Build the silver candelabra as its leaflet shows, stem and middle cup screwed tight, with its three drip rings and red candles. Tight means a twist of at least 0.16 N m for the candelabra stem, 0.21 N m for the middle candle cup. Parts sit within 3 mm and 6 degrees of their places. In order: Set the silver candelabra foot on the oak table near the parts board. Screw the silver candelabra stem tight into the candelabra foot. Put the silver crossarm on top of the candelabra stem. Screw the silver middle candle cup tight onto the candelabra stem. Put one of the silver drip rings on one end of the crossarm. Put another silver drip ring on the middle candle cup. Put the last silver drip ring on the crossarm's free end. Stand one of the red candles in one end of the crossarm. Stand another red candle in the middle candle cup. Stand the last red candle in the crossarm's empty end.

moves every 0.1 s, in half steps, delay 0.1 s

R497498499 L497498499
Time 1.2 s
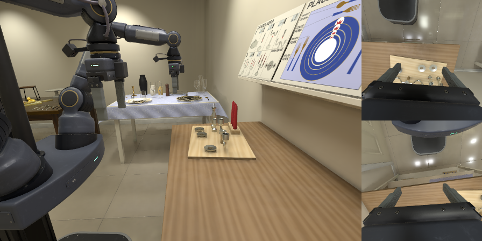C517 R453528362500600500504500600110e389453320 L489532475500600500504500600110e412460472

B503504496
B511513486
R501500502 B521524473
B531534462
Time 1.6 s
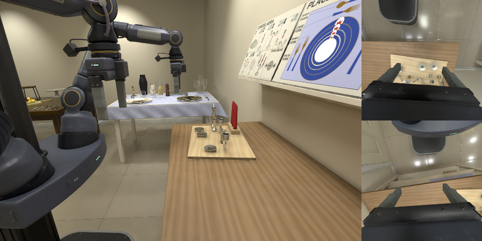C517 R454528362500600500506500600110e389453321 L493531474500600500506500600110e415460474

B537540455
B539542453
B535539456
B530533462
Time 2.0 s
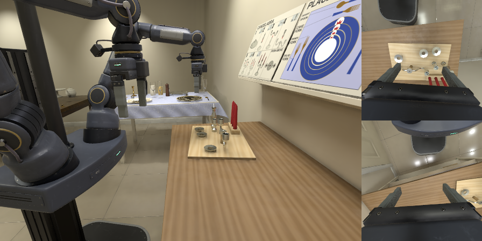C517 R467528367500600500519500598110e396453333 L519532473500600500519500598110e439460482

B520522475
B510511488
hold
hold
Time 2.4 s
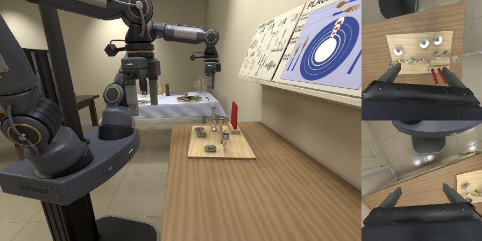C517 R472528368500600500525500597110e400453341 L532532471500600500525500597110e455459485

hold
hold
hold
hold
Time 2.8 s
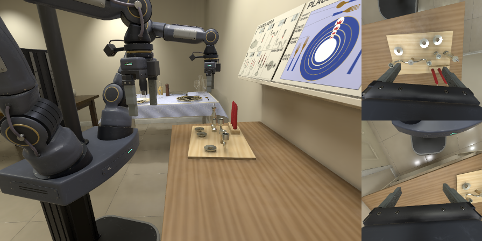C517 R472528368500600500525500597110e400453341 L531532471500600500525500597110e455460485

hold
R497496499 L497496499
R497486499e503486501 L497486499e502488499
R498470501e503470501 L497468499e502470499
R498454501e503458501 L497452499e502458499
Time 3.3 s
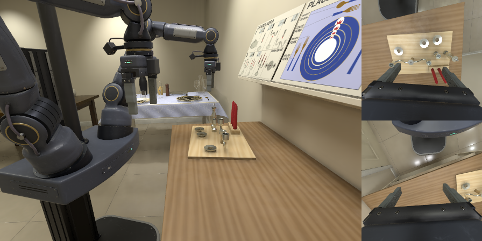C517 R472526368500600500525500597110e400452341 L531530471500600500525500597110e455459485

R497446499e500456500 L498444501e500456500
R497446499e500456500 L500446500e502456499
R497454499e500456500 L497454499e502458499
R497456499e503458501 L497456499e502458499
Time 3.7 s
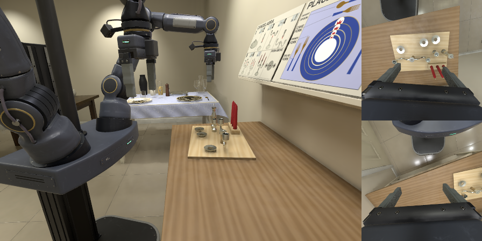C517 R472515368500600500525500597110e400443341 L531519471500600500525500597110e455450485

R497458499e503458501 L497456499e503458501
R497458499e503458501 L497458499e503458501
R497458499e503456501 L497458499e503458501
R497466499e503456501 L498464501e504458499
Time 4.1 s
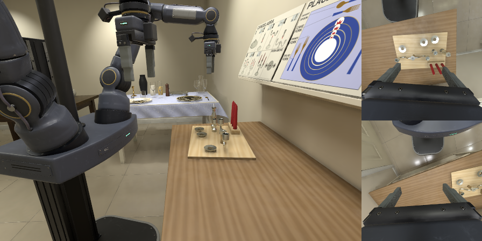C517 R472507368500600500525500597110e400434341 L531510471500600500525500597110e455441485

R497480499e506468501 L498478501e504468499
hold
hold
hold
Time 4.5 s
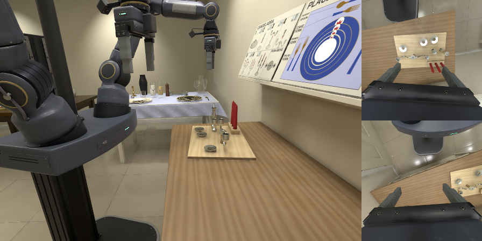C517 R472503368499600500525500597110e400428341 L531507471500600500525500597110e455434485

hold
R501500497499500498460
R517512486498500494460
R537528469498502489460
R560548449495504482500 L499498498
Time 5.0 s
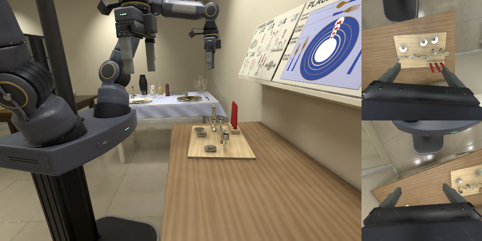C517 R473504367501600499525500597110e401428341 L531507471500600500525500597110e455435485

R580564436493504476460
R589570427493504471460
R594574421492506469460
R594574421489506469500
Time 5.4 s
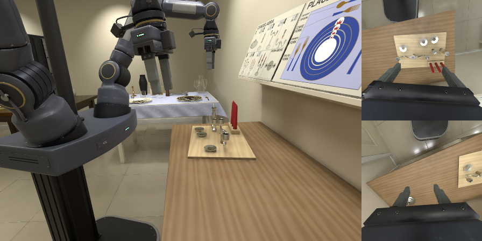C517 R489517355516599495528500596056e409429340 L531507471500600500525500597110e455435485

R597574422489506469500
R598572423491506468500
R599572421491506468500
R595570423489504469500
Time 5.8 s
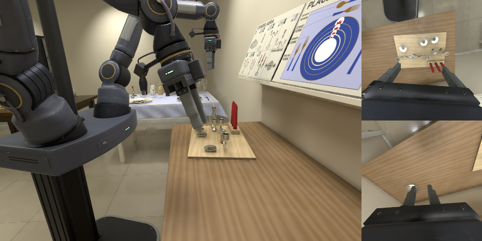C517 R510533338536592488532500595030e424434340 L531507471500600500525500597110e455435485

R595570423489504469500
R595570423489506469500
R594572421489506469500
R597572422487506470500
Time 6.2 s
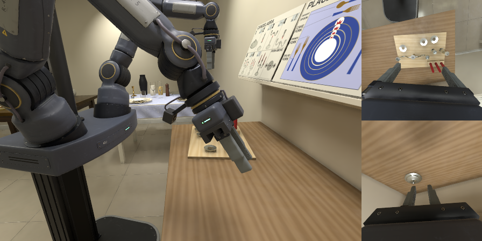C517 R529548322553582480536500593030e443444342 L531507471500600500525500597110e455434485

R597570422487504470500
R598568423488504474500
R590566426491504479500
R580566436
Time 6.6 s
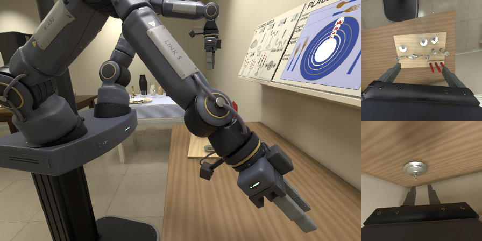C517 R550563306567569472539500592030e465465351 L532507471500600500525500597110e455434485

R562560449498500494500
R542544463
R525530476
R513514487
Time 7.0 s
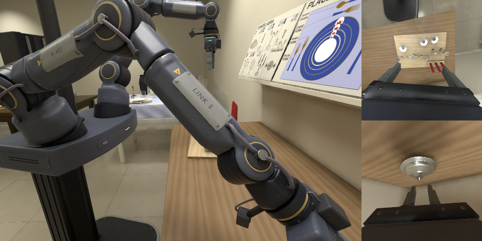C517 R563576295570565470539500592030e471485340 L531507471500600500525500597110e455434485

hold
hold
hold
hold
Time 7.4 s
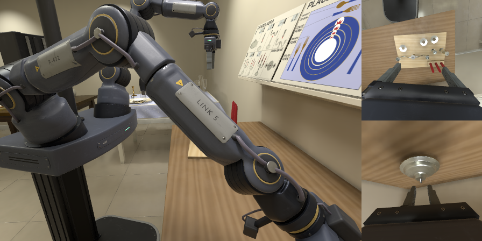C517 R565578293570564470539500592030e471488337 L531507471500600500525500597110e455434485

hold
R496498501
hold
R497496502
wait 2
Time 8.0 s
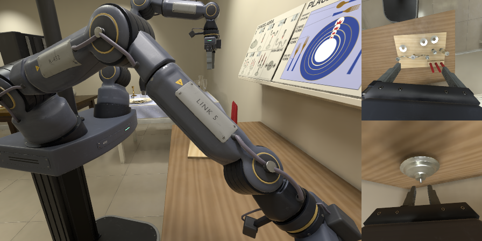C517 R565578293570564470539500592030e471488337 L531507471500600500525500597110e455434485

R508510495
R518522491
R518524488
R513514491
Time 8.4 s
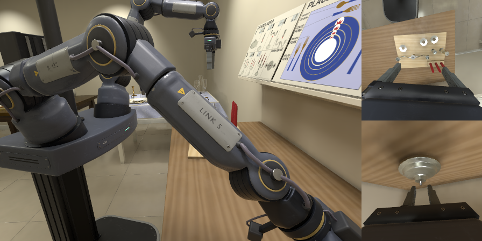C517 R568581292570564470539500592030e471492334 L531507471500600500525500597110e455434485

R508510495
R507510496500500500470
R503506498
hold
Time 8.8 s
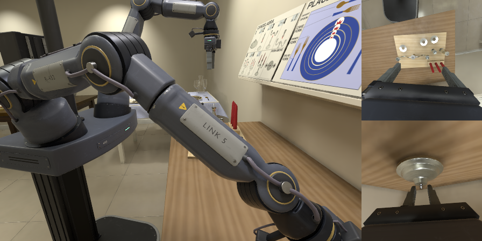C517 R570584291570564470539500592030e470498330 L531507471500600500525500597110e455434485

hold
hold
hold
R498484501
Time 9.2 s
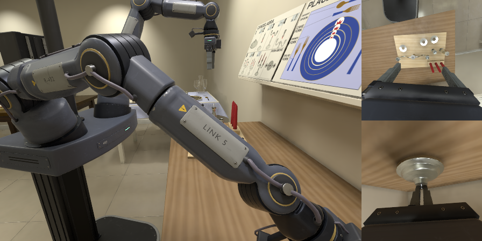C517 R570584290570564470539500592007e470498329 L531507471500600500525500597110e455434485

R498474501
R498464501
R500456500
R499466503
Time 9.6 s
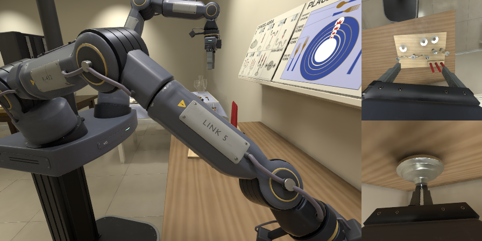C517 R570582290569566470540500592007e469496328 L532507471500600500525500597110e455434485

R497476502
R497484502
hold
hold
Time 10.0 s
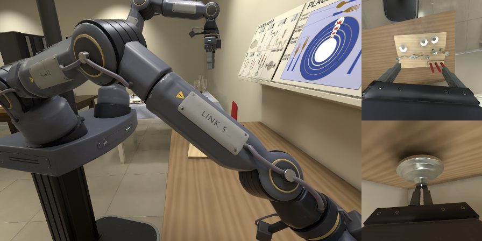C517 R570579291570565470539500592007e468493328 L531507471500600500525500597110e455434485

R498490501498500497500
R494490509
R486490526499498498500
R476488544500496500500
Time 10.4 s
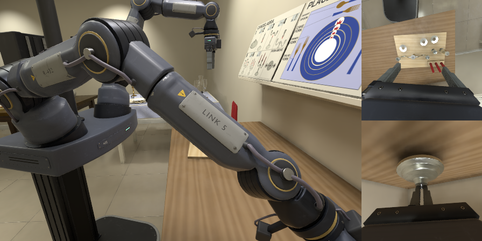C517 R570579292570564470539500592007e469493330 L532507471500600500525500597110e455434485

R471486558499494498500
R466486565499492498500
R462488577499492498500e520474599
R460488577499492498500e513480597
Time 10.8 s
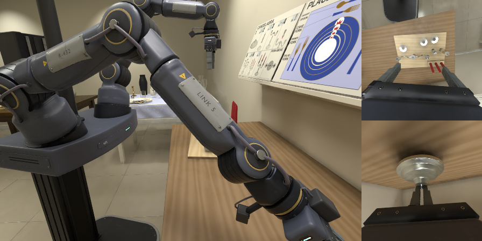C517 R564578304572564474534500594007e473485346 L531507471500600500525500597110e455434485

R459490580499490498500e507482594
R459490580500492500500e502486583
R461490579500492500500e497488579
R460492581499490498500e493490577
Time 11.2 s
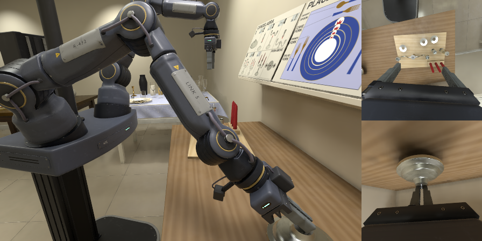C517 R556576321573564479528500596007e474480365 L531507471500600500525500597110e455434485

R459492580497490499500e491492573
R458494582497490499500
R459494580499492498500
R457496581500492500500
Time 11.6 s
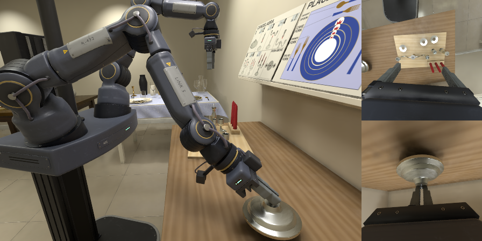C517 R549576338575564484521500598007e472477381 L532507471500600500525500597110e455434485

R457498581500490500500
R459498580499490498500e478502565
R457500581499490498500e474506570
R459498580499490498500e472506564
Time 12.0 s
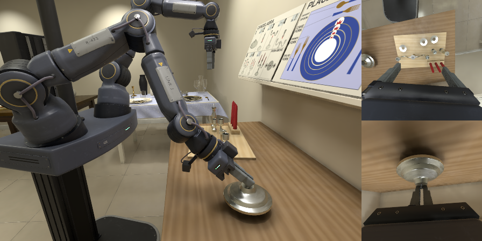C517 R540577355576564489514501599007e467475395 L532507471500600500525500597110e455434485

R460500577502490499500e471506558
R462502573502492499500
R463506567500492500500
R469506554499494498500
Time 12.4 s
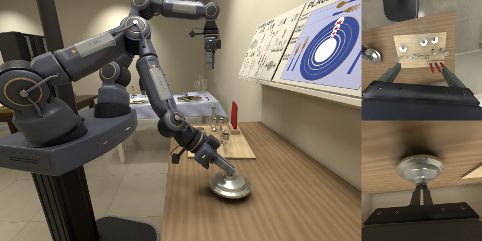C517 R533578371576564494508500600007e461476409 L532507471500600500525500597110e455434485

R475508545499494498500 L496498498
R480508535
R485506524501496497500
R488502515
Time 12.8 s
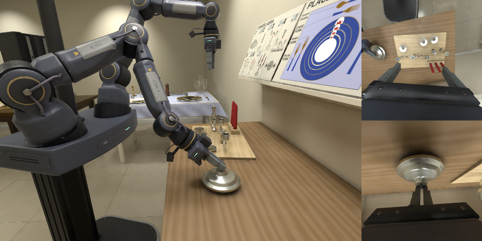C517 R529581380576564496504501600007e456479417 L531507471500600500525500597110e455434485

R492496505
hold
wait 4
R498490497
hold
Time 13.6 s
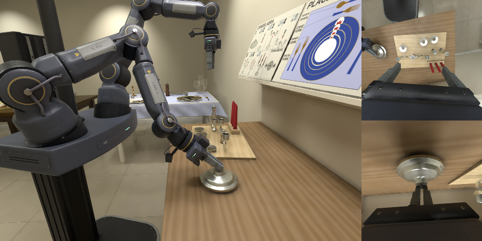C517 R528582382577564497503500600007e455480418 L531507471500600500525500597110e455434485

hold
R497492499
hold
hold
R494496499
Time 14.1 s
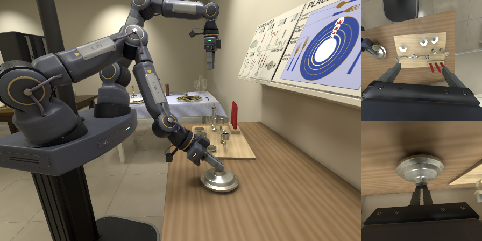C517 R528582381577564497503500600007e455480418 L531507471500600500525500597110e455434485

R494500499
R497502499
R497500499
R497498499
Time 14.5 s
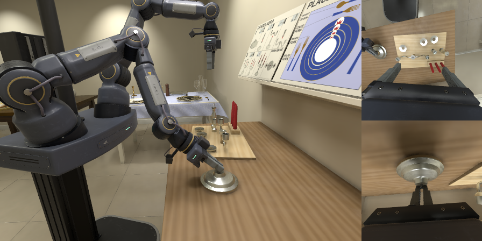C517 R528584381577564497503500600007e456481418 L531507471500600500525500597110e455434485

R494500499
hold
R497492499
R494494499
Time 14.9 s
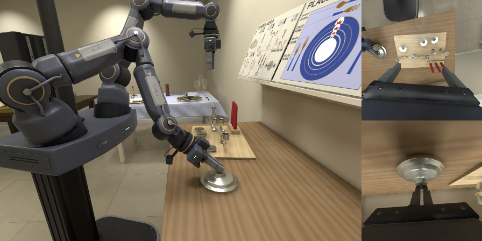C517 R528584381577564497503500600007e456482418 L531507471500600500525500597110e455434485

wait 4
R494492499
hold
hold
R497492499
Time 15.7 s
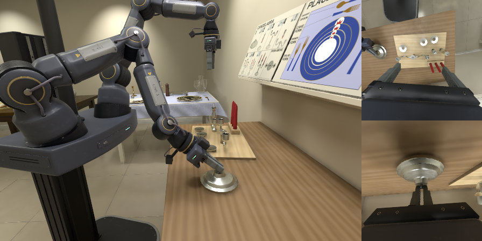C517 R528584381577564497503500600007e456481418 L531507471500600500525500597110e455434485

hold
R494492499
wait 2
R497492499
R497492499501500497537
R500498500500500500500
hold
R502498499
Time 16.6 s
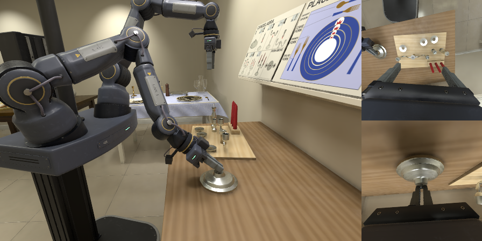C517 R528584381577564497503500600007e456481418 L531507471500600500525500597110e455434485

R499500498
hold
hold
hold
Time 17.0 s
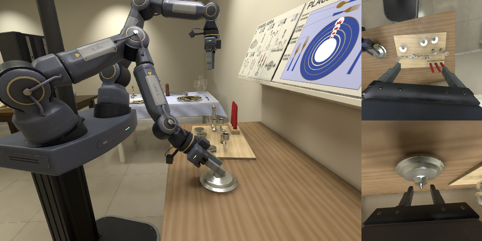C517 R528584381577564497503500600044e456481418 L531507471500600500525500597110e455434485

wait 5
R497500499
Re515482471
Re528466441
Re530460430
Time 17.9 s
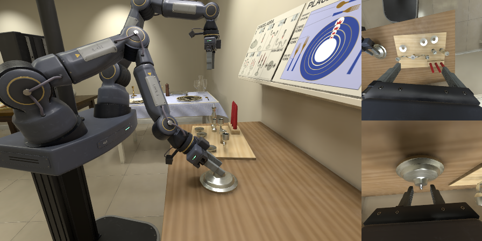C517 R528584382577564497503501600044e457480416 L531507471500600500525500597110e455434485

Re528468429
Re527472427
Re525476426
Re523480422
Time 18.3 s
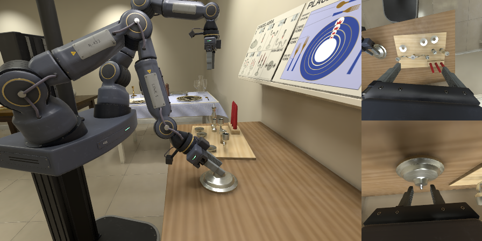C517 R528584381577564497503501600044e463473401 L531507471500600500525500597110e455435485

Re517488439
hold
hold
R497498499
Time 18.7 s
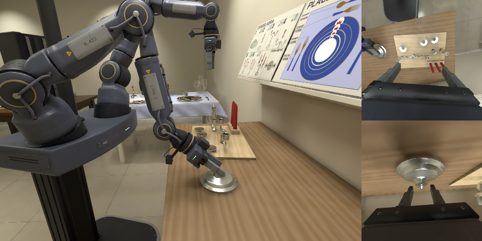C517 R528584381577564497504501600044e466470390 L531507471500600500525500597110e455435485

hold
L497498499500500500460
R484494498 L499504506500494500460
R467488500 L502512513500484500460
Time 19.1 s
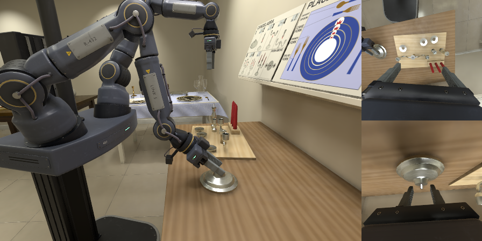C517 R528584381577564497503500600044e466470390 L531507471500600500525500597107e455435485

R452486500 L504522524500474500460
R447488499501498502500 L506528532500468500469
R457498497 L508534538502466499500
R472508497 L510536537502464499500
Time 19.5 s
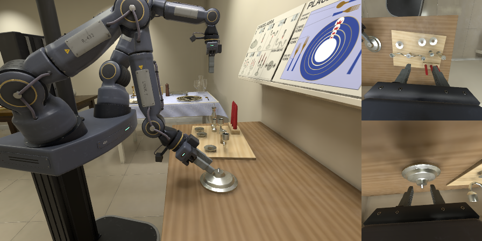C517 R518582382576565498502500600044e464467390 L533512477500600500506500600055e457435486

L508536538500462500500
L508534538500462500500
R497500499 L509534539502462499500
L508534538502464499500
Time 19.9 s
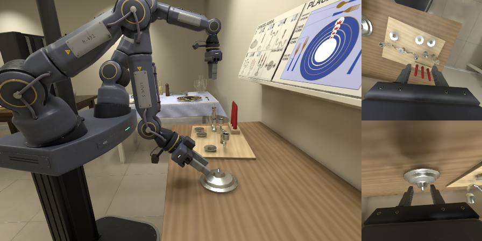C517 R516583381576565498502500600044e465467390 L535520485499600500479500598055e460437486

L507534536499464498500
R499498498 L506534534499464498500
L509534535500464500500
L509536535502464499500
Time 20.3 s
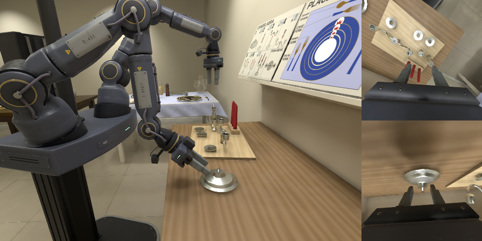C517 R516583381576565498502500600044e465468390 L537528493500600500454500589055e464440487

L509538535502462499500
L508536533500464500500
L509536535500464500500
L508538533502464499500
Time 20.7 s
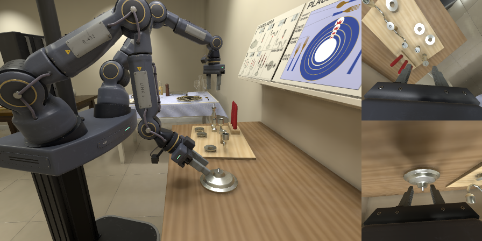C517 R516583381576565498502500600044e465468390 L540536501499600500432499573055e469444488

L506540532502462499500
L504540528500464500500
L504538521499468498500
L502534513501474497500
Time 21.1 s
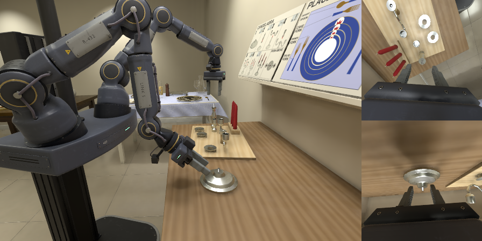C517 R516583381576565498502500600044e465468390 L542545508499600500415499553055e474448489

L500528507502482499500
L497520502500490500500
L497516499500496500500
L497514499
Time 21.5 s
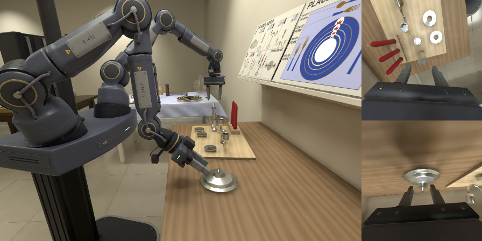C517 R516583381576565498503500600044e465468390 L542551509500600500409500542055e477451489

L497510499
hold
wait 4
L496494498
hold
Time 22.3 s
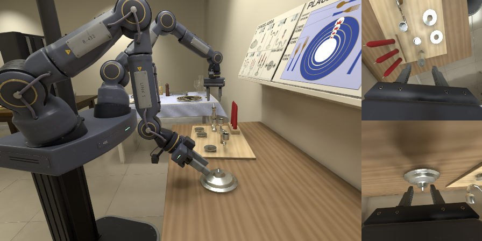C517 R516583381576565498503500600044e465468390 L542553509500600500409500542055e478452489

hold
L498498497
hold
hold
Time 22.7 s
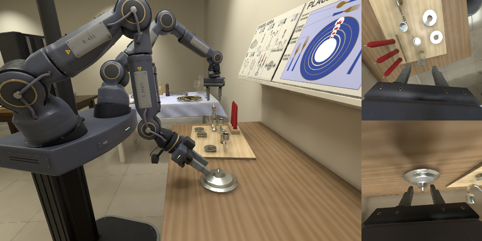C517 R516583381576565498503500600044e465468390 L542552509500600500409500542055e478452489

L497516499
L497538499
L497554499
L497560499
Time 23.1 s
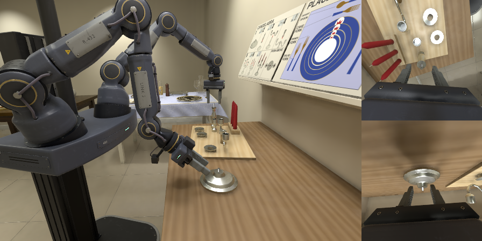C517 R516583381576565498503500600044e465468390 L542557509500600500409500542055e479454489

L497556499
L499544498
L497534499
L497524499500500500465
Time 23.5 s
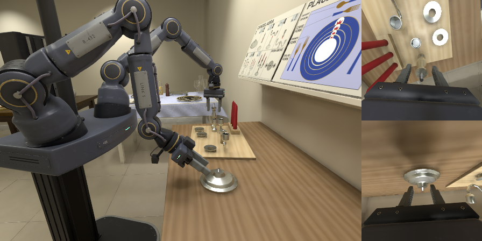C517 R516583381576565498502500600044e465468390 L542569509500600500409499542055e484459490

L496514498
L498504497499498498500
hold
L499496498502500499500
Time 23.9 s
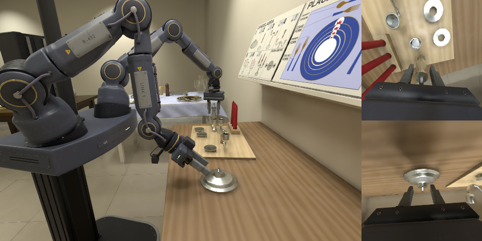C517 R516583381576565498503500600044e465468390 L542572509500600500409500542035e485461490

hold
hold
hold
L497476499500500500490
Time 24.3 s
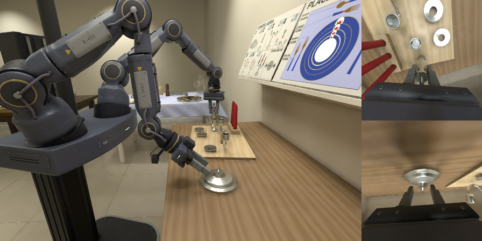C517 R516583381576565498503500600044e465468390 L542572509500600501409499542027e485461490

L497452499500498500500
L499420496499492498500
L498398489500486500500
L496380476500480500500
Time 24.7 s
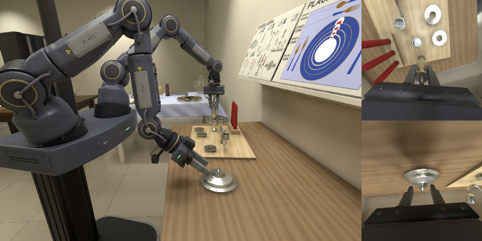C517 R516583381576565498503500600044e465468390 L542561509500600500408500538027e482457489

L494374461500478500500
L489380440500478500500
L487392418500478500500
L485416393500478500500
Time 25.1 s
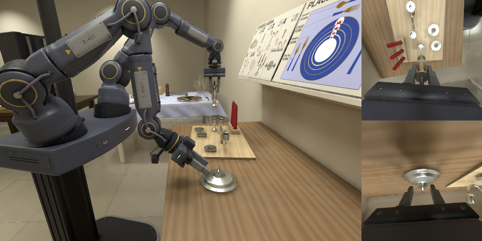C517 R516583381576565498503500600044e465468390 L541536499500600500403500524027e472445484

L483444380500478500500
L482468371500478500500
L483484365500476500500
L483498365500476500500
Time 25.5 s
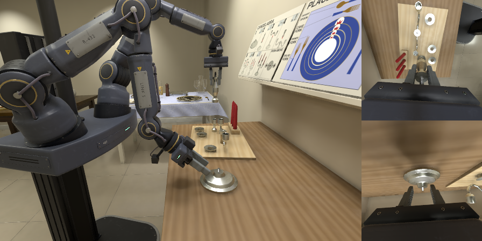C517 R516583381576565498503500600044e465468390 L538526474500600500400500508027e465438475

L481510362500478500500
L481520362499478498500
L480526367499478498500
L478530368500478500500e515514440
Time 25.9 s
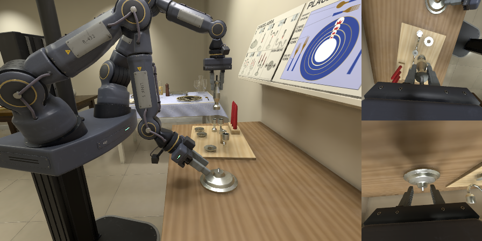C517 R516583381576565498503500600044e465468390 L534529445500600500400500491027e465437464

L479534373500478500500e516518434
L482540371499476498500
L480542372499476498500
L482544375500478500500
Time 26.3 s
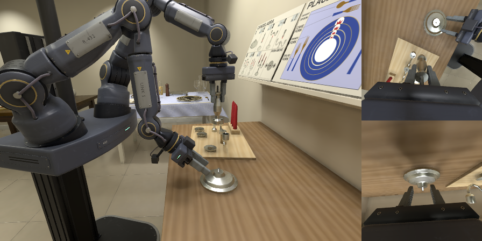C517 R516583381576565498503500600044e465467390 L530537419500600500403500474027e467440449

L482548378498478501500
L484550384499478498500
L483546391499480498500
L488538412500484500500
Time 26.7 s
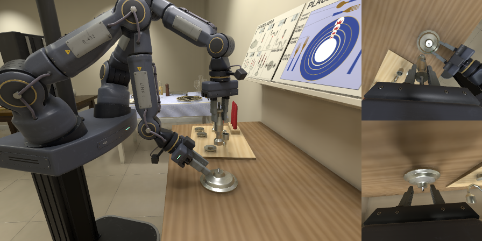C517 R516583381576565498503500600044e465468390 L527548393500600500409500459027e469448432

L492530436500488500500
L495520463e510524479
L494514480499496498500e511514495
L496512493
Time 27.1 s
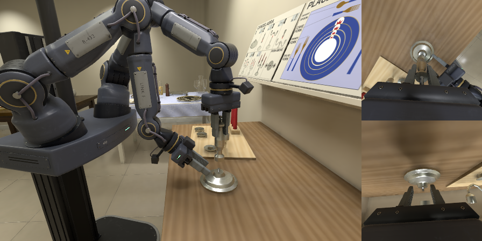C517 R516583381576565498503500600044e465467390 L525554381500600501412500453027e470456421

L497512499
L499512503
L499512503e513510506
L498506501e512506507
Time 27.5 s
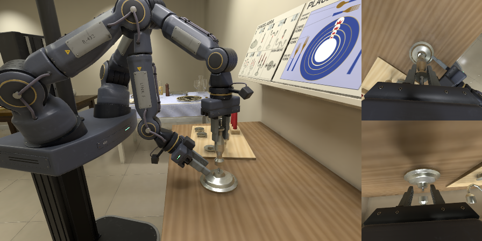C517 R516583381576565498503500600044e465467390 L525557381500600501412501452027e472457421

Le507504503
hold
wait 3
L499498503
hold
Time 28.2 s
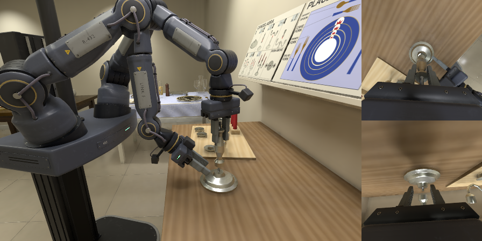C517 R516583381576565498503500600044e465467390 L525558381500600500412500452027e473458422

hold
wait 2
L497500502
L496504505
L498508504
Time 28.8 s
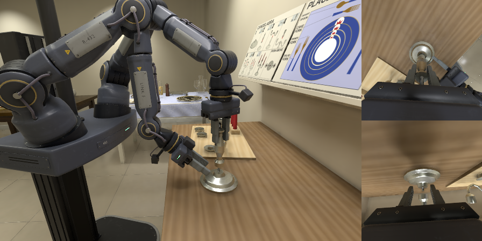C517 R516583381576565498503500600044e465467390 L525559381500600500412501452027e473458422

L498508501
L498508501
L497508502
L497510502
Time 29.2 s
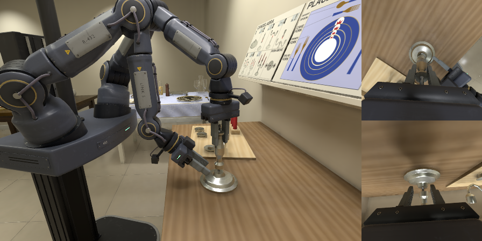C517 R516583381576565498503500600044e465467390 L525561381500600500412500452027e473459422

L497508499
L498498501
hold
L498498501
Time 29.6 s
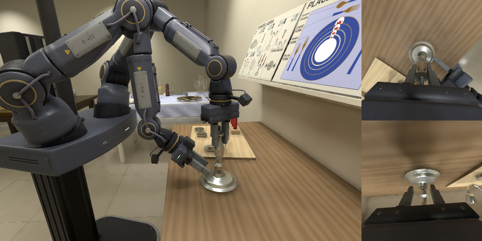C517 R516583381576565498502500600044e465468390 L525562382500600500412501452027e474459422

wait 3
L497496499
L497492499
L497486499
L500482500
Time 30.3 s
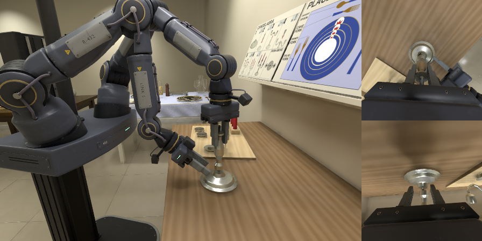C517 R516583381576565498503500600044e465468390 L525561381500600501412500452027e473459422

L500482500
hold
hold
hold
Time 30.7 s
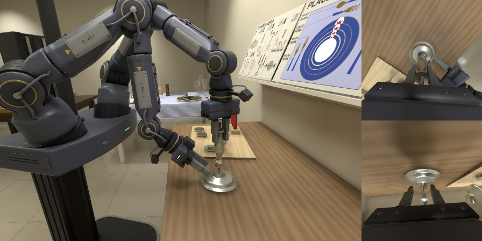C517 R516583381576565498503500600044e465467390 L525559381500600500412501452027e473458422

hold
L496502498
L495506496
L496506498
L497506499
L498506501
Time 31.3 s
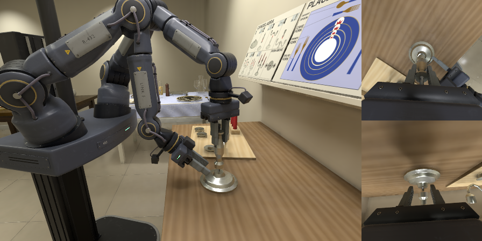C517 R516583381576565498503500600044e465467390 L525560381500600500412501452027e473459421

L498508501
L498508501
L497506499
L497506499
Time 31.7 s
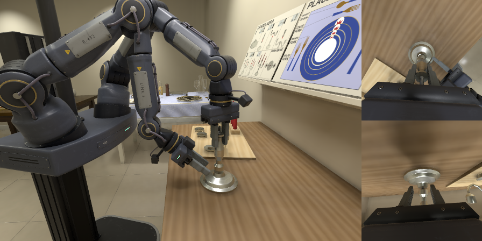C517 R516583381576565498503500600044e465467390 L525562381500600500412501452027e474460421

L498506501
hold
L497496499
hold
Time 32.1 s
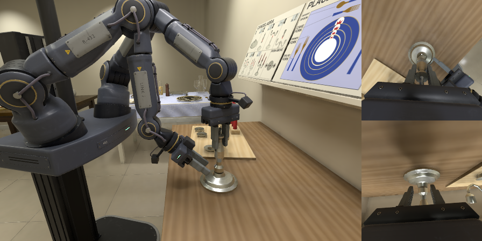C517 R516583381576565498502500600044e465467390 L525563381500600500412500452027e474460421

hold
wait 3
R506506501 L496496501500502500505
R512514504 L495496503500510500500
R512518504 L495496503500548500500
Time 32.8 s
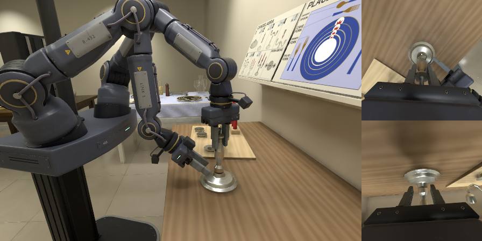C517 R517584381576565498502500600044e465468390 L525563381500600500412500452027e474460421

R508514502 L495496503500590500500
R504512502 L495496503500612500500
R501510502 L497496502500618500500
R498510501 L498496504500616500500
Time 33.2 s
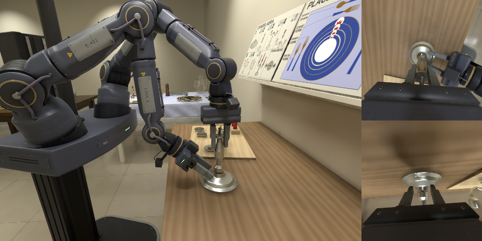C517 R519587382576565498503500600044e467472391 L525563381500600500400500503027e477460425

R498510501 L498496504500616500500
R498506501 L499496503500616500500
L499496503500616500500e529514533
L499496503500616500500
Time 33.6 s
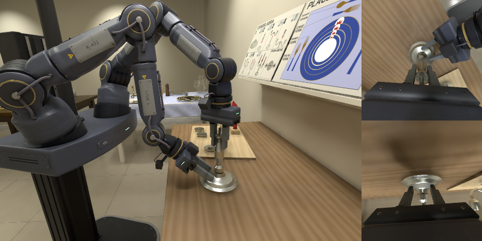C517 R519589382577564498503500600044e467473391 L525563381500600500435500576027e481461430

L499496503500614500500
L498496501500614500500
L500496500500616500500
L500494500500616500500
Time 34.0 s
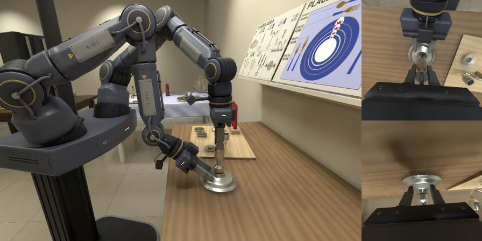C517 R519589382577564498503500600044e468473391 L525563381500600500513500599027e486464436

L500494500500616500500
L500494500500614500500
L499494498500616500500
L499494498501616502500e520526520
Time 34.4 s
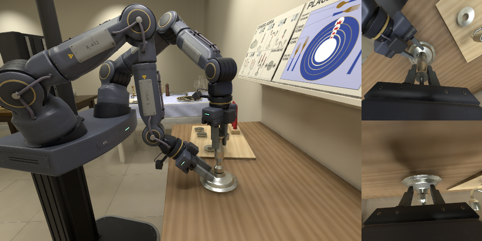C517 R519589382577564498503500600044e468473391 L525563382500600500582500557027e490467441

L498494497500616500500
L496494498498618501500
L496494498498614501500
L496494498500616500500
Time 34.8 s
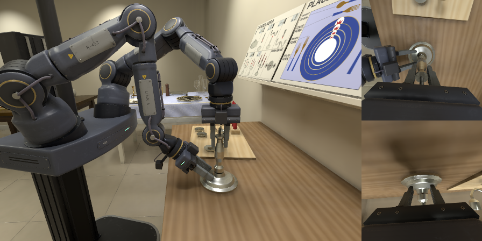C517 R519589382577564498503500600044e467473391 L525564382500600500598500478027e493471445

L496494498500614500500
L494494499500616500500
L494494499500616500500e513524513
L494494499500618500500
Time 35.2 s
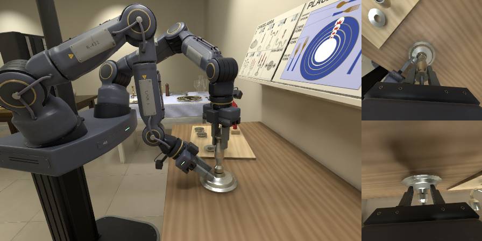C517 R519589382577564498503500600044e467473391 L526564382500600500550500414027e496475448

L494496499500608500514
L493496500500568500509
L493496500500518500500
L494496502501456502500
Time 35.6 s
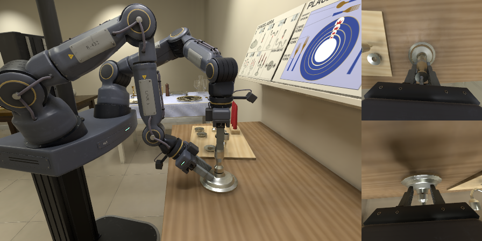C517 R519589382577564498503500600044e467473391 L526564381501600500482500402027e498479450

L497498502500410500500
L498500501500388500500e493488490
L497500499500384500500
L499500498500386500500
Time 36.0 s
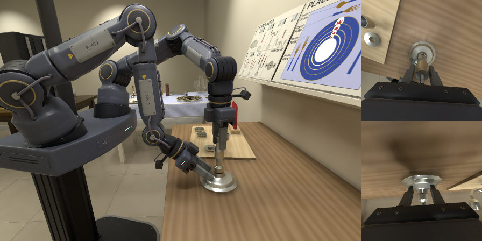C517 R519589382577564498503500600044e467473391 L525563382500600500532500405036e496476449

L497498499500386500500
L498498501500386500500
L499498503500384500500
L498498501500386500500
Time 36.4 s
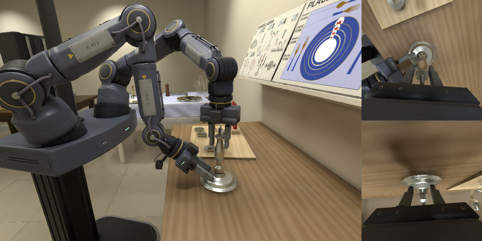C517 R519589382577564498503500600044e467473391 L525563381500600500592500460036e494472445

L497498499500386500500e488486486
L497500499500386500500
L498500501500388500500
L498498501500388500500
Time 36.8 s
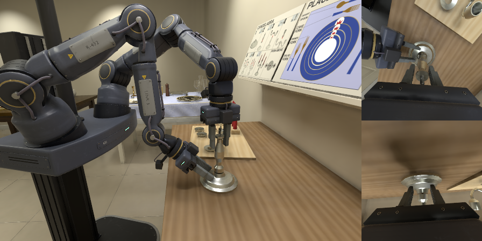C517 R519589382577564498503500600044e468473391 L525563381500600500591500541036e491468442

L499498498500386500500
L498498501500386500500
L500498500500386500500
L498498501500388500500e485490481
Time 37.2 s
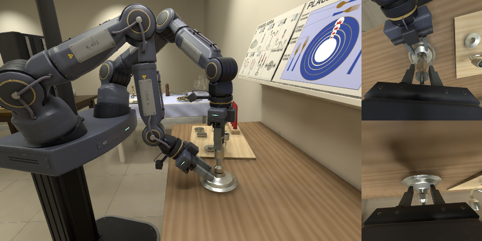C517 R519589382577564498503500600044e468473391 L525563381500600500531500595036e487465437

L498498501500388500500
L498498501500384500500
L499498498500384500500
L500500500500384500500
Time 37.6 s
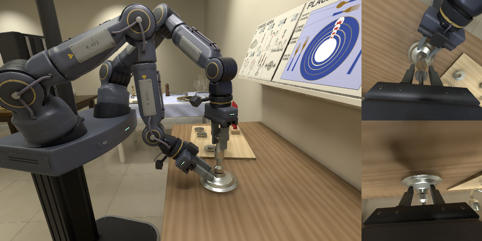C517 R519589382577564498503500600044e468473391 L525563382500600500452500588036e483462433

L498500501502386499500
L498498501502384499500
L497498499500386500500e482496476
L498498501499388498500
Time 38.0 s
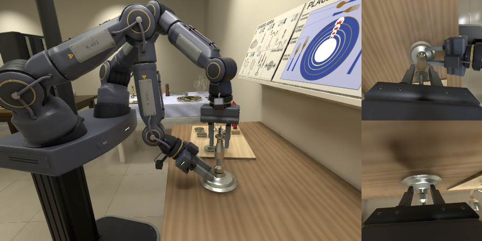C517 R519589382577564498503500600044e468473391 L525563381500600500403500522036e478460426

L498500501500392500500
L498500501500432500500
hold
L498498501
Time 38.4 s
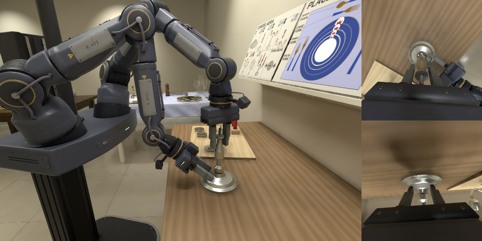C517 R519589382577564498503500600044e468473391 L525563381500600500410500457036e474460421

hold
L497498499500500500487
L498502501
L498504501500502500500
hold
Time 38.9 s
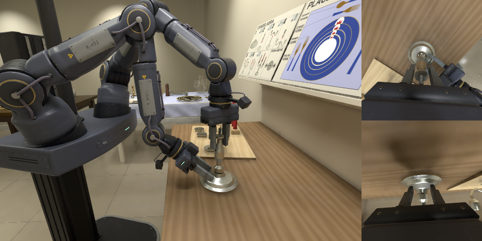C517 R519589382577564498503500600044e468473391 L525564382500600500412500453036e474460421

L500500500500510500500
L497498499500546500500
L497500499500588500500
L497500499500610500494
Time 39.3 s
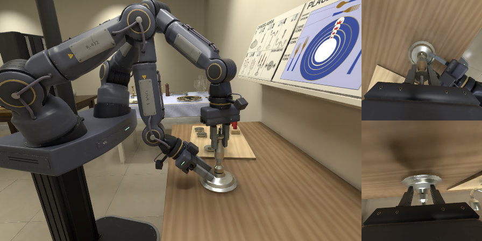C517 R519589382577564498503500600044e468473391 L525564382500600500406500466027e475460422

L497500499500614500500
L497500499500614500500e528508535
L497500499498614501500
L497500499498618501500
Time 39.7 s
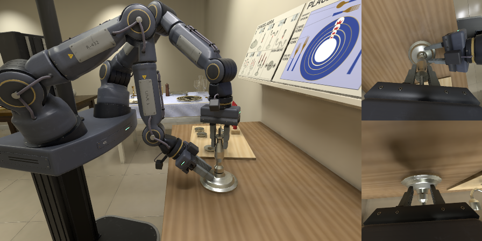C517 R519589382577564498503500600044e468473391 L525564382501600500416500554027e480461428

L496500501500614500500
L496500501500616500500
L496498501500614500500
L496498501500614500500
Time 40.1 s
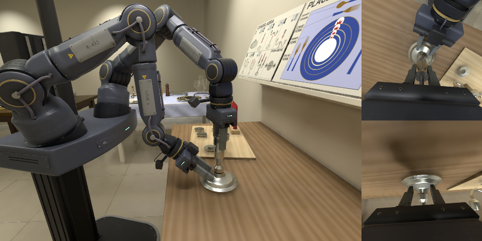C517 R519589382577564498503500600044e468473391 L526564381500600500483500598027e485463434

L496498501500616500500
L496498501500616500500
L496498501500614500500
L496498501500614500500e521524525
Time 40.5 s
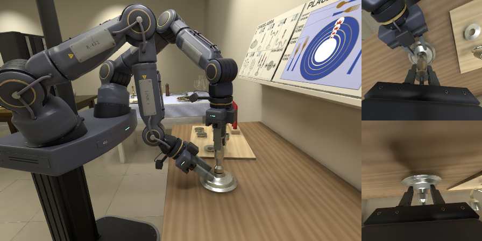C517 R519589382577564498503500600044e468473391 L525564381500600500562500579027e488466439

L497498502500614500500
L497498502500616500500
L497498502500614500500
L497498502500614500500
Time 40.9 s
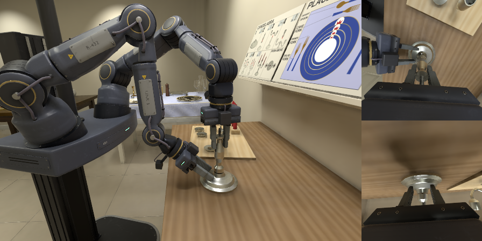C517 R519589382577564498503500600044e467473391 L525564381500600500600500507027e492470443

L497498502500614500500
L497498502500614500500
L497498502500616500500e517526515
L498498501500616500500
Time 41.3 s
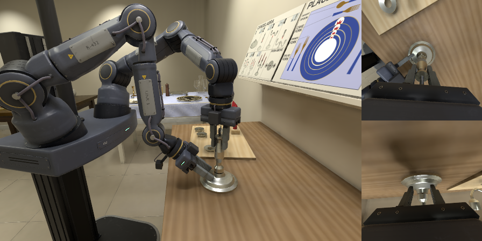C517 R519589382577564498503500600044e467473391 L525564381500600500573500431027e495473446

L498498501500616500500
L498498501500616500500
L498496501500608500514
L498496501500568500509
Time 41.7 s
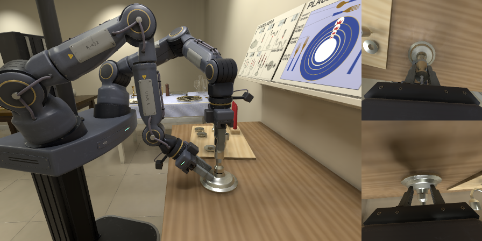C517 R519589382577564498503500600044e467473391 L525564381500600500499500400027e497478449

L498496501500518500500
L498496501500456500500e499498496
L498498501500410500500
L497500499500388500500
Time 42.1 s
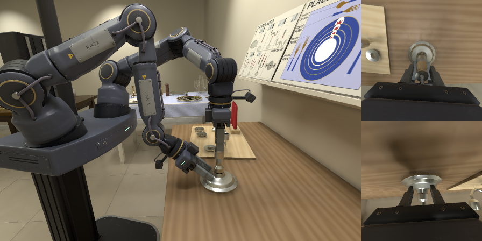C517 R519589382577564498503500600044e467473391 L525564382500600500500500400039e498478450

L497500499500386500500
L497498499500386500500e491486487
L498500501500384500500
L498500501500386500500
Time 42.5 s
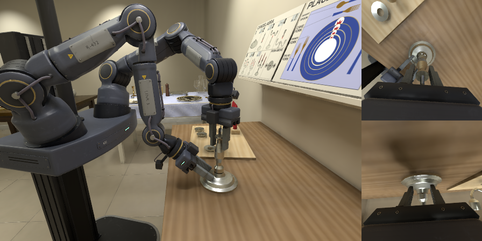C517 R519589382577564498503500600044e468473391 L525564381500600500574500433036e495475447

L498498501500384500500
L498498501500384500500
L498498501500384500500
L499498498500388500500e489488483
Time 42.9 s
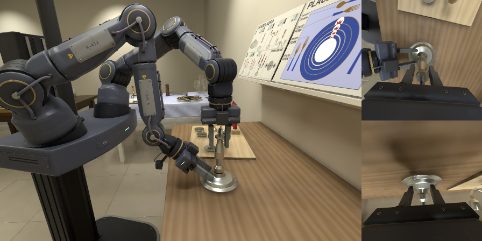C517 R519589382577564498503500600044e468473391 L525564381500600500600500509036e493470444

L500498500500386500500
L498500501500384500500
L498498501500382500500
L497498499500382500500
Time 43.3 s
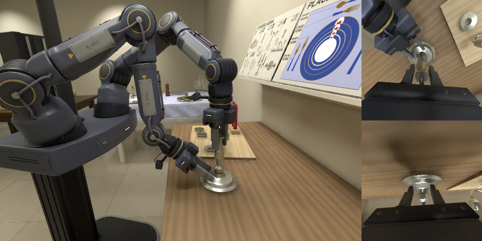C517 R519589382577564498503500600044e468473391 L525564381500600500560500580036e490467440

L500498500500388500500
L498498501500384500500
L498498501500384500500
L497500499499384498500e484492479
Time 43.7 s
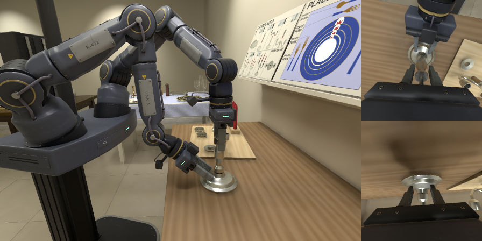C517 R519589382577564498503500600044e468473391 L525564382500600500481500598036e485464435

L500500500499388498500
L498498501500384500500
L497496499500386500500
L497498499500386500500
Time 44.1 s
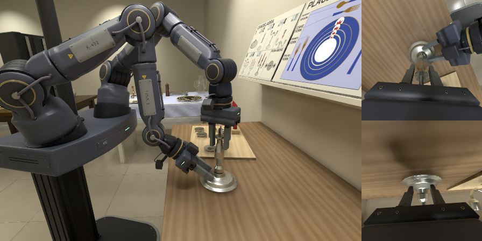C517 R519589382577564498503500600044e467473391 L525564382500600500415500552036e481462430

L498500501500386500500
L498500501500386500500
L498500501500394500500
L500498500500434500500
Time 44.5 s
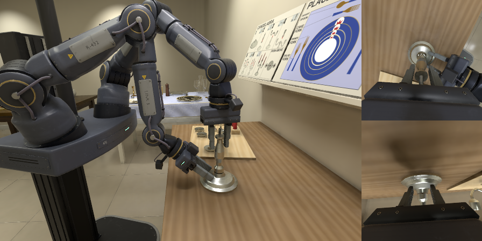C517 R519589382577564498503500600044e467473391 L525564382500600500404500473036e476460424

L500498500500474500500
hold
hold
L498498501502502499487
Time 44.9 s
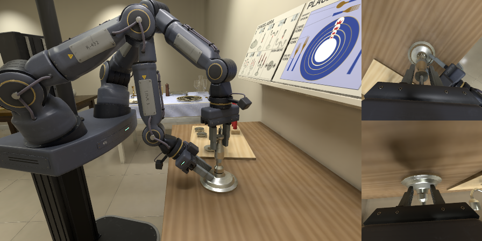C517 R519589382577564498503500600044e467473391 L525564381500600500411500454036e475460421

hold
L498500501499502498500
L498500501500510500500
L498498501500548500500
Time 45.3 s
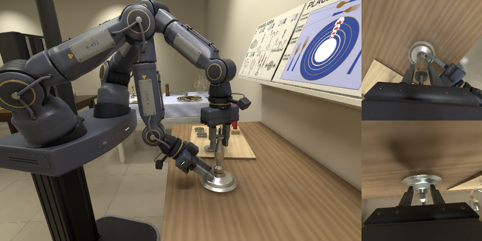C517 R519589382577564498503500600044e467473391 L525564382500600500411500455036e474460421

L498498501500588500500e523502528
L498498501498608501500
L496498501500614500500
L496498501500616500500
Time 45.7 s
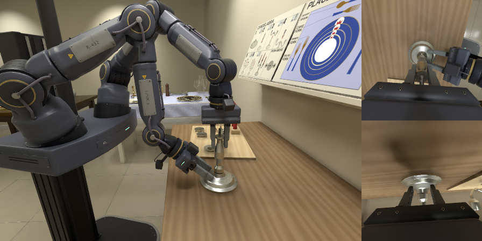C517 R519589382577564498503500600044e468473391 L525564382500600500401500516027e478461426

L497498499500616500495
L496498501500616500500
L496498501500614500500
L496498501501614502500
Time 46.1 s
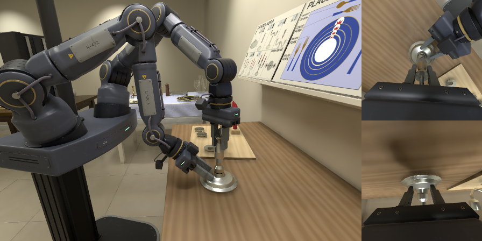C517 R519589382577564498503500600044e468473391 L526564382501600500446500584027e482462431

L496498501501614502500e527520530
L496498501501618502500
L496498501500614500500
L496498501498614501500
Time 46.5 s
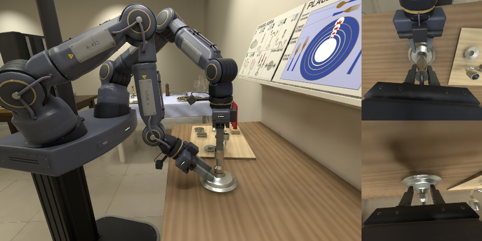C517 R519589382577564498503500600044e467473391 L526564381500600500526500597027e487465437

L496498501500614500500
L496498501500616500500
L496498501500614500500
L496498501501614502500
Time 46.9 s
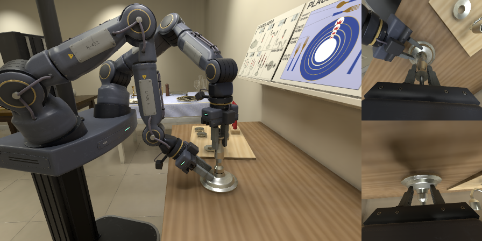C517 R519589382577564498503500600044e467473391 L525564381500600500589500546027e490468441

L496498501501612502500
L496498501500616500500e519526521
L496498501500614500500
L496498501500616500500
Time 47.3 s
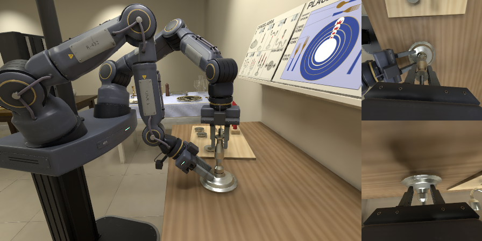C517 R519589382577564498503500600044e467473391 L525564381500600500594500466027e494472445

L496498501500614500500
L496498501500616500500
L496498501501616502500
L496498501501618502500
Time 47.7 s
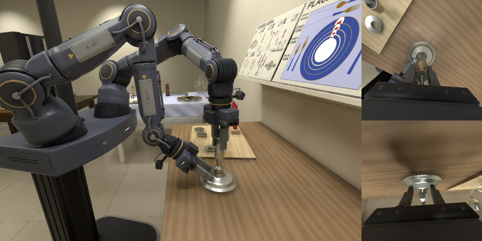C517 R519589382577564498503500600044e467473391 L525564381501600500538500408027e496476448

L497498499500608500515e512524514
L497498499500568500509
L497498499500516500500
L496498501500458500500
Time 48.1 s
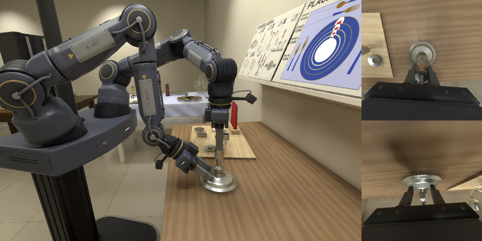C517 R519589382577564498503500600044e467473391 L525564381500600500479501402033e498480450

L498498501500412500500
L498500501498390501500
L500498500500384500500
L500498500500384500500
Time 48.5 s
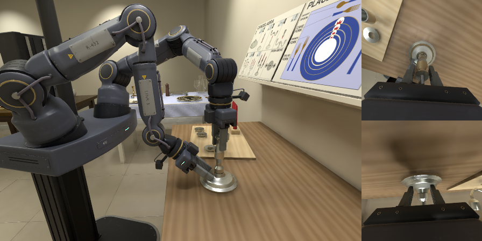C517 R519589382577564498503500600044e467473391 L525564382500600500539500408036e497477449

L497498499500384500500e491486487
L498500501500384500500
L498498501500384500500
L500498500500386500500
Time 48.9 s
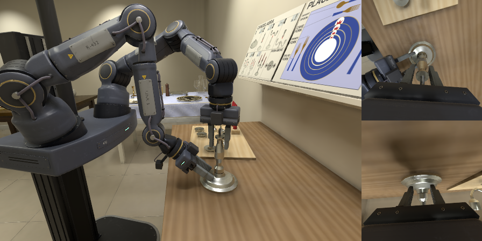C517 R519589382577564498503500600044e467473391 L525564381500600500595500467036e494473446

L497498499500384500500
L497498499500384500500
L498498501500384500500e487486484
L498498501500386500500
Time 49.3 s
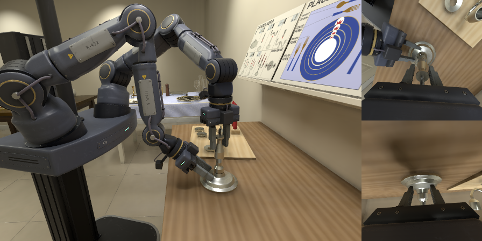C517 R519589382577564498503500600044e467473391 L525564381500600500588500548036e491469442

L498500501500384500500
L497498499500384500500
L498498501500384500500
L500498500500384500500
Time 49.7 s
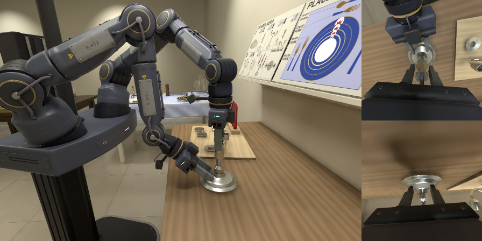C517 R519589382577564498503500600044e467473391 L525564381500600500523500597036e488465438

L500500500500386500500e484492479
L499498498500384500500
L498498501500386500500
L498498501500384500500
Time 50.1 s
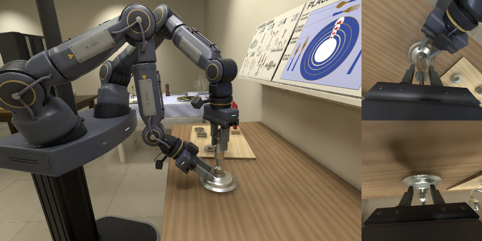C517 R519589382577564498503500600044e467473391 L525564381500600500444500583036e484463433

L498500501500386500500
L498500501500386500500
L498498501502384499500e481496474
L498498501502388499500
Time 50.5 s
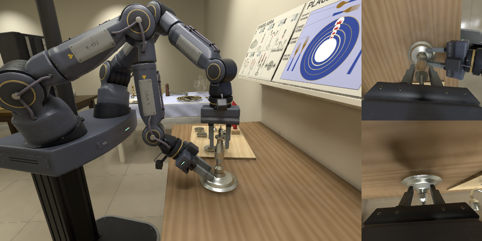C517 R519589382577564498503500600044e467473391 L525564382500600500401500515036e479461427

L498500501500392500500
L497500499499432498500
L498498501500472500500
hold
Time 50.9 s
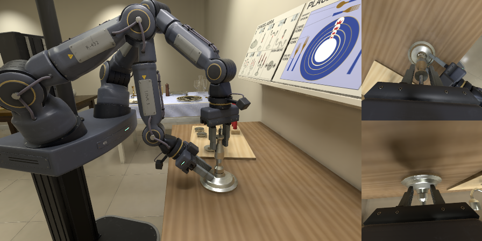C517 R519589382577564498503500600044e467473391 L525564381500600500411500455036e475460422

L501500502500500500500
L498500501500502500487
hold
hold
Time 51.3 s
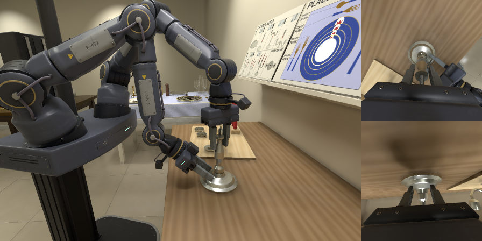C517 R519589382577564498503500600044e467473391 L525564382500600500411500455036e475461422

hold
L497498499499510498500
L497498499500548500500
L497500499500588500500
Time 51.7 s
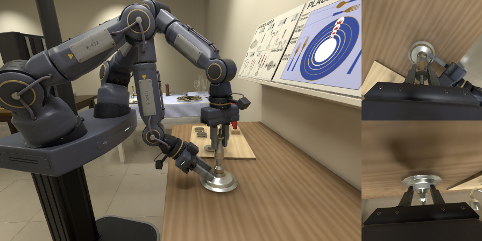C517 R519589382577564498503500600044e467473391 L525564382500600500408500460027e475460423

L497498499500610500495
L497498499500616500500
L497498499500614500500
L496498498500616500500
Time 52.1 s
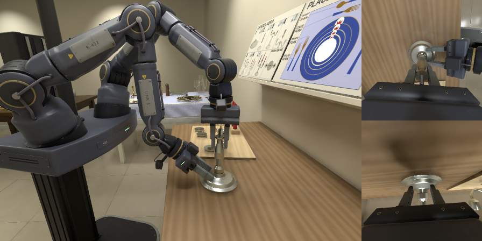C517 R519589382577564498503500600044e467473391 L525564382500600500407500537027e479461427

L496498498498614501500e528512532
L496498498498616501500
L496498501500614500500
L496498501500616500500
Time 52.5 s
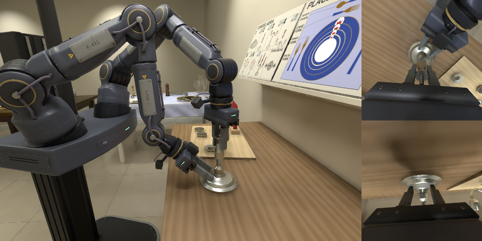C517 R519589382577564498503500600044e468473391 L526564381500600500465500594027e484463433

L496498501500614500500
L496498501500614500500
L496498501500614500500
L496498501500616500500e522522526
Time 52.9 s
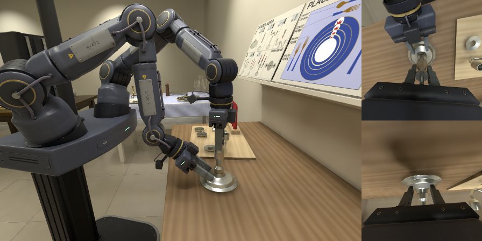C517 R519589382577564498503500600044e468473391 L526564381500600500544500590027e488465438

L496498501500616500500
L496498501500616500500
L496498501500614500500
L496496501500616500500
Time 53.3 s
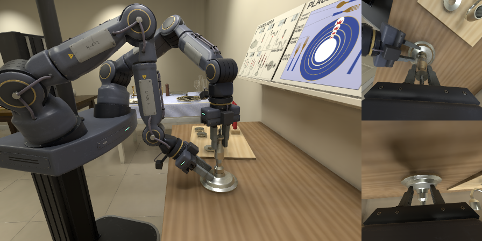C517 R519589382577564498503500600044e467473391 L525564381500600500596500527027e492469443

L497498502501614502500
L497498502501616502500
L497498502500616500500e517526518
L497498502500614500500
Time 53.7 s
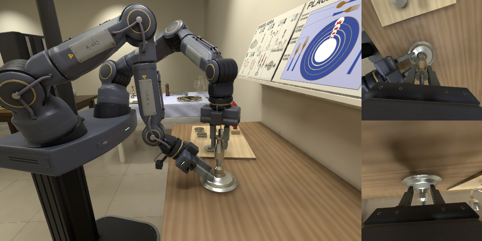C517 R519589382577564498503500600044e467473391 L525564381500600500585500447027e494473446

L497498502500614500500
L497498502500614500500
L498498501500614500500
L497496499500608500515
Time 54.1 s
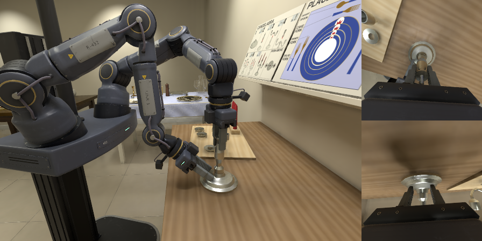C517 R519589382577564498503500600044e467473391 L525564381500600500518500402027e497477449

L497496499500566500509
L497496499500516500500
L498498501500456500500e502504499
L498500501500410500500
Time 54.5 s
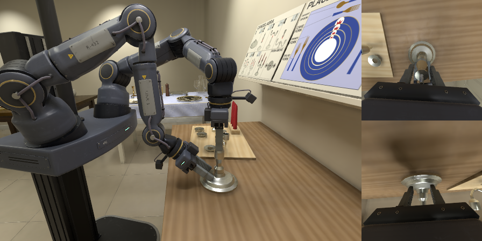C517 R519589382577564498503500600044e467473391 L525564381501600500483500401038e498479450

L498502501500390500500
L497500499500386500500
L498498501500382500500
L500498500500386500500
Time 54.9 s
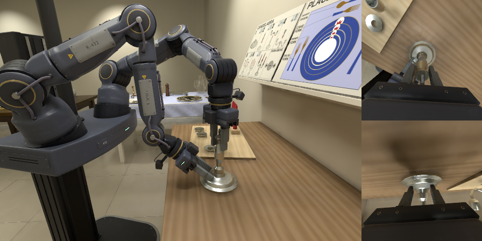C517 R519589382577564498503500600044e467473391 L525564381500600500558500418036e496476448

L500498500500384500500
L497498499500384500500
L498498501500384500500e490486488
L498500501500384500500
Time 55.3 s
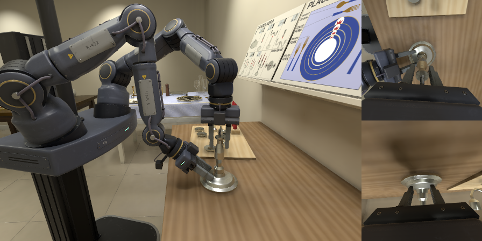C517 R519589382577564498503500600044e467473391 L525564381500600500599500488036e494472445

L500498500500386500500
L499498498500386500500
L498498501500384500500
L498498501500384500500
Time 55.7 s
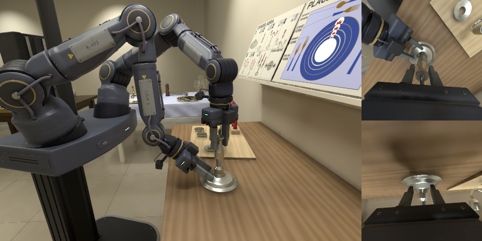C517 R519589382577564498503500600044e467473391 L525564381500600500576500565036e491468441

L497498499500386500500e485486481
L497498499500386500500
L498500501500386500500
L498500501500388500500
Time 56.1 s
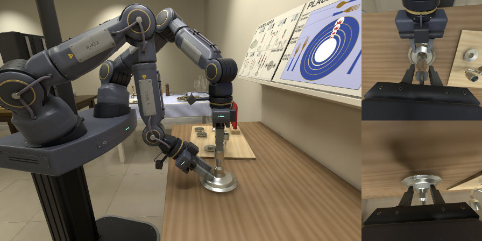C517 R519589382577564498503500600044e468473391 L525564381500600500502500600036e487465437

L498498501500388500500
L498498501500384500500
L500498500500384500500e482494476
L500498500502384499500
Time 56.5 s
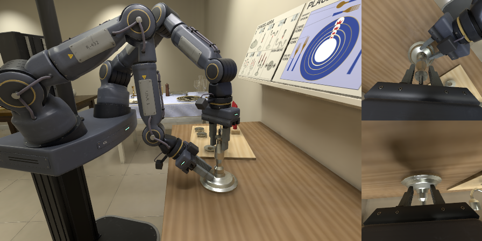C517 R519589382577564498503500600044e468473391 L525564382500600500428500570036e483462432

L498498501502386499500
L497498499500386500500
L498500501500384500500
L498500501500392500500e482498476
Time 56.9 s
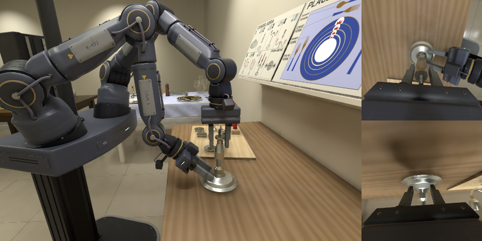C517 R519589382577564498503500600044e467473391 L525564382500600500400500494036e478461426

L498500501500434500500
L498498501500472500500
hold
hold
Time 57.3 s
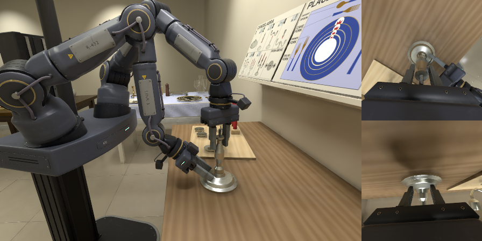C517 R519589382577564498503500600044e467473391 L525564381500600500411500454036e475460422

L498502501499502498482
L498504501
L498504501500502500500
L498502501502508499500
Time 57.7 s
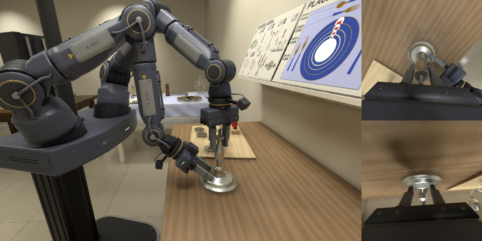C517 R519589382577564498503500600044e467473391 L525564382500600500411500455036e475460423

L498500501500544500500
L497498499500584500500
L497498499500604500500
L497498499500610500500
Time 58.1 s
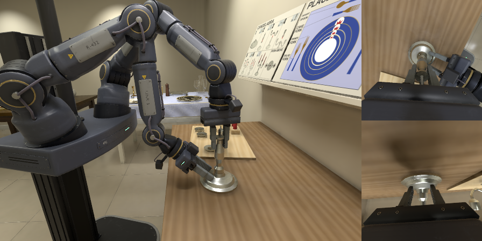C517 R519589382577564498503500600044e467473391 L525565382500600500400500493027e477461424

L497498499500610500500
L496498498500608500500e527512530
L496498498500608500500
L494498499498606501500
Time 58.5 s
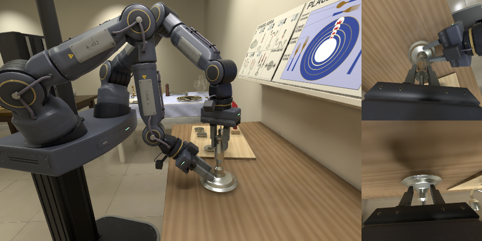C517 R519589382577564498503500600044e467473391 L526565382501600500424500565027e482462430

L494498499498608501500
L494498499500610500500
L496498501500608500500
L496498501500608500500
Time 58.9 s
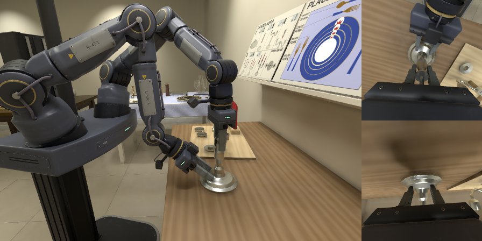C517 R519589382577564498503500600044e467473391 L526565381500600500492500600027e486464435

L494498502500608500500
L494498502500608500500
L494498502500608500500e522522522
L496498501501608502500
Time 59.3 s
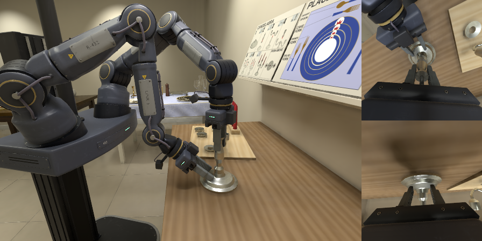C517 R519589382577564498503500600044e467473391 L526565381500600500565500576027e489467439

L497498502501596502500
L497498502500584500500
L497498502500570500500
L497498502500560500500
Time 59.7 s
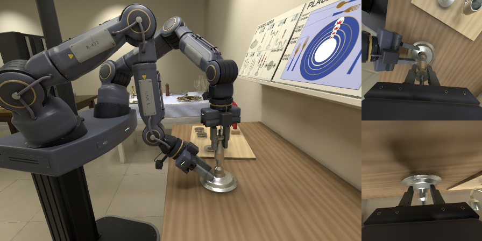C517 R519589382577564498503500600044e467473391 L525565381500600500598500520027e492471443

L497498502500550500500
L497498502500542500500
L497498502500524500500
L497498502500510500500
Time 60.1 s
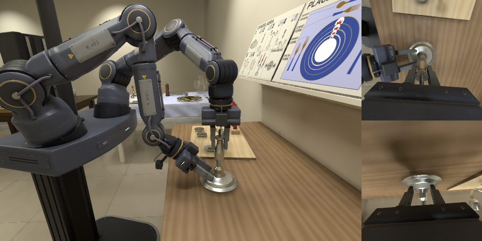C517 R519589382577564498503500600044e467473391 L525565381500600500599500487027e494472444

hold
hold
L497498502500500500528
hold
hold
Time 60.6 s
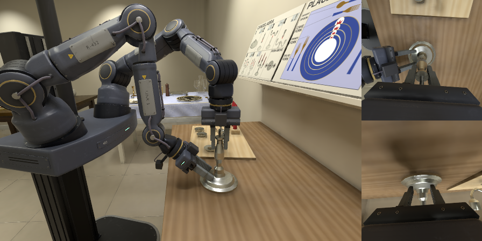C517 R519589382577564498503500600044e467473391 L525565381500600500599500485027e494472445

hold
L498498501
hold
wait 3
L500474500500500500507
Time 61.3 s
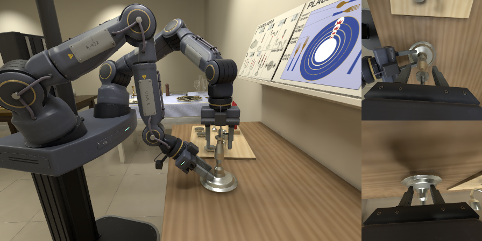C517 R519589382577564498503500600044e467473391 L525565381500600500599500485055e494472445

L500448500
L500426500
L499420503e488472515
L500424512
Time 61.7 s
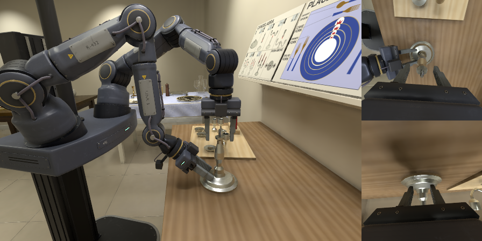C517 R519589382577564498503500600044e467473391 L525556382500600500599500485062e492468446

L505442526
L512466554
L519486583500498500500
L525506603
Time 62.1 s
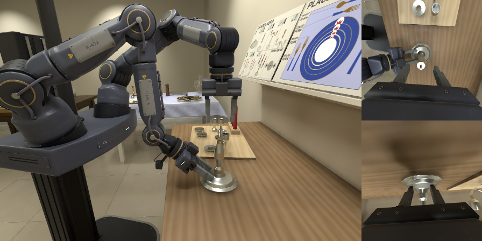C517 R519589382577564498503500600044e468473391 L527543387500600500599500485062e490462452

L525518603500498500500
L526526605
L524528602500498500500
L524532602
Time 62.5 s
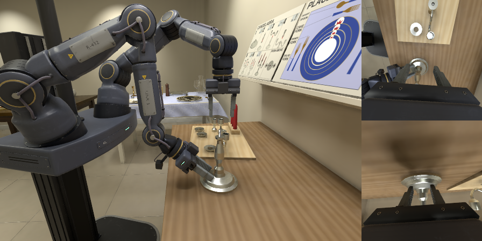C517 R519589382577564498503500600044e468473391 L532547409500600500599500487062e489459467

L525534601500498500500e500514562
L524540599
L525542596500498500500
L524544594
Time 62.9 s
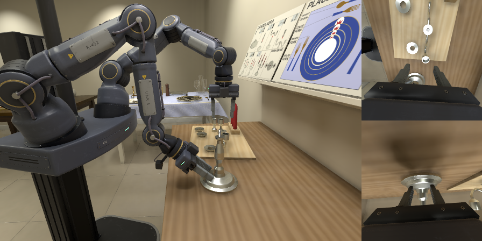C517 R519589382577564498503500600044e468473391 L538554430500600499599500488062e488461480

L523546590
L517544570502498499500
L511540553
L504532531
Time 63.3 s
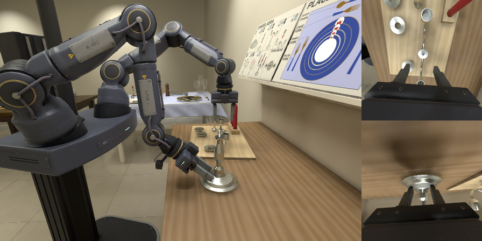C517 R519589382577564498503500600044e468473391 L543564448500600500599500489062e489465489

L500524512
L498520501
L497518499
L498510501
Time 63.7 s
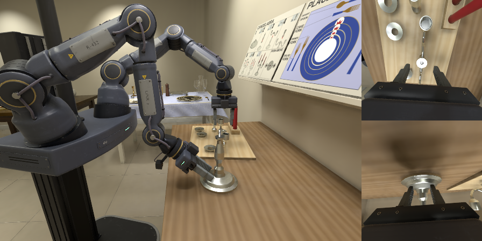C517 R519589382577564498503500600044e468473391 L544570452500600500599500489062e490468490

hold
hold
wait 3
L498498497
hold
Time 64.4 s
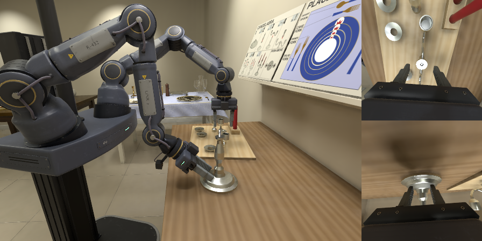C517 R519589382577564498503500600044e468473391 L544572452500600500599500489062e490469490

hold
hold
L499518498
L498536497
L499542498
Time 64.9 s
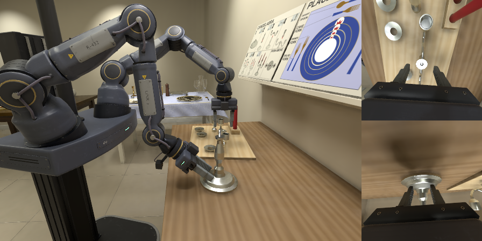C517 R519589382577564498503500600044e468473391 L544573452500600500599500489062e491470490

L499534498
L497528499
L497522499500500500464
hold
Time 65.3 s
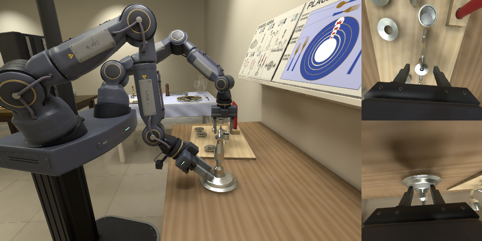C517 R519589382577564498503500600044e468473391 L544581452500600500599500489062e493474489

L497502499
hold
hold
hold
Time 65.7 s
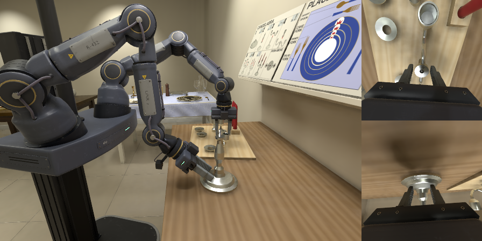C517 R519589382577564498503500600044e468473391 L544582452500600500599500489038e494475489

hold
L499480498
L499456498
L499428496499502498490e479466512
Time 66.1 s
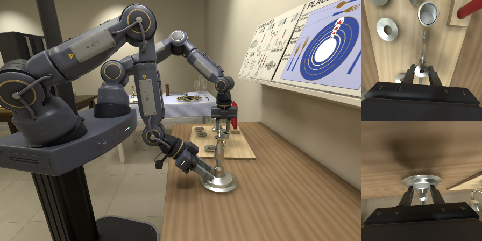C517 R519589382576564498503500600044e467473391 L544580452500600500599500489033e493475489

L498408497500504500500
L497386492500506500500
L495372482500506500500
L490366471500506500500
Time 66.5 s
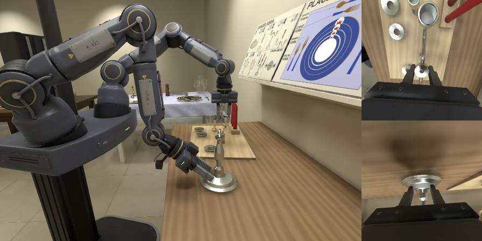C517 R519589382577564498503500600044e467473391 L543560451500600500599500486033e488466490

L487372458500508500500
L483382437500508500500
L478398416500508500500
L473422393500506500500e504488452
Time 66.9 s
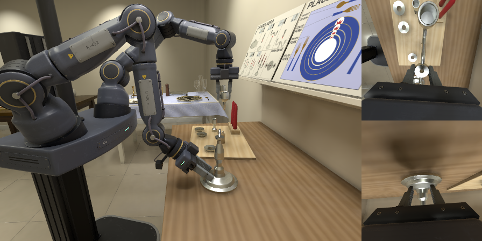C517 R519589382577564498503500600044e468473391 L541535441500600500598500481033e481454487

L467448378500506500500
L465482370500508500500
L466504369500508500500
L467524373500508500500
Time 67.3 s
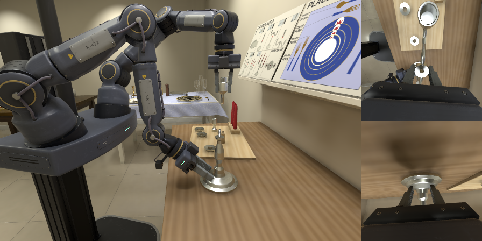C517 R519589382577564498503500600044e467473391 L534527416500600500597500476033e482453475

L466534376500506500500
L467542385499506498500
L471546397497506499500
L480542427497506499500
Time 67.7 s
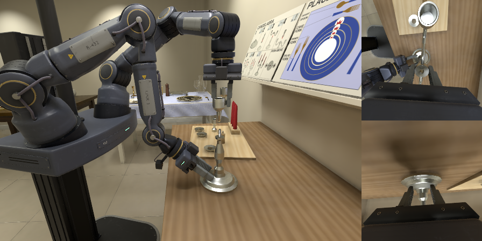C517 R519589382577564498503500600044e467473391 L528535391500600500596500472033e487458458

L483538449
L491530472500502500500
L494524487
L498518497e509514499
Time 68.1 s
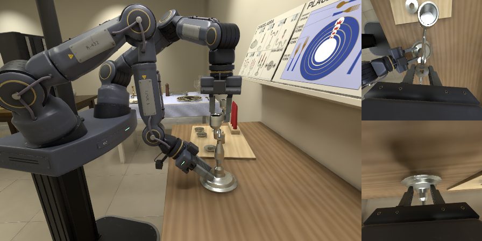C517 R519589382577564498503500600044e467473391 L525543381500600500595500469033e489463448

L498514501
L498512501
L498510501
L498506501
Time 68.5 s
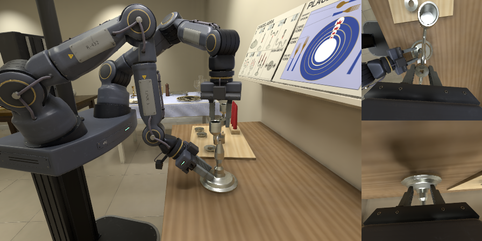C517 R519589382577564498503500600044e467473391 L525546381500600500595500469033e491465448

hold
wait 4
L498500501
L498506501
L498508501
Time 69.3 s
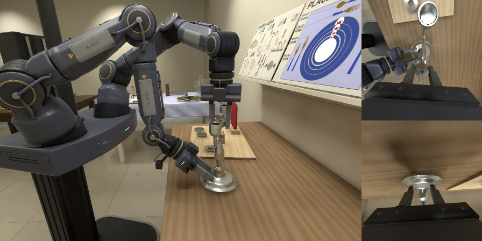C517 R519589382577564498503500600044e467473391 L525547381500600500595500469033e491466448

L498508501
L498508501
L498508501
L497508499
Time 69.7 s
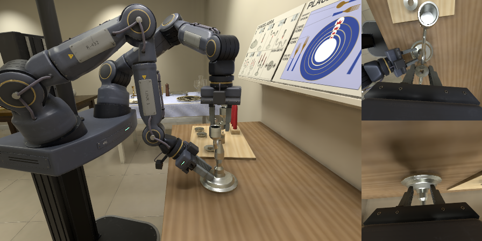C517 R519589382577564498503500600044e467473391 L525550381500600500595500469033e492467448

L497508499
L497508499
L500506500
L500508500
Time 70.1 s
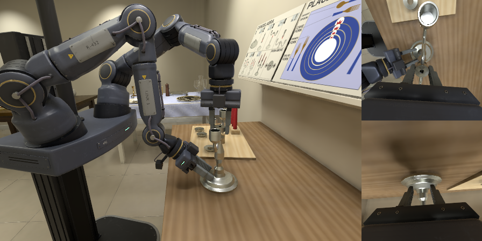C517 R519589382577564498503500600044e467473391 L525552381500600500595500469033e492468447

L498508501
L497508499
L498506501
L498508501
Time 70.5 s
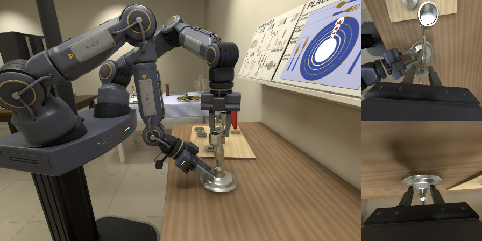C517 R519589382577564498503500600044e467473391 L525554381500600500595500469033e492469447

L498508501
L497508499
L497506499
L497504499
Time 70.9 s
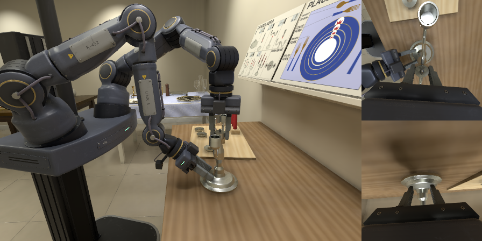C517 R519589382577564498503500600044e467473391 L525556381500600500595500469033e493469447

hold
hold
L498498501
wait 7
L498500501500500500529
L498502501
hold
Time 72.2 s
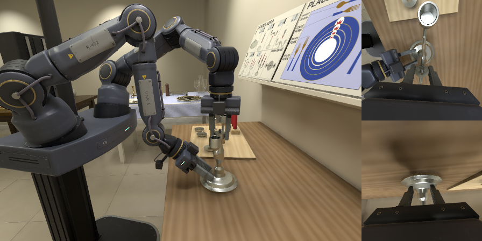C517 R519589382577564498503500600044e467473391 L525556381500600500595500469033e493470447

hold
hold
hold
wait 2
L497474499
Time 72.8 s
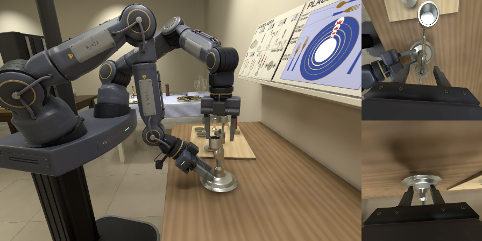C517 R519589382577564498503500600044e467473391 L525557381500600500595500469062e493470447

L498446501
L499422510499488498500
L501420528500476500495
L507430562500464500500
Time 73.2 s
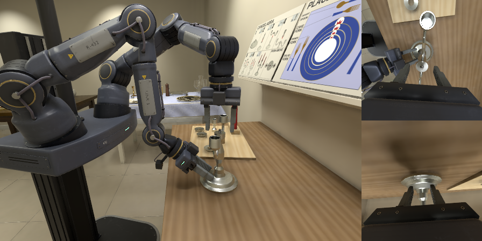C517 R519589382577564498503500600044e467473391 L525548382500600499596500472062e491465448

L513446597500456500500
L517468620500450500505
L517486632501446502500
L517500639501444502500e472472585
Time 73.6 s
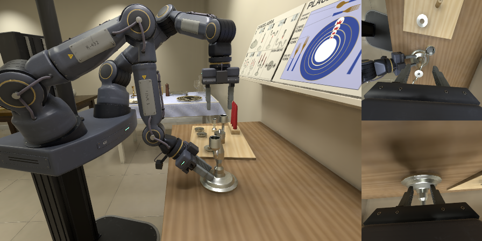C517 R519589382577564498503500600044e468473391 L528536399501600499600499502057e485455462

L516506640501446502500e470478582
L516512640502446499500e468482571
L515516636502446499500
L517520635500446500500
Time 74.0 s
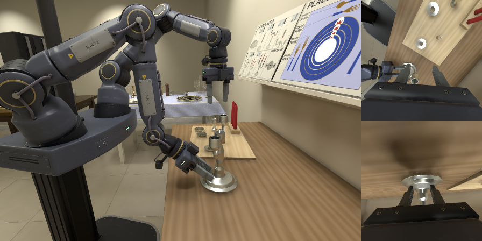C517 R519589382577564498503500600044e468473391 L532537429500600500591500541057e478449479

L517526632500446500500
L516532630501446502500
L516538633501444502500
L516544630502446499500
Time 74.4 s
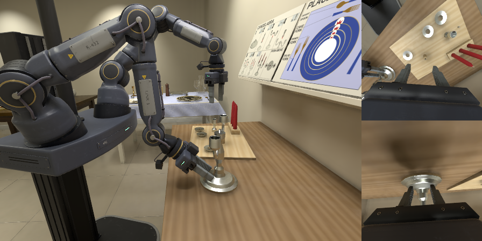C517 R519589382577564498503500600044e467473391 L536543457500600500568500573057e474448489

L518552625502446499500
L514558605500450500500
L511564589500456500500
L505564566502462499500
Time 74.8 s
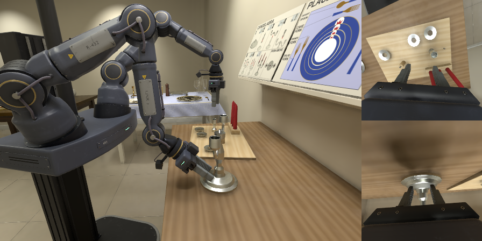C517 R519589382577564498503500600044e467473391 L540554483500600500536500593057e475453496

L503560541502470499500e523534516
L501546516502480499500
L499536506502488499500
L499524498
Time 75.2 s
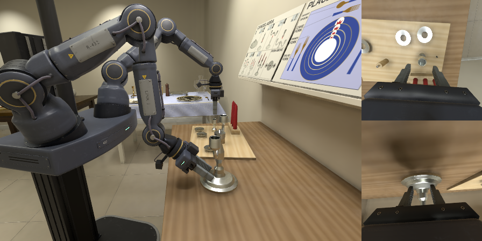C517 R519589382576564498503500600044e468473391 L541567493500600500513500599057e479459499

L497520499
L497508499
hold
hold
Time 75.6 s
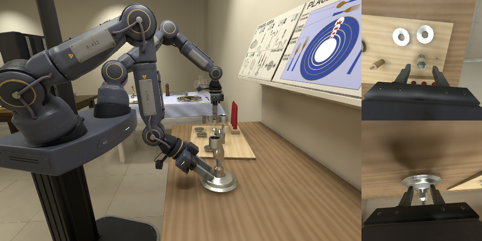C517 R519589382577564498503500600044e468473391 L541571493500600501511499599057e481462499

hold
L499516498
L496534498
L496538498
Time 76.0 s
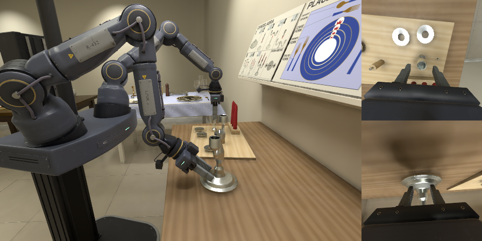C517 R519589382577564498503500600044e468473391 L541573493500600501512499599057e481462499

L497530499
L497524499
L497520499500500500464
L499510498
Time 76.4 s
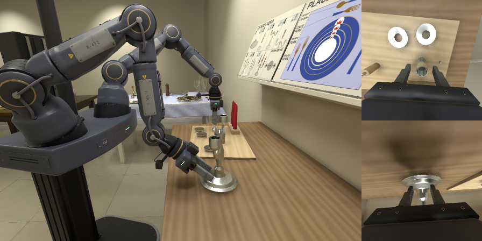C517 R519589382577564498503500600044e468473391 L540580493500600501512499599057e484466499

hold
hold
L497498499
hold
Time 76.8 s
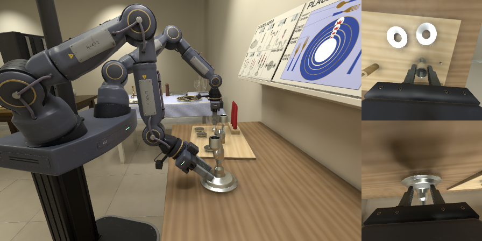C517 R519589382577564498503500600044e468473391 L541581493500600501512499599029e485467499

hold
L497476499500498500500
L496452498500492500490
L499422491500478500500
L498402482500462500500
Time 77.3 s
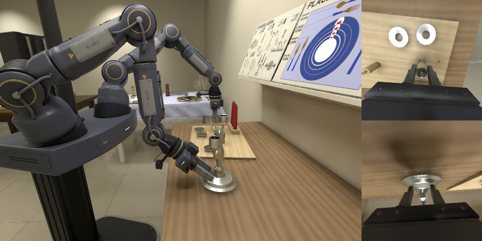C517 R519589382577564498503500600044e468473391 L540577493500600500509500600029e483464499

L495384467500448500500
L492378448500442500500
L488386427500442500500
L487394408500440500500e465452461
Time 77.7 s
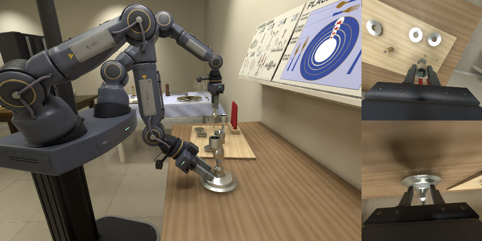C517 R519589382577564498503500600044e468473391 L540555487500600501476500597029e475451493

L485412397500440500500
L484424388498440501500
L482436378498440501500
L481446373500440500500
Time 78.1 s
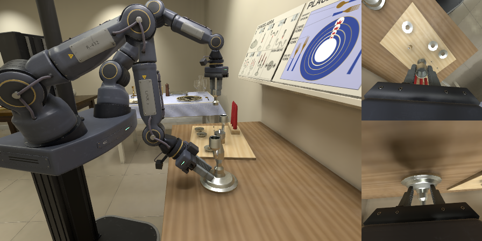C517 R519589382577564498503500600044e468473391 L537535466500600500437500577029e469442484

L481456369500438500500
L479464366500438500500
L480472367500438500500
L480476365499438498500
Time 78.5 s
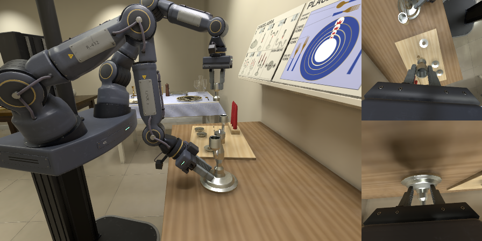C517 R519589382577564498503500600044e468473391 L534527442500600500412499548029e468439472

L479482363499438498500
L479488363500440500500
L480496367500440500500
L481504373499444498500
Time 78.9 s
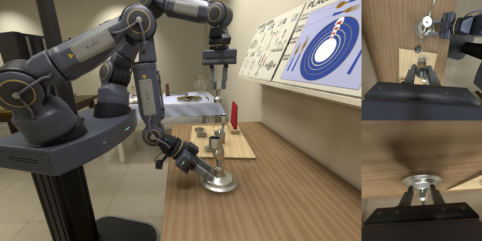C517 R519589382577564498503500600044e468473391 L529522411500600501400500500029e469440455

L483512391499450498500e509528427
L487516411500458500500
L491520439500468500500
L493524457499478498500
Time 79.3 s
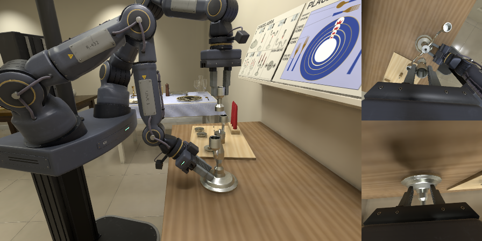C517 R519589382577564498503500600044e467473391 L526524388500600501406500465029e471446439

L496524476499484498500
L497522488500488500500
L498520497
L497518499
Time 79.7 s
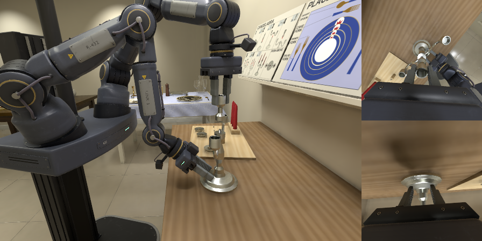C517 R519589382577564498503500600044e467473391 L525530381500600501412500453029e471449433

L498516501
L498512501
L498506501
hold
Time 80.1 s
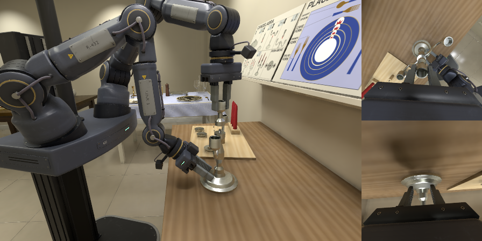C517 R519589382577564498503500600044e467473391 L525533381500600501412500452029e472450433

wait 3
L498498501
hold
hold
L499502503
L499504503
L499508503
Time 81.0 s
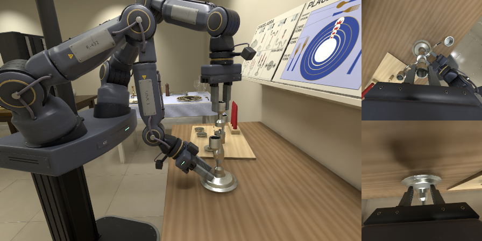C517 R519589382577564498503500600044e467473391 L525534382500600501412500452029e472450433

L498508501
L498508501
L498508501
L498508501
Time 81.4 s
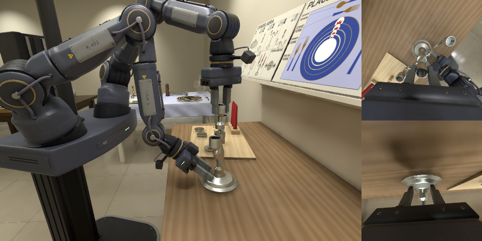C517 R519589382577564498503500600044e467473391 L525536382500600501412500452029e472450432

L498508501
L498508501
L498510501
L498506501
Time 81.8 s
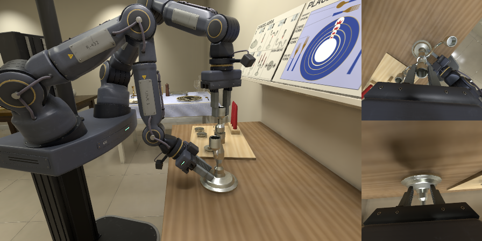C517 R519589382577564498503500600044e467473391 L525538382500600500412500452029e473451432

hold
hold
R500500500500500500500 L498498501
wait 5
L499498503500546500504
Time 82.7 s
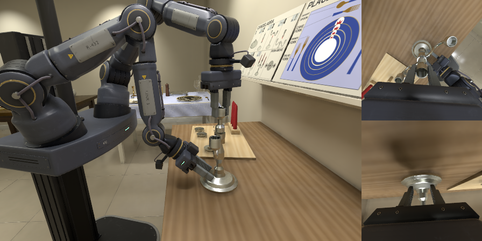C517 R519589382577564498503500600044e467473391 L525538382500600500412500452029e473451432

R498502501 L499498503500592500500
L499498503500612500500
R498504501 L499498503500614500500
L499498503500616500500
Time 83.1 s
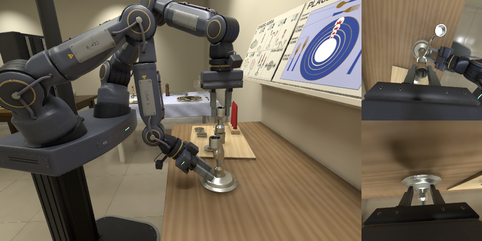C517 R519589382577564498503500600044e467473391 L525538382500600500400500502029e475451435

L499498503500614500500
L499498503500616500500e525514524
L499498503500614500500
L499498503500616500500
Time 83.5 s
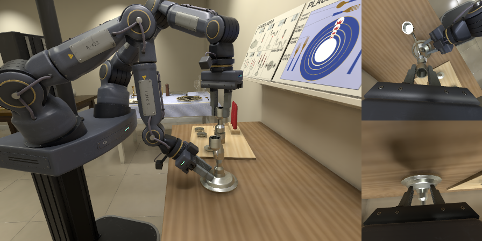C517 R519589382577564498503500600044e468473391 L526538382500600500434500575029e479453439

L499498503500614500500
L499498503500614500500
L499498503500616500500
L499498503500616500500
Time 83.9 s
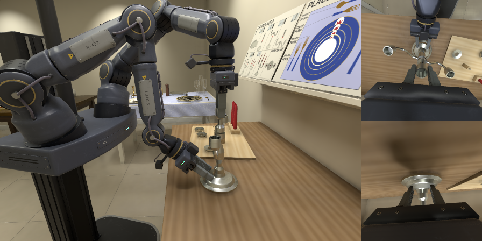C517 R519589382577564498503500600044e468473391 L526538381500600500501500600029e483456443

L499498503500614500500e521522517
L499498503500614500500
L499498503500616500500
L499498503500618500500
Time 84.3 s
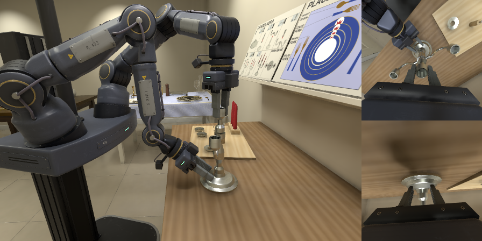C517 R519589382577564498503500600044e467473391 L525538381500600499581500559029e486459447

L499498503500616500500
L499498503500614500500e518522512
L499496503500614500500
L499496503500616500500
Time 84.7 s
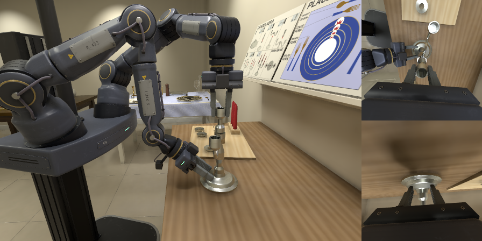C517 R519589382577564498503500600044e467473391 L525538381500600500598500480029e489463449

L499496503500616500500
L499496503500616500500e517524511
L499496503500616500500
L499496503500614500500
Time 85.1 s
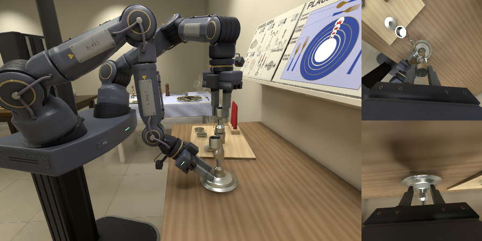C517 R519589382577564498503500600044e468473391 L525538381499600500550500413029e492467452

L499498503500608500514
L499498503500566500509
L499498503500516500500
L499498503500456500500
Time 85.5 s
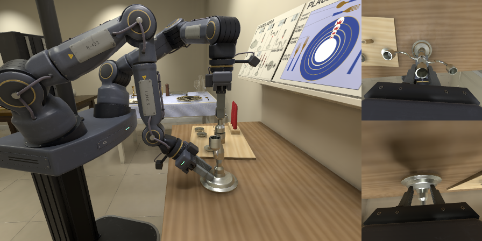C517 R519589382577564498503500600044e468473391 L525538382499600500482500402029e494470453

L498498501500412500500e494490494
L496498498500390500500
L497498499500384500500
L497498499500386500500
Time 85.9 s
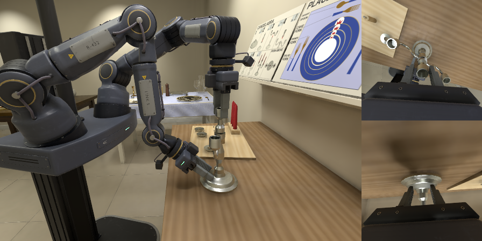C517 R519589382577564498503500600044e468473391 L525538382499600500534500406038e493468452

L497498499500386500500e491488489
L500500500500388500500
L498498501500384500500
L498498501500384500500
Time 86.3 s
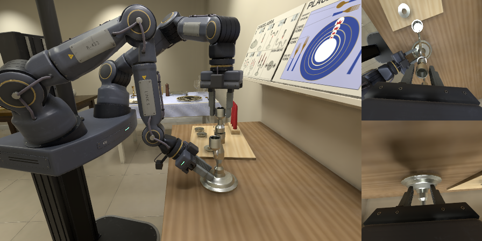C517 R519589382577564498503500600044e468473391 L525538382500600500592500461038e490464450

L497498499500386500500
L500498500500384500500
L500498500500384500500e488488486
L498500501500388500500
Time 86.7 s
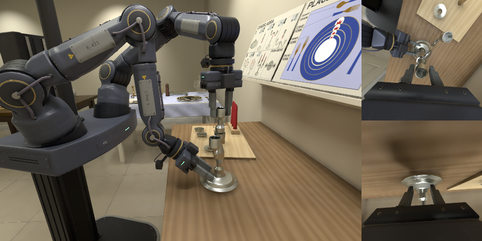C517 R519589382577564498503500600044e468473391 L526538382500600499591500542038e487460447

L497500499500386500500
L497498499500386500500
L497496499500384500500
L498498501500384500500e487490484
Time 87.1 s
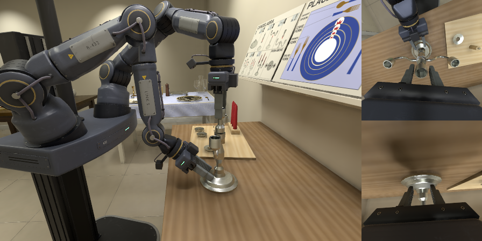C517 R519589382577564498503500600044e468473391 L526538382500600500531500595038e484457444

L498500501500386500500
L498500501500384500500
L497498499500384500500
L498498501500386500500
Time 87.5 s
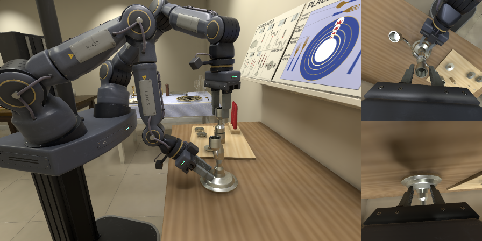C517 R519589382577564498503500600044e468473391 L526538382500600500450500587038e480454440

L498498501500384500500
L498498501500384500500
L500498500500388500500e486496483
L500500500500386500500
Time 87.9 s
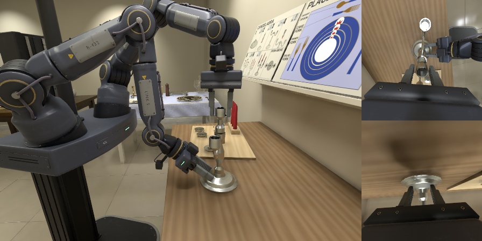C517 R519589382577564498503500600044e468473391 L526538382500600500402500521038e476452436

L498500501502392499500
L497498499502434499500
L497498499499474498500
hold
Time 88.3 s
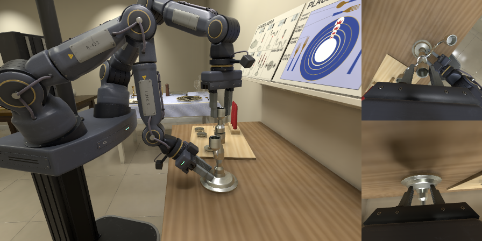C517 R519589382577564498503500600044e468474391 L526538382500600501411500454038e473451432

hold
L498498501500502500487
hold
L498498501500502500500
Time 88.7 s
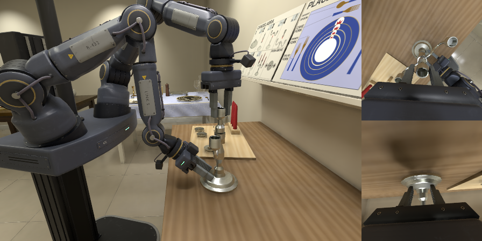C517 R519589382577564498503500600044e468473391 L526538382500600500412500452038e473451432

L498500501500510500500
L498500501500548500500
L499500503502588499500
L499500503502610499500
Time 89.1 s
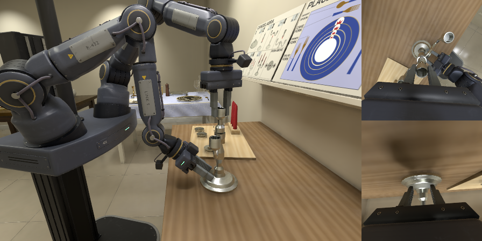C517 R519589382577564498503500600044e468474391 L525538382500600500404500473029e473451433

L501500502500614500494e524512525
L501500502500614500500
L498500501500614500500
L498500501500618500500
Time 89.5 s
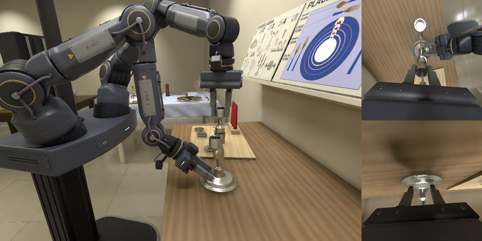C517 R519589382577564498503500600044e468474391 L526538382500600500415500552029e477452437

L498500501500616500500
L499500503500614500500
L498500501500616500500e524518522
L498500501500614500500
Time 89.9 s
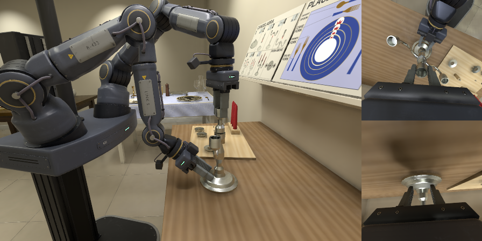C517 R519589382577564498503500600044e468473391 L526538382500600500482500598029e481454441

L499498503500614500500
L499498503500614500500
L499498503500618500500
L499498503500618500500
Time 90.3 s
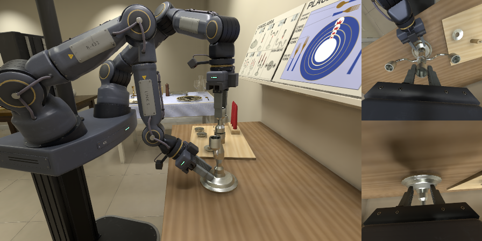C517 R519589382577564498503500600044e468473391 L526538381500600499561500580029e485458445

L499498503500614500500
L499498503500614500500e519522514
L499498503500616500500
L499498503500614500500
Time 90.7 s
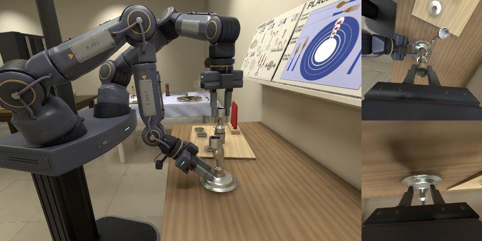C517 R519589382577564498503500600044e468473391 L525538381500600499598500519029e488461448

L499498503500612500500
L499498503500614500500e517522511
L499498503500614500500
L499498503500614500500
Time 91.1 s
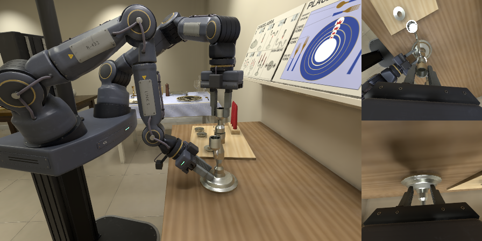C517 R519589382577564498503500600044e468473391 L525538381499600500574500433029e491465451

L499498503500616500500
L499498503500614500500e513522508
L499498503500610500514
L501498502500568500509
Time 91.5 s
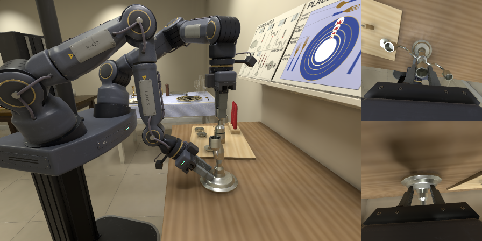C517 R519589382577564498503500600044e468473391 L525538382499600500500500400029e494469452

L501498502500516500500
L499498503500456500500
L498498501500412500500
L497498499500390500500e490486492
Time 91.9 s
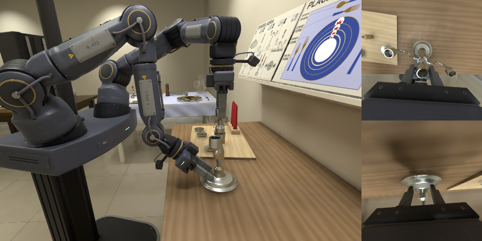C517 R519589382577564498503500600044e468473391 L526538382499600500502500400038e494470453

L496498498500384500500
L497498499500386500500
L497498499502384499500
L497500499500384500500e491486489
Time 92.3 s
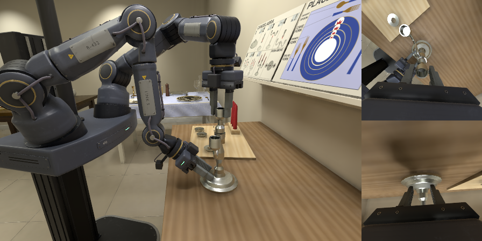C517 R519589382577564498503500600044e468473391 L525538382499600500574500433038e492466451

L497498499500384500500
L498498501500386500500
L498498501500386500500
L498498501500386500500
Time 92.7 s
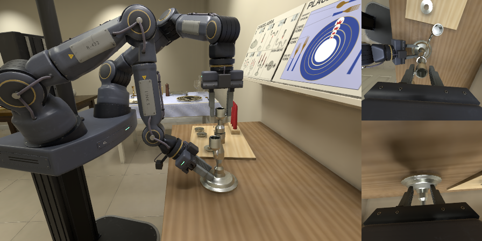C517 R519589382577564498503500600044e468473391 L525538382500600500599500510038e489462449

L498498501500384500500e490488488
L497498499500386500500
L498500501500386500500
L497498499500386500500
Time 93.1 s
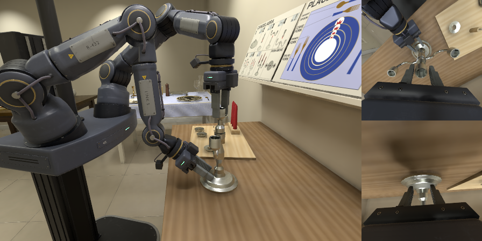C517 R519589382577564498503500600044e468473391 L526538382500600500559500581038e486458446

L498498501500388500500
L500498500500384500500
L498500501500386500500e487492484
L497498499500384500500
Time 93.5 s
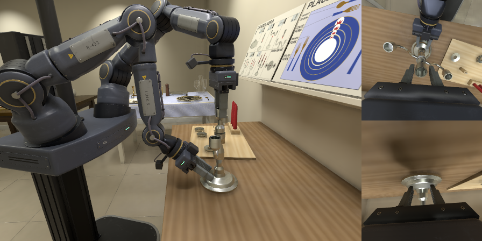C517 R519589382577564498503500600044e468473391 L526538382500600500481500598038e482455442

L498498501500384500500
L499498498500384500500
L497500499500388500500
L498500501500386500500
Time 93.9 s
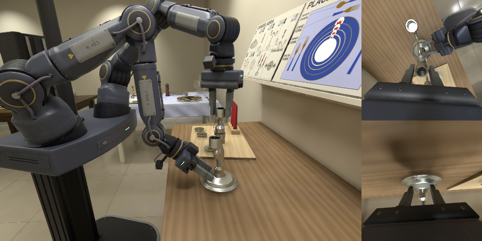C517 R519589382577564498503500600044e468473391 L526538382500600500414500552038e478453439

L498498501500384500500
L498498501500386500500e485496481
L498500501502394499500
L498500501502432499500
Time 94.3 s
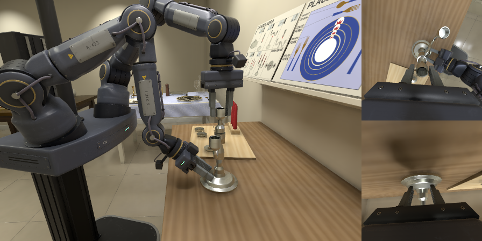C517 R519589382577564498503500600044e468474391 L526538382499600500404499472038e474451434

hold
L498498501500496500500
hold
L498500501499500498487
L497500499
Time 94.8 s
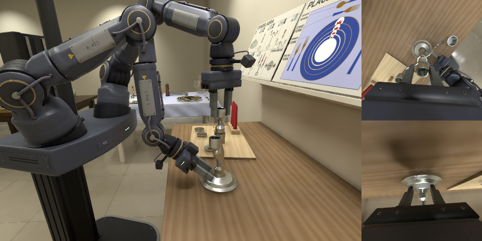C517 R519589382577564498503500600044e468473391 L526538382500600501412500453038e473451432

L497498499500502500500
hold
L501498502500510500500
L501498502500546500500
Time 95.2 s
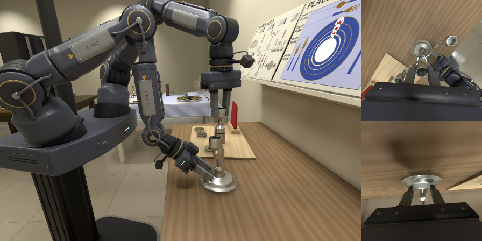C517 R519589382577564498503500600044e468474391 L525538382500600500412500453029e473451432

L501498502500588500495
L500498500500610500500
L500498500500618500500e525510527
L498498501500616500500
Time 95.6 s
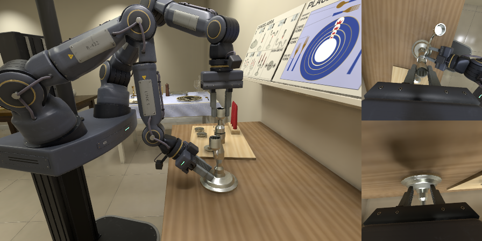C517 R519589382577564498503500600044e468474391 L525538382500600501400500504029e475452435

L498498501500616500500
L498498501500616500500
L498498501500614500500
L498498501500614500500
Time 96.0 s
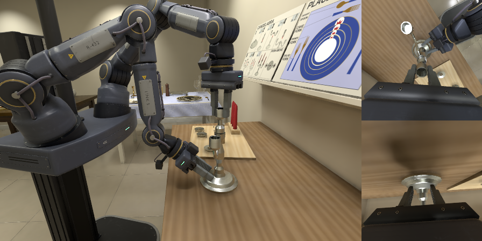C517 R519589382577564498503500600044e468473391 L526538382501600500436500577029e479453440

L498498501500616500500
L497498502501616502500e523520521
L497498502501614502500
L497498502500612500500
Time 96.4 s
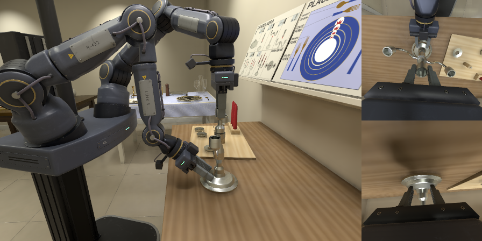C517 R519589382577564498503500600044e468473391 L526538381501600500515500599029e483456444

L498498504500616500500
L498498504500616500500
L498498504501614502500
L498498504503616501500e519524514
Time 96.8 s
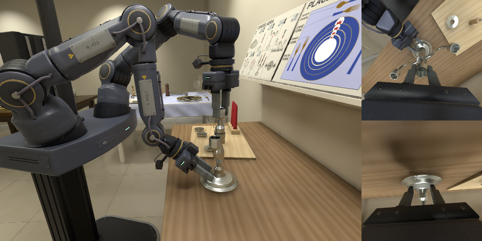C517 R519588382577564498503500600044e468473391 L526538381500600499582500557029e487459447

L498498504502616499500
L499498506500614500500
L501496504500616500500
L501496504500616500500
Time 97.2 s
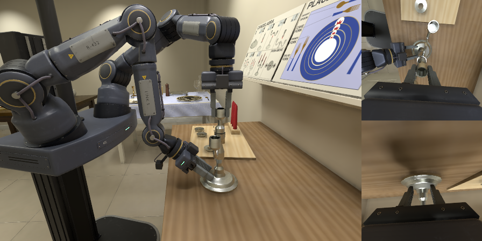C517 R519588382577564498503500600044e468473391 L525538381500600499597500478029e490463450

L501496504502616499500
L501496504502614499500e514522507
L501496504500614500500
L502496503500616500500
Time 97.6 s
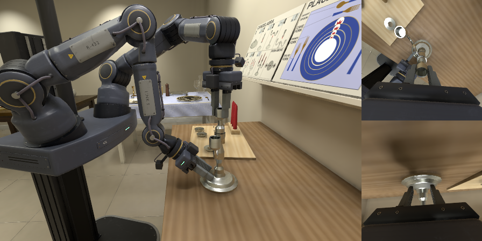C517 R519589382577564498503500600044e468473391 L525539381499600500549500413029e493467452

L502496503500606500515
L502496503499566498509
L501496502499516498500
L497498499500456500500e498498497
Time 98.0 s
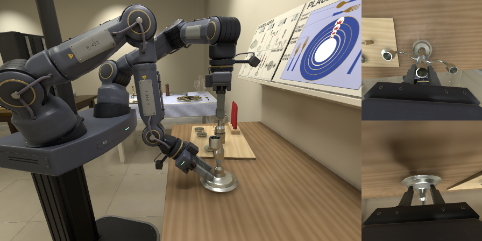C517 R519589382577564498503500600044e468473391 L526538382499600500480500402037e495470453

L497500499502410499500
L497498499502388499500
L497498499500384500500
L497498499500386500500e491488494
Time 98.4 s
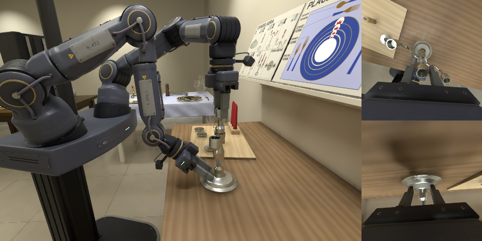C517 R519589382577564498503500600044e468473391 L526538382500600500532500405038e493468452

L498498501500386500500
L497500499500386500500
L498500501500386500500
L497498499500386500500
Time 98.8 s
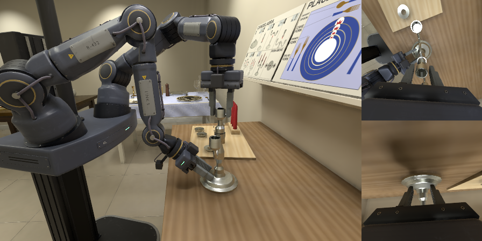C517 R519589382577564498503500600044e468473391 L526538382500600500591500459038e491464450

L498498501500384500500
L497498499500386500500e488488489
L498498501500386500500
L498498501500384500500
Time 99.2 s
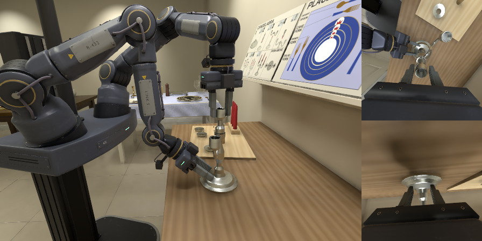C517 R519589382577564498503500600044e468474391 L526538382500600500596500530038e487460448

L498498501500386500500
L499498498500386500500
L499498498500386500500
L498498501500384500500e487490484
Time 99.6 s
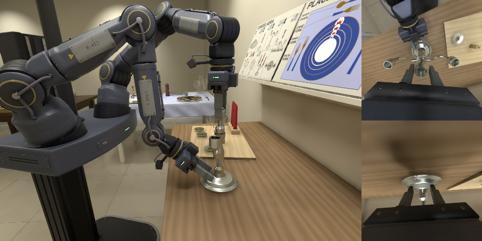C517 R519589382577564498503500600044e468474391 L526538382500600500533500594038e484457445

L498500501500386500500
L498500501500384500500
L497498499500386500500
L497498499500384500500
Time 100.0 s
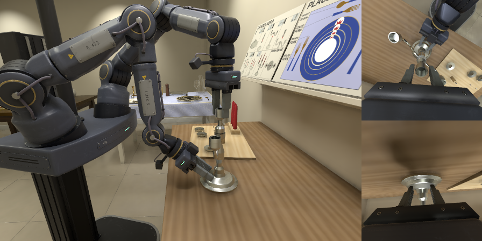C517 R519589382577564498503500600044e468473391 L526538382500600500452500588038e481454441

L498500501500386500500
L498500501500386500500e486494483
L498498501500386500500
L498498501502384499500
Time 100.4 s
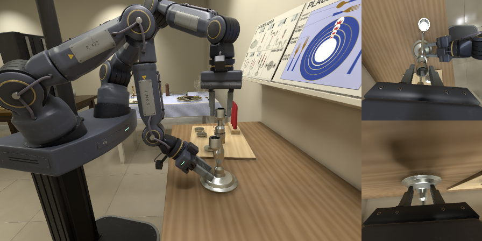C517 R519589382577564498503500600044e468474391 L526538382500600500403500524038e477452437

L497498499502394499500
L497500499500432500500
hold
L498500501500496500500
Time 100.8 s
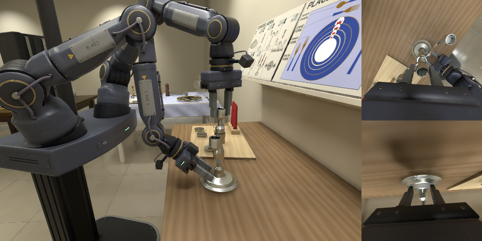C517 R519589382577564498503500600044e468474391 L525538382500600500410500455038e473451432

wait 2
R498506501 L498500501500500500487
L498502501500502500500
R498508501
L500500500499510498500
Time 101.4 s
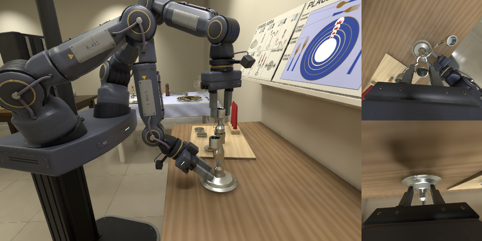C517 R519589382577564498503500600044e468474391 L525539382500600500411500454038e473451432

L500500500499546498500
L501500502500588500500
L500500500500610500495e524510525
L500500500500612500500
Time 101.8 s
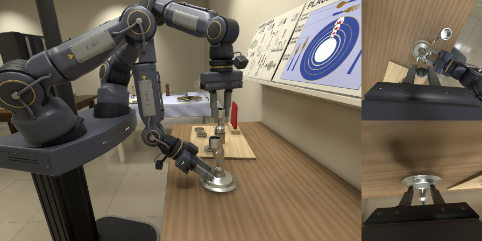C517 R519589382577563498503500600044e468474391 L525539382500600500401500485029e475452434

L500500500500614500500
L498500501500616500500
L498498501500616500500
L498498501500612500500
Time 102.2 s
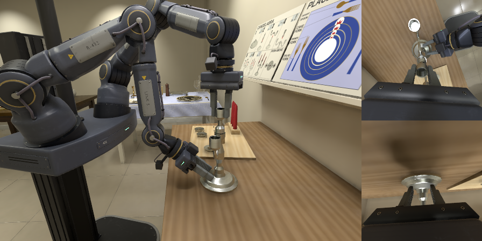C517 R519589382577563498503500600044e468474391 L526539382500600500423500563029e479453439

L498498501500612500500e523516523
L498498501500616500500
L497498502501614502500
L497498502501614502500
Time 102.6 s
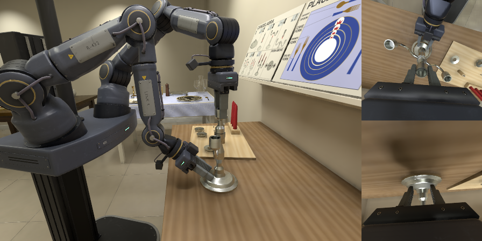C517 R519589382577563498503500600044e468474391 L526539382501600500483500599029e483456443

L497498502501616502500
L498498504501616502500
L498498504501616502500
L498498504501616502500e520522516
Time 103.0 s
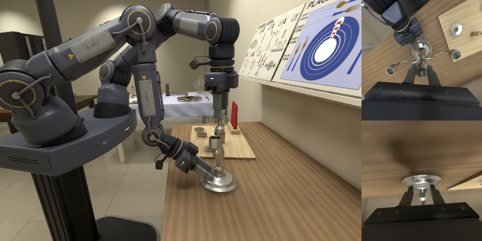C517 R519589382577564498503500600044e468474391 L526539381501600500569500572029e486459446

L498498504500616500500
L499498506500616500500
L499498506500614500500
L499498506500616500500
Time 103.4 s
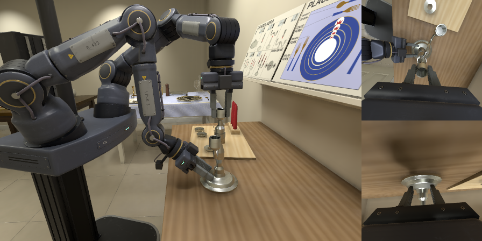C517 R519588382577564498503500600044e468474391 L525539381500600499600500498029e489463449

L501498504502614499500e517524511
L501498504502616499500
L501498504502614499500
L501498504500614500500
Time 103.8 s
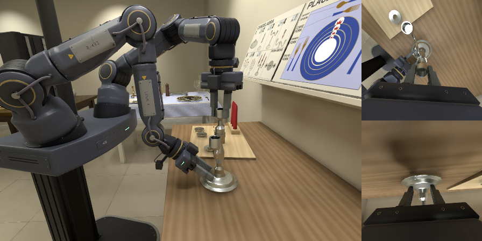C517 R519589382577563498503500600044e468474391 L525539381500600500565500424029e492467452

L502498503500614500500
L502498503500606500514e512522507
L502498503500568500509
L502498503500518500500
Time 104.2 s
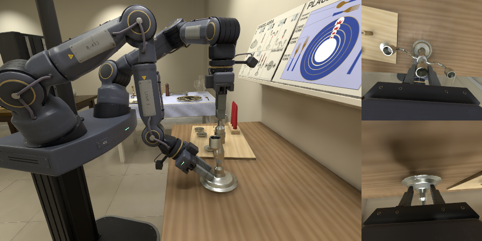C517 R519589382577563498503500600044e468474391 L525539382499600500490500400029e495470453

L501498502500456500500
L501498502502410499500
L497498499500388500500
L497498499500384500500e491484494
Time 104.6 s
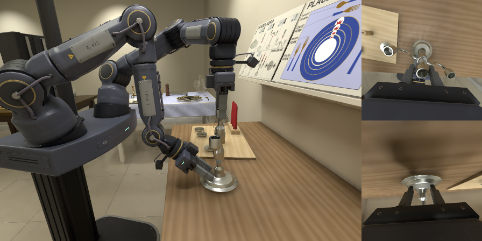C517 R519589382577564498503500600044e468474391 L526539382499600500510500401038e494470452

L497498499500386500500
L497498499500384500500
L497498499500384500500
L500500500500384500500e488486489
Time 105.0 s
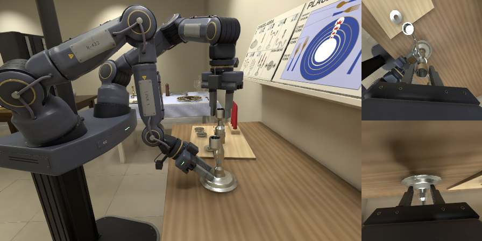C517 R519589382577564498503500600044e468474391 L525539382500600500580500440038e492465451

L500498500500386500500
L498498501500384500500
L497498499500388500500
L497500499500386500500e488488486
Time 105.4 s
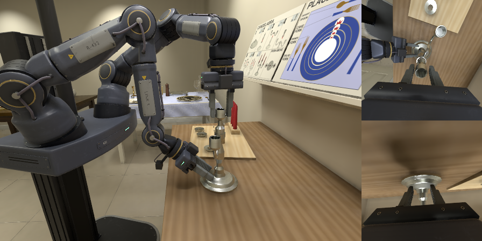C517 R519589382577564498503500600044e468474391 L526539382500600499598500520038e488462449

L498498501500384500500
L499500503500384500500
L500498500500386500500
L500498500500386500500
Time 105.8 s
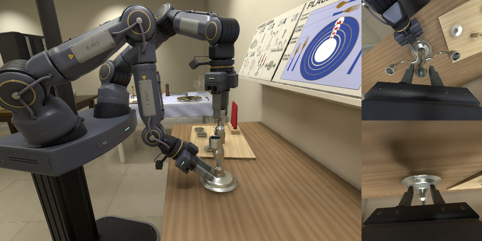C517 R519589382577564498503500600044e468474391 L526539382500600500551500586038e485458446

L499498498500386500500
L497498499500386500500e487490484
L498498501500384500500
L498500501500384500500
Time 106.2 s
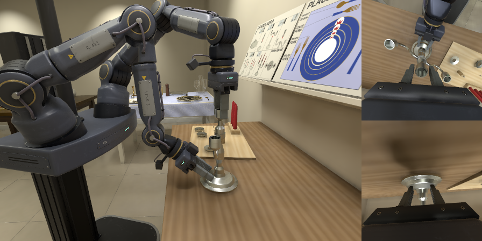C517 R519589382577564498503500600044e468474391 L526539382500600500472500596038e482455442

L497500499500388500500
L497498499500386500500
L498498501500386500500
L498500501500384500500e485494481
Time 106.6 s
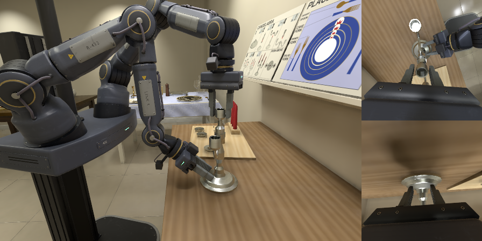C517 R519589382577563498503500600044e468474391 L526539382500600500410500544038e478453438

L498500501500386500500
L498500501500394500500
L498498501502432499500
L498500501502472499500
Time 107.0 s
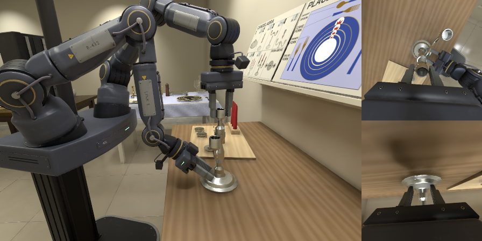C517 R519589382577564498503500600044e468474391 L526539382499600500404499473038e474451433

hold
hold
L498498501500502500482
hold
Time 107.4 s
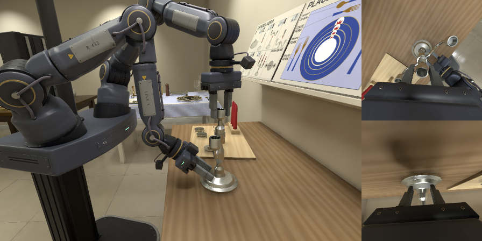C517 R519589382577564498503500600044e468474391 L525539382500600501412500453038e473451432

L499498498499502498500
L500498500499510498500
L500498500500546500500
L500498500500582500500
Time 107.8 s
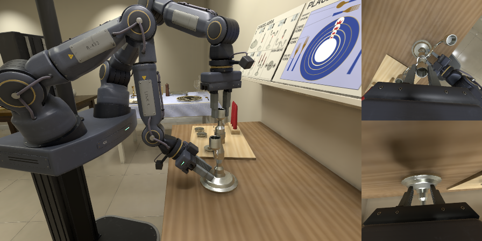C517 R519589382577563498503500600044e468474391 L525539382500600501409500459029e473451433

L500498500500604500500
L500498500500606500500e522510526
L498498501498608501500
L498498501498608501500
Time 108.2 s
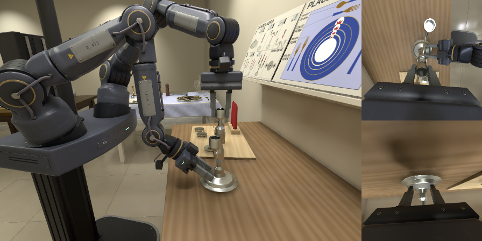C517 R519589382577563498503500600044e468474391 L526539382500600501405500531029e477452436

L497498499498608501500
L497498499498606501500
L497498499500608500500
L497498499500608500500
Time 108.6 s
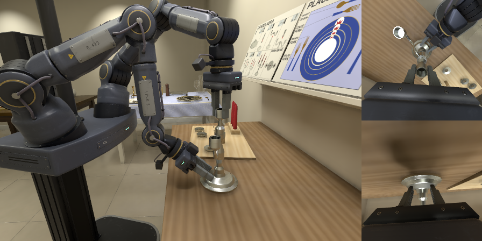C517 R519589382577564498503500600044e468474391 L526539382501600500454500589029e480454441

L498498501501608502500
L498498501501608502500e522520519
L497498502501606502500
L497498502501610502500
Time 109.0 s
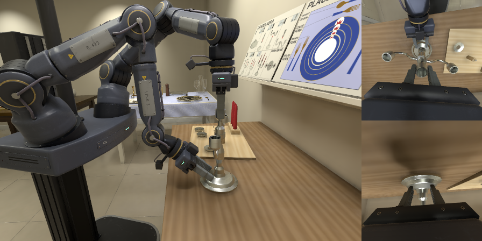C517 R519589382577564498503500600044e468474391 L526539381501600500529500596029e484457444

L497498502501608502500
L497498502501608502500
L497498502501606502500
L498498504501606502500
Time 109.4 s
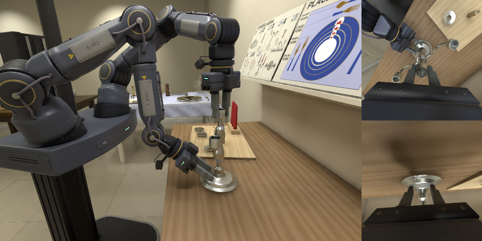C517 R519589382577564498503500600044e468474391 L526539381500600499588500548029e487460447

L498496504500596500500e517520511
L499496503502582499500
L499496503502570499500
L499496503502562499500
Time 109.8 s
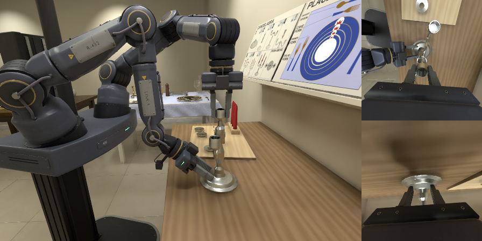C517 R519589382577564498503500600044e468474391 L525539381500600499599500484029e490463450

L499496503500552500500
L499496503500542500500
L498496501500528500500
hold
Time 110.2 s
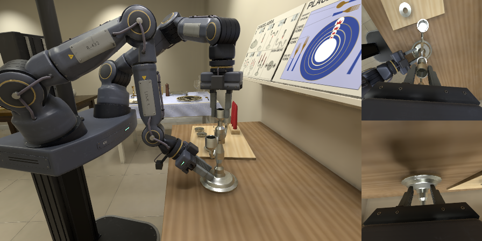C517 R519589382577563498503500600044e468474391 L525539382500600500588500452029e491465451

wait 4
L496496498
hold
hold
L496496498500516500500
L496496498500532500500
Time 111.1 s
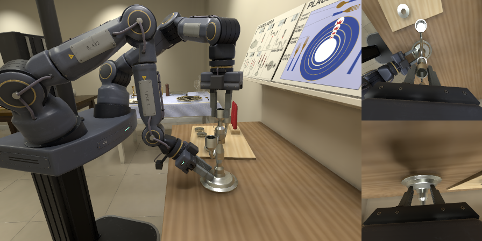C517 R519589382577564498503500600044e468474391 L525539382500600500587500450029e491465450

L497496499500540500500
L497496499500540500500
L497496499500526500500
hold
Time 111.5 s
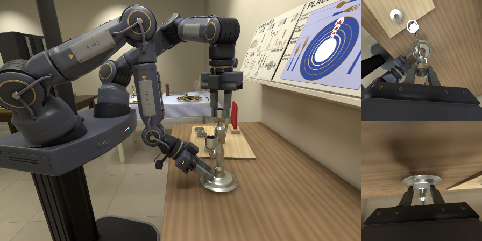C517 R519589382577564498503500600044e468474391 L525539381500600500573500432029e492466451

hold
L498496501500504500529
L498496501500502500500
L498496501500502500500
hold
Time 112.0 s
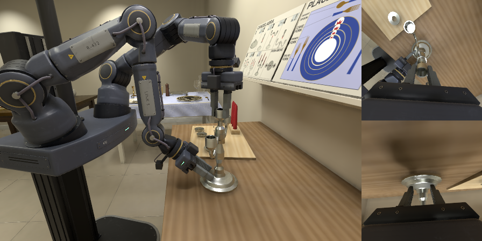C517 R519589382577564498503500600044e468474391 L525539381500600500570500429029e492466451

hold
hold
hold
hold
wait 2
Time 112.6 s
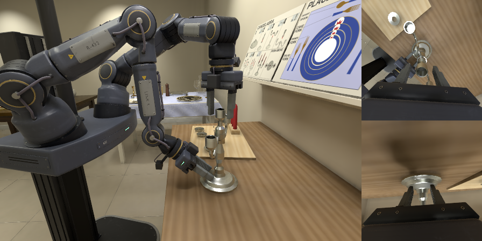C517 R519589382577563498503500600044e468474391 L525538381500600500569500428058e492466451

L500500500
hold
L498500501
Le506508501
hold
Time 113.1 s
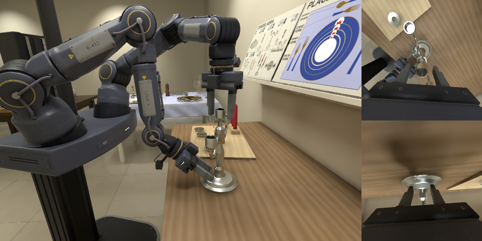C517 R519589382577563498503500600044e468474391 L525539381500600500569500428058e492466451

R494506499 L500496500500500500518
R476498497502502506500 L500474500
R451488491502504511540 L497450502
R432470480503506515540 L495434511500498500500
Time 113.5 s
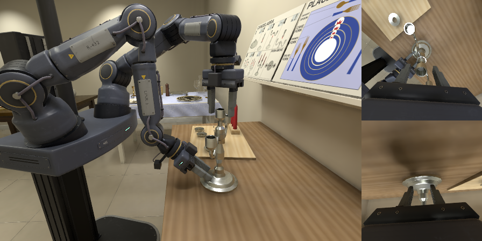C517 R517588381576565497504500600044e467473391 L526536382500600500569500428060e492466451

R421458468506508520540 L497434524500494500500
R422452458505510523540 L498454552500488500500
R427452450505512523540 L500480579500484500500
R430450448505510523540 L500508598500484500500
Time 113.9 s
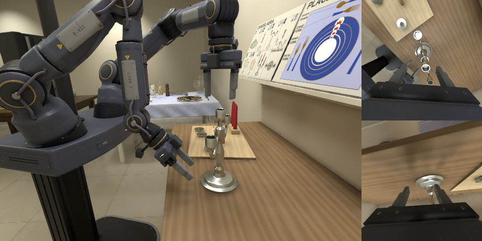C517 R501580374566575496510497599073e461460384 L525525389500600500574500432076e489460456

R434448443505510523530 L499526604500484500500
R437450441505510523500 L497542600500482500500e488492577
R437450436505512523500 L498554599501482502500
R439450437505512523500 L499566587501482502500
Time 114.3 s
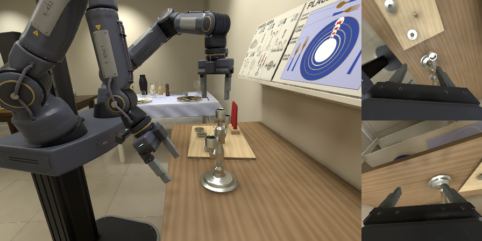C517 R488569362552585495518495598110e449444370 L526531410500600500582500442076e485455473

R441448436505512523500 L500574577500482500500
R442446433505510523500 L499584568500482500500
R443448435505510523500 L498590559500482500500
R444448434505510523500 L497598547500482500500
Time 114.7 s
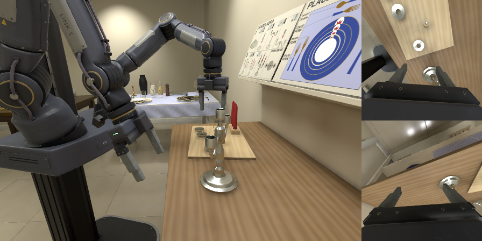C517 R475559349538593495526494596110e429432356 L526548426499600500588500453076e484457484

R446448433504510524500 L499602539502482499500e527542511
R448448431504512524500 L499604527502484499500
R447448434504512524500 L499604520500484500500
R448446431505512523500 L498592511500484500500
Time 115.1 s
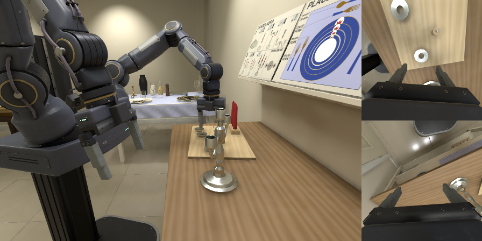C517 R464548335521598497535496594110e410427351 L526570433499600500593501464076e489465486

R449446430504510521500 L499574506499488498500
R453448433504510521500 L498552501499492498500
R457452438503510522500 L497538502
R468462452501508516500 L498524501502498499500
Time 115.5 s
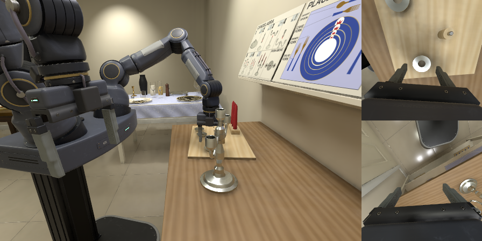C517 R454537322506600500542497591110e396427344 L526584434500600499596500472076e494473484

R476474468500506512500 L499518503
R487486484 L500508500
hold
hold
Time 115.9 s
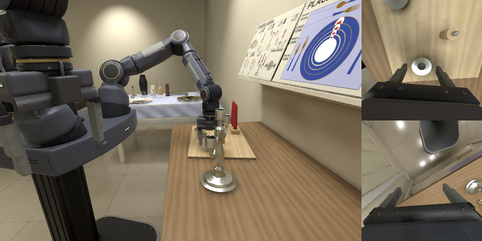C517 R450533316499600501545500589110e393428342 L526588434500600500596500473076e495475483

hold
hold
hold
L498500501
R499498503
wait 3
L498508501
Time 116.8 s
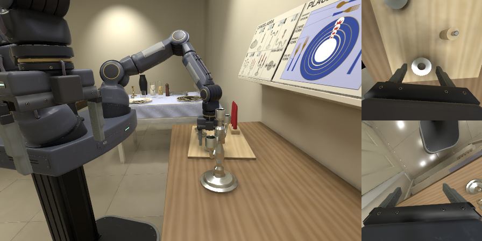C517 R450533316499600500545500589110e393428342 L526588435500600500596500473076e496475483

L497516499
L497520499
L498516501500500500472
L498510501
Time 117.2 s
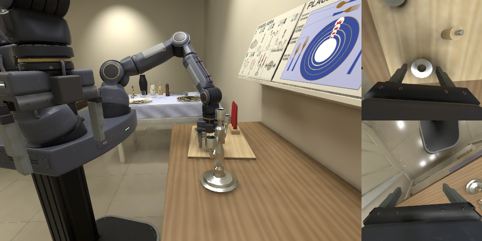C517 R450533316499600500545500589110e393428342 L526591434500600500596500473076e496477482

hold
hold
hold
hold
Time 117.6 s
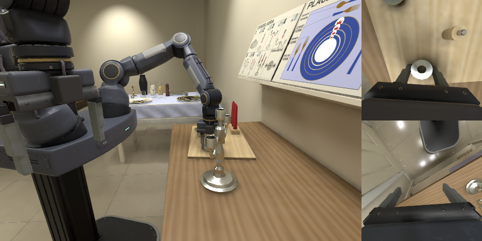C517 R450533316499600500545500589110e393428342 L526592435500600500596501473054e497478482

L499474498499496498500
L499446498499494498490
L499414496500488500500e475452516
L497390492500482500500
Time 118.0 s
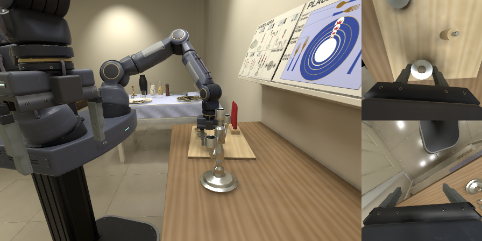C517 R450533316499600500545500589110e393428342 L526585434500600500597500476054e495475482

L495376484500478500500
R496500501 L493368476500476500500
L492368462499474503500
L490374452499474503500
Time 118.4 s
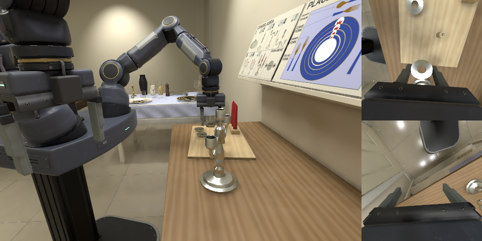C517 R450533316499600500545500589110e393427342 L525559430501600500600499492054e487460484

L489380436500474500500e476462470
R498498501 L488390424500476500500
L484402407500476500500
L483416394500474500500
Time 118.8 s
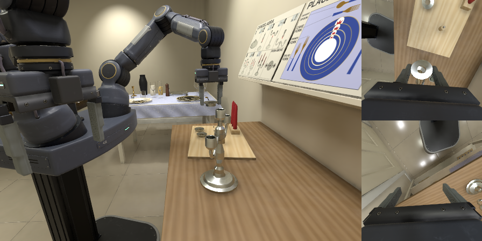C517 R450533316499600500545500589110e393427342 L523535416500600500599500510054e481451478

L480434379500474500500
L480452375500476500500
L480474372500476500500
L481490373499476498500
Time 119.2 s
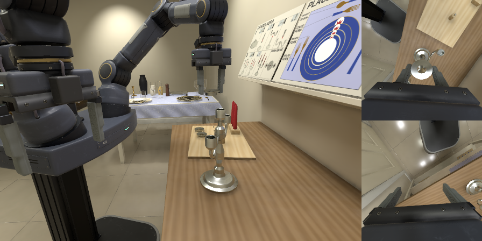C517 R450533316499600500545500589110e393427342 L520522391500600500596500528054e481450461

L481508383499478498500e506538400
L483518398499480498500e504542411
L487528422499484498500
L491536439499486498500
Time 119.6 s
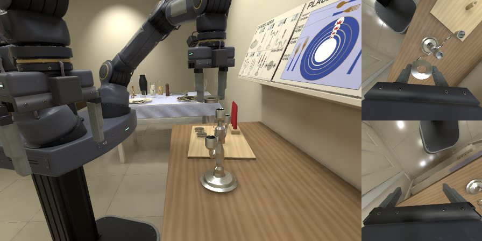C517 R450533316499600501545500589110e393428342 L516524367500600500590500543054e483457440

L494544458499488498500
L493548471498490501500
L496542486497492499500
L497538495499494498500
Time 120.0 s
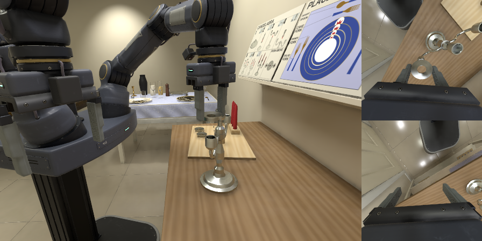C517 R450533316499600501545500589110e393428342 L515534358500600500586500551054e483464430

L498528501500496500500
L498518501
L498514501
L498512501
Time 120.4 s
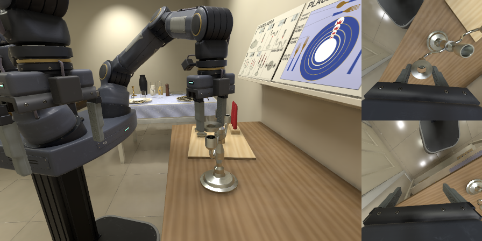C517 R450533316499600501545500589110e393428342 L515539357500600500585500553054e484466428

L499506503
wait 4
L498498504
hold
L498498504
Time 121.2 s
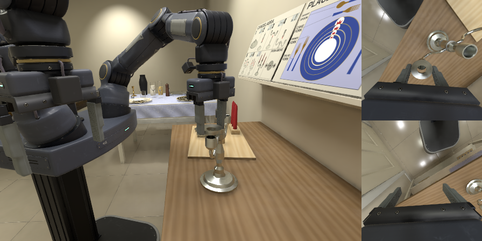C517 R450533316499600501545500589110e393428342 L515541358500600500585500553054e484467428

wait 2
L498500504
L498504504
L499506503
L499508503
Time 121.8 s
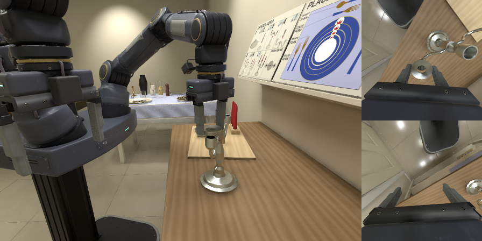C517 R450533316499600501545500589110e393428342 L515542358500600500585500552054e484467429

L498510501
L498510501
L498510504
L498510504
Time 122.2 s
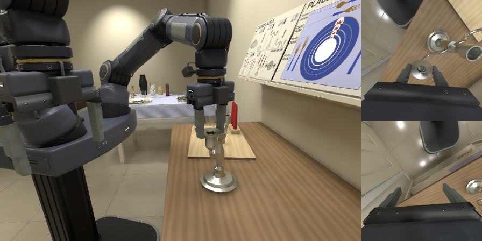C517 R450533316499600501545500589110e393428342 L515544358500600500585500552054e484467428

L499510503
L499510503
L499506503
hold
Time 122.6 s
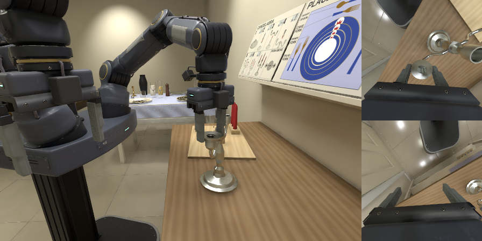C517 R450533316499600501545500589110e393428342 L515546358500600500585500553054e485468428

hold
L498498504
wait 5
L497498502500500500522
hold
hold
hold
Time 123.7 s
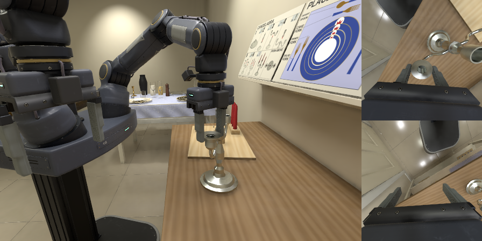C517 R450533316499600501545500589110e393428342 L515546358500600500585500553058e485468428

L499498503
hold
hold
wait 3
L499472503
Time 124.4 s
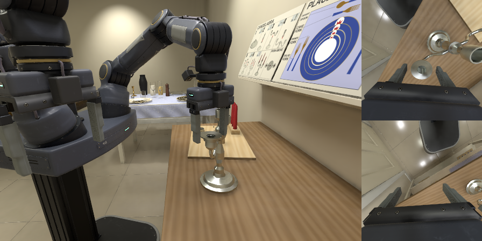C517 R450533316499600501545500589110e393428342 L515546358500600500585500553076e485468428

L499442506
L499410517
L500398533499502498500
L500404562
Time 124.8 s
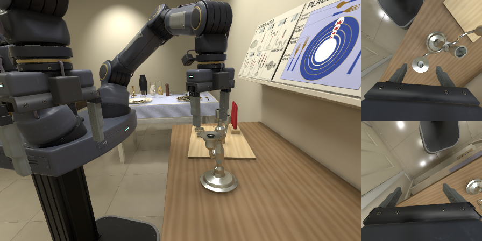C517 R450533316499600501545500589110e393428342 L515533360500600500585500553076e483464430

L502434590500502500500
L508470617501502502500
L508500632e496464610
L507526639500502500500e494472611
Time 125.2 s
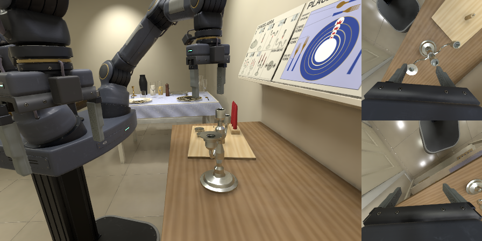C517 R450533316499600501545500589110e393428342 L516522379501600500586500551076e480452446

L506540633500502500500
L505550628
L504556626501502502500
L503564628
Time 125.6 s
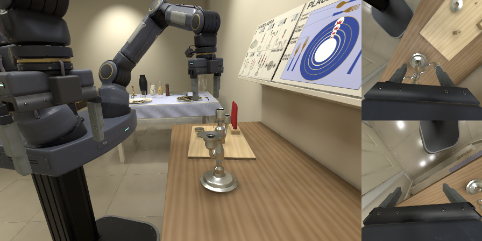C517 R450533316499600501545500589110e393428342 L518531407501600499587500550076e478447468

L501568626500502500500
L504570622500502500500
L504572619
L503574618502502499500e499518556
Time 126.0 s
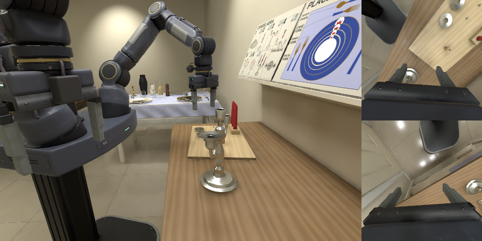C517 R450533316499600501545500589110e393428342 L519545433500600499587500549076e474446482

L505576617502504499500
L504582615
L504584608500502500500
L502586604
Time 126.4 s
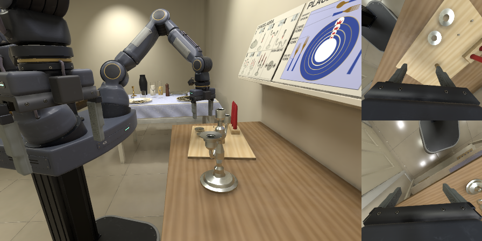C517 R450533316499600500545500589110e393428342 L520562457500600500588500547076e474451493

L501586595500502500500
L500580577
L502566551
L500548526
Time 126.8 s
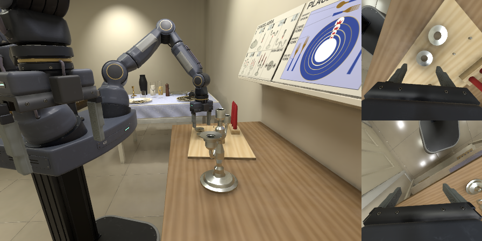C517 R450533316499600500545500589110e393428342 L521580474500600499589501546076e478459501

L499534510
L499524503
L500518500
L497510499
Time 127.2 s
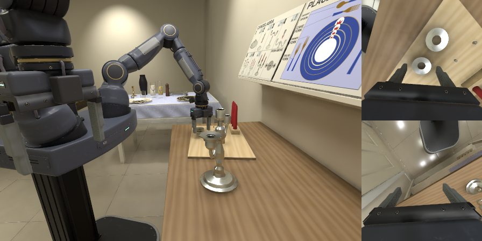C517 R450533316499600500545500589110e393428342 L521587477500600500589500546076e481465502

hold
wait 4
L499498498
hold
hold
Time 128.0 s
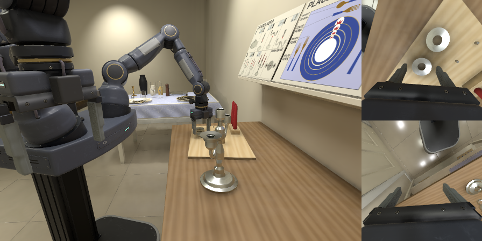C517 R450533316499600500545500589110e393428342 L521588477500600500589500546076e482466502

L499500498
hold
hold
L497508499
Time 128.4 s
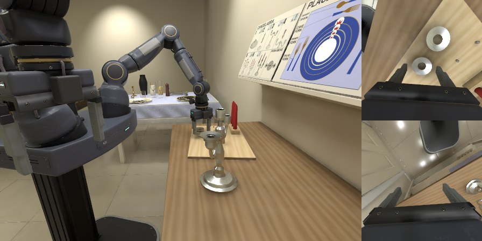C517 R450533316499600500545500589110e393428342 L521588476500600500589500546076e482466502

L497516499
L499520498
L500518500500502500472
L498510501500500500500
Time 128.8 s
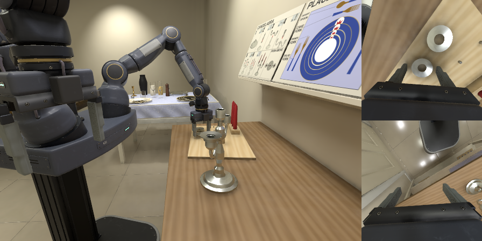C517 R450533316499600500545500589110e393428342 L521592476500600500589500546076e484468501

L498502501
hold
hold
hold
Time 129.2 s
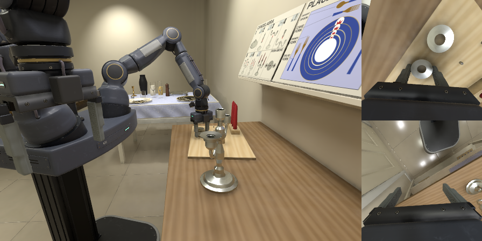C517 R450533316499600500545500589110e393428342 L521592476500600500589500546054e485469501

L499476498
L499450498500502500492
L499416491e459450508
L498392482e450438504
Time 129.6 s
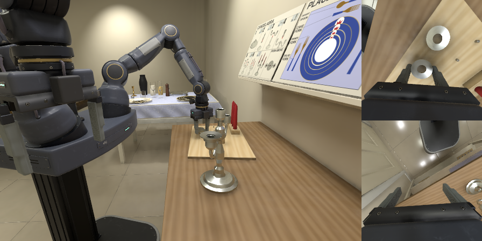C517 R450533316499600500545500589110e393428342 L521586476500600500589500545054e482466501

L500380467e448434491
L501380451500500500500e454440480
L501384432e464450474
L503390417
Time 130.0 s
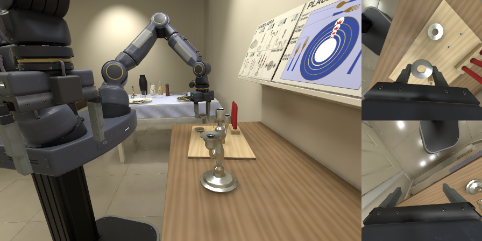C517 R450533316499600500545500589110e393428342 L521561468501600500589500545054e472453500

L505404406
L507414397
L506424386
L505434380
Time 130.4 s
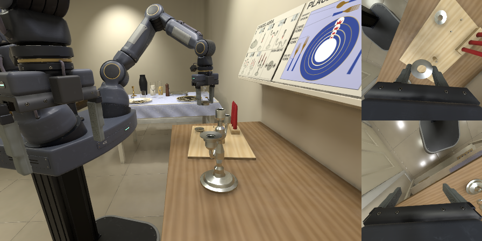C517 R450533316499600500545500589110e393428342 L523542448500600500589500545054e469446493

L506444379
L505450377
L505456372
L502462372e538522423
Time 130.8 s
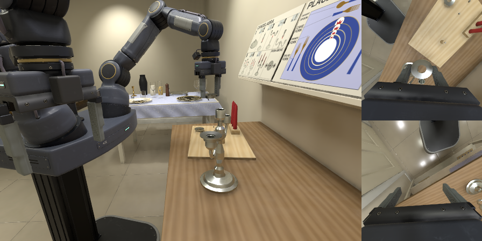C517 R450533316499600500545500589110e393428342 L524530422500600500589500545054e475446480

L502466369e538528413
L502476376e532530410
L503484388
L502492408
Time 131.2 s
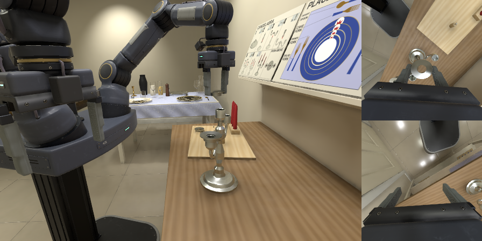C517 R450533316499600500545500589110e393428342 L525524395500600500589500545054e482451462

L503500436
L502506456
L500510478
L498512489
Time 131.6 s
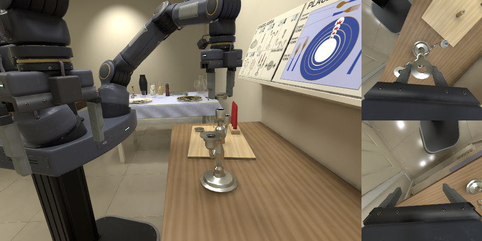C517 R450533316499600500545500589110e393428342 L526525382500600500589500545054e484456449

L499514498
L498514501
L498514504
L497514502
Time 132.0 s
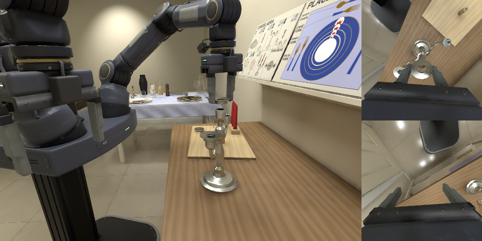C517 R450533316499600501545500589110e393428342 L526528381500600500589500545054e485457448

hold
hold
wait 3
L498498504
hold
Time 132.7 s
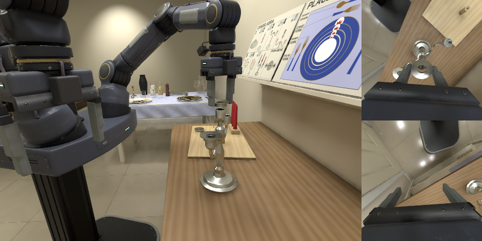C517 R450533316499600501545500589110e393428342 L525529381500600500589500545054e485458448

hold
L499498503500502500500
hold
hold
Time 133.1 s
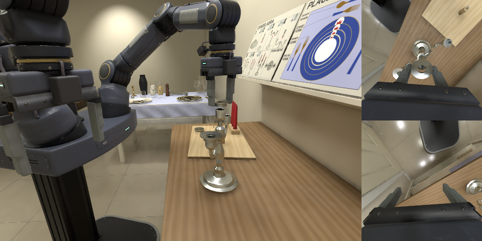C517 R450533316499600501545500589110e393428342 L525529381500600500590500545054e485458448

L498500501
L499504503
L499508503
L499510503
L498508501
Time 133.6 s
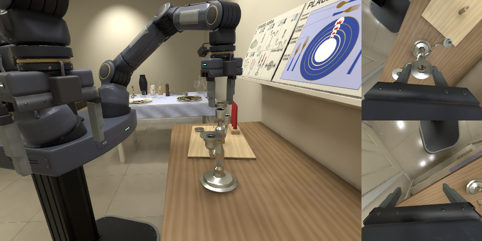C517 R450533316499600501545500589110e393428342 L526530381500600500590500544054e486458448

L498508501
L498508504
L498510504
L499510503
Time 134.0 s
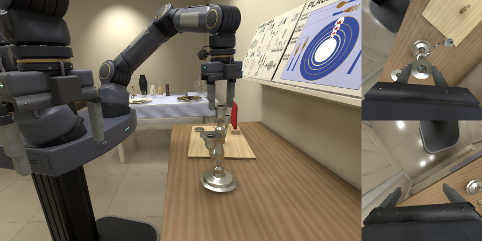C517 R450533316499600501545500589110e393428342 L526532381500600500590500544054e486459448

L499510503
L499506503
hold
L498498501
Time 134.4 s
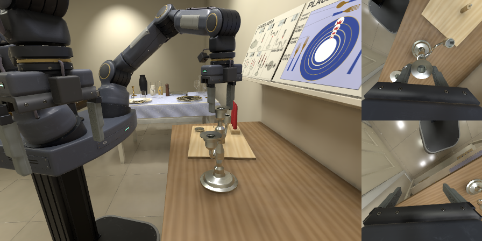C517 R450533316499600501545500589110e393428342 L526534381500600500590500544054e487459448

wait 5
L498498504500498500522
hold
hold
hold
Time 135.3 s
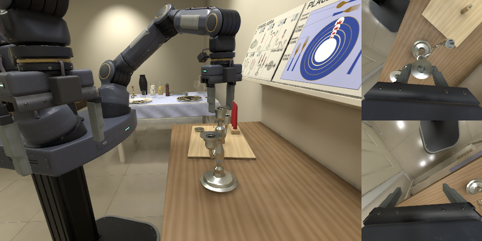C517 R450533316499600501545500589110e393428342 L526534381500600500589500545055e486459448

hold
L498498501
hold
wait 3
L498474504
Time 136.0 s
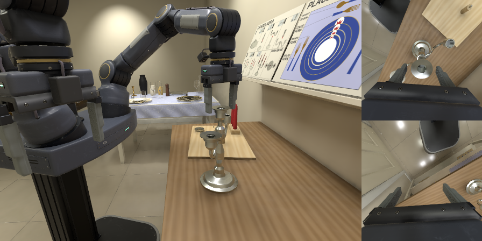C517 R450533316499600501545500589110e393428342 L526534381500600500589500545076e486459448

L498450508
L495442529
L493456555
L493482591
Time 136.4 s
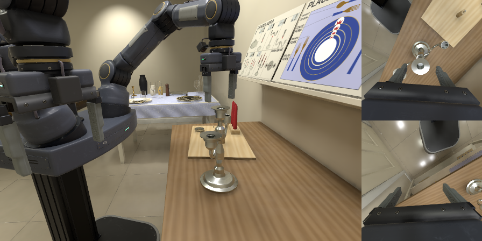C517 R450533316499600501545500589110e393428342 L525525385500600500589500545076e484456450

L493506617
L491528633
L491542635
L493552634e474488589
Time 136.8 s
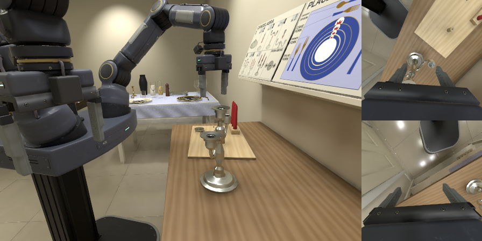C517 R450533316499600501545500589110e393428342 L524528409500600500589500545076e479448467

L493556631e475494581
L493558627
L491562628
L490566626500498500500
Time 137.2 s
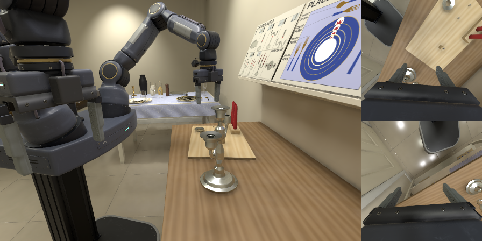C517 R450533316499600501545500589110e393428342 L523540436500600500589500545076e474446484

L487568626
L489570625
L490574626
L493576624
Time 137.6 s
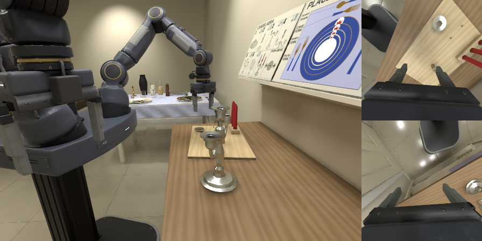C517 R450533316499600501545500589110e393428342 L521555462500600500589500546076e469447495

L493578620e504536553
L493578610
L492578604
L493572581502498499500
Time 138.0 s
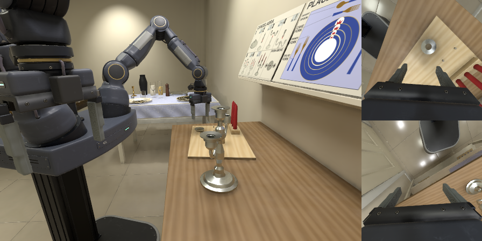C517 R450533316499600500545500589110e393428342 L520572487500600499589500546076e470454506

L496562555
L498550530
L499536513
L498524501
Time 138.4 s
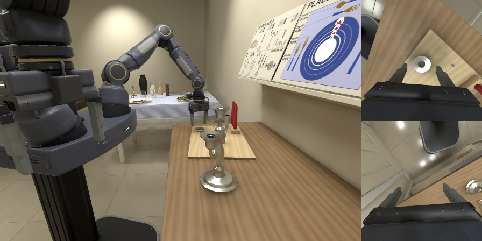C517 R450533316499600500545500589110e393428342 L519584497500600500588500547076e473463512

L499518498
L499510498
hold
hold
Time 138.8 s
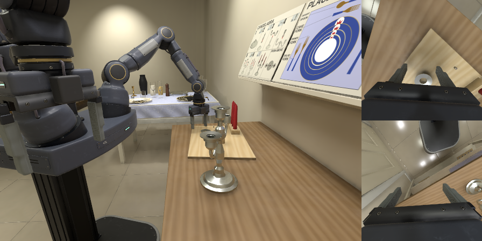C517 R450533316499600500545500589110e393428342 L519588497500600500588500547076e475466512

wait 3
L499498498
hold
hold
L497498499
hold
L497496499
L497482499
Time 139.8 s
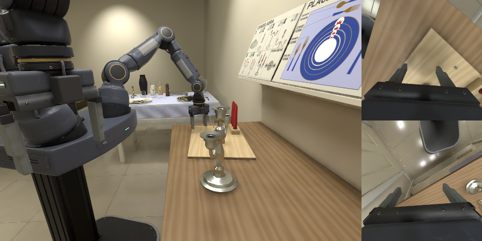C517 R450533316499600500545500589110e393428342 L519588497500600500588500547076e475466512

L499464498
L499450498
L499446498
L499446498
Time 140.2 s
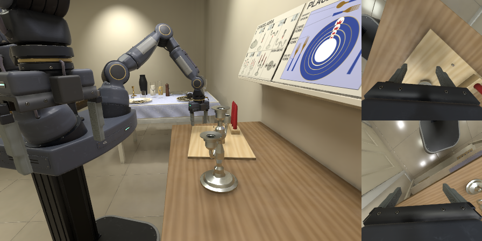C517 R450533316499600500545500589110e393428342 L519582497500600500588500547076e472461511

L497452499
L499462498
L498472501
L500484500
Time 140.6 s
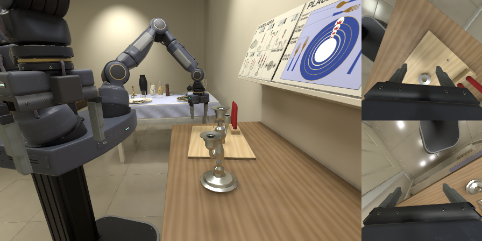C517 R450533316499600500545500589110e393428342 L519572497500600500588500547076e467456510

hold
hold
L511510483
L526524466
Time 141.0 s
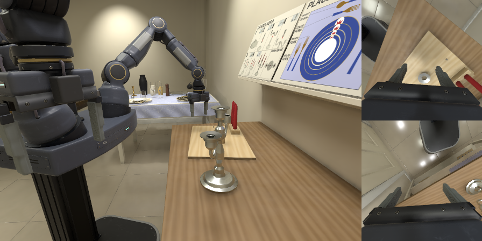C517 R450533316499600500545500589110e393428342 L519570497500600500588500547076e467455510

L541538446500502500500
L549544437e562552481
L551548435500502500500e561554477
L545546444499502498500
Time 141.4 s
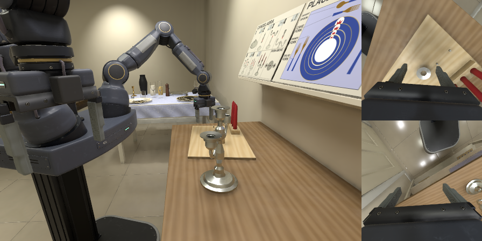C517 R450533316499600500545500589110e393428342 L527577487500600500589500546076e477462507

L531538460
L518530476
L508520490
L501514494500502500500
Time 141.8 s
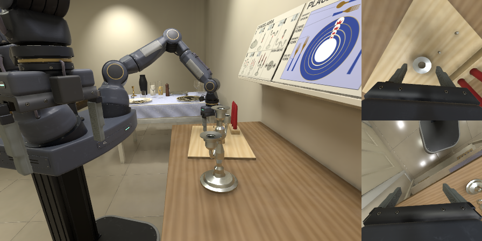C517 R450533316499600500545500589110e393428342 L535586478500600500589500545076e485471502

hold
hold
hold
L497508502
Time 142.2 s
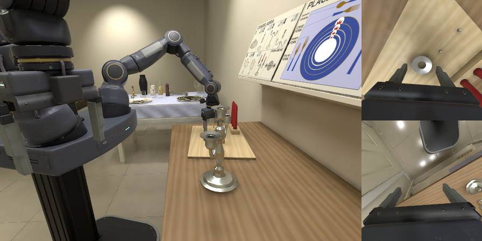C517 R450533316499600500545500589110e393428342 L535588477500600500590500544076e487472502

L495520503
L497524502
L498520501500500500472
hold
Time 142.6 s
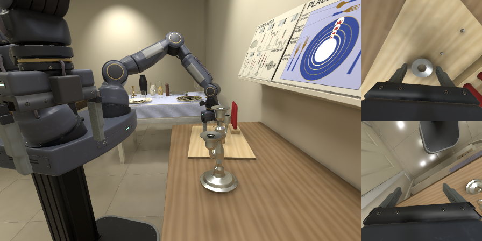C517 R450533316499600500545500589110e393428342 L535592478500600500590500545076e488474502

L498502501500498500500
hold
L498498501500500500500
hold
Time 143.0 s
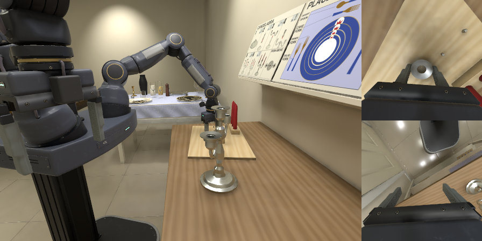C517 R450533316499600500545500589110e393428342 L535593478500600500589500545055e488475501

hold
L499474498
L499444498499498498490
L498408494499496498500
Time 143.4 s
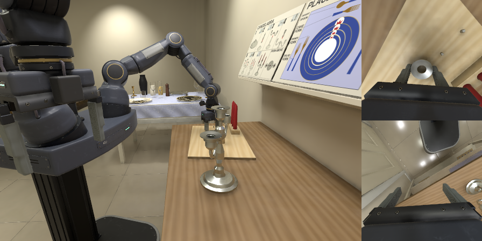C517 R450533316499600500545500589110e393428342 L535590478500600500589500545055e488474502

L499386491500494500500
L500372481500494500500
L499368472501494502500
L499368455501494502500
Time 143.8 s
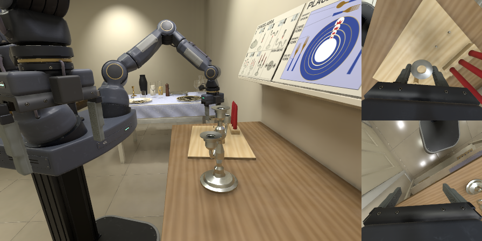C517 R450533316499600500545500589110e393428342 L535566475501600500587500549054e479461501

L499374441500492500500e467454476
L499390422500492500500
L499404405500494500500
L501428385500494500500
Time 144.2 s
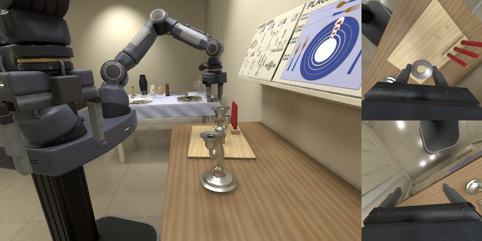C517 R450533316499600500545500589110e393428342 L535541461501600500585499553054e472450496

L502452372500492500500
L502474365500492500500
L501490363500494500500
L501506367500494500500
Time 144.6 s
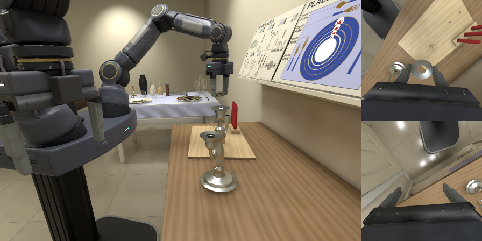C517 R450533316499600500545500589110e393428342 L536532435500600500582499557054e476449483

L500516373499494498500
L501522396499494498500e536532435
L500520421
L499518451
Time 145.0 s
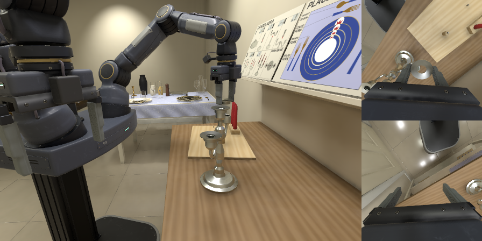C517 R450533316499600500545500589110e393428342 L536536410500600501579499561054e484454467

L499514472497498499500
L499514491
L499514498
L497514502
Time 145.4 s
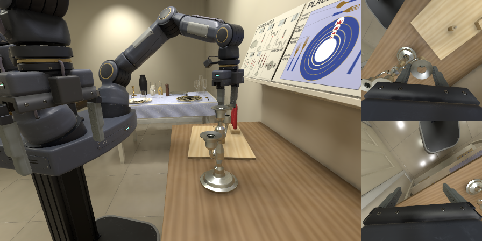C517 R450533316499600500545500589110e393428342 L536539405501600500579500562054e487457462

L497512502
L498508501
hold
hold
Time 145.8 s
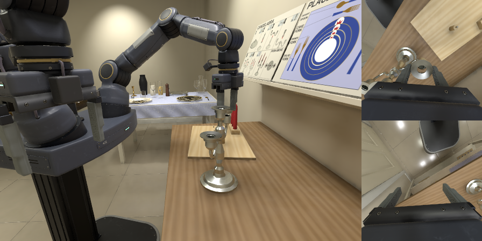C517 R450533316499600501545500589110e393428342 L536542405501600500579500562054e488458462

hold
L498500504
L498504504
L498508504
L497510502
L498510501
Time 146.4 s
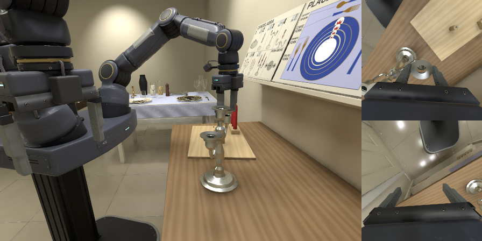C517 R450533316499600500545500589110e393428342 L536543405501600500579500562054e488458462

L499510503
L499510503
L498508501
L498508501
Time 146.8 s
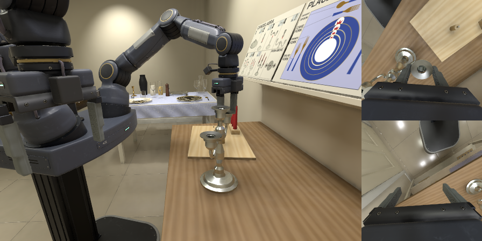C517 R450533316499600500545500589110e393428342 L536545405500600500579500562054e489459462

L498508501
L498508501
hold
L498498501
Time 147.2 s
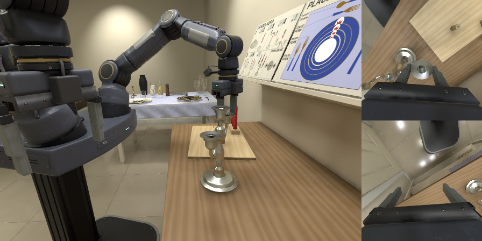C517 R450533316499600500545500589110e393428342 L536547405501600500579500562054e489460462

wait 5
L497498502500500500521
hold
hold
hold
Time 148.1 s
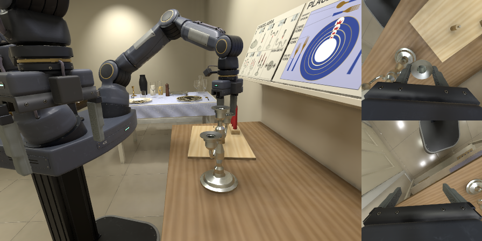C517 R450533316499600501545500589110e393428342 L536547405500600500579500562054e489460462

hold
hold
L498498501
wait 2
L498476501
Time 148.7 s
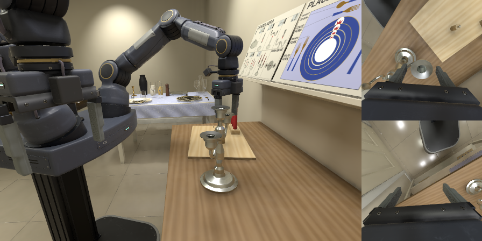C517 R450533316499600501545500589110e393428342 L536546405500600500579500562075e489460462

L500454507500500500464
L509446528500502500500
L519454554
L532466582500502500500
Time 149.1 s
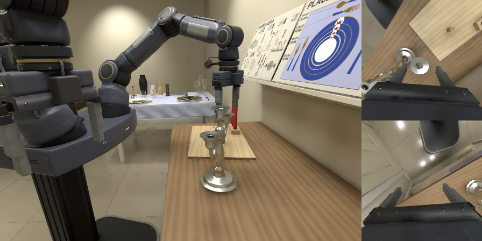C517 R450533316499600501545500589110e393428342 L537538409500600500579500561075e487457464

L537482596500504500500
L539494606
L541500610502504499500
L539506606
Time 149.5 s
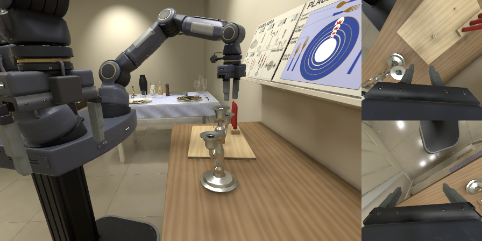C517 R450533316499600501545500589110e393428342 L546535429500600500581500559039e485455474

L539510606500504500500
L540512608e506524546
L539512606500504500500e509528542
L540516608e510530537
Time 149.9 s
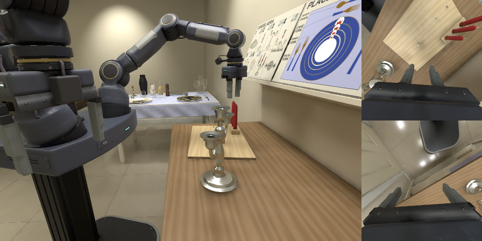C517 R450533316499600501545500589110e393428342 L554537451500600500582500557039e485458483

L538518605502504499500e514534532
L537520603
L535518597500502500500
L528518579500502500500
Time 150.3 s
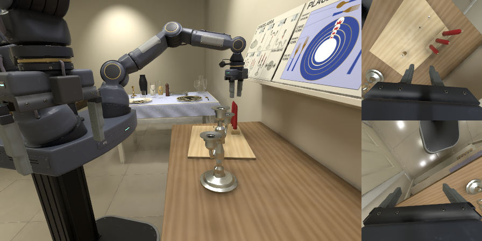C517 R450533316499600500545500589110e393428342 L563541473500600500583500555039e487465491

L520518556
L510516534502502499500
L504514514
L501516504
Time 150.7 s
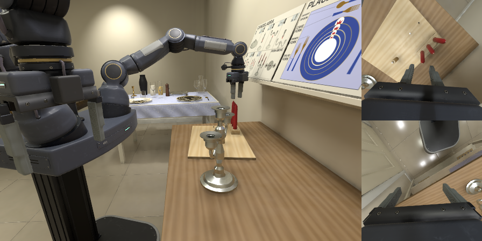C517 R450533316499600500545500589110e393428342 L567545483500600500584500554039e490471493

L498516501
L497510499
hold
hold
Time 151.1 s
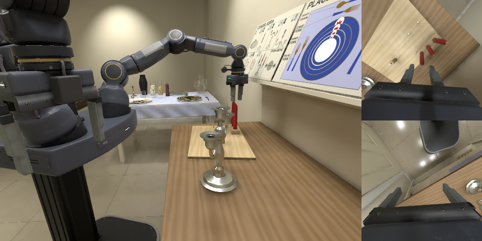C517 R450533316499600500545500589110e393428342 L567548484500600500584500554039e491473494

hold
L498516501
L498536501
L498552504
L499556503
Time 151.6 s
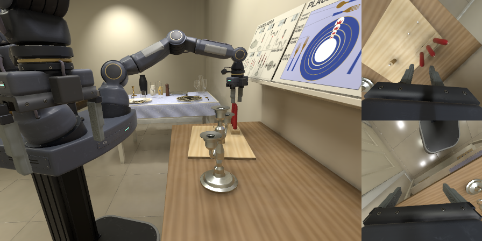C517 R450533316499600500545500589110e393428342 L567552484500600500584500554039e491474494

L498556501
L496556501
L496544501
L497532499
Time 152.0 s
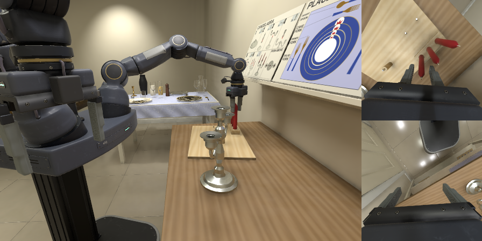C517 R450533316499600500545500589110e393428342 L567564484500600500584500554039e493479495

L499524498
L499520498500500500473
hold
L498502501
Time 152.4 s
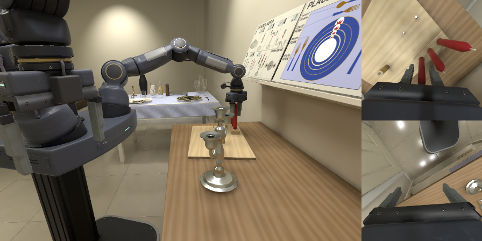C517 R450533316499600500545500589110e393428342 L567570484500600500584500554039e494483494

hold
hold
hold
L497476499
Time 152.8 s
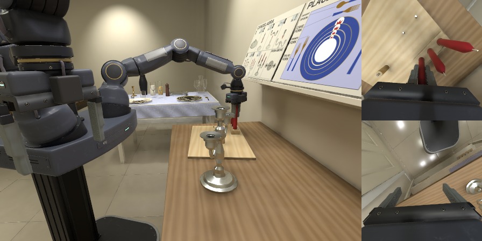C517 R450533316499600500545500589110e393428342 L567571484500600500584500554017e495483494

L497456499500500500495
L499448498
L497460499
L498476501
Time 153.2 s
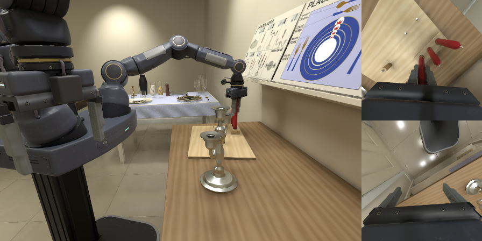C517 R450533316499600500545500589110e393428342 L567563484500600500584500554017e493479494

hold
hold
hold
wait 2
L497474495
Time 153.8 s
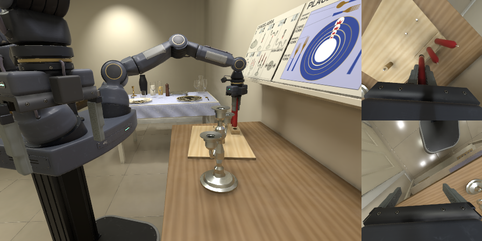C517 R450533316499600500545500589110e393428342 L567561484500600500584500554016e493478494

L493446486
L482422462e481456493
L469410434500498500500e477442487
L461406415e475438476
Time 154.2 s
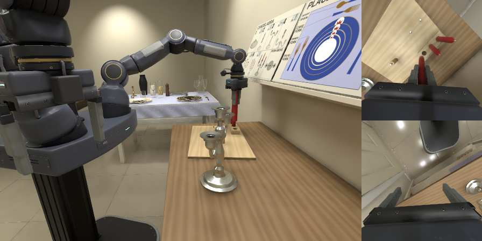C517 R450533316499600500545500589110e393428342 L565550479500600500584500554016e491473493

L459414405e477444469
L456420397500498500500
L453428397
L452432390498498501500
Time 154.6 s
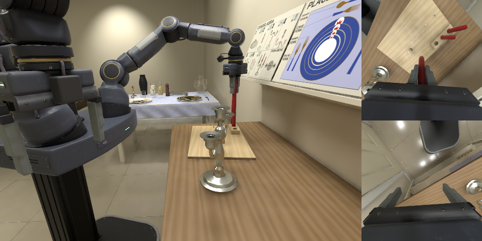C517 R450533316499600500545500589110e393427342 L556533459501600501583499555016e485460488

L452434388
L454438389500498500500
L454440389
L452444390500498500500
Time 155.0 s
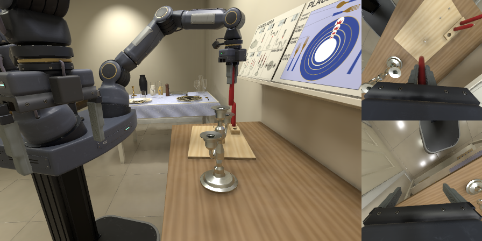C517 R450533316499600500545500589110e393427342 L547519436500600501583499556016e481452479

L452446388
L451452386498498501500e502498441
L449454383e503502436
L449458383e502504427
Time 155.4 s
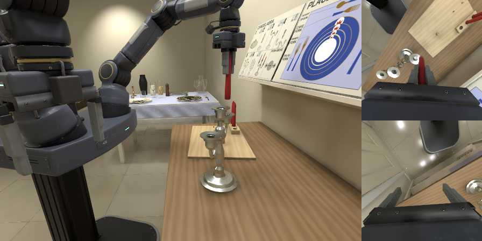C517 R450533316499600500545500589110e393428342 L537509412500600500582500558016e480449467

L450460380500498500500e499506419
L449468378
L449476383
L452486390
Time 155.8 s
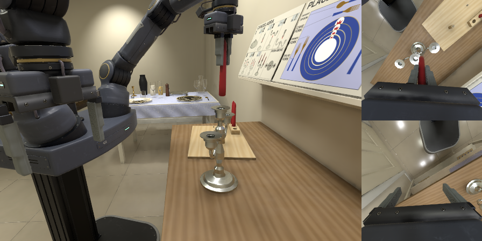C517 R450533316499600500545500589110e393427342 L527501386500600501581500558016e480450451

L459494405499498498500
L467506421
L472516435
L477526450
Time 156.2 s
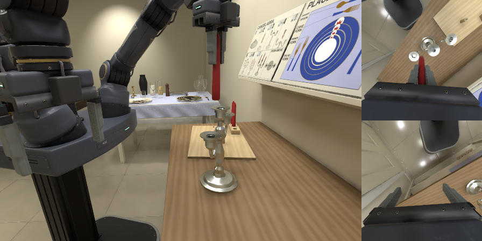C517 R450533316499600500545500589110e393427342 L519501366500600501581499559016e477454433

L479532461
L485540474498498501500
L490548481
L495544492
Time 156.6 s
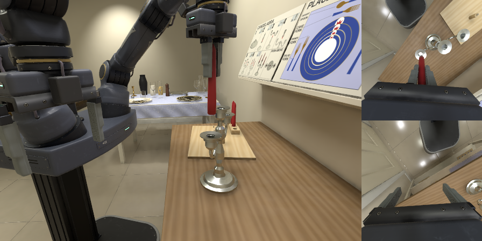C517 R450533316499600501545500589110e393427342 L515509358500600500580500560016e476458427

L496534498
L497524502
L498516504
L499512503
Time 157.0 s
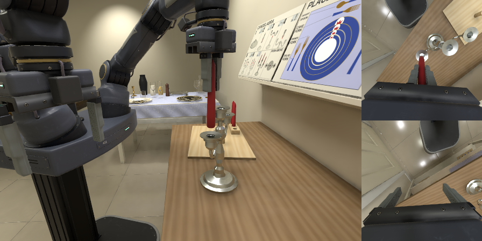C517 R450533316499600501545500589110e393427342 L515516357500600500580500560016e478459427

L499510503
L498508504
hold
hold
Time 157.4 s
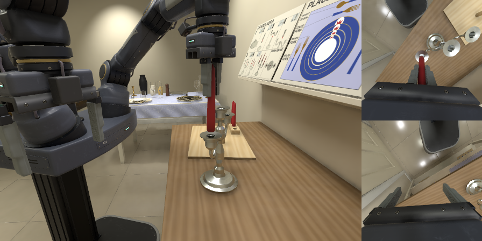C517 R450533316499600501545500589110e393427342 L515518357500600500580500560016e478460427

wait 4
L499498506
hold
hold
hold
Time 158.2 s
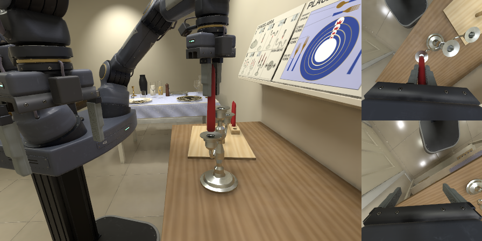C517 R450533316499600501545500589110e393427342 L515518358500600500580500560016e478459428

hold
L499502503
L498506504
L499508506
L498508504
L499508503
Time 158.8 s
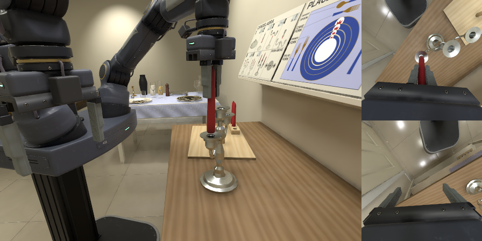C517 R450533316499600501545500589110e393427342 L515519358500600500580500560016e479460428

L498508501
L499508503
L499510503
L499510503
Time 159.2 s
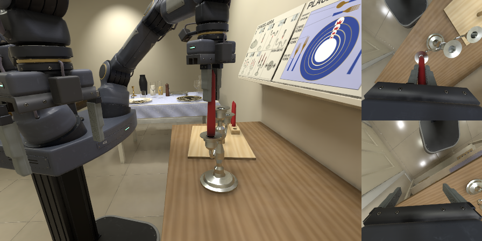C517 R450533316499600501545500589110e393427342 L515522358500600500580500560016e479460428

L498510504e507508500
L498508504e507508503
L498508504e506506501
L499508503
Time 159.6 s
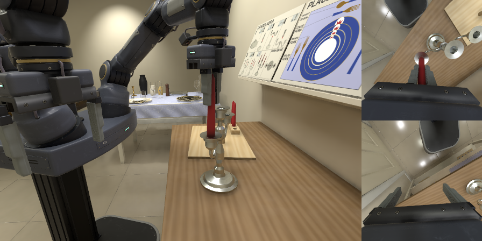C517 R450533316499600501545500589110e393428342 L515524358500600500580500560016e480461428

L499510503
L499510503502500499500
L499510503
L499510503
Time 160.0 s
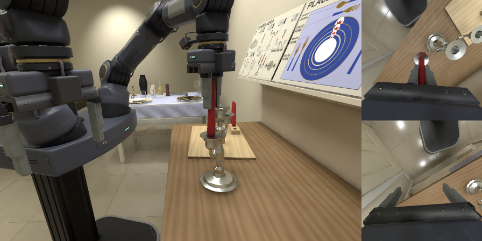C517 R450533316499600501545500589110e393428342 L515526358500600500580500560016e481462428

L498510504
L498510504
L499508503
L499506503
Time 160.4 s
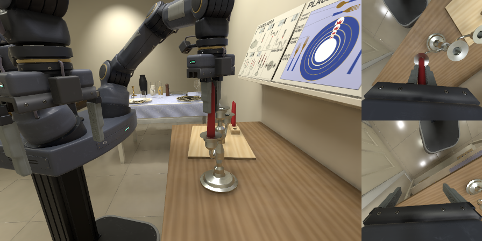C517 R450533316499600501545500589110e393428342 L515528358500600500580500560016e481462428

L499498503
hold
hold
hold
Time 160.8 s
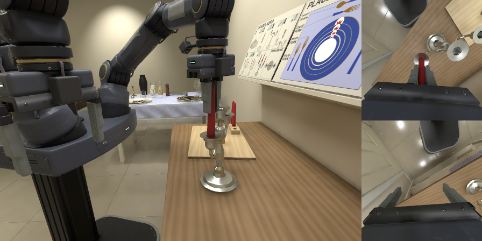C517 R450533316499600501545500589110e393428342 L515528358500600501580500560016e481462428

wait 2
L499498503500500500523
hold
L498498504
hold
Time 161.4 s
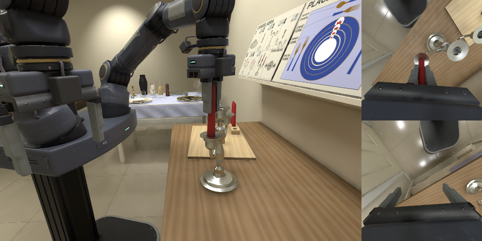C517 R450533316499600501545500589110e393428342 L515528358500600501580500560020e481462428

hold
hold
hold
hold
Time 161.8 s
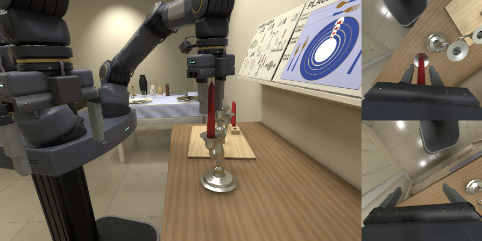C517 R450533316499600501545500589110e393428342 L515528358500600501580500560039e481462428

hold
L499474503
L499446503
L499422503
L498416504
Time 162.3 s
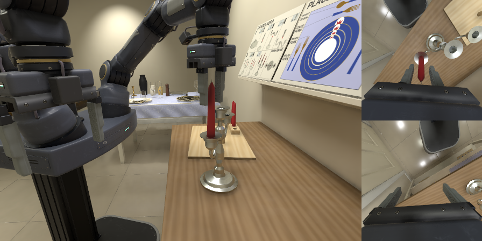C517 R450533316499600501545500589110e393428342 L515521358500600501580500560039e480461428

L500416507
L503422515500502500500
L511440538500504500500
L524456566499506498500
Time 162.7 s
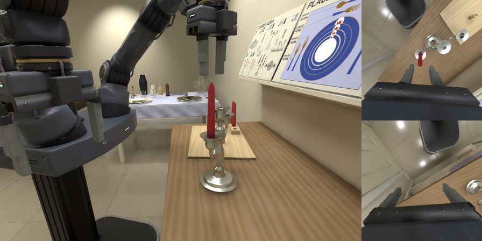C517 R450533316499600501545500589110e393428342 L516505360500600500581500559039e476458426

L536478598500506500500
L542496618500508500500
L547512630500508500500e518476608
L546520628500508500500
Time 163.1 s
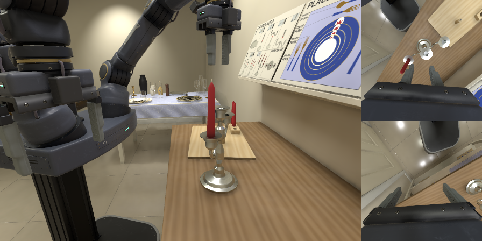C517 R450533316499600501545500589110e393428342 L524501380500600500584500555039e478451441

L544524625500508500500
L544528625500508500500
L543530623500508500500
L545532623500508500500
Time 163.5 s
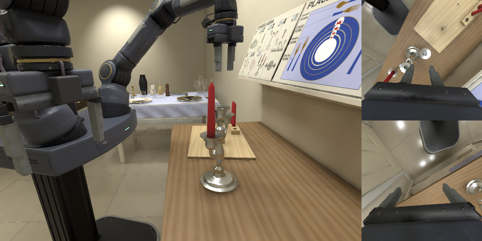C517 R450533316499600501545500589110e393428342 L533507406500600500587500550039e479448461

L545534623500508500500
L543536620500508500500
L543540620500508500500e507518558
L545544623500508500500e509524557
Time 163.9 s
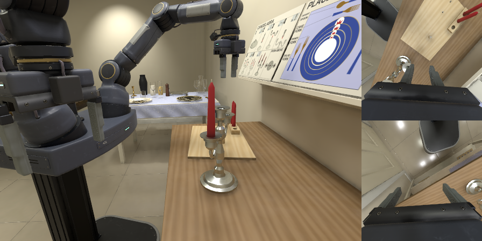C517 R450533316499600501545500589110e393428342 L543515432500600500590500544039e479449475

L543544620500508500500e510526548
L543546620502508499500e512530544
L544546617502508499500
L544548617500508500500
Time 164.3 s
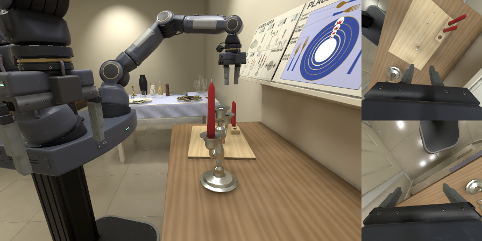C517 R450533316499600501545500589110e393428342 L553525457500600500592500539039e481454486

L544550617499508498500
L541550614501508497500
L538550605502508499500
L533546591500506500500
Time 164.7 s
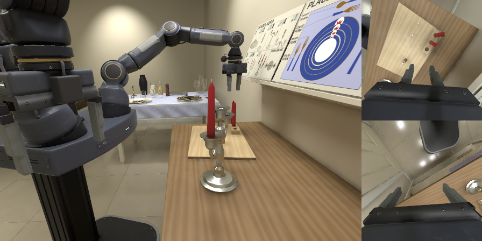C517 R450533316499600500545500589110e393428342 L562535481500600499594500533039e485463494

L525540570500506500500
L517534551502504499500
L508526526
L503522512
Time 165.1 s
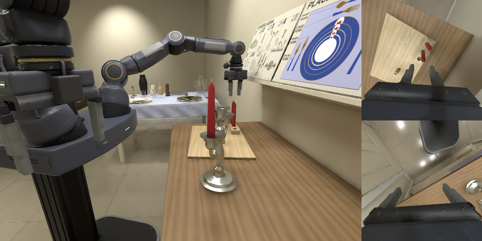C517 R450533316499600500545500589110e393428342 L568544495500600499596501529039e490474497

L499518503
L497516499
L497510499
hold
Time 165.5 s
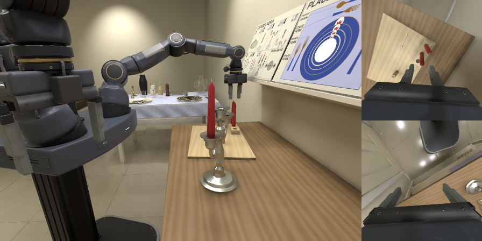C517 R450533316499600500545500589110e393428342 L568548496500600500596500530039e490476498

hold
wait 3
L498496497
hold
hold
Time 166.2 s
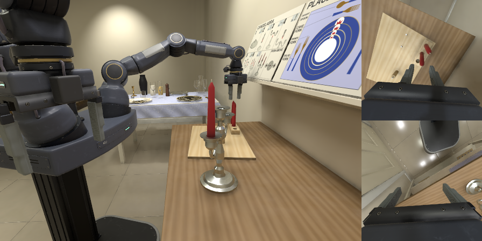C517 R450533316499600500545500589110e393428342 L568548495500600500596500530039e490476498

hold
L499518498
L499538498
L498552497
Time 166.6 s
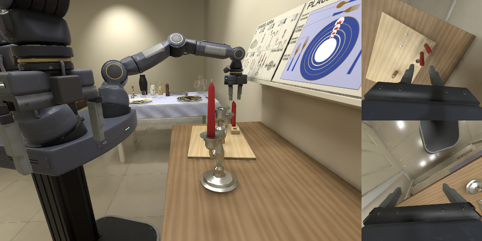C517 R450533316499600500545500589110e393428342 L568551495500600500596500530039e491476498

L499554496
L499556498
L498556501
L498544501
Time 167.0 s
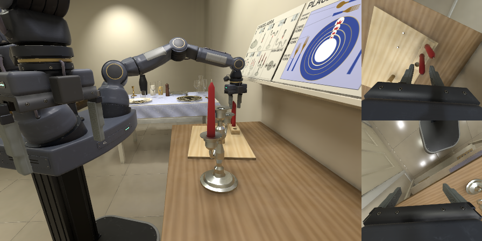C517 R450533316499600500545500589110e393428342 L568562495500600500596500530039e493481498

L497534499
L499524498
L497520499500500500473
L497512499
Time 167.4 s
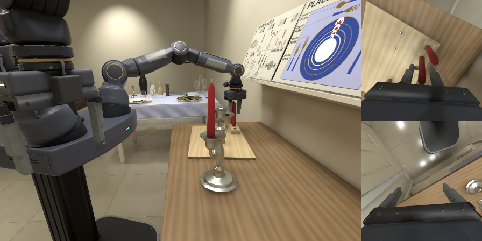C517 R450533316499600500545500589110e393428342 L568570495500600500596500530039e494485498

hold
hold
hold
hold
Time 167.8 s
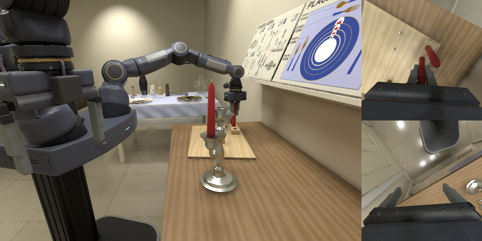C517 R450533316499600500545500589110e393428342 L568571495500600500596500530017e494486498

hold
L500476500e495496503
L500454500499502498494
L498448501
L497458499500500500500
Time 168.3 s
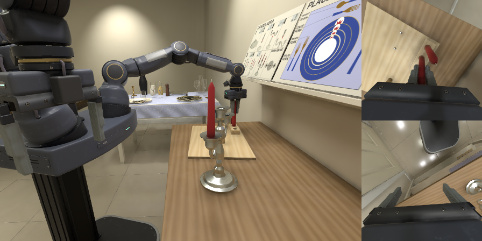C517 R450533316499600500545500589110e393428342 L568567495500600500596500529017e493485499

L497476499
L497490499
hold
hold
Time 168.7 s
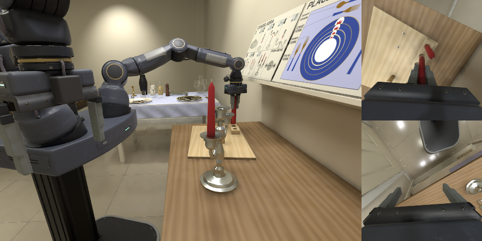C517 R450533316499600500545500589110e393428342 L568561495500600499596500529016e492482499

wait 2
L495476492
L491452479
L480430451
L469420424
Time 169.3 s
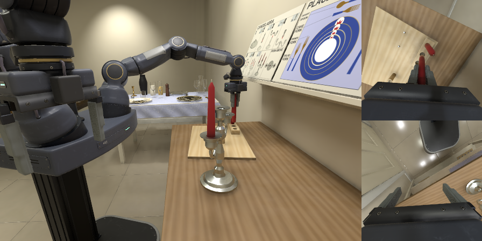C517 R450533316499600500545500589110e393428342 L568557493500600500596500529016e491479498

L463420407
L460424399
L457426394
L457428392e482454469
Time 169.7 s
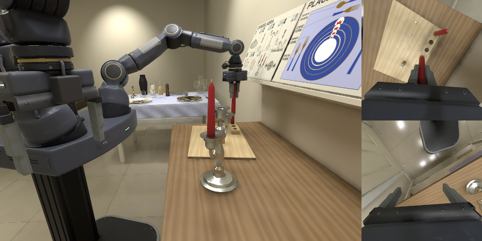C517 R450533316499600500545500589110e393428342 L561541475500600500596500529016e486465493

L456432390e485462467
L456436390e486466461
L452438388e488470456
L454438387500500500500e491474453
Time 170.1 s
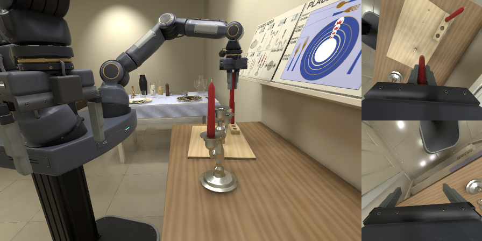C517 R450533316499600500545500589110e393428342 L553529455500600500596500529016e482456486

L457440387e496480450
L457442387e500484445
L456444385e501490440
L456444383e502494434
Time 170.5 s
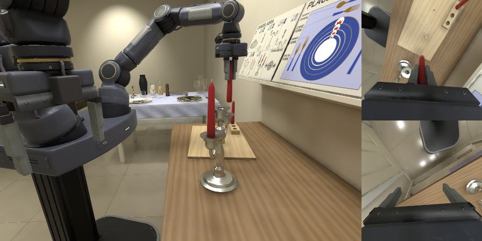C517 R450533316499600500545500589110e393428342 L544516432500600500596499529016e481451476

L457450384
L455454381
L457462392
L460468402
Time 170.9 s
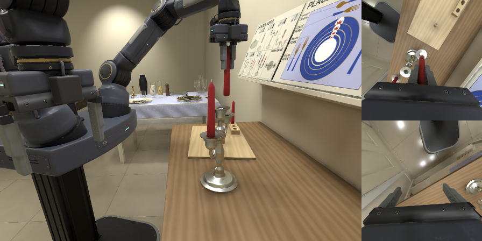C517 R450533316499600500545500589110e393428342 L534504404500600500596500529016e481450461

L467480421
L474492438
L481502457
L487508473
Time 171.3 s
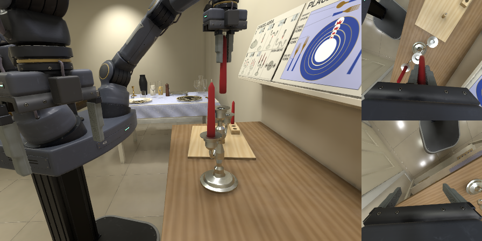C517 R450533316499600500545500589110e393428342 L528500386500600500596500529016e480451448

L493514486
L494518494500500500500
L497516499
L498514501
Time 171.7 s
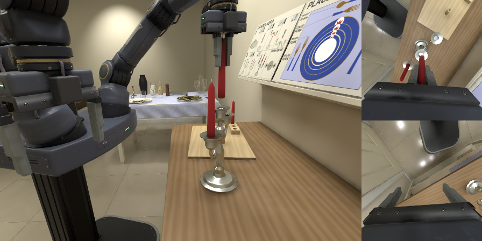C517 R450533316499600501545500589110e393428342 L526503382500600500596500529016e480452445

L498514501
L497512502
L498506504
hold
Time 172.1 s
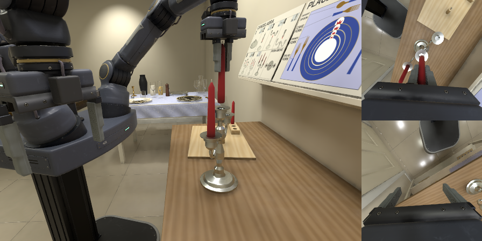C517 R450533316499600501545500589110e393428342 L526506381500600500596500529016e481453445

hold
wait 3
L499500506
hold
hold
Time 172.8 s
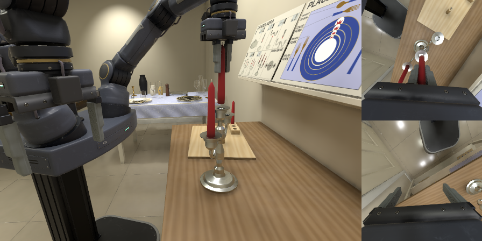C517 R450533316499600501545500589110e393428342 L526506382500600500596500529016e481453446

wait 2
L496502501
L494506499
L496508498
L497510499
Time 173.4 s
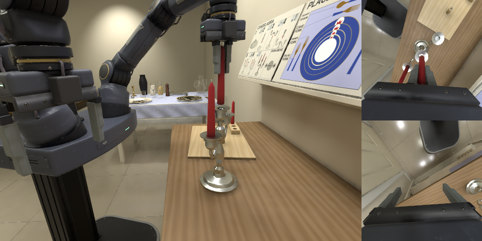C517 R450533316499600501545500589110e393428342 L525507382500600500596500529016e481453446

L498510501
L498510504
L498510504
L498508504
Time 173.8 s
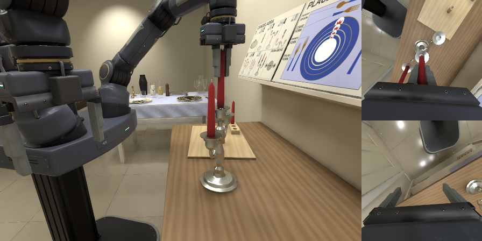C517 R450533316499600501545500589110e393428342 L525510381500600500596500529016e481453446

L499508503
L498510501
L497510502
L498510504
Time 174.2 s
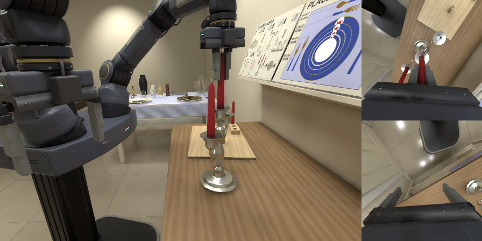C517 R450533316499600501545500589110e393428342 L525512381500600500596500529016e481453447

L498508504
L499508503e508508502
L499510503
L498510504
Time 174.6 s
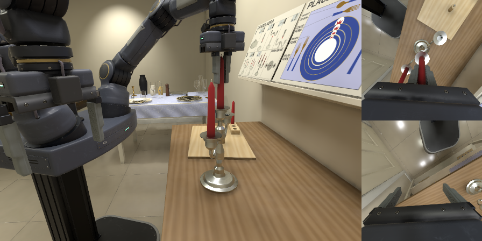C517 R450533316499600501545500589110e393428342 L525514381500600500596500529016e482454447

L498510504
L498510504
L499510503
L498508501
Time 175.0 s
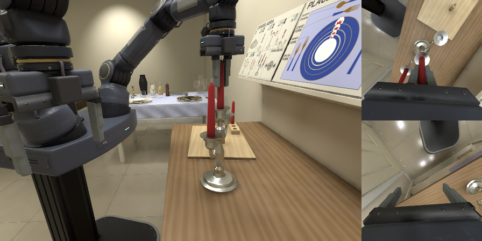C517 R450533316499600501545500589110e393427342 L525516381500600500596500529016e483454448

L499498503
hold
hold
hold
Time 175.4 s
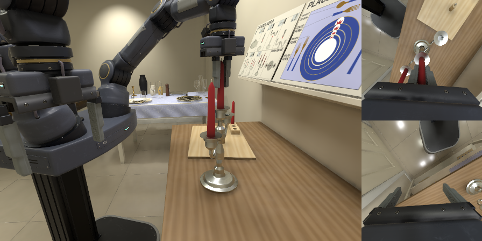C517 R450533316499600501545500589110e393427342 L526517381500600500596500529016e483454448

hold
hold
L497498502502500499523
hold
L498498504500498500500
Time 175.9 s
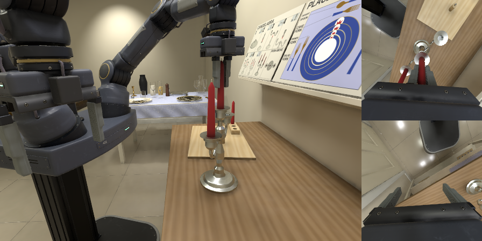C517 R450533316499600501545500589110e393427342 L525517381500600500596500529016e483454447

hold
L498498501500500500500
hold
hold
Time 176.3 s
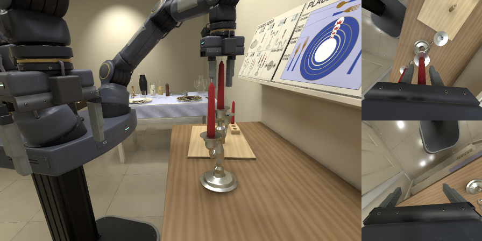C517 R450533316499600501545500589110e393427342 L525517381500600500595500530039e483454447

hold
L498474504
L499446506
L498422504
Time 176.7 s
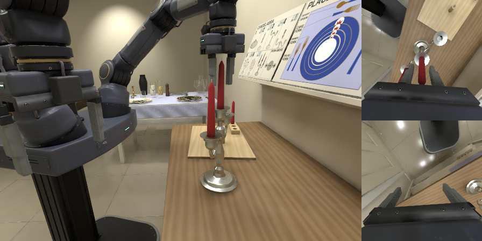C517 R450533316499600501545500589110e393427342 L525513381500600500595500530039e482454447

L498412501
L498412504499498498500
L500422514499494498500
L511440538497490499500
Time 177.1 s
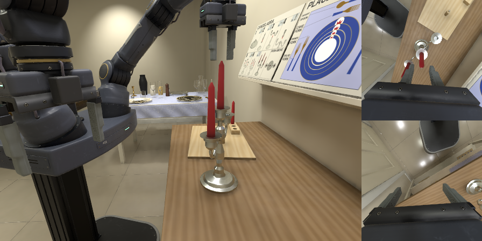C517 R450533316499600501545500589110e393427342 L525496382501600500595499531039e479451444

L521464565497488499500
L536490598497484499500
L542510618496480498500
L544526625493478497500
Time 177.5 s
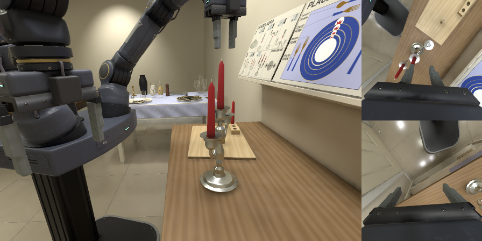C517 R450533316499600501545500589110e393427342 L531490397502600498591499541039e478448452

L542536626493478497500e494492593
L542542626496478498500e494500585
L541544621496478498500
L542548618495478496500
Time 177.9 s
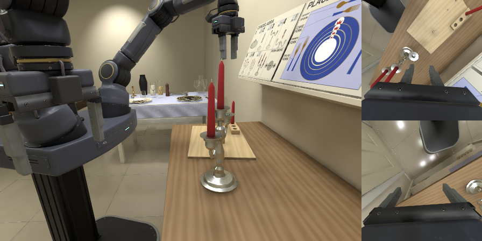C517 R450533316499600501545500589110e393427342 L541498423504600494584500555039e476446472

L544552622495476496500
L541552621495478496500
L543554623497478495500
L540556620498478497500
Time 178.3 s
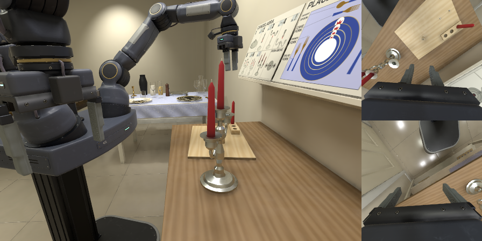C517 R450533316499600501545500589110e393427342 L550509448508599491574500568039e474447484

L540560620498476497500
L540560615497478495500
L540558615497478495500
L540562620497476495500
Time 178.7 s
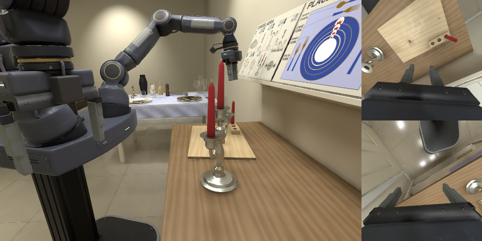C517 R450533316499600501545500589110e393427342 L559522473512599491562500579039e476451493

L541560610497478495500e524552540
L540562605498480494500
L535560594498480494500
L526552576499484496500
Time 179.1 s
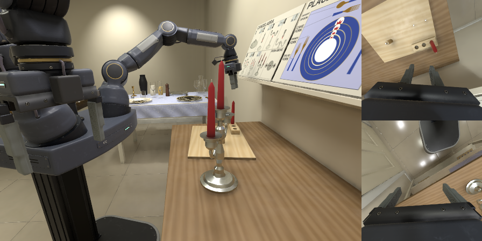C517 R450533316499600500545500589110e393427342 L568535496516598491549500587039e481462501

L516542554499488496500
L510532529501492497500
L503524512
L499520503
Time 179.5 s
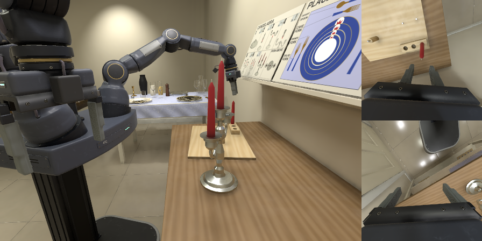C517 R450533316499600500545500589110e393427342 L572544506519598492541500591039e484470504

L498518501
L497510499499500498500
hold
hold
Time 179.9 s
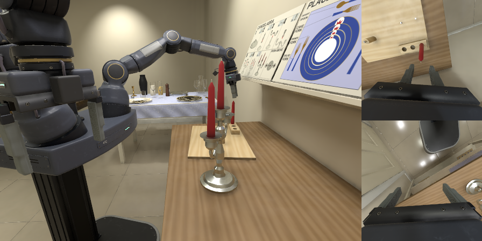C517 R450533316499600500545500589110e393427342 L572548506519598491541500591039e485471505

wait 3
L499496498
L498496497
hold
hold
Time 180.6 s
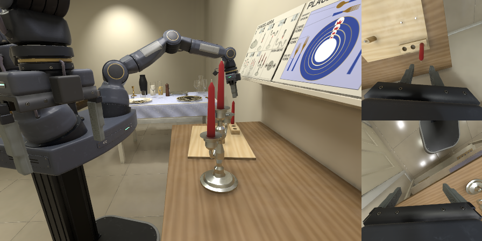C517 R450533316499600500545500589110e393427342 L572547506519598491541500591039e484471505

hold
L497516499
L494536499
L493554497
L494556499
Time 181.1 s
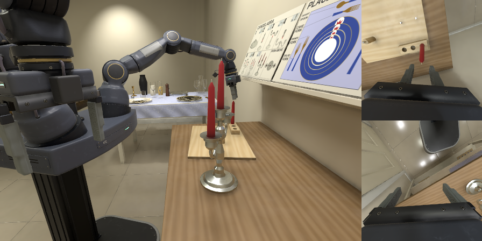C517 R450533316499600500545500589110e393427342 L572551506519598491541500591039e485472505

L494556499
L496554498
L498544497
L497534499
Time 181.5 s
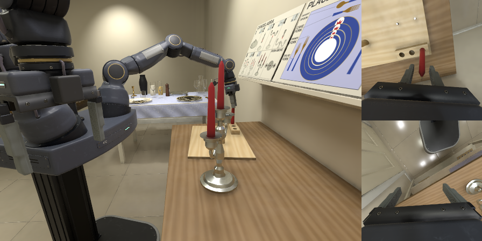C517 R450533316499600500545500589110e393427342 L571563505519598491541500591039e487477506

L497526499
L497520499500500500473
L497510499
L498502501500498500500
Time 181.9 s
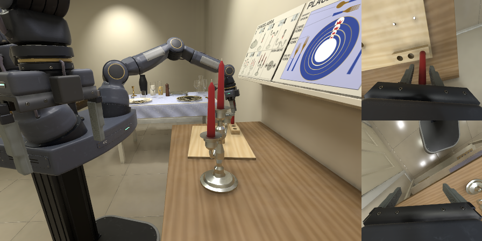C517 R450533316499600500545500589110e393427342 L571569505519598491541500591039e488480506

hold
hold
hold
L499476498500502500495
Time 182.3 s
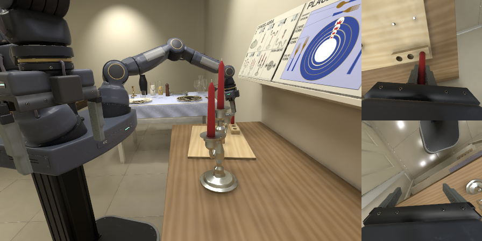C517 R450533316499600500545500589110e393427342 L571570505519598491541500591016e488481506

L499454498
L499448498
L496458498
L497476499
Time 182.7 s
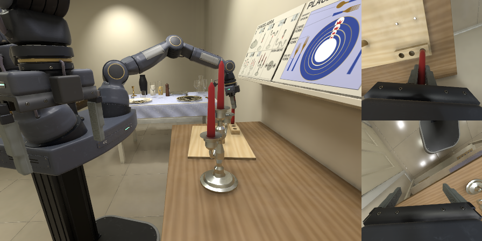C517 R450533316499600500545500589110e393427342 L571562505519598491541500591016e487477506

L497490499
hold
hold
L497472495
L494444487
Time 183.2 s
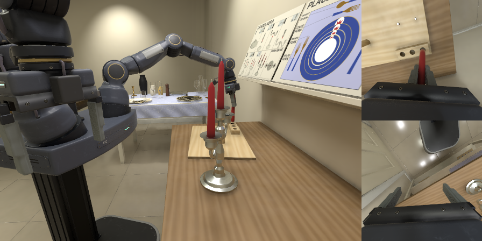C517 R450533316499600500545500589110e393427342 L571560505519598491541500591016e486476505

L486420461
L475412433
L467412407500502500500e468432473
L463422393e469438470
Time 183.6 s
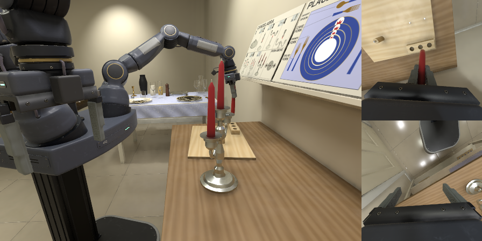C517 R450533316499600500545500589110e393427342 L568544495519598491541500591016e482465502

L461430382500502500500e471442464
L460438380e476448460
L460446380500502500500e479458461
L459448379
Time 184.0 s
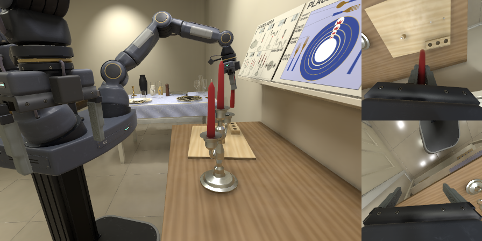C517 R450533316499600500545500589110e393427342 L560530471519598491542499591016e476453495

L455452377
L454454375498502501500
L455458377
L455460374500502500500
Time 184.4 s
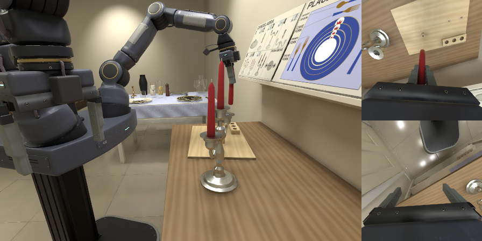C517 R450533316499600500545500589110e393427342 L551521445519598491543500590016e472445486

L454466372
L456470378500502500500
L460476392
L469484410
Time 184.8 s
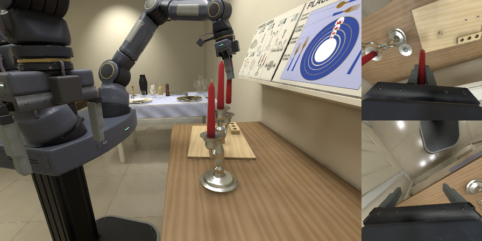C517 R450533316499600500545500589110e393427342 L542514419519598491544499590016e472442475

L477492432e513508470
L485500455e511508481
L489508476
L491512487
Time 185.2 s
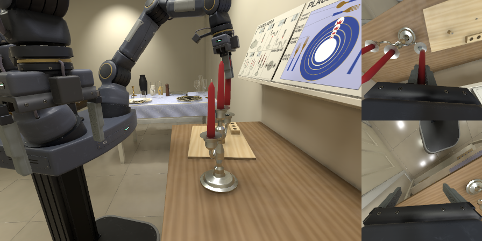C517 R450533316499600500545500589110e393427342 L538513406519598491544499590016e474443468

L495512496
L500512500
L499514503
L499512503
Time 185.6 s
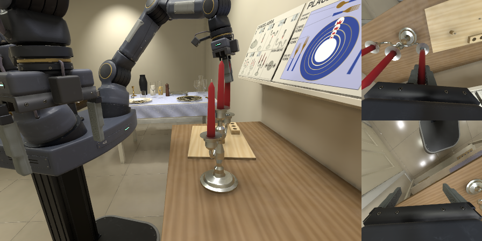C517 R450533316499600501545500589110e393427342 L537516404519598491545500590016e474444467

L498508501
L498502501
L498498501500502500500
hold
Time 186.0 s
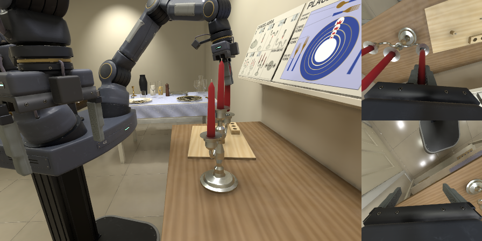C517 R450533316499600500545500589110e393427342 L537518404519598491545500589016e475444467

hold
hold
hold
L498500504
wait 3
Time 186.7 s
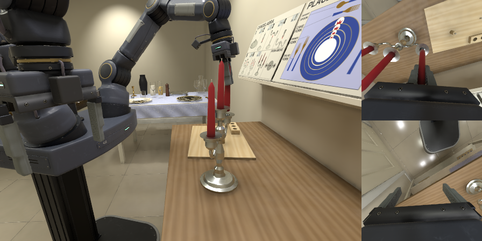C517 R450533316499600500545500589110e393427342 L537518405519598491545500589016e475444467

hold
L498502501
L498506501
L498510501
L498510501
L497510502
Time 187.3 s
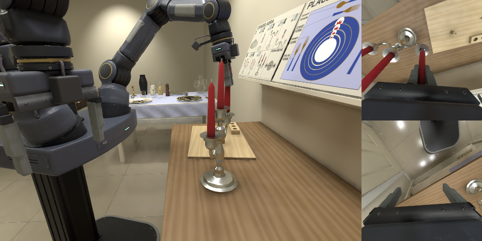C517 R450533316499600500545500589110e393427342 L538519405519598491545500589016e475444467

L497508502
L498508501
L498508501
L498510501
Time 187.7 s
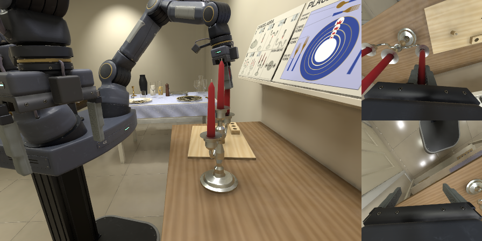C517 R450533316499600500545500589110e393427342 L537521405519598491545500589016e476445467

L498508501
L497508502
L497510502
L498510501
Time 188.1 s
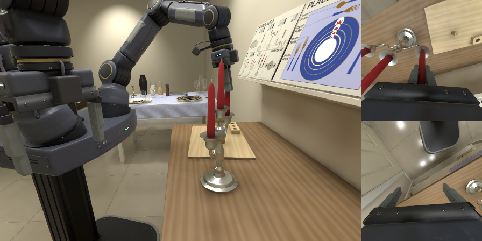C517 R450533316499600500545500589110e393427342 L537523405519598491545500589016e476445467

L499510503
L499508503
L498508501
L498510501
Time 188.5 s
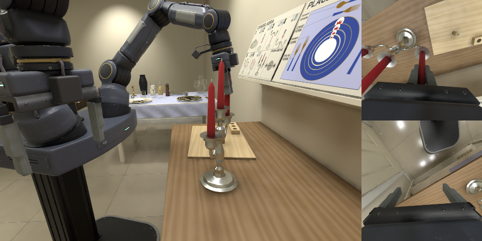C517 R450533316499600501545500589110e393427342 L537526405519598491545500589016e477446467

L497510502
L497510502
L498508501
L498508501
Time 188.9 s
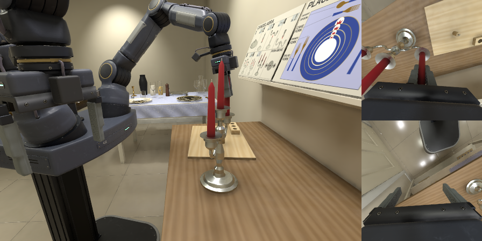C517 R450533316499600500545500589110e393427342 L537528405519598491545500589016e477446466

L498498501
hold
hold
hold
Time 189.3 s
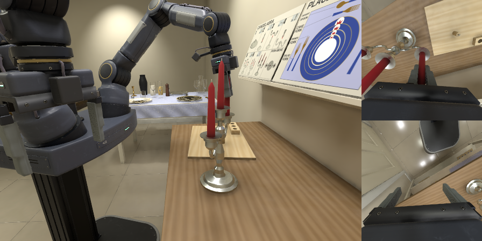C517 R450533316499600500545500589110e393427342 L538528405519598491545500589016e477446466

hold
hold
L498498501500498500524
hold
hold
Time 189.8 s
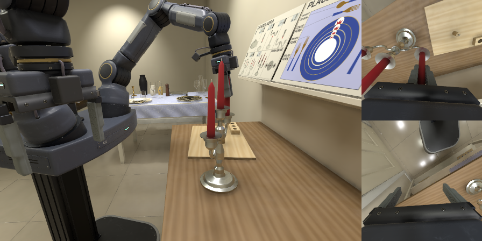C517 R450533316499600500545500589110e393427342 L537528405519598491545500589016e477446466

hold
hold
hold
hold
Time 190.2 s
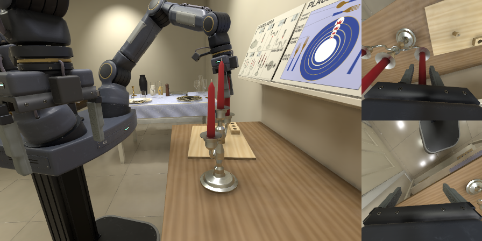C517 R450533316499600500545500589110e393427342 L537528405519598491545500590040e477446466

hold
L498498501500502500500
hold
hold
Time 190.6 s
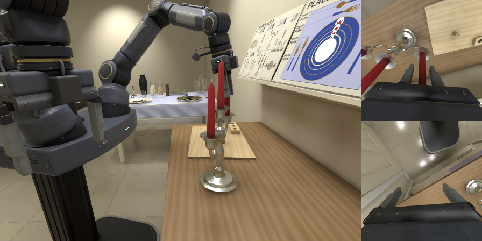C517 R450533316499600500545500589110e393427342 L537528405519598491545499589040e477446466

L497474502
L498446501
L498420501
L497414502
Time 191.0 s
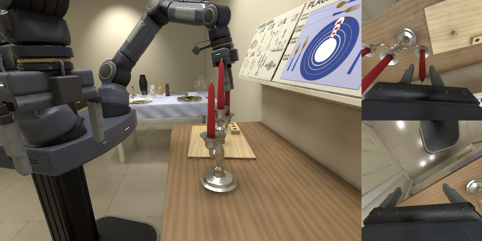C517 R450533316499600500545500589110e393427342 L537520405519598491545500589040e476445467

L496420508501496502500
L491432515501494504540
L471448540503488508540
L451464568505484511540
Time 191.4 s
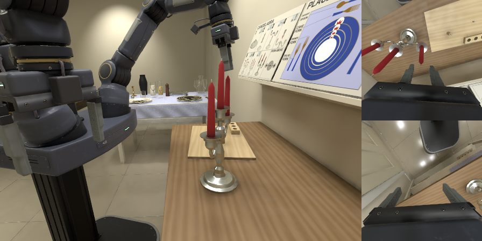C517 R450533316499600501545500589110e393427342 L536505407517598492543500590040e472442467

L437478589507480514540
L428488595507480517540
L432496590504480517540
L438502581503482515532
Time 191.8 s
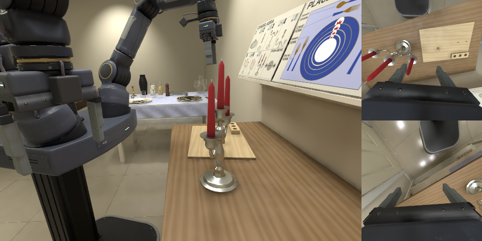C517 R450533316499600501545500589110e393427342 L523501424508600498530500595080e462436476

L454508561503486512500
L470512541503490508500
L483508521
L493502507501498502500
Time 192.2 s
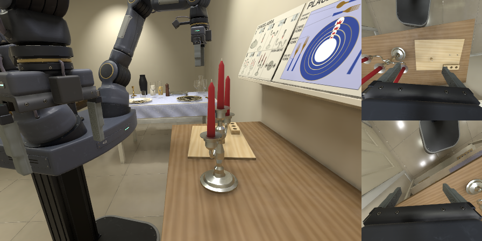C517 R450533316499600501545500589110e394427342 L515503436501600499521500598109e453433483

hold
hold
hold
hold
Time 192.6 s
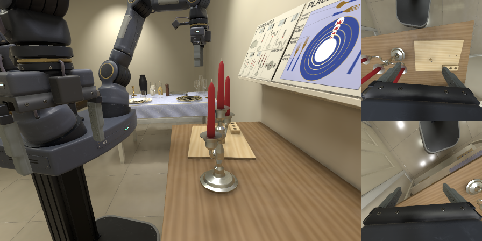C517 R450533316499600500545500589110e393427342 L515503436500600500520500598109e453433483

hold
hold
hold
hold
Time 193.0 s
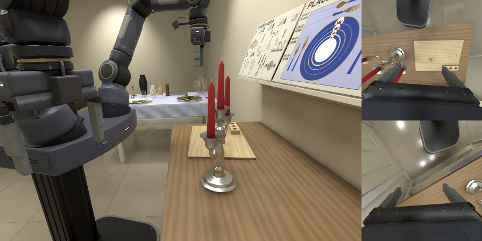C517 R450533316499600500545500589110e393427342 L515503436500600500520500598109e453433483

hold
hold
hold
hold
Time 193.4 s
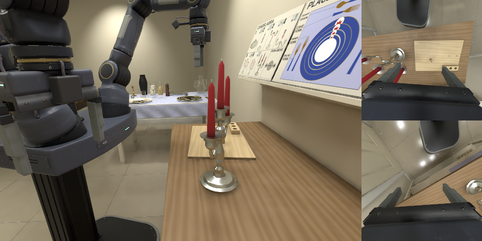C517 R450533316499600500545500589110e393427342 L515503436500600500520500598109e453433483

done
